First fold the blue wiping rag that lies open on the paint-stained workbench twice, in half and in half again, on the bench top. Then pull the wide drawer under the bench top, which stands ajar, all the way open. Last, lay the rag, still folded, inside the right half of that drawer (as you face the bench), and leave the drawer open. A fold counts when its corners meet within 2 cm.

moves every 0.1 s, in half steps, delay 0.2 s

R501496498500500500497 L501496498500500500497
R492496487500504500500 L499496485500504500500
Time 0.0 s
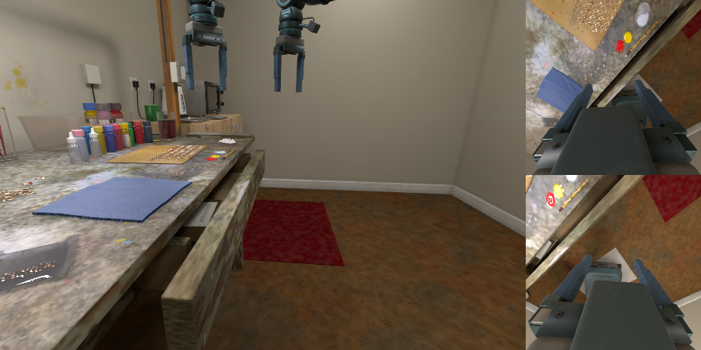C517 R517493452500600500577500563080e535431435 L462493422500600499577500564080e477431402

R476496466500510500491 L498496463500510500491
R457496445500516500500 L495496439500516500500
R444496428500520500495 L491496421500522500494
R437496419500524500500 L488496409500524500500
R435496417500526500495 L489496408502524501495
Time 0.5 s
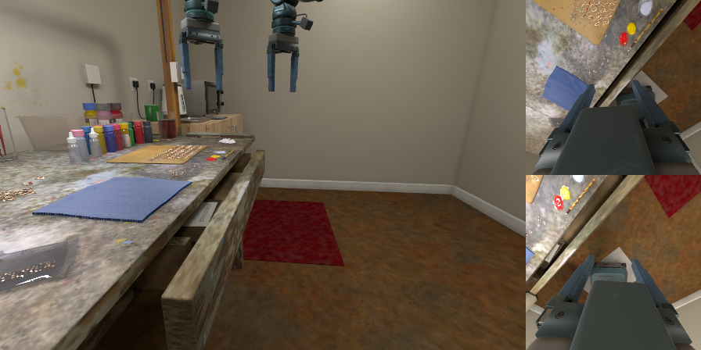C517 R510493444500600500582499557066e531431429 L461493413500600499582500557066e477431396

R435496417499526502500 L489496408502526501500
R437496417499524502494 L489496408499526502494
R437498419500524500500 L490496410497524501500
R435498419500526500495 L491496408500524500495
R435498417500526500500 L489498408500526500500
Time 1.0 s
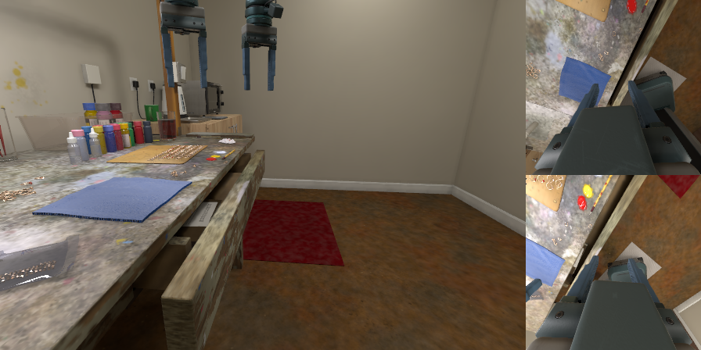C517 R493493423500600500593500537055e516431411 L458493389500600500593500537055e476431374

R439496418499524502494 L490496410500524500495
R438498420499524502500 L490496410499524502500
R437498419499524502495 L490498410499526502494
R437498419500524500500 L490498410497526501500
R437496419500524500495 L490496410498524499496
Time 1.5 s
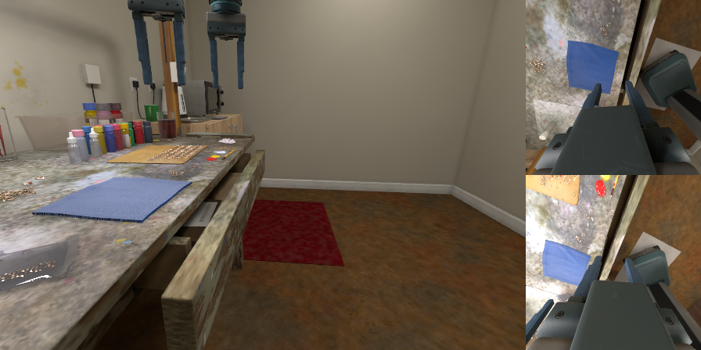C517 R476493401500600501599500514039e500431393 L455493365500600500599500515039e475431352

R438496420497524501500 L492496413500524500500
R445496426497522501500 L492496419500522500497
R453498440500518500500 L493498432499518502500
R465498454500514500500 L495498446499514502500
R480498472499510502500 L498498468499510502500
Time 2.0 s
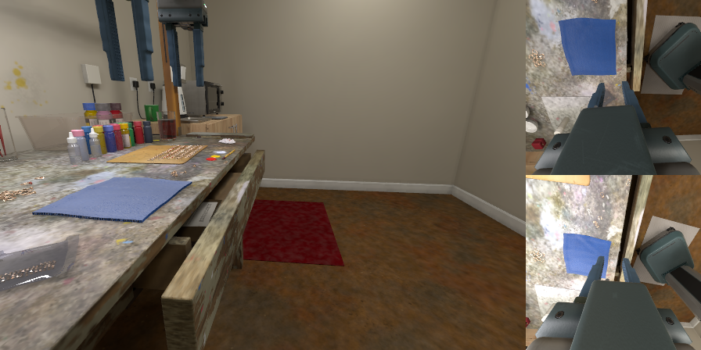C517 R458493379500600500600500491034e482430373 L451493341500600500600500491032e474430329

R494498487499504502497
R501498496500500500497 L503498499
R504496499500500500497
hold
hold
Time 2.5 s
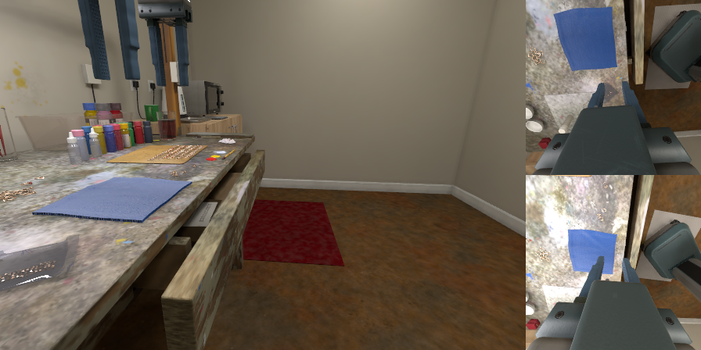C517 R455493375500600500599500487032e479431369 L451493337500600500599500487032e474431326

R502496501
L503496499
hold
hold
hold
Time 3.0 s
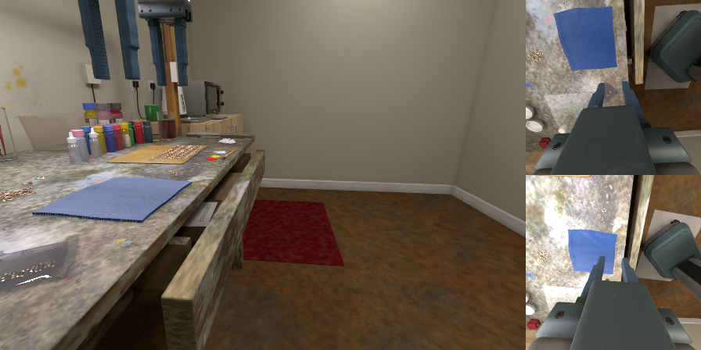C517 R455493375500600500599500487031e479430370 L451493336500600500599500487032e474430326

hold
R504498499
hold
hold
hold
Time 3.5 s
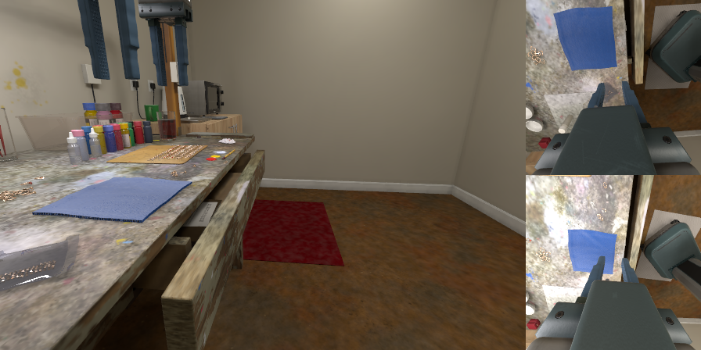C517 R455493375500600500599500487031e480430369 L451493336500600500599500487032e474430326

hold
R504504501e502506501 L504504499e497506501
R504514499e502518501 L504514499e497518501
R504528499e502530501 L502528501e497530501
R503538499e500540500 L502538501e497540501
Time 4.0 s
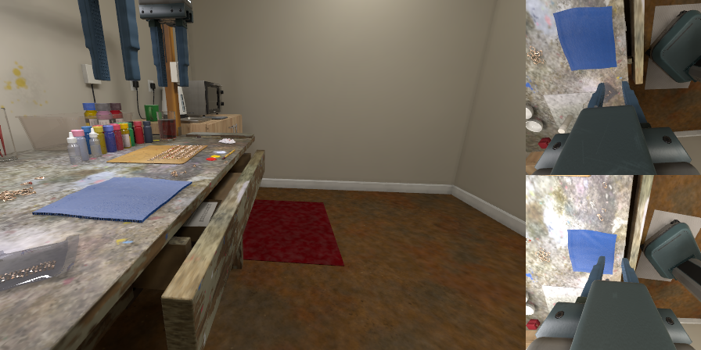C517 R455494375500600500599500487031e480431370 L451494336500600500599500487032e474431326

R502548501e500544500 L503548499e497544501
R502556501e500544500 L503556499e497544501
R503556499e500544500 L503556499e497544501
R503556499e500546500 L502556501e497546501
R503556499e500544500 L504556499e497544501
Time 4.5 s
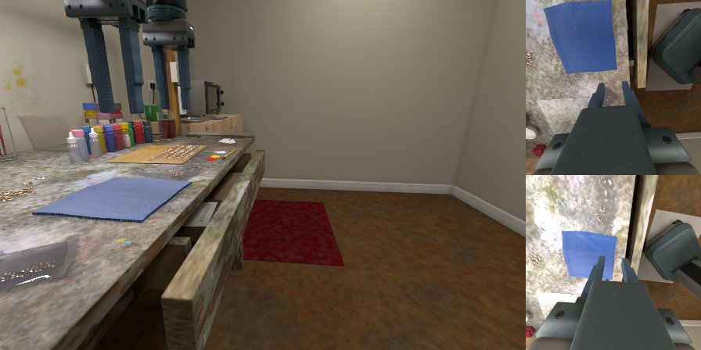C517 R455507375500600500599500487031e480444370 L451507336500600500599500487032e474444326

R503556499e500546500 L504556499e497546501
R503554499e500544500 L503554499e497544501
R502556501e500544500 L502556501e497544501
R502556501e499544502 L502556501e497544501
R504556501e502546501 L502556501e497546501
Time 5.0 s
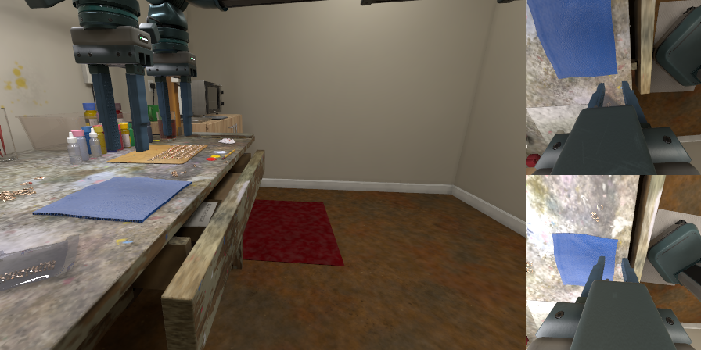C517 R455518375500600500599500487031e480454369 L451518336500600500599500487032e474454326

R504556499e502544501 L503556499e497544501
R503554499e500546500 L503554499e498546499
R503554499e500544500 L503556499e497544501
R502552501e500546500 L502552501e497546501
R502542501e499544502 L502542501e497544501
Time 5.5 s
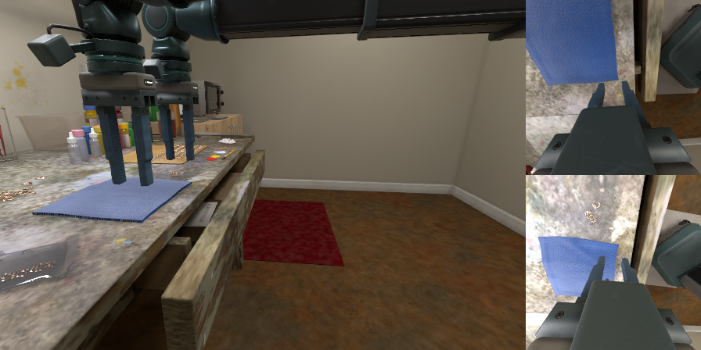C517 R455530375500600500599500487031e480466370 L451530336500600500599500487032e474466326

R502528501e500532500 L502528501e497532501
R503510499e500514500 L503510499e498514499
hold
hold
hold
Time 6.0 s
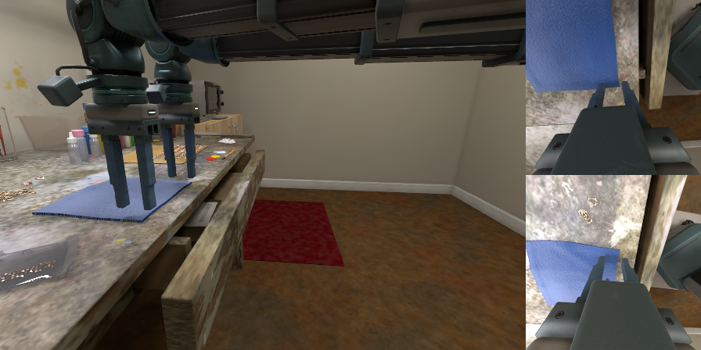C517 R456538375500600500599500487031e480475370 L451538336500600500599500487032e474475326

hold
R507498511500498500500 L508498507500498500500
R512498521499496502500 L513498513499496497500
R511498518 L511498510
L505498504500500500500
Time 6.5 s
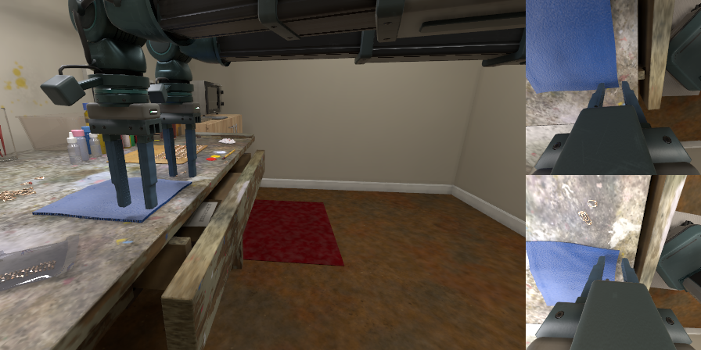C517 R456538378500600500599500488031e481475372 L452538338500600500599500488032e474475327

L504498499
hold
hold
hold
hold
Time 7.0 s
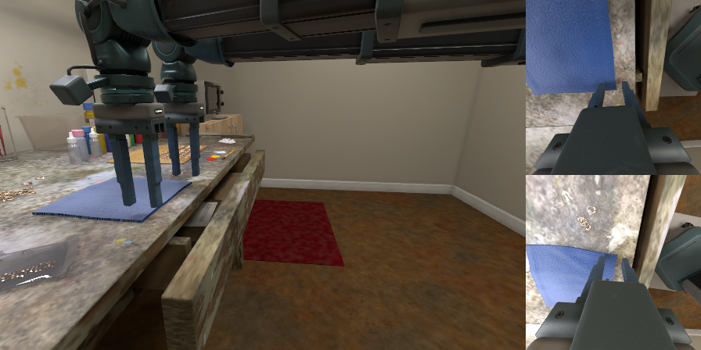C517 R457538378499600500599501489031e481475372 L453538338501600500599499488032e475475327

R503500499 L502500501
R503502499 L502502501
R503502499 L502502501
R502502501 L503502499
R502502501 L503502499
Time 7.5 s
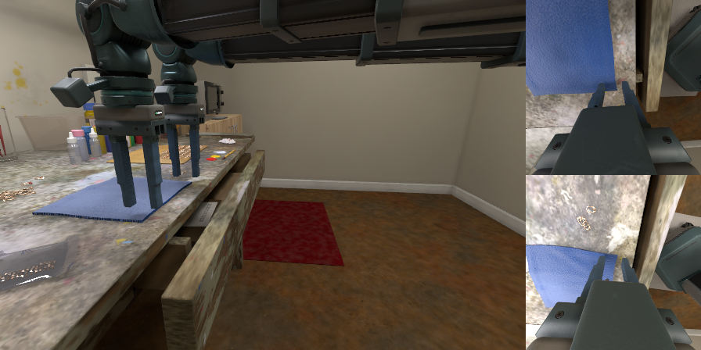C517 R457539378499600500599501489031e481476372 L453539338501600500599499488032e475476327

R502504501 L503504499
R503504499 L502504501
R503506499 L502506501
R502506501 L502506501
R502506501 L503506499
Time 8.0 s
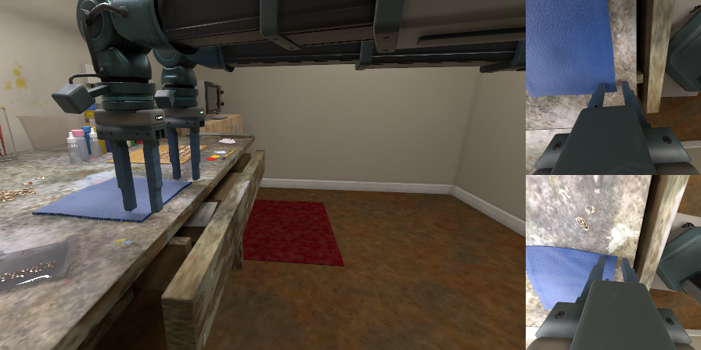C517 R457540378499600500599501489031e481477372 L453540338501600500599499488032e475477327

R502506501 L503506499
R503508499 L502508501
R503508499 L502508501
R503508499 L502508501
R502496501e500498500 L502496501e500498500
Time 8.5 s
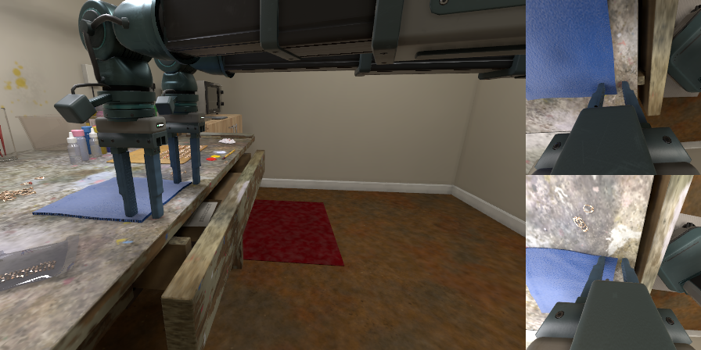C517 R457543378499600500599501489031e481480372 L453543338500600500599500489032e475480327

L502496501
hold
R503498499
hold
R503498499500500500469 L503498499500500500468
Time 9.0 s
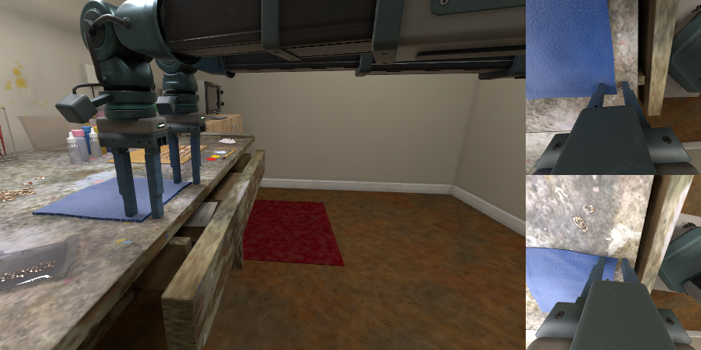C517 R457543378499600500599501489031e482480372 L453543338500600500599500489032e475480327

hold
hold
hold
hold
R502498501
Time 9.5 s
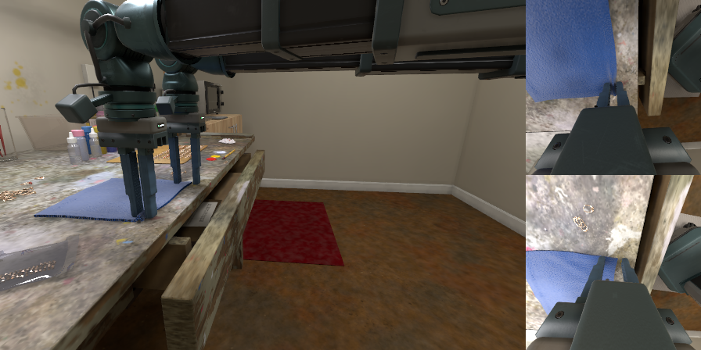C517 R457543378499600500599501489025e482480372 L453543338500600500599500488005e475480327

hold
hold
hold
hold
R502494501 L502494501
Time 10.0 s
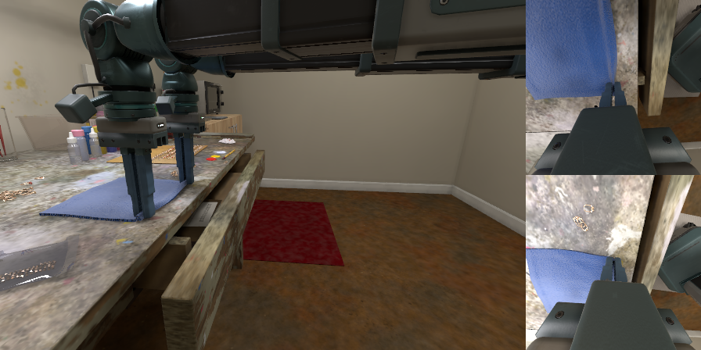C517 R457543378499600500599501489003e482480372 L453543338500600500599500488004e475480327

R502484501e498486499 L502484501e497486501
R502470501e498474499 L503470499e498474499
R503466499e500468500 L503466499e498468499
R503474499e500478500 L503474499500500500500e498478499
hold
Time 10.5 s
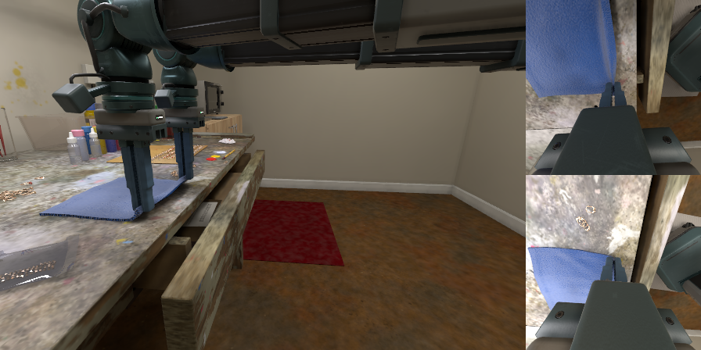C517 R457538378499600500599501489003e482475372 L453538338500600500599500488004e475475327

hold
hold
hold
R497496501502500513500 L497496501502500518500
R491492501505500529500 L488492504504500533500
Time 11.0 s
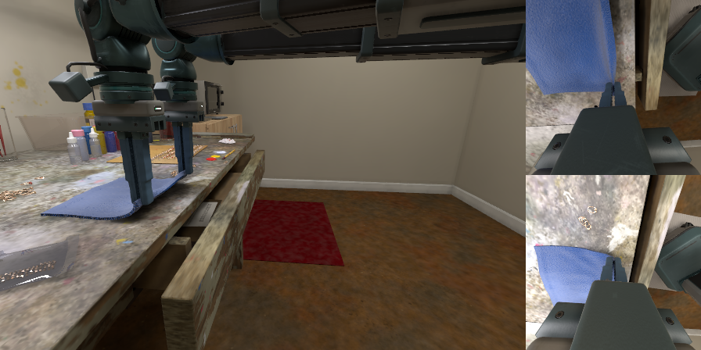C517 R457537378499600500599501489003e482474372 L453537338500600500599500488004e475474327

R484486503506500538500 L482484504505500540500
R473480504505500540500 L470480507505500540500
R465474505504500539500 L461474508505500540500
R460468505504500539500 L454468510504500539500
R455462508505500540500 L450462510505500540500
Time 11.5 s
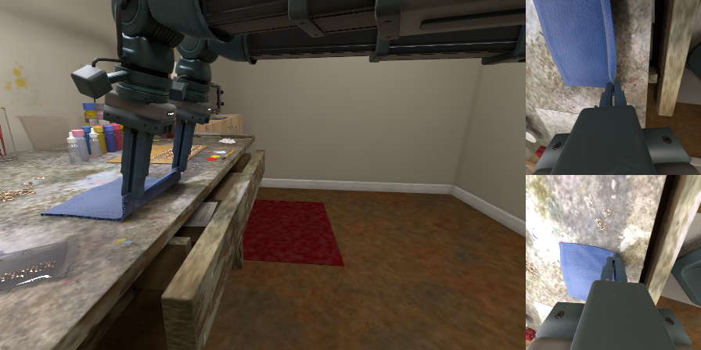C517 R452535379473596504596528489003e492474371 L447535339472596503595528489004e486474326

R450462510504500537500 L444462510505500535500
R448486510502500513500 L442486508502500513500
R446512509498500487500 L440512509498500487500
R447528507498500470500 L440528509495500471500
R455528508495500465500 L448528510495500465500
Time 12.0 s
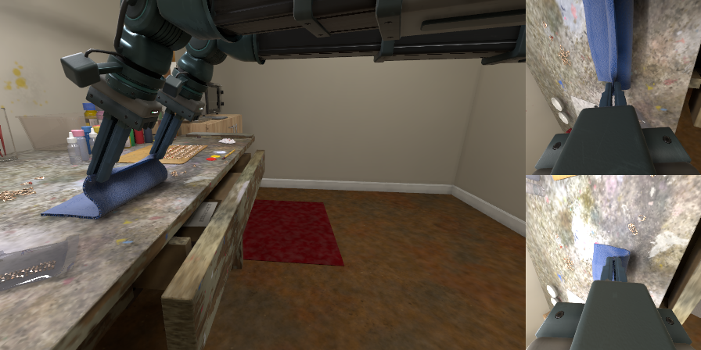C517 R439529381451587506587549490003e496474371 L433529342451587506587549490004e487474326

R464524507495500465500 L459524507495500465500
R470518507495500465500 L466518506497500465500
R480510504497500472500 L478512503497500472500
R489504501498500482500 L489504501498500480500
R498498499499500491500 L497500501499500491500
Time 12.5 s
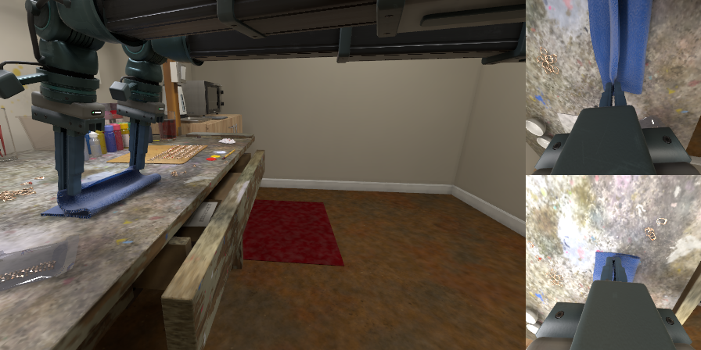C517 R427536383483598502598518489003e462474376 L419536344482598502598518489004e454474332

hold
hold
hold
R502496501
R502496501500500500531 L502496501500500500530
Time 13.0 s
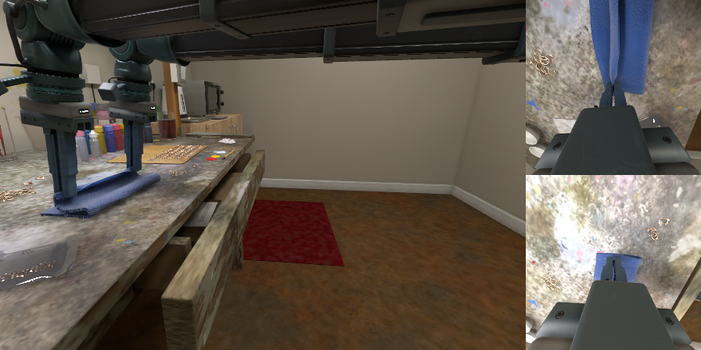C517 R427537383486599502598514489003e459474376 L419537344486599502598514489004e450474333

hold
hold
hold
hold
hold
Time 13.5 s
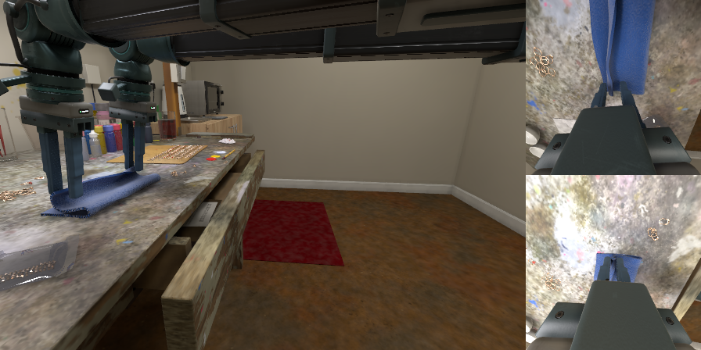C517 R427537383486599502598514489025e459474376 L419537344486599502598514489034e450474333

hold
hold
hold
R502496501501500503500 L503496499499500502500
R500494500501500509500 L500492500501500509500
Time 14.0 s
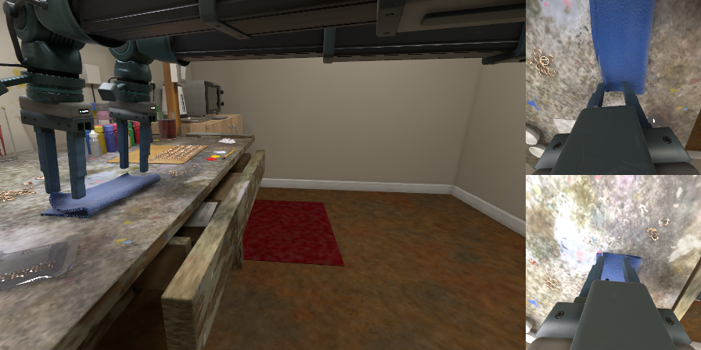C517 R427537383486599502598514489034e459474376 L419537344486599502598514489034e450474333

R496488499502500518500 L497488501502500518500
R494482500503500528500 L494482500503500528500
R499476502504500533500 L494476500504498533500
R533478507504500527500 L498478499507488523500
R570486511 L502486501511478512500
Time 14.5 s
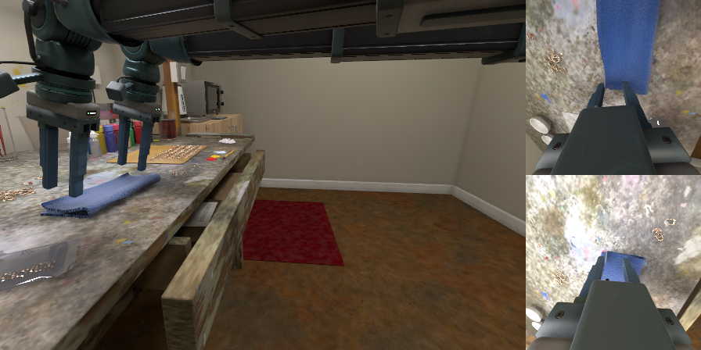C517 R425534384469595504594531489034e469474375 L417534345469595503594532489034e460474332

R594492515500500506500 L504492501513470504500
R602496516 L506496500513468500500
R609498516500500500500 L507496498513466498500
R610500518 L507496498513466498500
R607502520500500494500 L507496498513466498500
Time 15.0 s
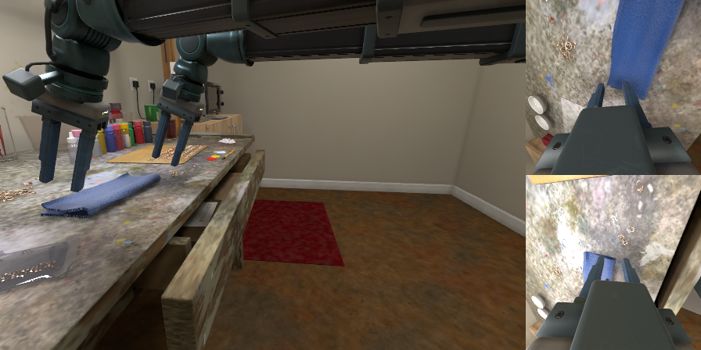C517 R446533387462593504592538490034e490474377 L418533345463593504592536514034e464474331

R611508523499500485500 L508498501513466498500
R610514525498500476500 L508500501514466496500
R612516525496500469500 L506502500513466492500
R616512527494500466500 L507504498512468489500
R614508526496500467500 L507504498510468489500
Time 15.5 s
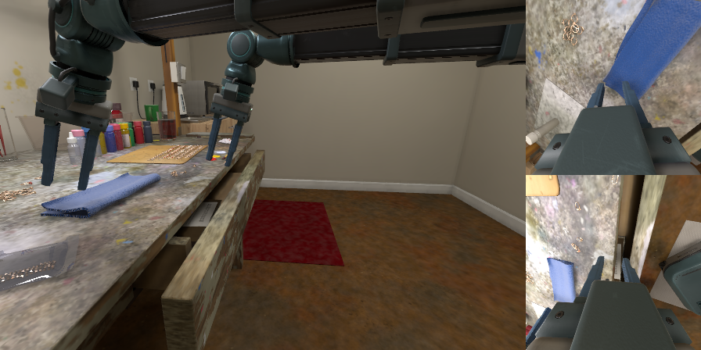C517 R478536394477597503597523489034e515475383 L419533344465594504582529550034e464475331

R613504528497500472500 L507506498509468486500
R611502529497500478500 L507508498508468484500
R609498528498500487500 L507506498506468483500
R608496530 L507504498506468483500
R608498530 L506504500504468482500
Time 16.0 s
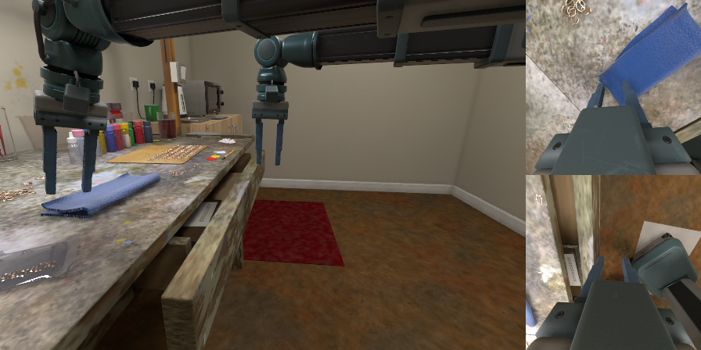C517 R504537400498600500599502489034e525475389 L421535344475597503568515571034e460475332

R606498530 L506504500504468482500
R604498531 L506502500504468482500
R604498531 L507500498501468484500
R603498533 L506500500501468485500
R603498533 L506498500500466487500
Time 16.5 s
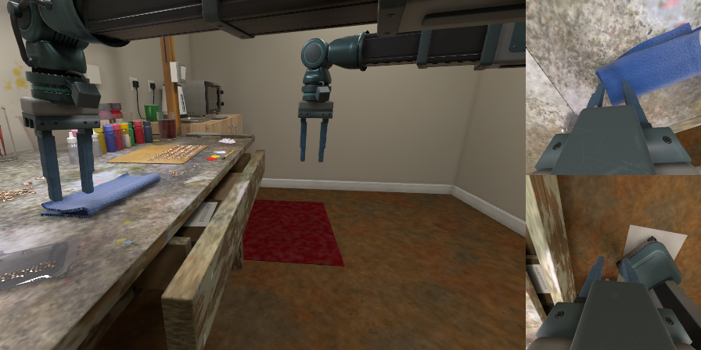C517 R535537410499600500599501489034e555474395 L422537344492600501543503590034e450474333

R603498533 L507498498501468490500
R605498533 L505498497500470494500
R602498535 L505496497501476496500
R602498535 L504496499501482498500
R602498535 L504498499500490500500
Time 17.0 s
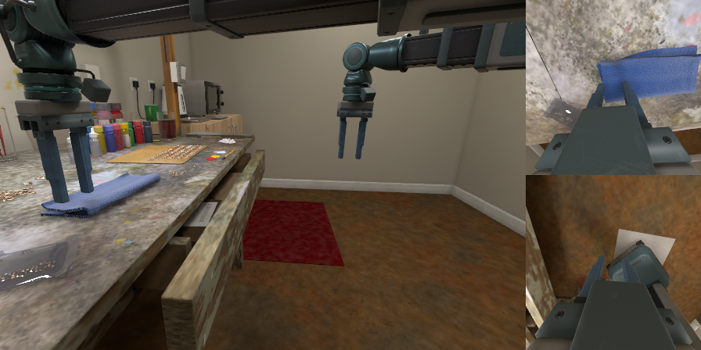C517 R559537418499600499599501489034e575474400 L423537344499600500518500598034e446474334

R602498535
R596498535 L501498498500500500500
R588498532
R571498526
R553498518
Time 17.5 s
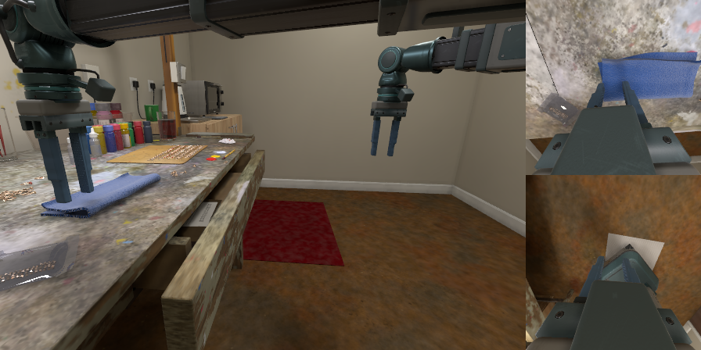C517 R585537427499600499599501489034e597474406 L423537344500600500512500599034e446474334

R528498510 L502498501
R509498503
hold
hold
hold
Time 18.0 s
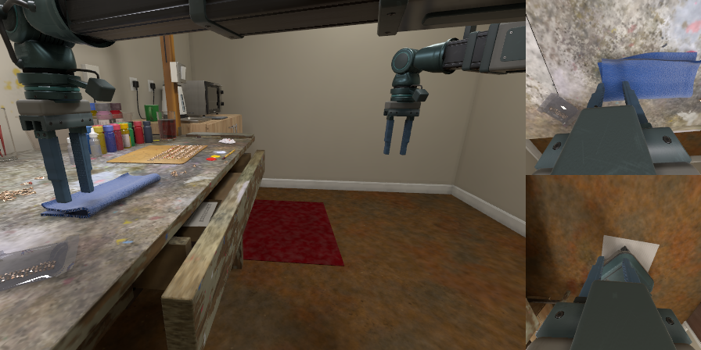C517 R594537431500600500599500489034e606474409 L423537344500600500512500599034e446474334

hold
R501498498
L503498497
R501498498
hold
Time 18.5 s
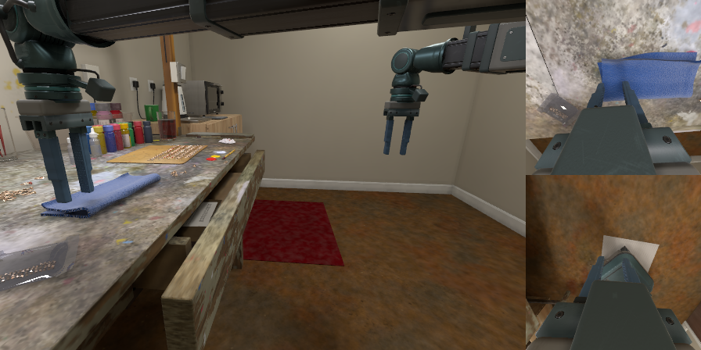C517 R594537431500600500599500489034e605474409 L423537344500600500512500599034e446474334

hold
L499498502500508500500
L496498505500514500500
hold
hold
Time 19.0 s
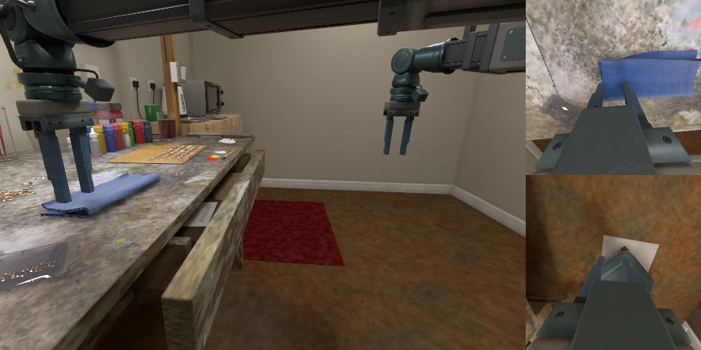C517 R594537431500600500599500489034e605474409 L423537344500600500515500599034e446474334

hold
hold
hold
hold
R501500498
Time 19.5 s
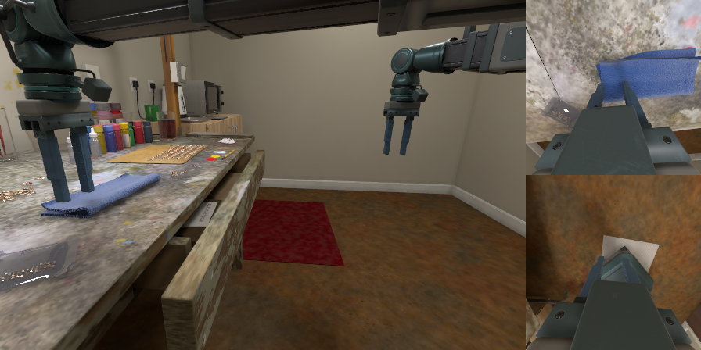C517 R594537431500600500599500489034e605474409 L423537345500600500518500598034e446474334

R501502498 L501500498
R502504501 L501504498
R502506501 L501504498
R503506499 L503504499
R501506498 L503506499
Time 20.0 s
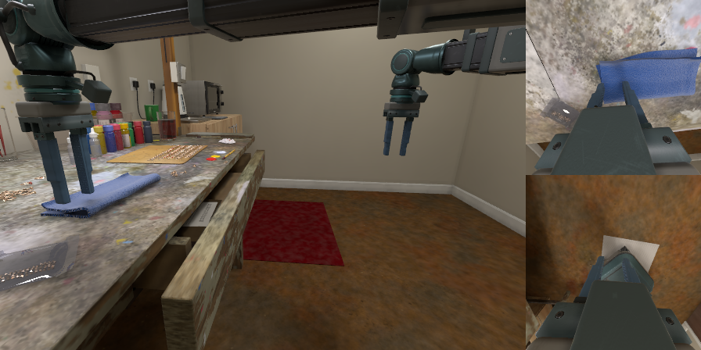C517 R594538431500600500599500489034e605475409 L423538344500600500518500598034e445475334

R501508498 L502506501
R500508500 L500508500
R503508499 L500508500
R503508499 L501508498
R503508499 L503508499
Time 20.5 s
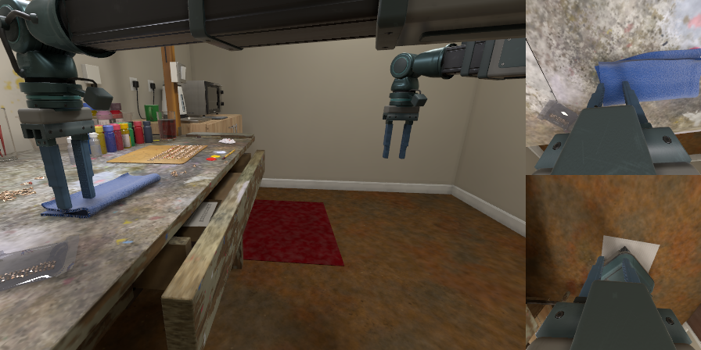C517 R594540431500600500599500489034e605477409 L423540345500600500518500598034e446477334

R500508500 L503508499
R500508500 L503506499
R501498498 L501498498
hold
R500496500
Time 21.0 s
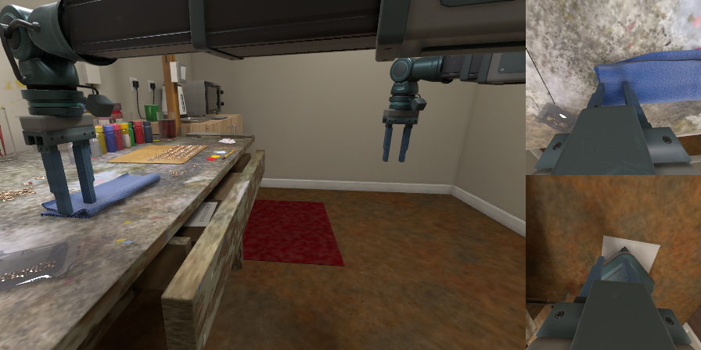C517 R594542430500600500599500489034e605480409 L423542345500600500518500598034e445480334

hold
hold
hold
R501490498e500492500 L503490499e500492500
R501478498e500478500 L503478499e502478501
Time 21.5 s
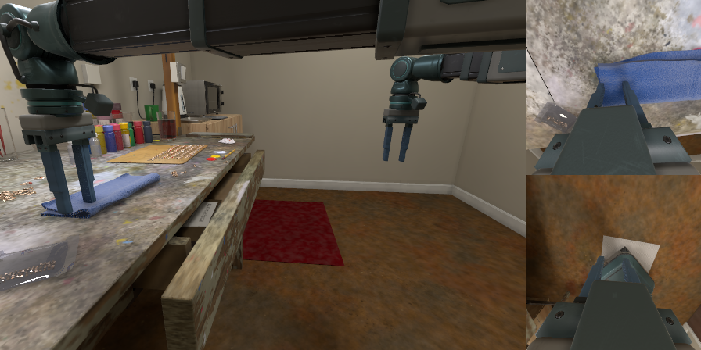C517 R594542431500600500599500489034e605479409 L423542345500600500518500598034e445479334

R501468498e500468500 L500466500e500468500
R502468501e500470500 L500468500e500470500
R502482501e500484500 L503480499e500484500
hold
hold
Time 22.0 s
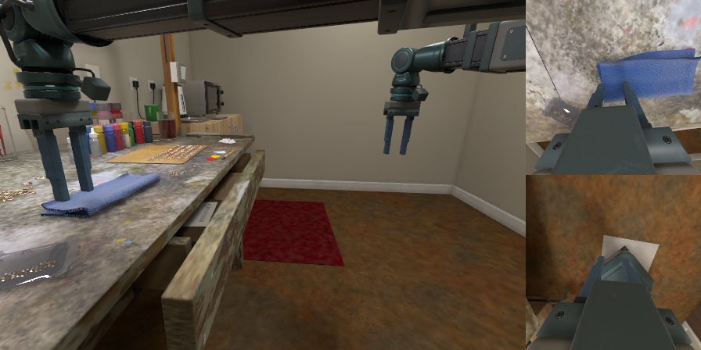C517 R594536431500600500599500489034e605474409 L423536345500600500518500598034e445474334

L500498500
hold
L502498501
L510498520
L519498542
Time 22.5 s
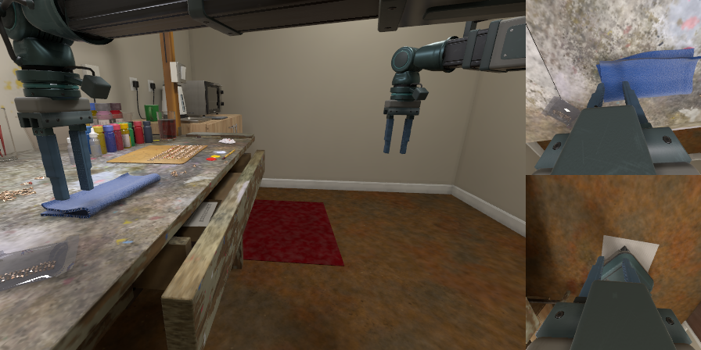C517 R594536431500600500599500489034e605474409 L423536345500600500518500598034e445474334

L530498567
L535498584
L539498591
L538498593
L539498591
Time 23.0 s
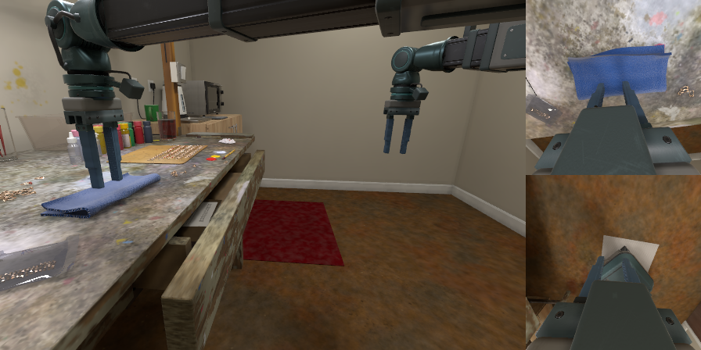C517 R594536431500600500599500489034e605474409 L429536360500600500518500598034e450474346

L537498589
L532498574
L522498552
R501498498 L513498525
L506498508
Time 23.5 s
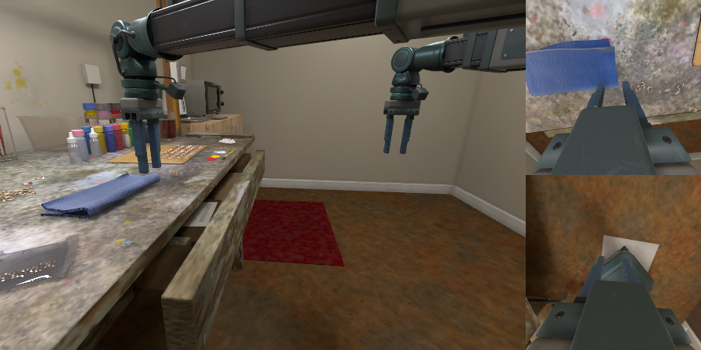C517 R594536431500600500599500489034e605474409 L438536382500600499518501598034e457474366

hold
hold
hold
R501506498e500508500 L501504498e499508497
R503516499e500518500 L501516498e499518497
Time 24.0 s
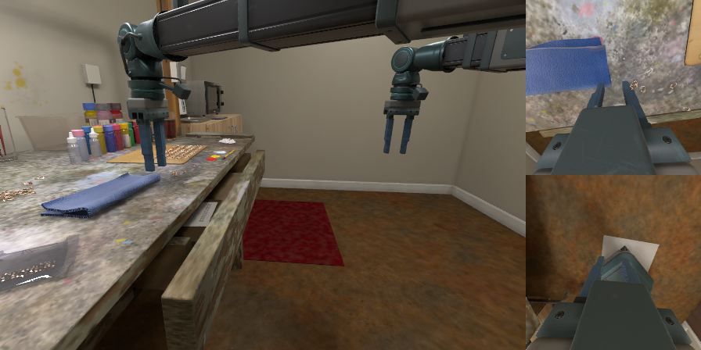C517 R594536431500600500599500489034e605474409 L439536385500600500518500598034e458474369

R503524499e500526500 L501522498e501526498
R501518498e500520500 L501516498e501520498
R501506498
hold
L503496499
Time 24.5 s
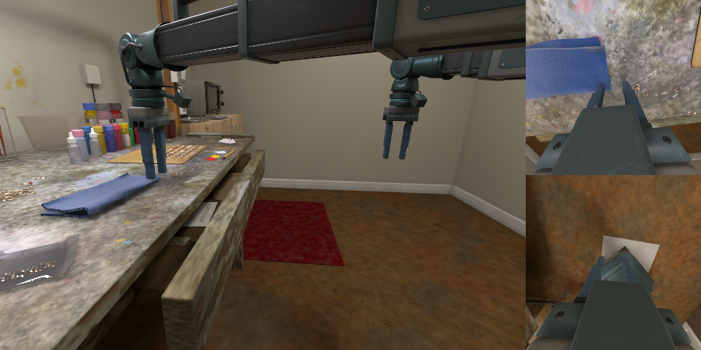C517 R594541430500600500599500489034e605478409 L439541385500600500518500598034e458478369

hold
hold
L496498501
L492498499
L489498501
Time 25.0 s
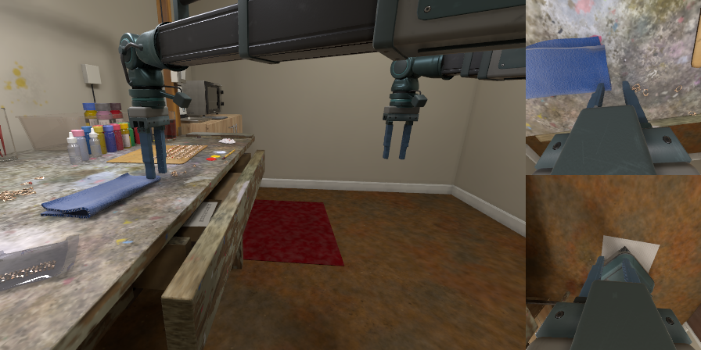C517 R594540430500600500599500489034e605478409 L439540385500600500518500598034e458478369

L490498499
L492498499
L496498499
L498498499
hold
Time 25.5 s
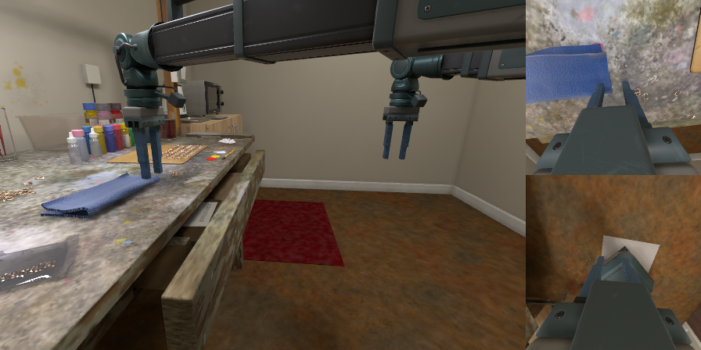C517 R594540430500600500599500489034e605478409 L436541385500600500518500598034e456478370

hold
hold
R501494498 L503494499
R501484498e500486500 L503484499e501486498
R503476499e500478500 L501476498e501478498
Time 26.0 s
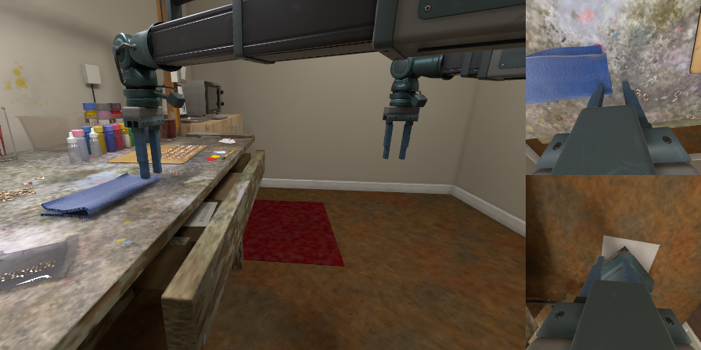C517 R594540430500600500599500489034e605478409 L436540385500600500518500598034e455478370

R502478501e499480502 L501476498e498480499
hold
hold
R501500498
hold
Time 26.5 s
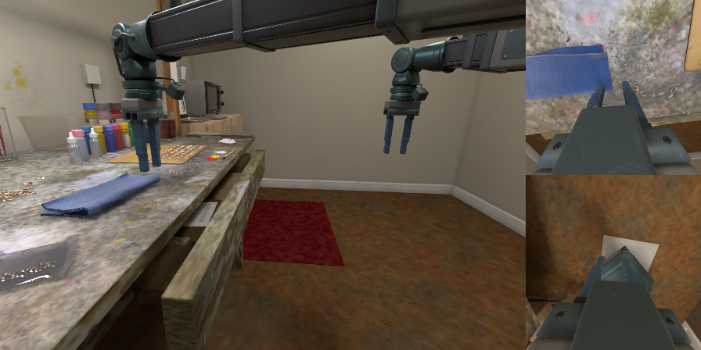C517 R594537431500600500599500489034e605474409 L436537385500600500518500598034e456474369

hold
L498498499500492500500
L496498499500482500500
L494498498502472501500
L492498497502468501500
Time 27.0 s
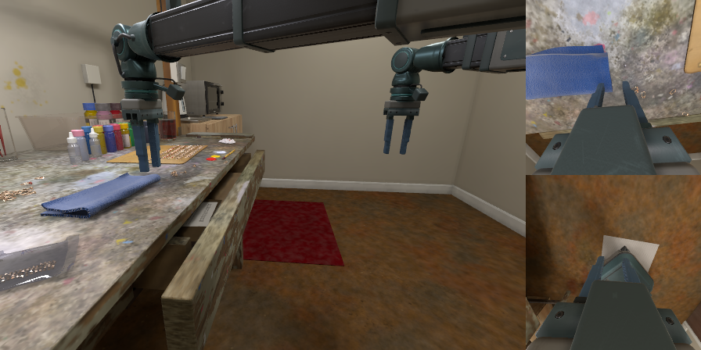C517 R594537431500600500599500489034e605474409 L435537385500600500514500599034e455474370

L492498497500464500500
L492498497500464500503
L492498497500466500500
L492498497500466500500
L492498497500464500500
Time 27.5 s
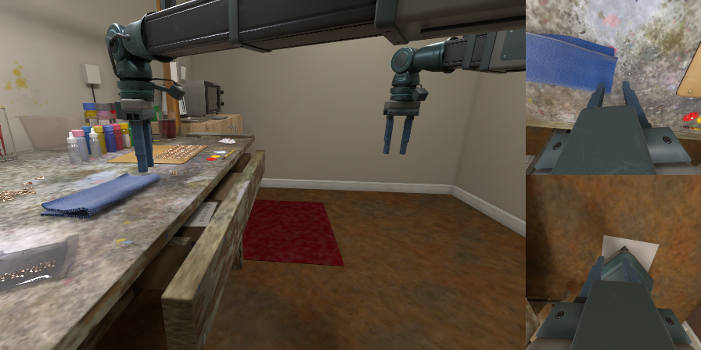C517 R594537431500600500599500489034e605474409 L433537384500600500480500598034e453474369

L492498497500464500500
L492498497502466501500
L492498497502466501500
L492498497501464498500
L492498497501464498500
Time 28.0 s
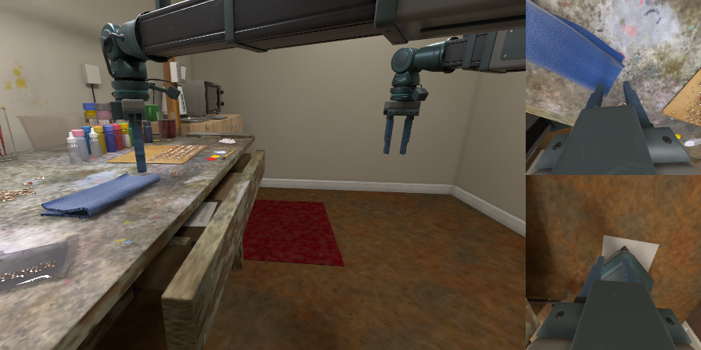C517 R594537431500600500599500489034e605474409 L431537384500600500450499586037e451474369

L491498497500464500500
L492498497500466500500
L492498497500466500500
L492498497500466500503
L491498497500464500500
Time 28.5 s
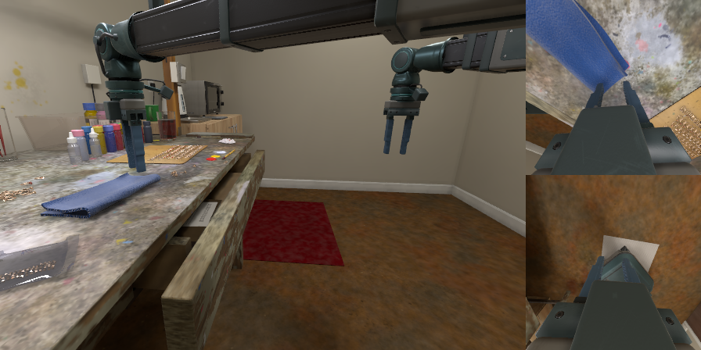C517 R594537431500600500599500489034e605474409 L428537384500600500427500568037e449474369

L491498497500464500500
L492498497500464500500
L492498499500466500500
L494498500502468501500
L494498498502470501500
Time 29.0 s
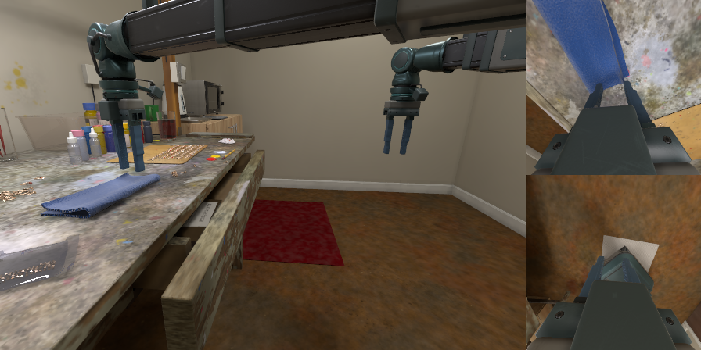C517 R594537431500600500599500489034e605474409 L426537383500600500409500541040e446474368

L497498497500476500500
L496498499500482500500
hold
hold
L501498498500500500500
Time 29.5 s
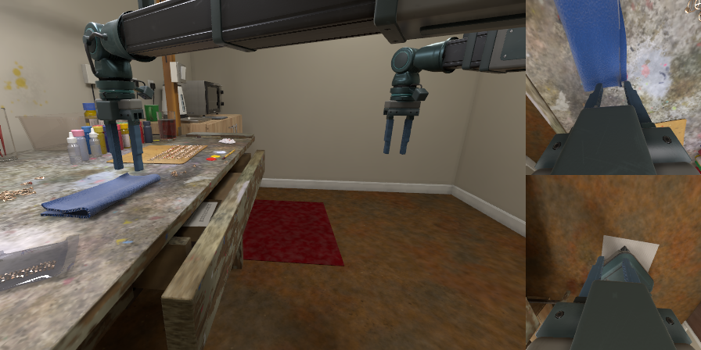C517 R594537431500600500599500489034e605474409 L424537383500600501402500519040e445474368

hold
hold
R503508499e500510500 L503506499e502510501
R503520499e500522500 L503520499e502522501
R501528498e500530500 L500528500e499530502
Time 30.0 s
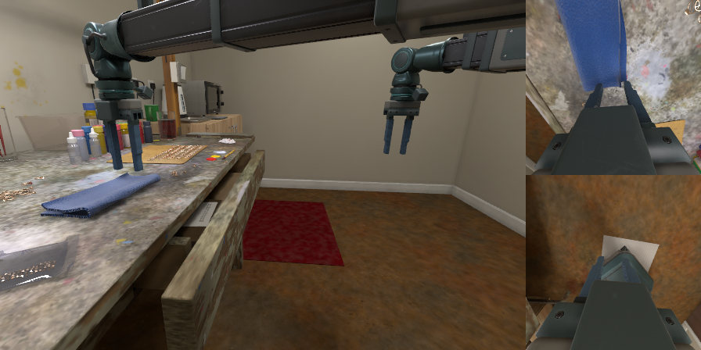C517 R594537430500600500599500489034e605475409 L424537383500600500402500519040e444475368

R500522500e500524500 L500520500e499524502
hold
hold
hold
hold
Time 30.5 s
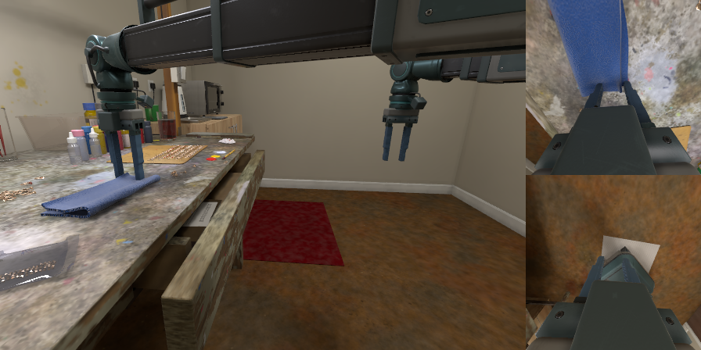C517 R594542431500600500599500489034e605479409 L424542383500600500402500519040e444479368

L503496499496500488500
L503494499493500477490
L498494499496500482490
L501496498500500494490
L503496497500500500490
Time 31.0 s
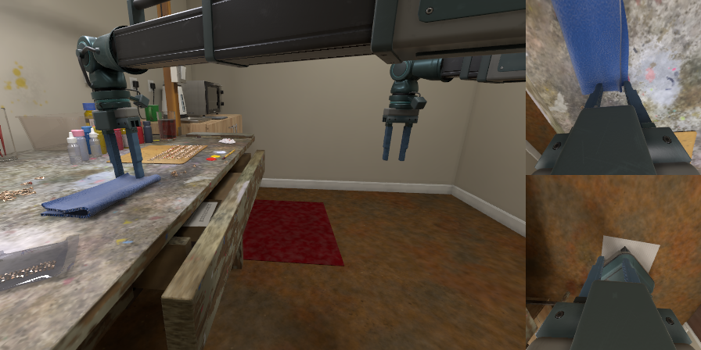C517 R594542431500600500599500489034e605479409 L424541383511599497402511519040e439479370

L501496498500500500490
L500498500500500500490
L501498498500500500490
hold
L501498498500500500490
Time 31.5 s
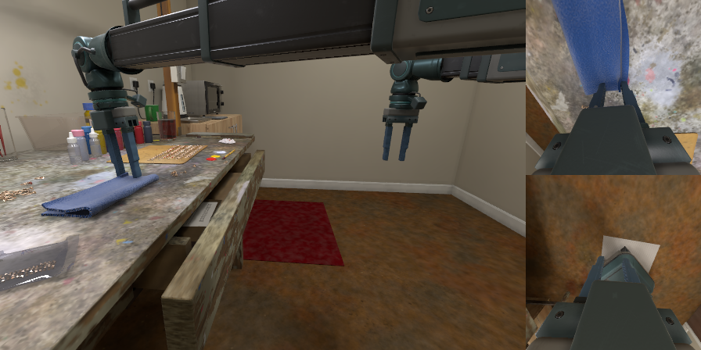C517 R594542431500600500599500489034e605479409 L424541383512599497403512519020e437479370

L500498500500500500490
L502498501500500500490
L503498499500500500492
L503498499500500500495
L501498498500500500495
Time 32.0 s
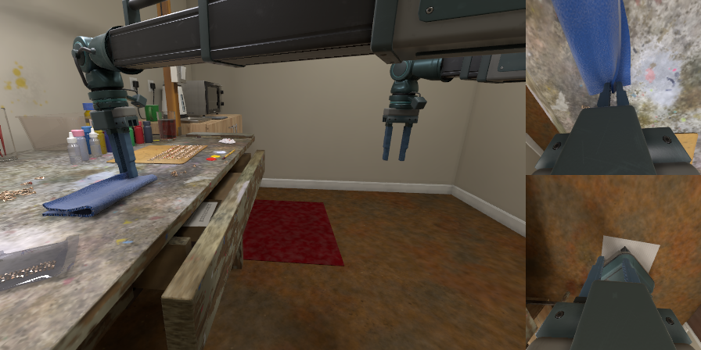C517 R594542431500600500599500489034e605479409 L424541383512599497403512519010e437479370

L500498500500500500495
hold
hold
hold
hold
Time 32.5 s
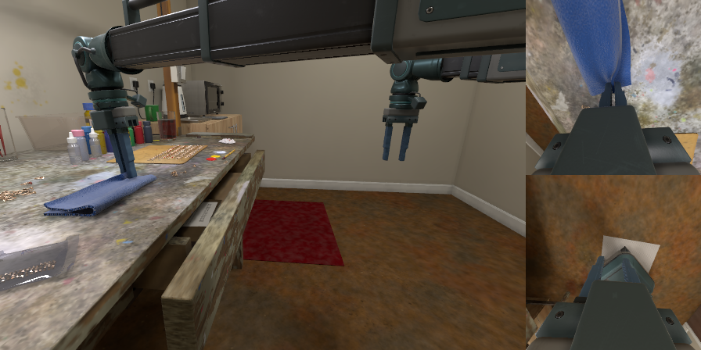C517 R594542431500600500599500489034e605479409 L424541383512599497403512519005e437479370

L503498499502500501490
hold
L501498498500500500500
hold
hold
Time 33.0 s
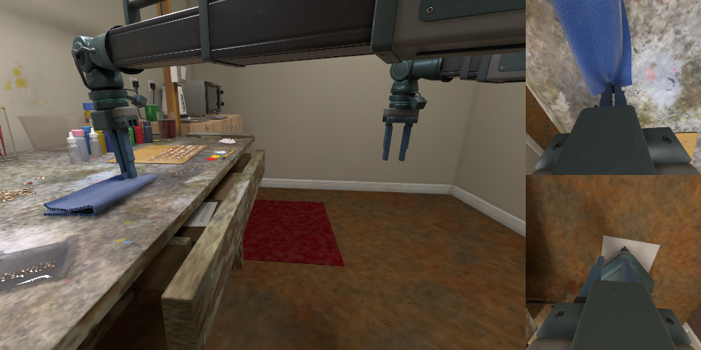C517 R594542431500600500599500489034e605479409 L424541383512599498403512519004e438479370

R501496498 L501496498
R501486498e500488500 L500486500e500488500
R503476499e500478500 L502474501e500478500
R503472499e500474500 L503470499e502474501
R503482499e500484500 L503480499e500484500
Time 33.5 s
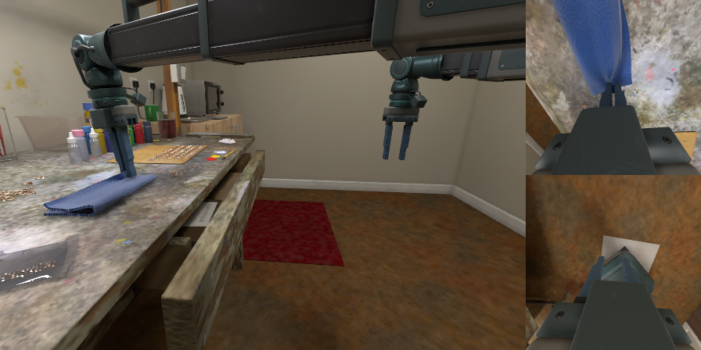C517 R594540430500600500599500489034e605478409 L424540383512599497403512519004e437478370

R500492500
hold
hold
hold
L501496498500500500536
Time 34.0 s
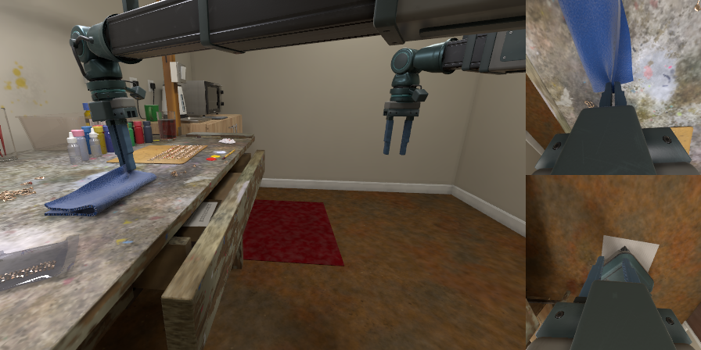C517 R594537431500600500599500489034e605474409 L424537383512599497403512519004e437474370

hold
hold
hold
hold
hold
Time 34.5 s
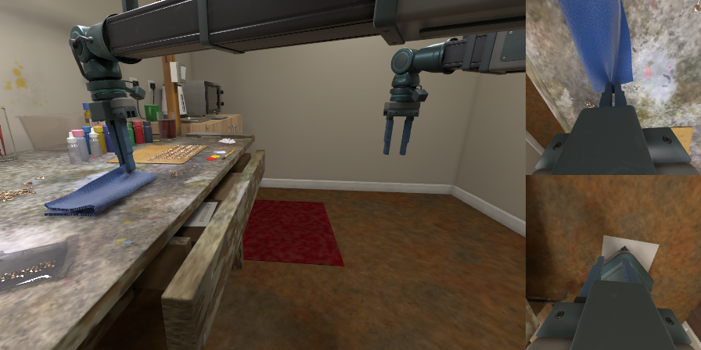C517 R594537431500600500599500489034e605475409 L424537383512599497403512519014e437475370

hold
hold
hold
hold
L494498500502494507500
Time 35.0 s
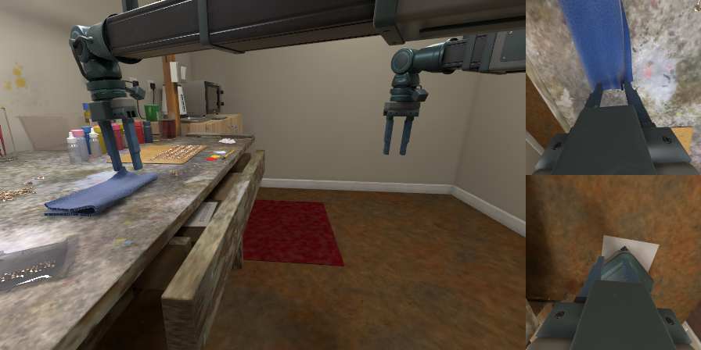C517 R594537431500600500599500489034e605475409 L424537383512599497403512519040e437475370

L487500502504490514500
L484498503502488518500
L485498501503488516500
L489498501502492511500
L496498499501498504500
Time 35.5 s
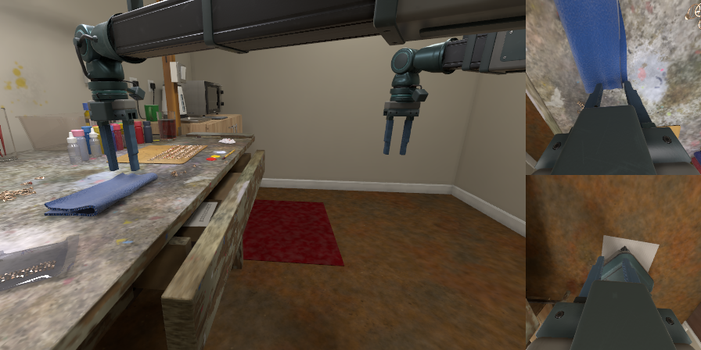C517 R594537431500600500599500489034e605474409 L421537384502600500401502511040e441474369

hold
hold
L503498492500508500500
L503498484500518500500
L505498474500528500500
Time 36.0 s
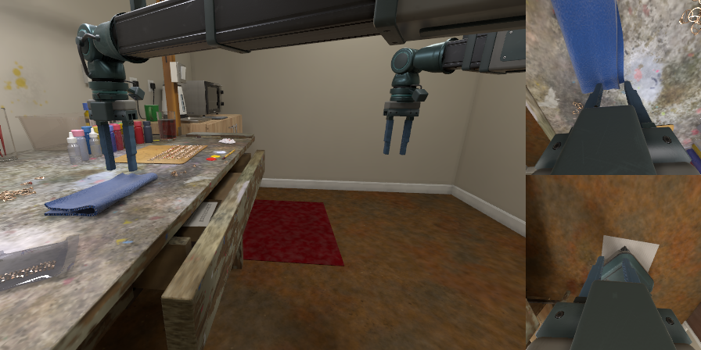C517 R594537431500600500599500489034e605474409 L420537383500600500401500511040e441474369

L504498470500532500500
L502498469500534500500
L504498470500536500497
L504498470500536500500
L505498468500536500500
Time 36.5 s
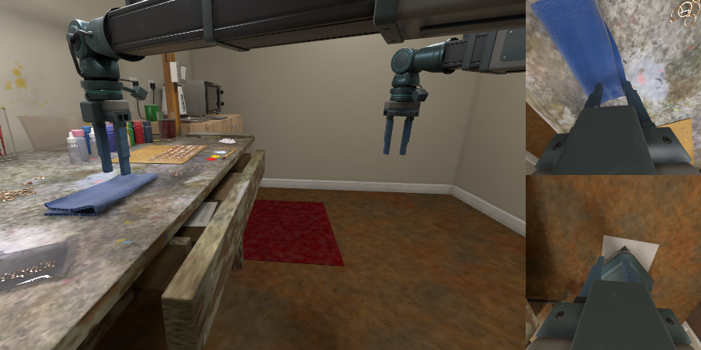C517 R594537431500600500599500489034e605474409 L421537377500600500407500537040e442474363

L502498469500536500500
L504498470499536502500
L504498470499534502500
L505498468500534500500
L503498467500536500500
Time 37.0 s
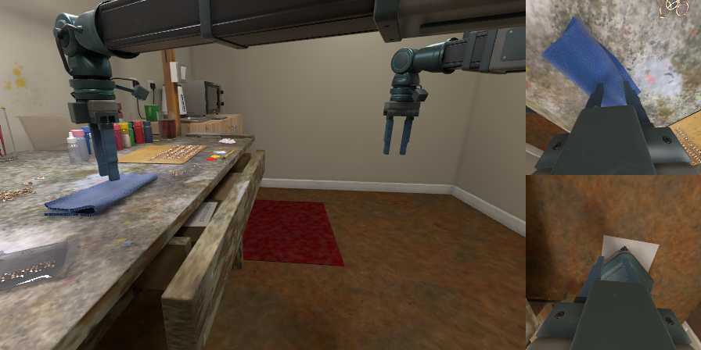C517 R594537431500600500599500489034e605474409 L422537369500600500424499565037e443474356

L504498470498536499500
L504498470498534499500
L504498470500534500500
L503498467500536500500
L503498467500536500497
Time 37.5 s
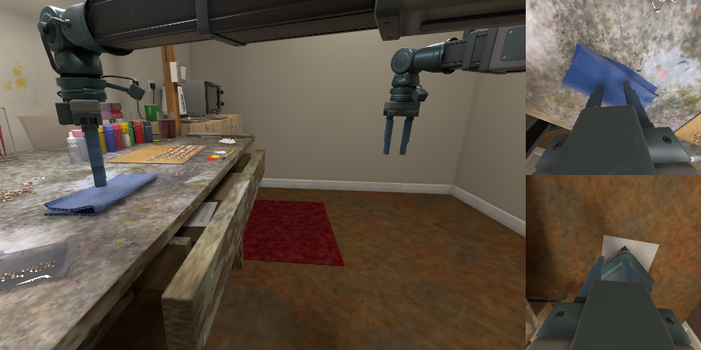C517 R594537431500600500599500489034e605474409 L422537360500600500452500588037e444474348

L504498470499534502500
L504498470499534502500
L504498470500536500500
L504498470500536500500
L503498472500532500500
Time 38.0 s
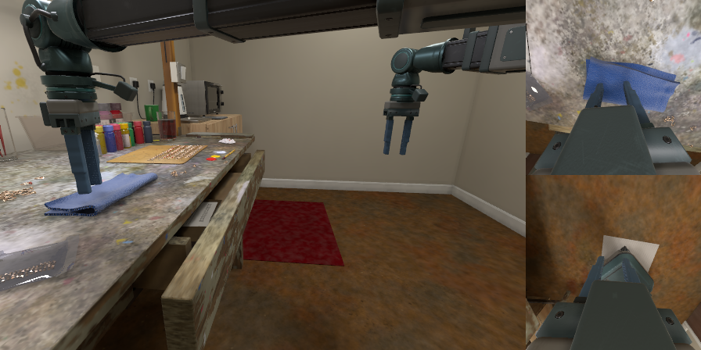C517 R594537431500600500599500489034e605474409 L423537353500600500479500598034e445474342

L503498472500530500500
L503498478500524500500
L503498484500516500500
L503498492500510500500
L501498496
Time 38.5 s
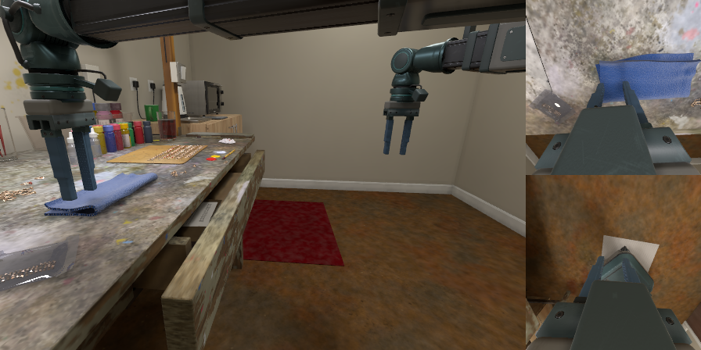C517 R594537431500600500599500489034e605474409 L423537346500600500507500600034e446474335

hold
hold
hold
R503500499
R503502499 L503500499
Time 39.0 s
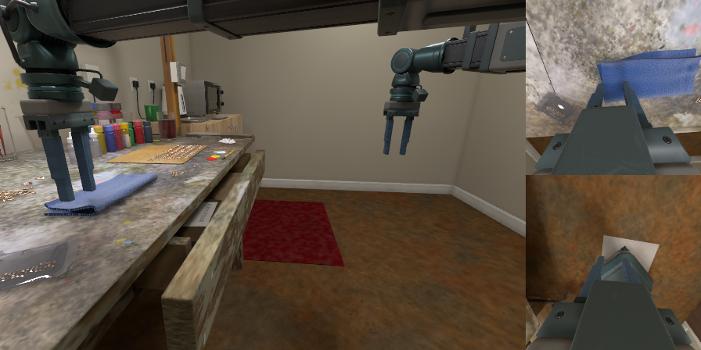C517 R594537431500600500599500489034e605474409 L423537345500600500509500600034e446474335

R503504499 L503502499
R501504498 L502504501
R501506498 L500504500
R500506500 L501506498
R502508501 L501506498
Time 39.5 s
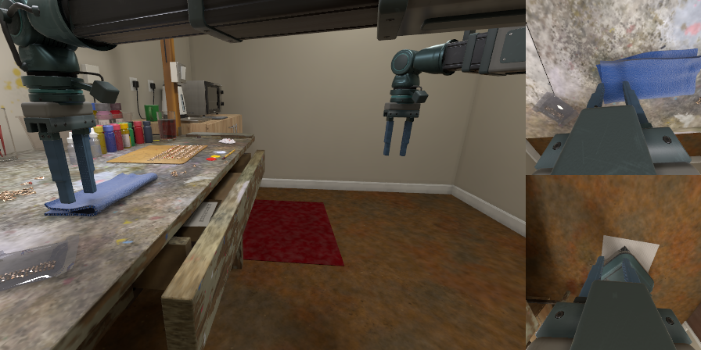C517 R594538430500600500599500489034e605476409 L423538345500600500509500600034e446476335

R503508499 L503506499
R503508499 L502508501
R501508498 L502508501
R500508500 L501508498
R501508498 L501506498
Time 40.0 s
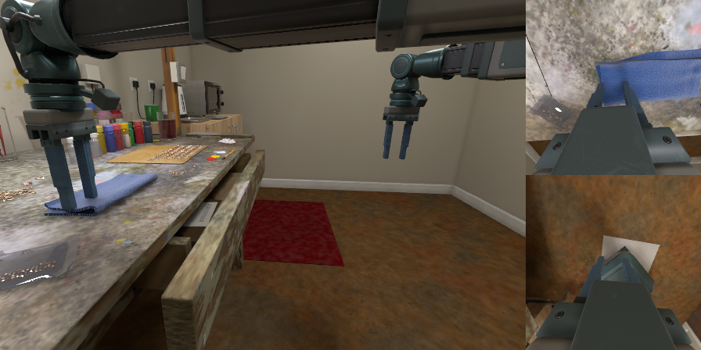C517 R594541430500600500599500489034e605478409 L423541345500600500509500600034e446478335

R503508499 L501506498
R503508499 L503508499
R500496500e500498500 L501496498e500498500
R498494499
hold
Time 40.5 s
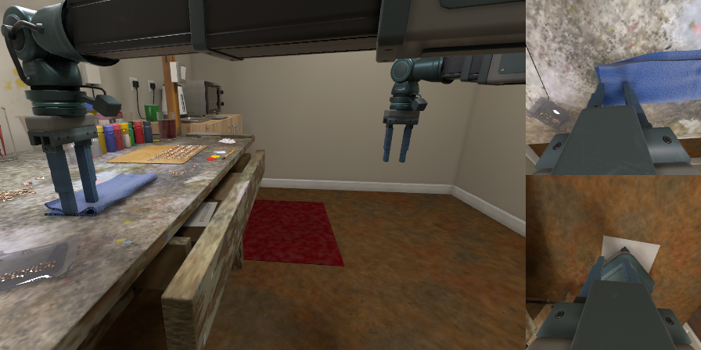C517 R594543430500600500599500489034e605480409 L424542345500600500509500600034e446480335

hold
hold
L501498498500500500490
L501498498500500500490
L501498498500500500490
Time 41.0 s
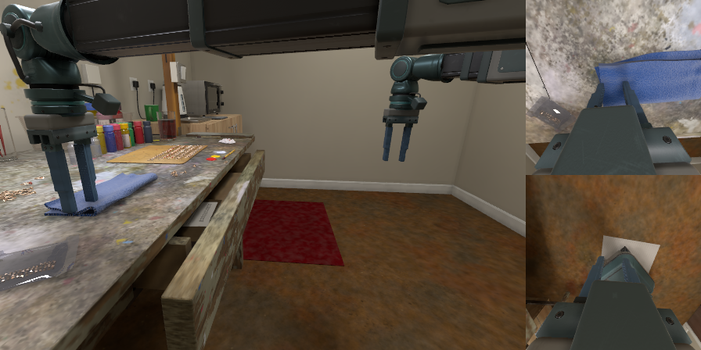C517 R594542430500600500599500489034e605479409 L423542345500600500509500600034e446479335

L500498500500500500490
L502498501500500500490
L502498501500500500490
L501498498500500500490
L501498498500500500492
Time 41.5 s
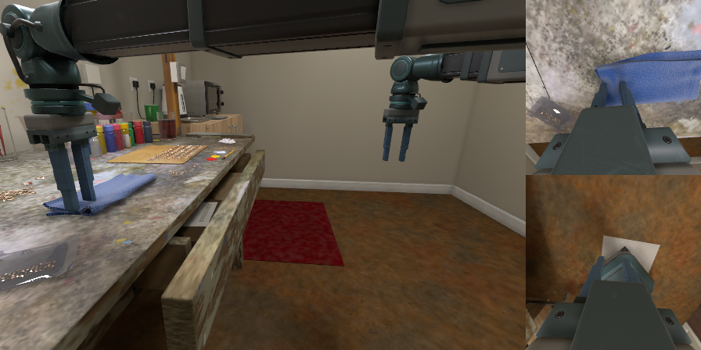C517 R594542430500600500599500489034e605479409 L423542345500600500509500600023e446479335

L501498498500500500493
L501498498500500500495
L501498498500500500495
hold
hold
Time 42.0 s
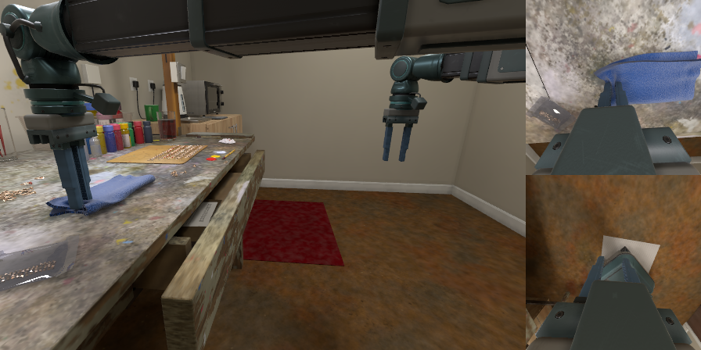C517 R594542430500600500599500489034e605479409 L423542345501600501509499600008e446479335

hold
L502498501482500502500
L501494503467500504500
L502488507460500505500
L502482511461500504500
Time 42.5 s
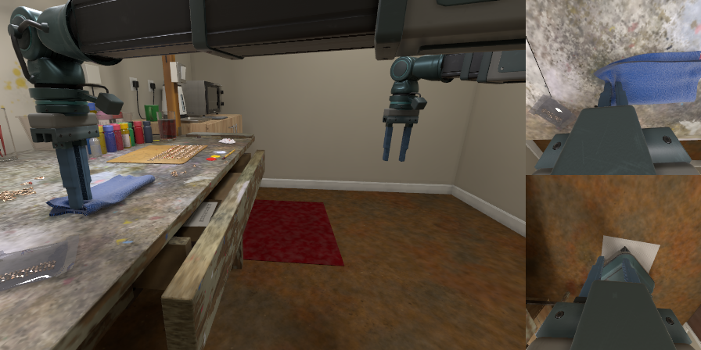C517 R594542430500600500599500489034e605479409 L424542346499599489509511599008e446479341

L503474516459500503500
L502468520459500503500
L504462527461500504500
L504458533461500502500
L505452542461500502500
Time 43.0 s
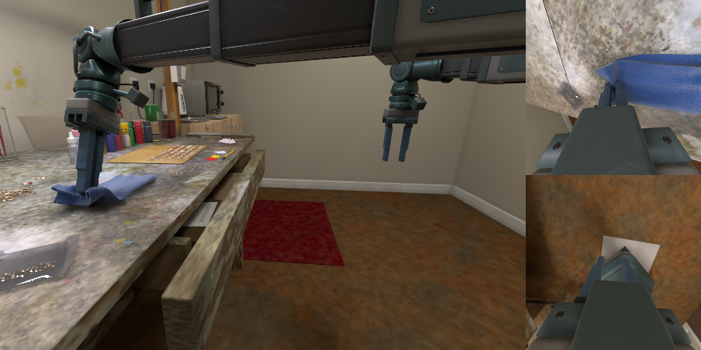C517 R594542430500600500599500489034e605479409 L424535351496589455508545589008e447479364

L506452551465500503500
L506472557
L505496559500500500500
L505518554517500499500
L507532549528500499500
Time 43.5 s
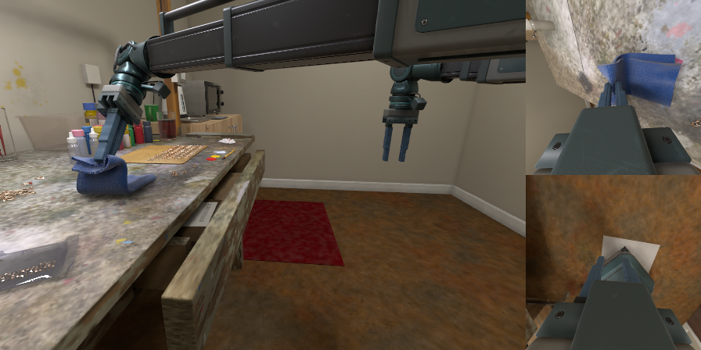C517 R594542430500600500599500489034e605479409 L425528363495577436507564576007e447479385

L505534540530500498500
L503528528528500497500
L502518518522500499500
L501508509511500499500
L501502504504500499500
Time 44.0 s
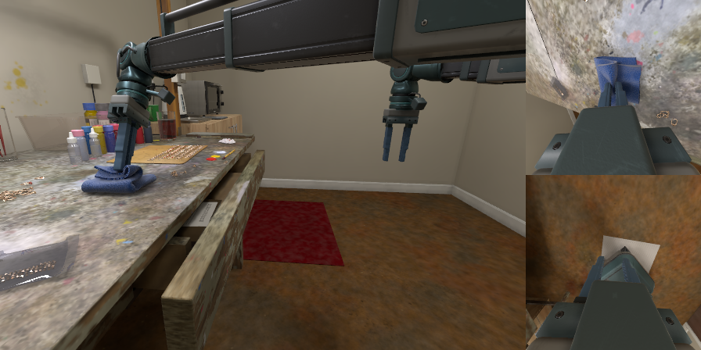C517 R594542430500600500599500489034e605479409 L426536374496590456508544589007e447479385

hold
hold
hold
hold
L500498494
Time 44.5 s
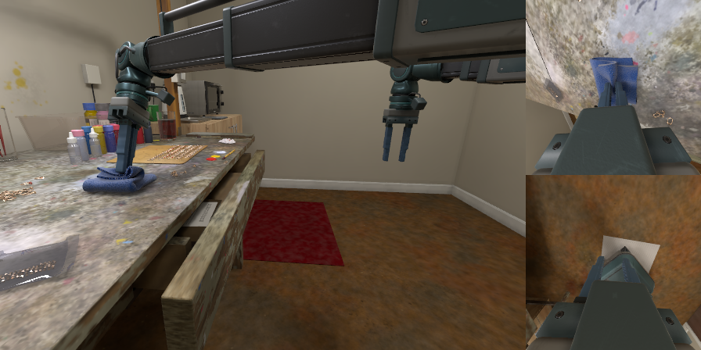C517 R594542430500600500599500489034e605479409 L426536375497590457508543590007e447479385

L501498492500500500523
L501498492
L501498496
hold
hold
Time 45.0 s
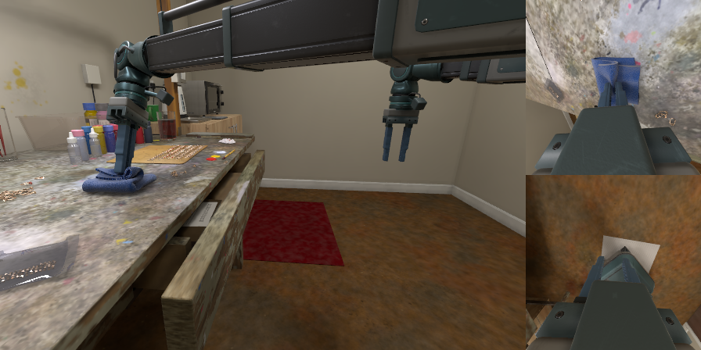C517 R594542430500600500599500489034e605479409 L426536374497590457508543590009e447479384

hold
L502498501
L502498511
L502498524
L504498537
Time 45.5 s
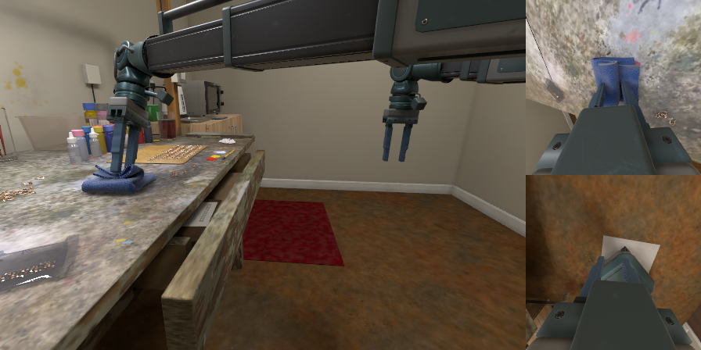C517 R594542430500600500599500489034e605479409 L426536374497590457508543590030e447479384

L505498546
L504498550
L504498546
L504498537
L504498527
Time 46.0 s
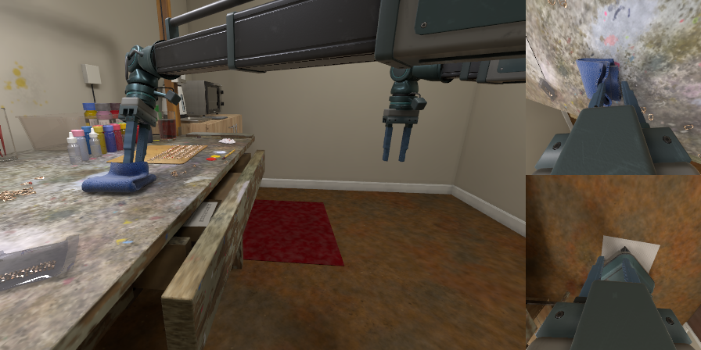C517 R594542430500600500599500489034e605479408 L426536386497590457508543590030e447479395

L502498511
L501498503
hold
hold
L525498508
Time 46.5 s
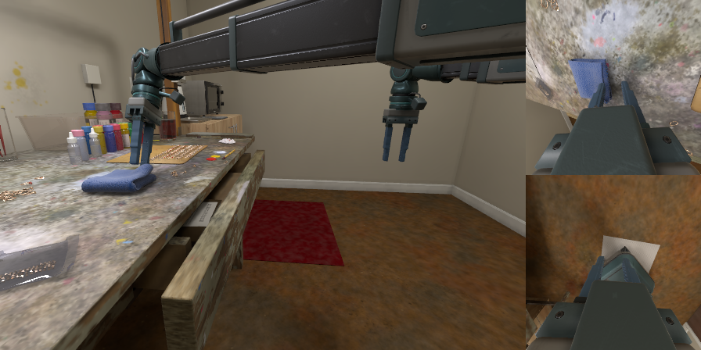C517 R594542430500600500599500489034e605479408 L427536390497590457508543590030e447479399

L552498522
L577496535
L588496538
L596498541
L598498542
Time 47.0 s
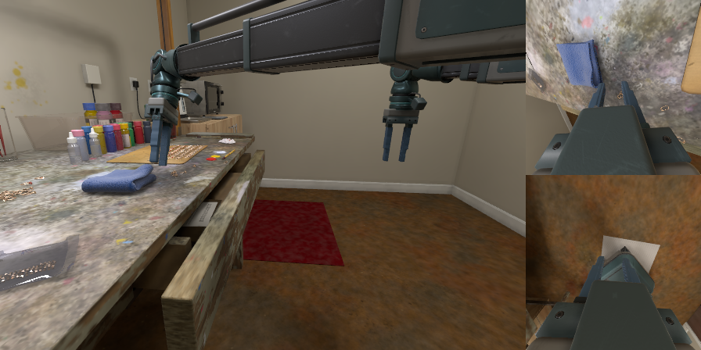C517 R594542430500600500599500489034e605479408 L441536396496590457508543590030e460479404

L598498542
L594500540504498499500
L575510534515500499500
L554520522528500497500
L537522515537500496500
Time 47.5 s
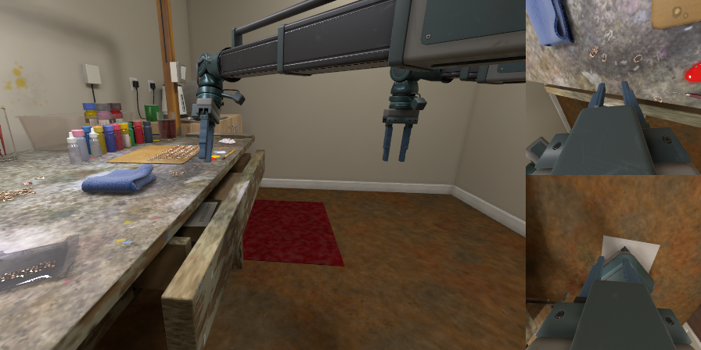C517 R594542430500600500599500489034e605479408 L465537407496592461508539592030e481479411

L528518512537500496500
L526512511535500497500
L524506510532500498500
L526502511526500498500
L526500511520500498500
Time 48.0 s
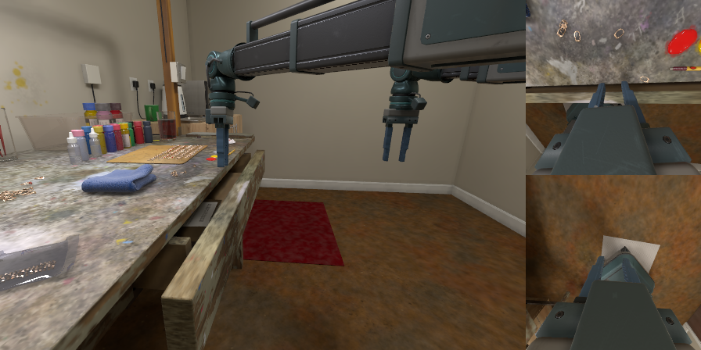C517 R594542430500600500599500489034e605479409 L472542410499599489509511599030e487479399

L517498506
hold
hold
hold
hold
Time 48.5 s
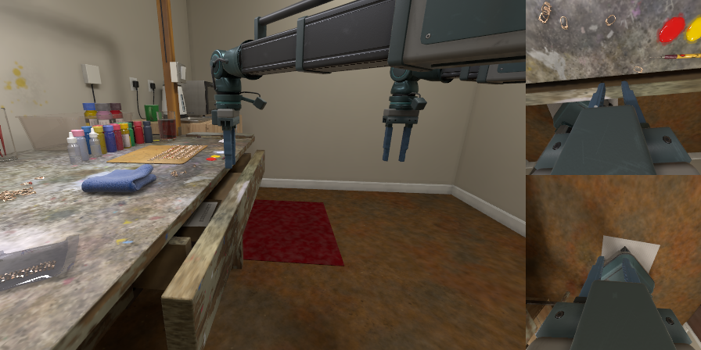C517 R594542430500600500599500489034e605479409 L476542412500600500509500600030e491479392

hold
hold
hold
R501500498 L501500498
R501502498 L501502498
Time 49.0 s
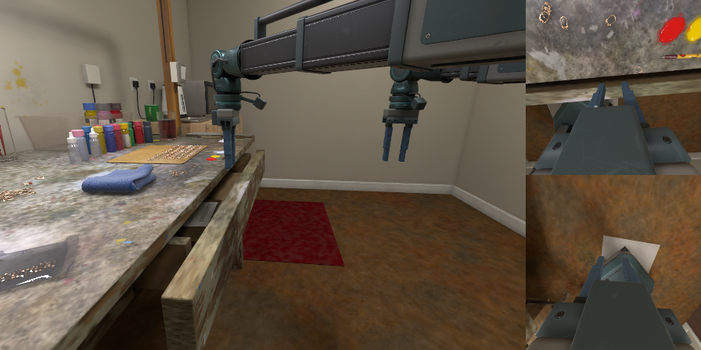C517 R594542430500600500599500489034e605479409 L476542412500600500509500600030e491479392

R501502498 L501502498
R501502498 L501502498
R501504498 L503502499
R503504499 L503504499
R503506499 L500504500
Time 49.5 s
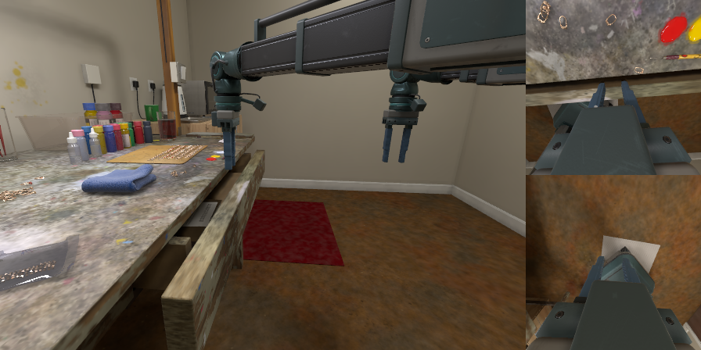C517 R594543430500600500599500489034e605480408 L476543412500600500509500600030e491480392

R501506498 L500506500
R500506500 L501506498
R500506500 L501506498
R501508498 L501506498
R501508498 L501508498
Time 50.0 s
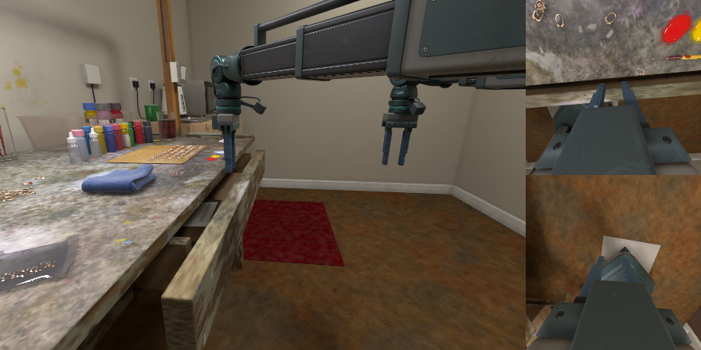C517 R594545431500600500599500489034e605482409 L476545412500600500509500600030e491482392

R501508498 L501508498
R501508498 L501508498
R501508498 L503508499
R503508499 L503508499
R503510499 L501508498
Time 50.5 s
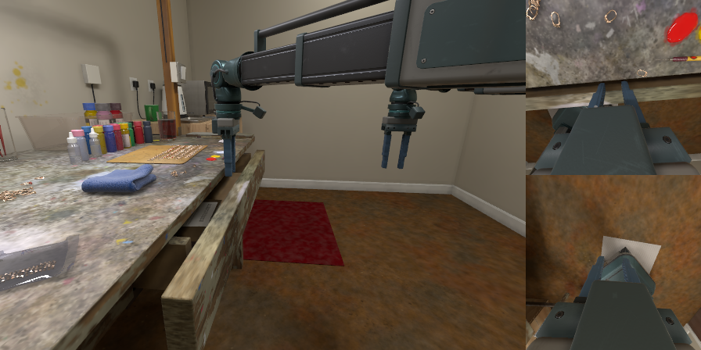C517 R594548430500600500599500489034e605485409 L476548412500600500509500600030e491485392

R501510498 L501508498
R501510498 L501508498
R501508498 L500508500
R500508500 L500508500
R500508500 L501508498
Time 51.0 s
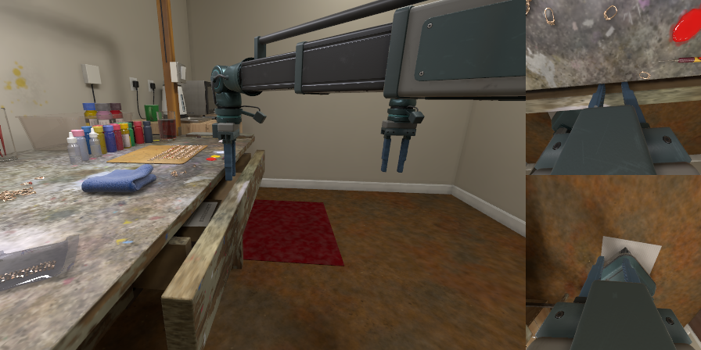C517 R594551430500600500599500489034e605488408 L476551412500600500509500600030e491488392

R501508498 L503508499
R501508498 L503506499
R501506498 L501506498
R503506499 L501506498
R503506499 L501504498
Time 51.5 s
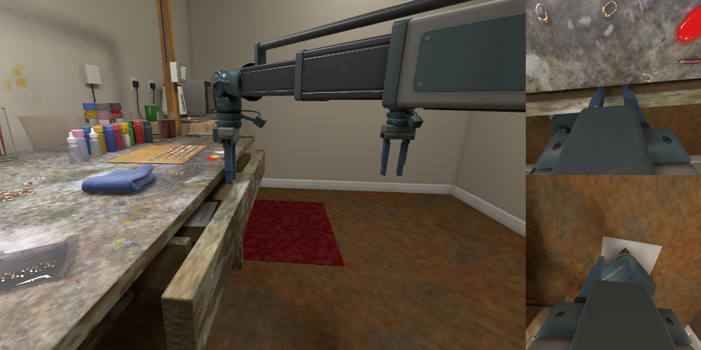C517 R594553430500600500599500489034e605491409 L476554412500600500509500600030e491491392

R501504498 L501504498
R501504498 L501504498
R501504498
L500502500
R500502500
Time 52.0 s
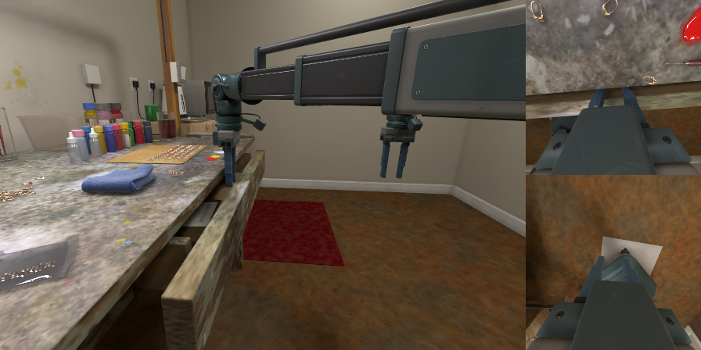C517 R594555430500600500599500489034e605492408 L476555412500600500509500600030e491492392

L501502498
R501500498
hold
hold
hold
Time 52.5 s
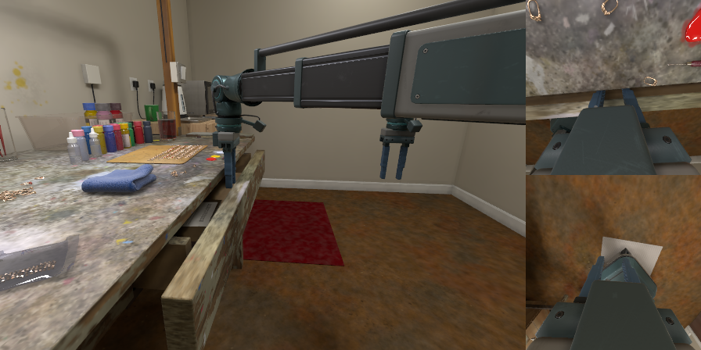C517 R594556430500600500599500489034e605493408 L476556412500600500509500600030e491493392

L509498499
L520498498
L537498496
L553498495
L581498492
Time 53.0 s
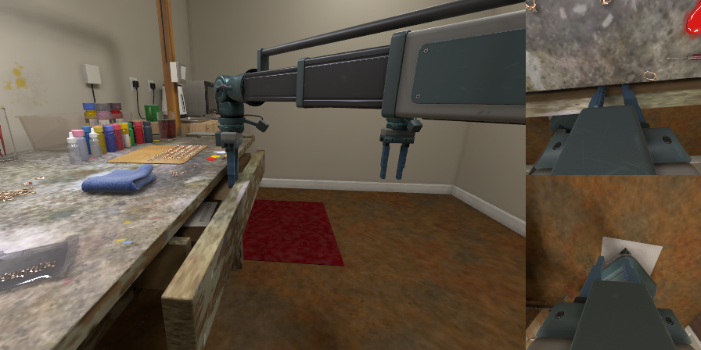C517 R594556430500600500599500489034e605493408 L479556412499600500509500600030e494493392

L599498489
L607498490501500498500
L609498490
L606498492
L606498492
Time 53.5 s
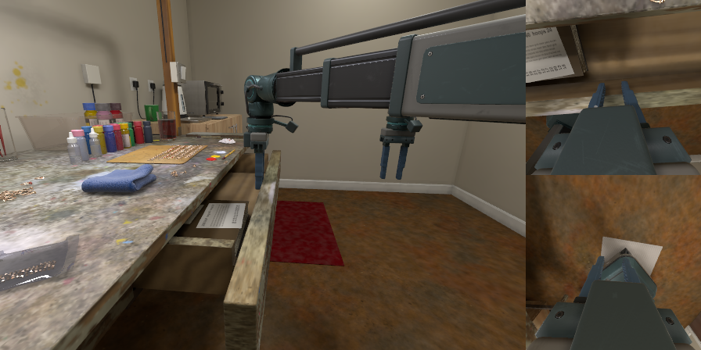C517 R594556430500600500599500489034e605493408 L501556410499600500509500600031e514493388

L606498492
L606498494
L606498494
L606498492
L602498492
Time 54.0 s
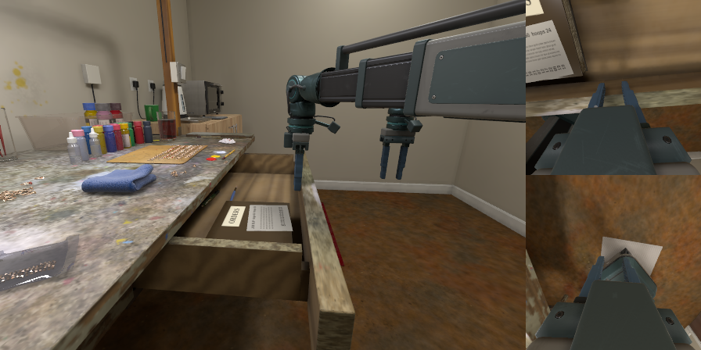C517 R594556430500600500599500489034e605493408 L523556408499600500509500600031e532493385

L591498493
L574498493
L558498497
L534498499
L517498499
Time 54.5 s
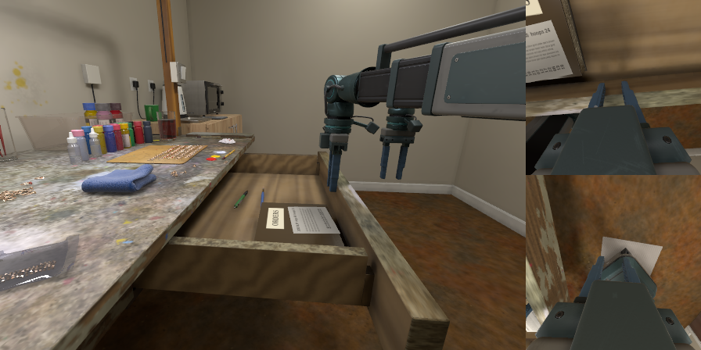C517 R594556430500600500599500489034e605493408 L545556406499600500509500600031e550493382

hold
hold
L509498499
L513498500
L517498499
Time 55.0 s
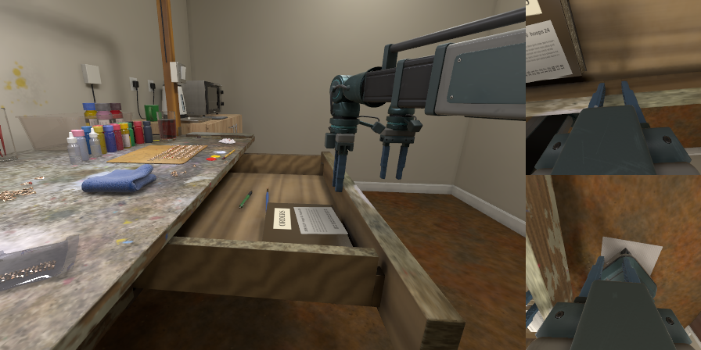C517 R594556430500600500599500489034e605493409 L547556406499600500509500600031e553493382

L520498498
L520498498
L520498498
L520498498
L520498498
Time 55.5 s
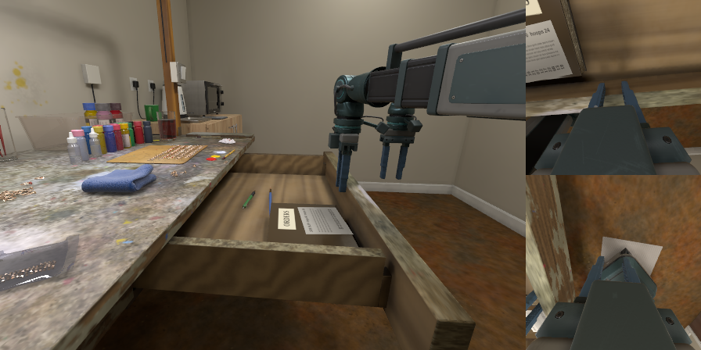C517 R594556430500600500599500489034e605493408 L550556406499600500509500600031e555493382

L501498498500500500500
L502498501501500498500
hold
L503498499
hold
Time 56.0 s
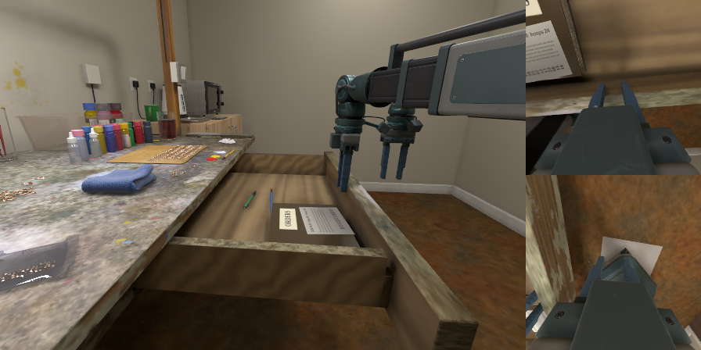C517 R594556430500600500599500489034e605493409 L550556406499600500509500600030e556493381

hold
L496498501499500497500
L489498501
hold
hold
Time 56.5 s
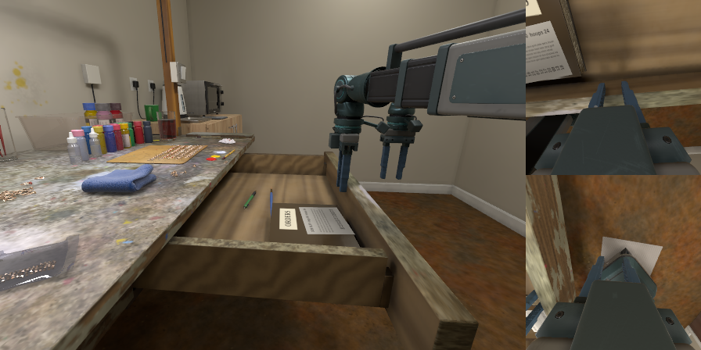C517 R594556430500600500599500489034e605493408 L549556406500600500509500600030e555493382

hold
hold
hold
L498498499
hold
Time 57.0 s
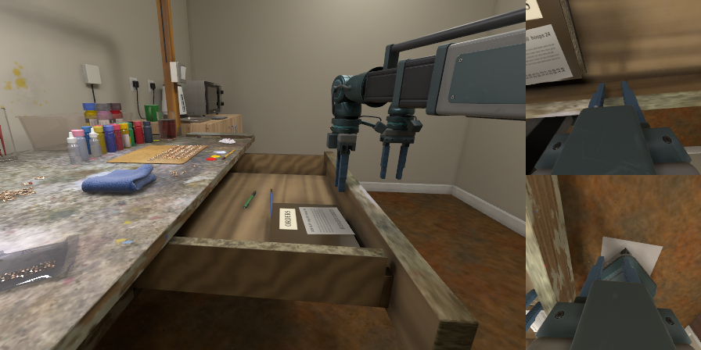C517 R594556430500600500599500489034e605493408 L549556406500600500509500600030e554493382

L499498497
hold
hold
hold
R501490498e500492500 L500490500e501492498
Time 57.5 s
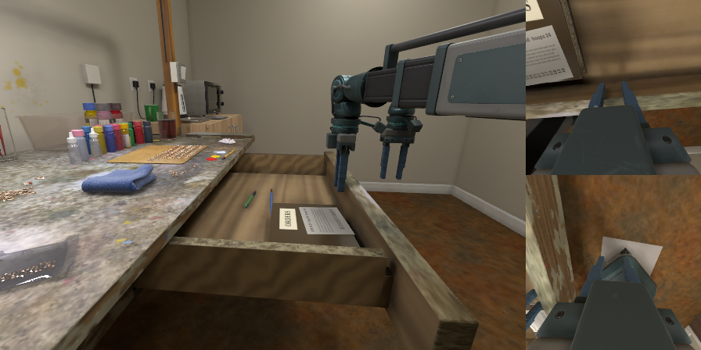C517 R594556430500600500599500489034e605493408 L548556406500600500509500600030e554493382

R501474498e500476500 L500474500e501476498
R501458498e500462500 L501458498e501462498
R500446500e500454500 L501446498e501454496
R500438500e500454500 L501438498e501454498
R501440498e500454500 L501440498e501454498
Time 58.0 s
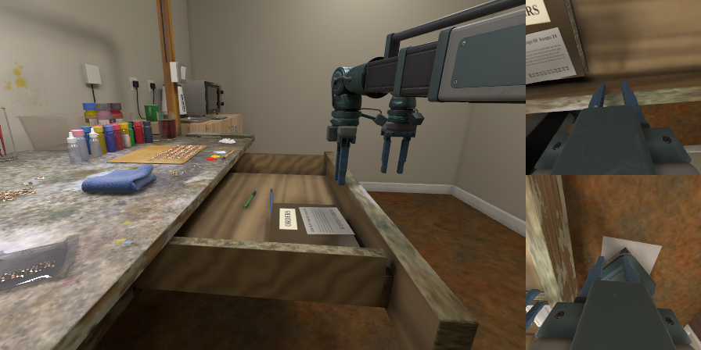C517 R594550430500600500599500489034e605489408 L548550406500600500509500600030e554489382

R501438498e500456500 L501440498e501456498
R501440498e500454500 L501440498e501454498
R501442498e500456500 L500442500e501456498
R501446498e500456500 L500446500e501456498
R501460498e500462500 L501460498e501462498
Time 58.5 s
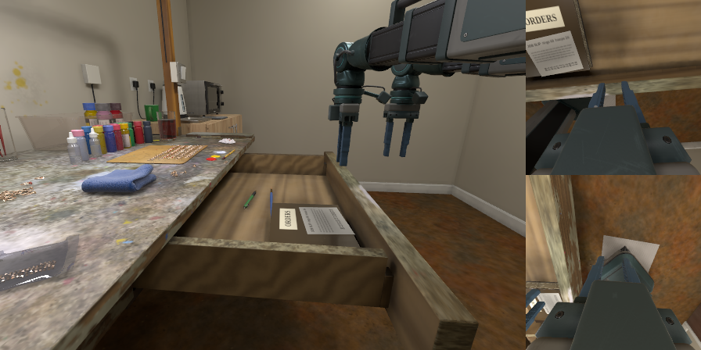C517 R594537430500600500599500489034e605476409 L548537406500600500509500600030e554476382

R500478500e500480500 L501478498e501480498
L501494498
hold
R501500498
hold
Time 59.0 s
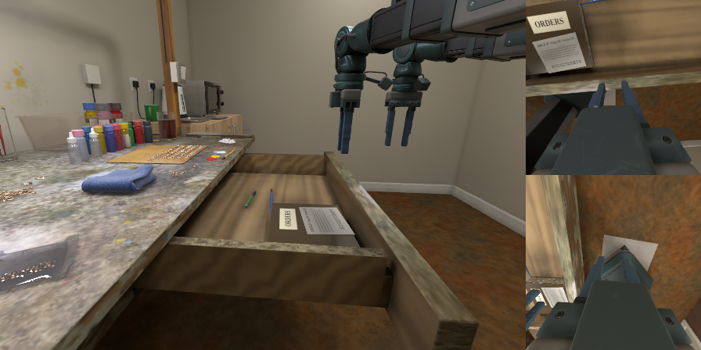C517 R594531431500600500599500489034e605468409 L548531406500600500509500600030e554468382

L497498497
L475498492
L450498485502500501503
L427498479
L412498472500498500505
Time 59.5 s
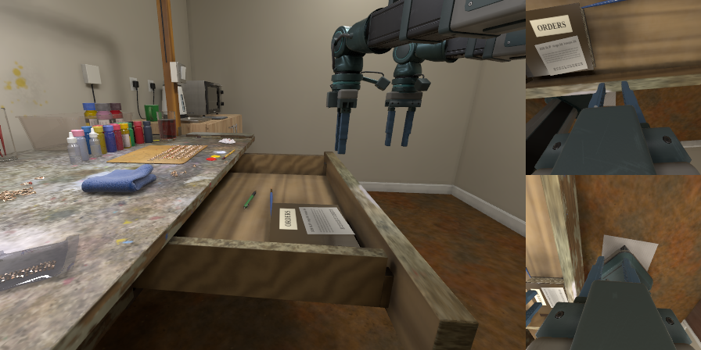C517 R594531431500600500599500489034e605468409 L543531405500600500509500600030e550468381

L404500472
L402498471500500500506
L404498472
L402498471499500502500
L402498471
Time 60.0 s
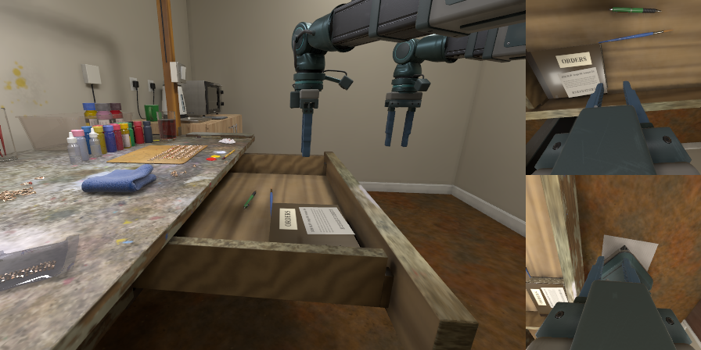C517 R594531431500600500599500489034e605468409 L521531399501600500508500600036e533468376

L404498472499500502504
L406498472
L402498471
L404498472
L404498472499498502504
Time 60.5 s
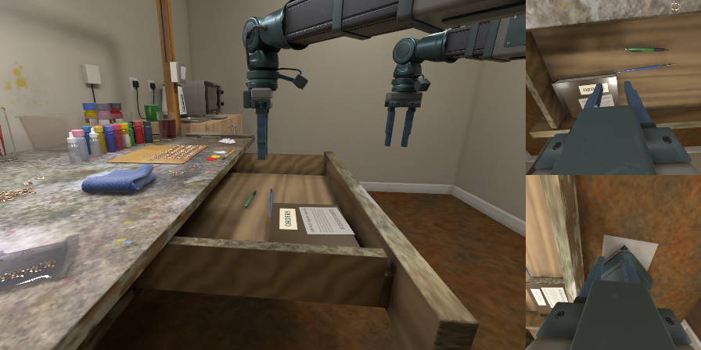C517 R594531430500600500599500489034e605468409 L495531391500600500508500600040e512468371

R501498498 L404498472
L404498472
L404498472
L406498472502500501504
L406498472
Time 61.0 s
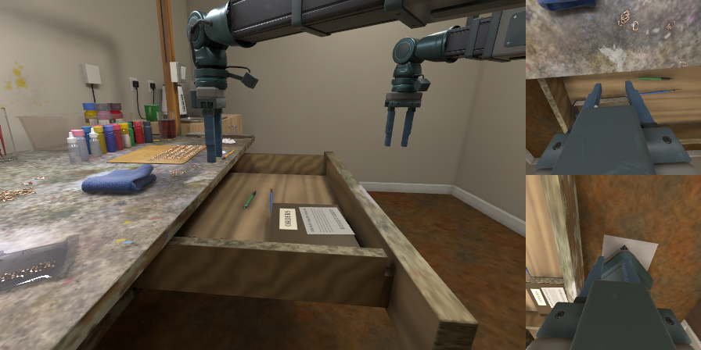C517 R594531430500600500599500489034e605468409 L469531384500600500508500600044e489468367

L404498472
L404498472
L405498470499500502503
L412498472
L417496476
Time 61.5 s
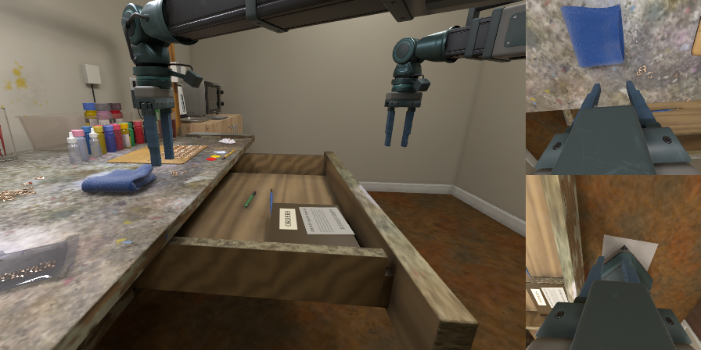C517 R594531430500600500599500489034e605468409 L441531376500600501508499600051e461468361

L435498480
L455496485
L477496492
hold
L501496498
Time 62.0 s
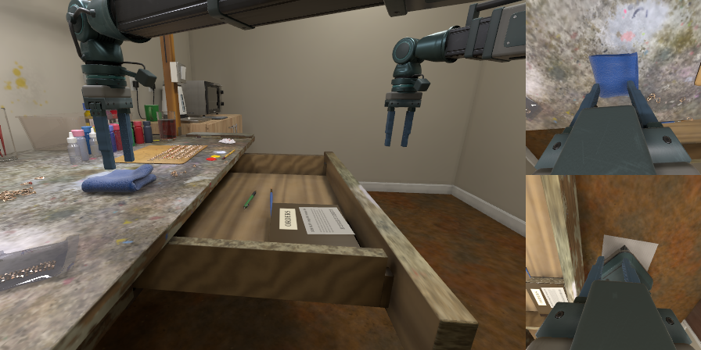C517 R594531430500600500599500489034e605468409 L426531372500600501508499600051e448468358

hold
hold
hold
L503498499
R501500498 L503500499
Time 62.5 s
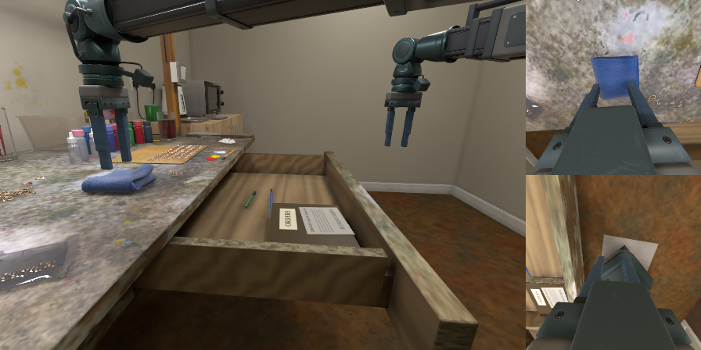C517 R594531430500600500599500489034e605468408 L425531372500600501507499600051e447468358

R501502498
R503504499 L502502501
R503504499 L502504501
R502506501 L501504498
R500506500 L501504498
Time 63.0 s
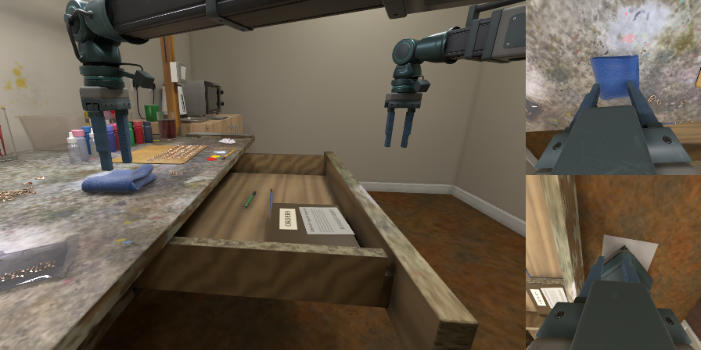C517 R594532430500600500599500489034e605469408 L426532372500600501508499600051e447469358

R501506498 L501506498
R501506498 L503506499
R503506499 L503506499
R503508499 L501506498
R503508499 L500508500
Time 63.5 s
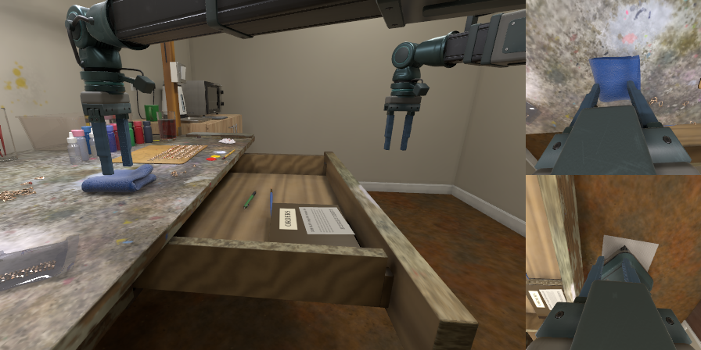C517 R594534430500600500599500489034e605471408 L426534372500600501508499600051e447471358

R501508498 L501508498
R501508498 L503508499
R501508498 L503508499
R502510501 L503508499
R502510501 L501508498
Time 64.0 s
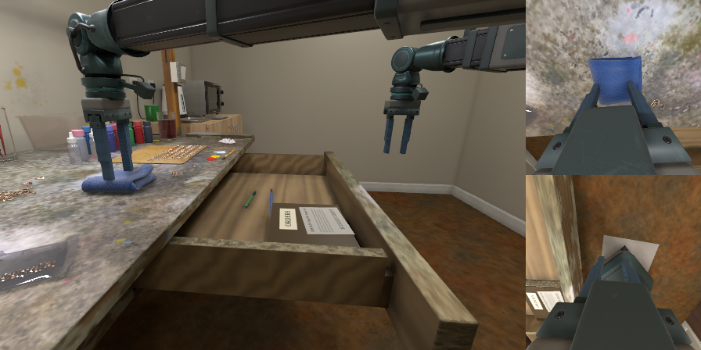C517 R594537430500600500599500489034e605474408 L425537372500600501507499600051e447474358

R503508499 L501508498
R501508498 L500508500
R501508498 L502506501
R501508498 L503506499
R503506499 L503506499
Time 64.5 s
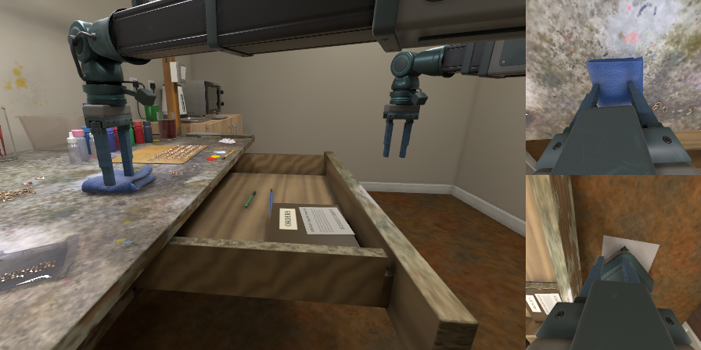C517 R594540430500600500599500489034e605477408 L425540372500600501508499600051e447477358

R502506501 L501506498
R501498498 L501498498
hold
hold
hold
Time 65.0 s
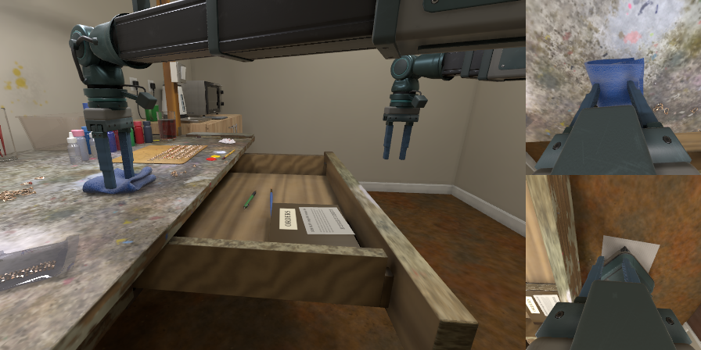C517 R594541430500600500599500489034e605478408 L426541372500600501508499600051e447478358

hold
L501498498500500500490
L501498498500500500490
L501498498500500500490
hold
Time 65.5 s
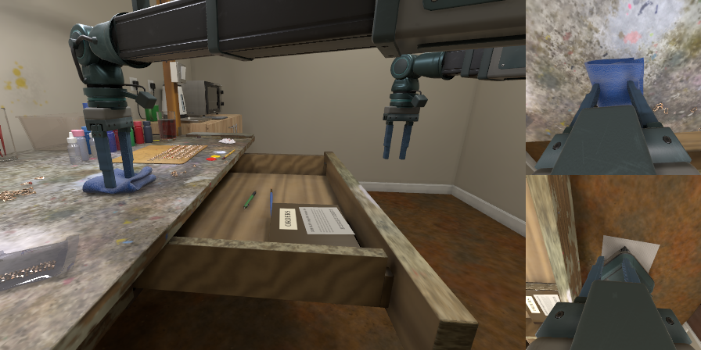C517 R594540430500600500599500489034e605478408 L425541372500600501508499600051e447478358

hold
L502498501500500500490
L502498501500500500490
L501498498500500500490
L501498498500500500490
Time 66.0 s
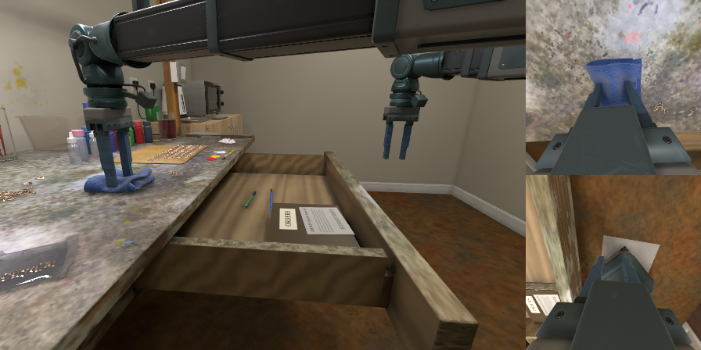C517 R594540430500600500599500489034e605478408 L426541372500600501508499600041e447478358

L501498498500500500490
L500498500500500500490
L501498498500500500490
L501498498500500500490
L501498498500500500491
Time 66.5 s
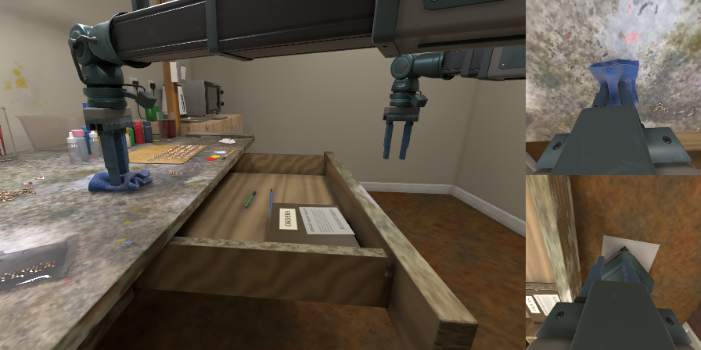C517 R594540430500600500599500489034e605478408 L425541372500600501508499600017e447478358

L503498499500500500492
R500498500 L503498499500500500493
L501498498500500500493
L501498498500500500493
hold
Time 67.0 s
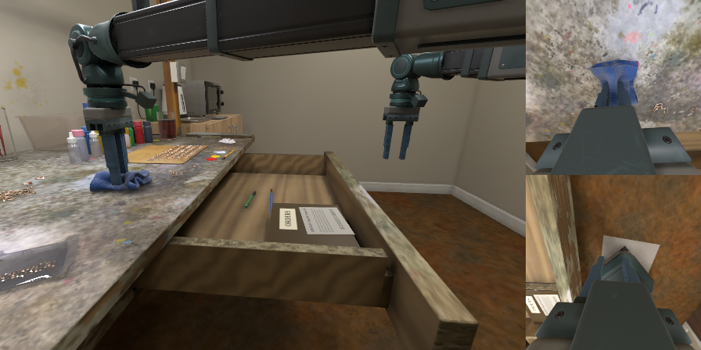C517 R594540430500600500599500489034e605478408 L425541372500600501508499600015e447478358

hold
hold
hold
hold
hold
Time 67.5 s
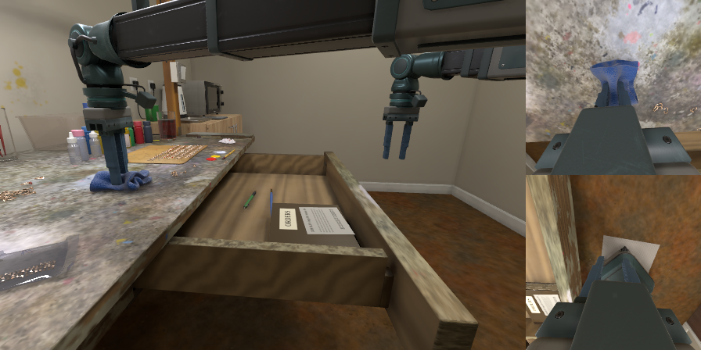C517 R594540430500600500599500489034e605478408 L425541372500600501508499600015e447478357

R501496498 L501496498
R501486498e500488500 L501486498e501488503
R500470500e500472500 L503470499e501472503
R502454501e500460500 L503454499e501460503
R503444499e500454500 L503444499e501454503
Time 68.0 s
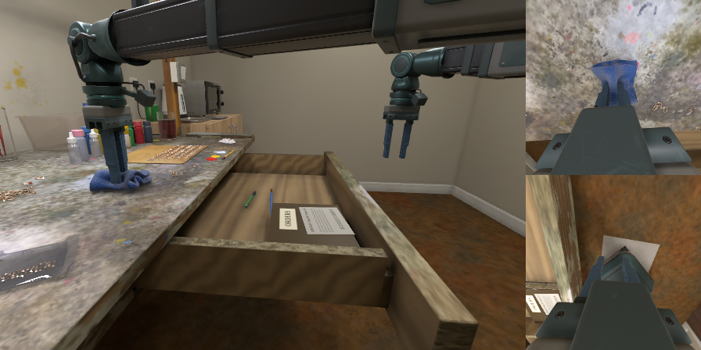C517 R594539430500600500599500489034e605477408 L425539372500600501508499600014e447477357

R503442499e500454500 L501442498e499454502
R501446498e500456500 L501446498e499456502
R501458498e500458500 L501456498e499458502
R503474499e500476500 L501474498e499476502
hold
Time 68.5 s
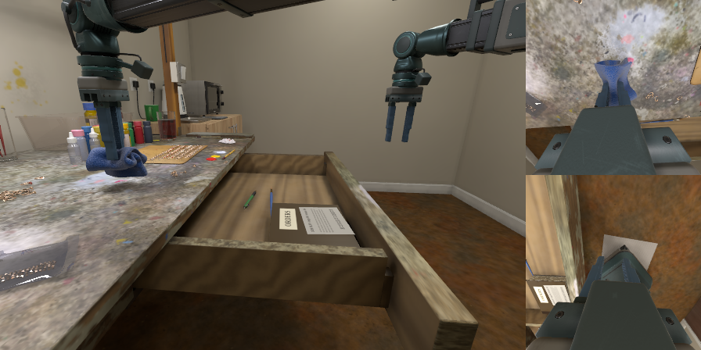C517 R594525430500600500599500489034e605463408 L425526372500600501508499600014e447463358

L502500501
R501500498
hold
hold
hold
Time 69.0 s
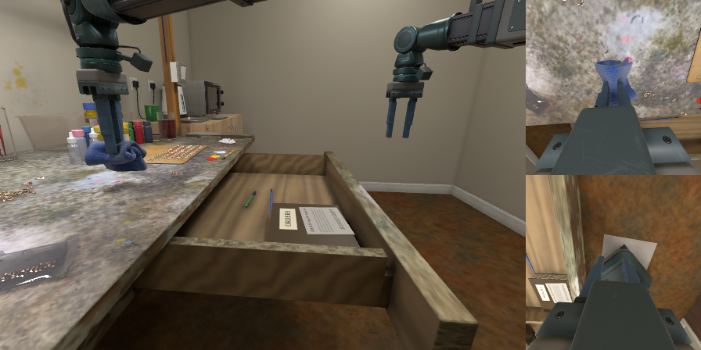C517 R594525430500600500599500489034e605462408 L426525372500600501508499600014e447462358

L520498515
L543498536
L564498553
L576498564
L582498568
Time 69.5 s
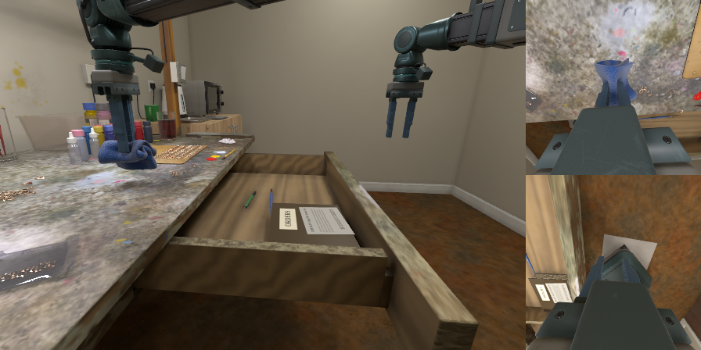C517 R594525430500600500599500489034e605462408 L431525377500600501508499600014e450462361

L582496570
L582496570
L580496569
L582496570
L581496567
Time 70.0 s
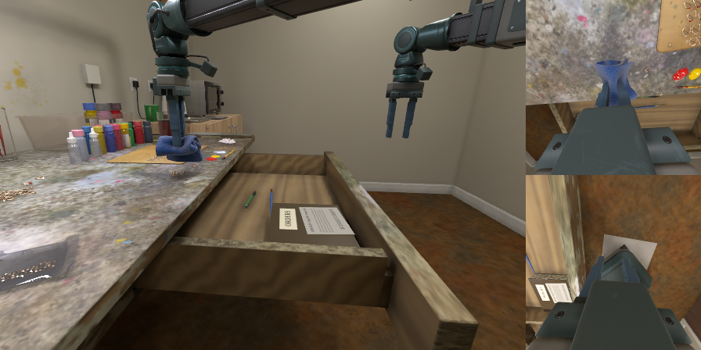C517 R594525430500600500599500489034e605462408 L454525397499600501508499600014e472462379

L582496568
L582496570
L582496570
L580496569
L581496567
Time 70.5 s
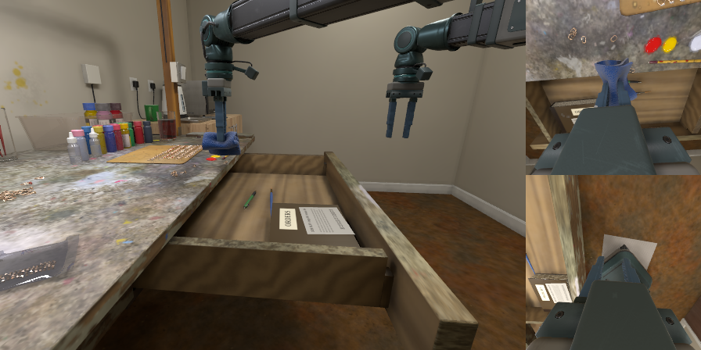C517 R594525430500600500599500489034e605462408 L473525414499600501508499600014e487462392

L582496570
L581496567
L582496570
L581496567
L580496569
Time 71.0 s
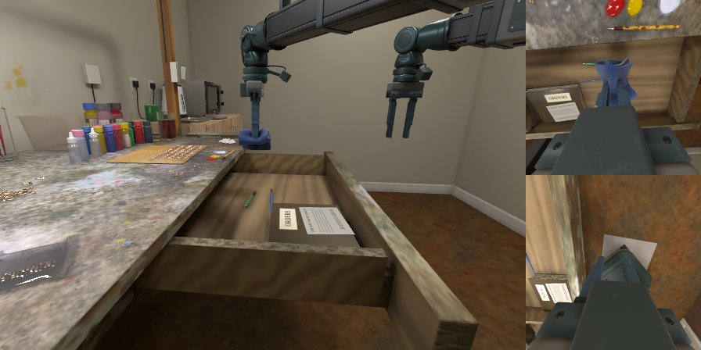C517 R594525430500600500599500489034e605462408 L497525435499600501508499600014e508462412

L579496567
L581496567
L576496564
L569496559
L554496546501500498500
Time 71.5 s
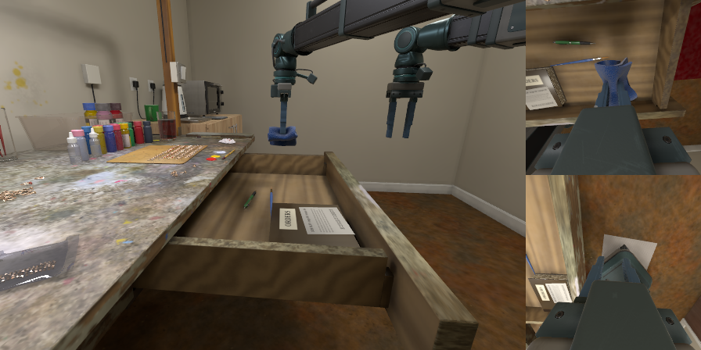C517 R594525430500600500599500489034e605462408 L518525453499600501508499600014e526462429

L540496532
L522496516
L509496505
hold
hold
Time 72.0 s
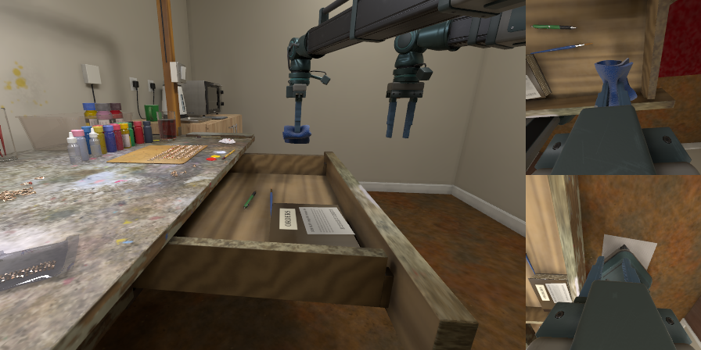C517 R594525430500600500599500489034e605462408 L527525461500600501508499600014e533462436

hold
R501504498 L501502498
R501514498e499516502 L501514498e502516501
R501530498e499532502 L501528498e502532501
R500542500e499540502 L501542498e500540500
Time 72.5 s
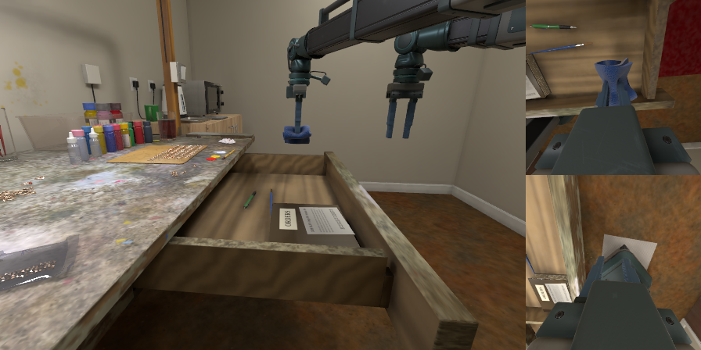C517 R594526430500600500599500489034e605462408 L527526461500600501508499600014e533462436

R501552498e500546500 L501552498e500546500
R501558498e500546500 L501558498e499546502
R501558498e500546500 L501558498e499546502
R501556498e500544500 L501554498e500544500
R501558498e500546500 L501556498e500546500
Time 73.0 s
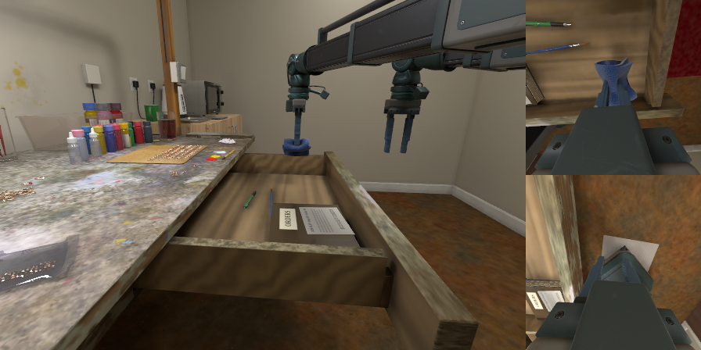C517 R594537430500600500599500489034e605473408 L527537461500600501508499600014e533473436

R501554498e500544500 L501554498e500544500
R499556497e500546500 L499556497e499546502
R499556497e500546500 L499554497e499546502
R501554498e500544500 L501554498e499544502
R501556498e499544502 L501554498e501544503
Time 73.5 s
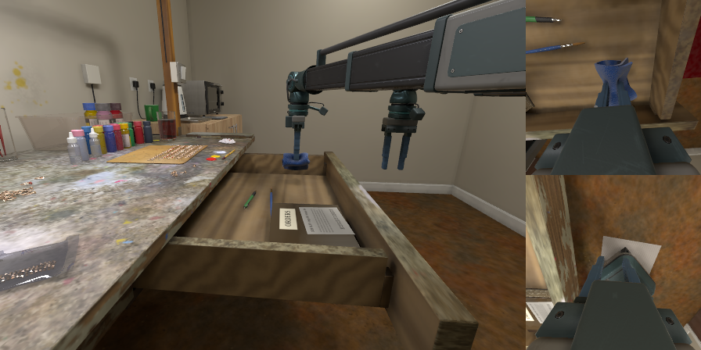C517 R594550430500600500599500489034e605486408 L526550461500600501508499600014e533486436

R500552500e499544502 L500552500e501544503
R500546500e499544502 L500544500e499544502
R501532498e500534500 L501532498e500534500
R501514498e500516500 L501512498e500516500
hold
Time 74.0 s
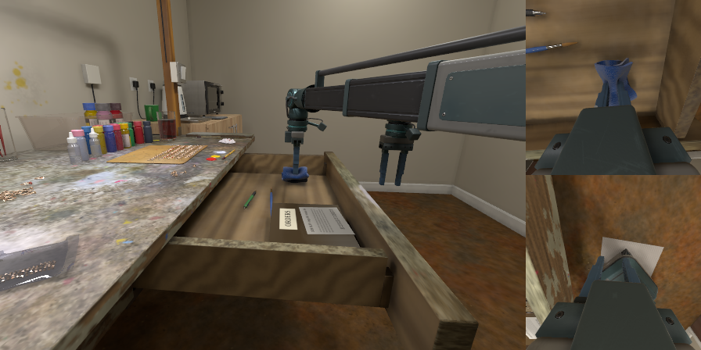C517 R594562430500600500599500489034e605498408 L527562461500600501508499600014e533498436

hold
L501496498500500500540
L501496498500500500540
R501498498 L501498498500500500540
L501498498500500500540
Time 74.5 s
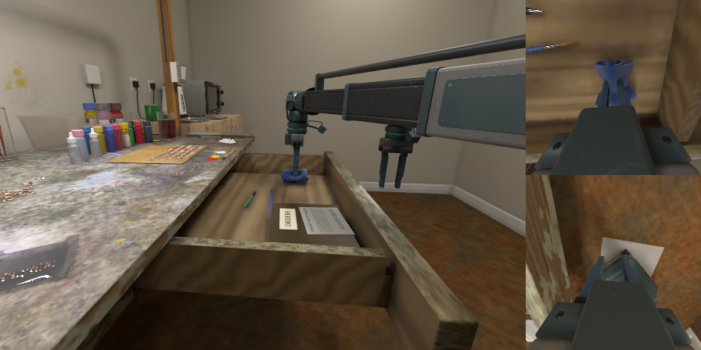C517 R594563430500600500599500489034e605500408 L527563461500600501508499600014e533500436

L501498498500500500540
L500498500500500500540
hold
hold
hold
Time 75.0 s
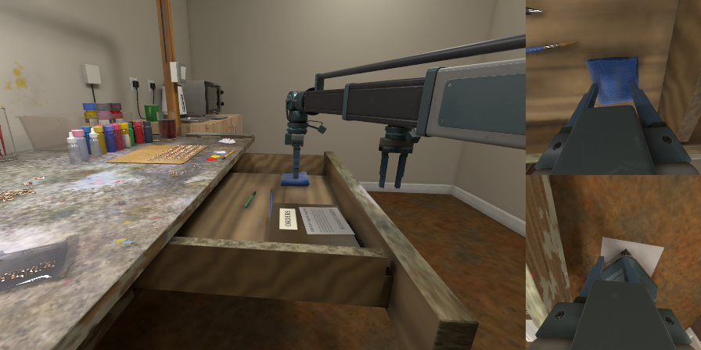C517 R594563430500600500599500489034e605500408 L527563461500600500508500600066e533500436

hold
hold
hold
R501494498 L501494498
R501486498e500488500 L501484498e501488498
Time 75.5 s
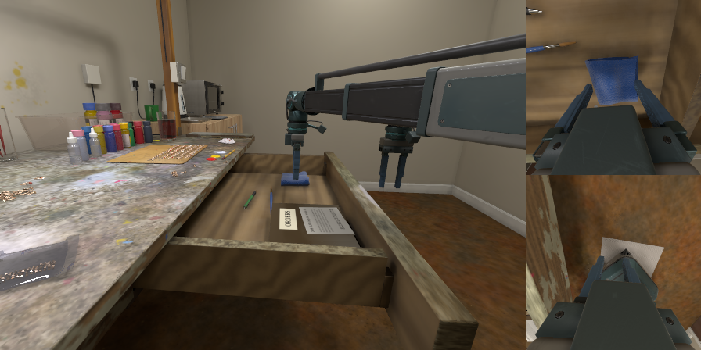C517 R594563430500600500599500489034e605500408 L527563461500600500508500600080e533500436

R501472498e500474500 L501470498e501474498
R500458500e499462502 L501456498e500462500
R500446500e499456502 L501444498e501456498
R501440498e500454500 L499440497e501454498
R501440498e500454500 L499440497e500454500
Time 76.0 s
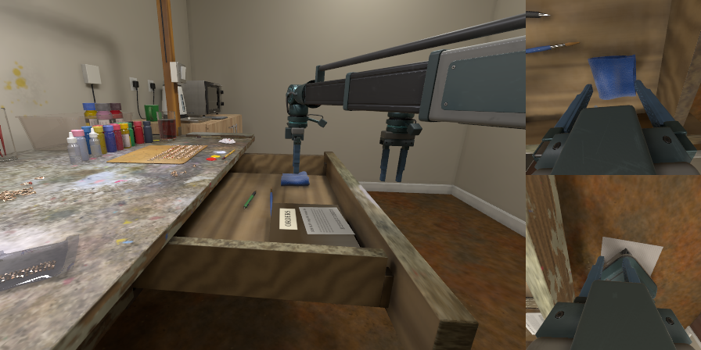C517 R594555430500600500599500489034e605492408 L527555461500600500508500600080e533492436

R499440497e500456500 L501440498e500456500
R499440497e500456500 L501440498e502456501
R501440498e500456500 L501440498e502456501
R501440498e500454500 L500440500e500454500
R501440498e500456500 L500440500e500456500
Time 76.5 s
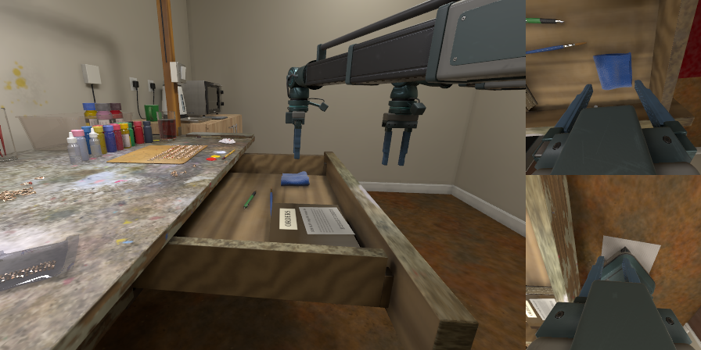C517 R594544430500600500599500489034e605482408 L527544461500600501508500600080e533482436

R501444498e500456500 L501442498e500456500
R501450498e500456500 L501450498e501456498
R501466498e500468500 L501466498e500468500
L501484498
hold
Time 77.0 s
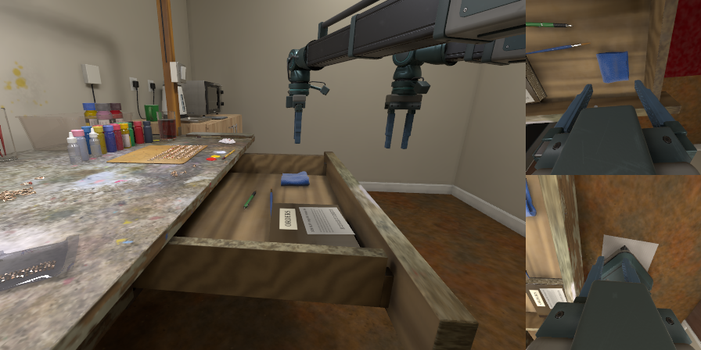C517 R594532430500600500599500489034e605470408 L527532461500600500508500600080e533470436

hold
hold
hold
hold
hold
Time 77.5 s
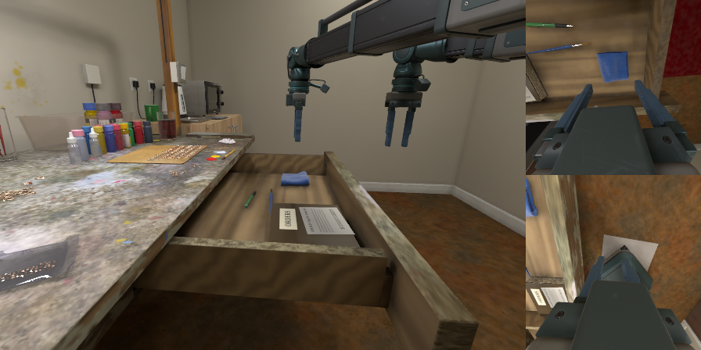C517 R594531430500600500599500489034e605468408 L527531461500600500508500600080e533468436

hold
hold
hold
hold
hold
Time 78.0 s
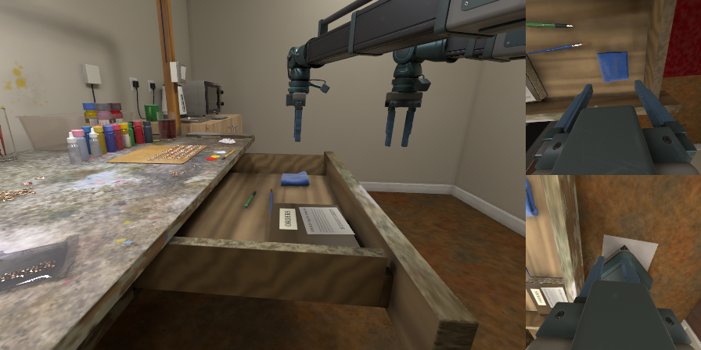C517 R594531430500600500599500489034e605468408 L527531461500600500508500600080e533468436

hold
hold
hold
hold
hold
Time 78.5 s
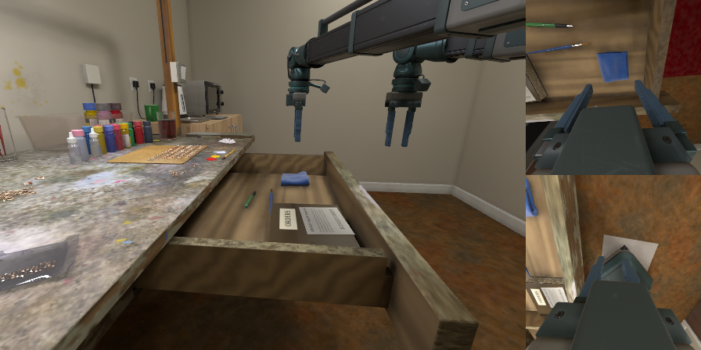C517 R594531430500600500599500489034e605468408 L527531461500600500508500600080e533468436

hold
hold
hold
hold
hold
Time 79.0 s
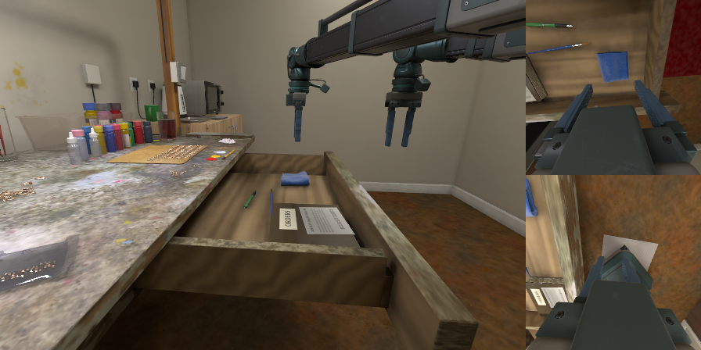C517 R594531430500600500599500489034e605468408 L527531461500600500508500600080e533468436

done
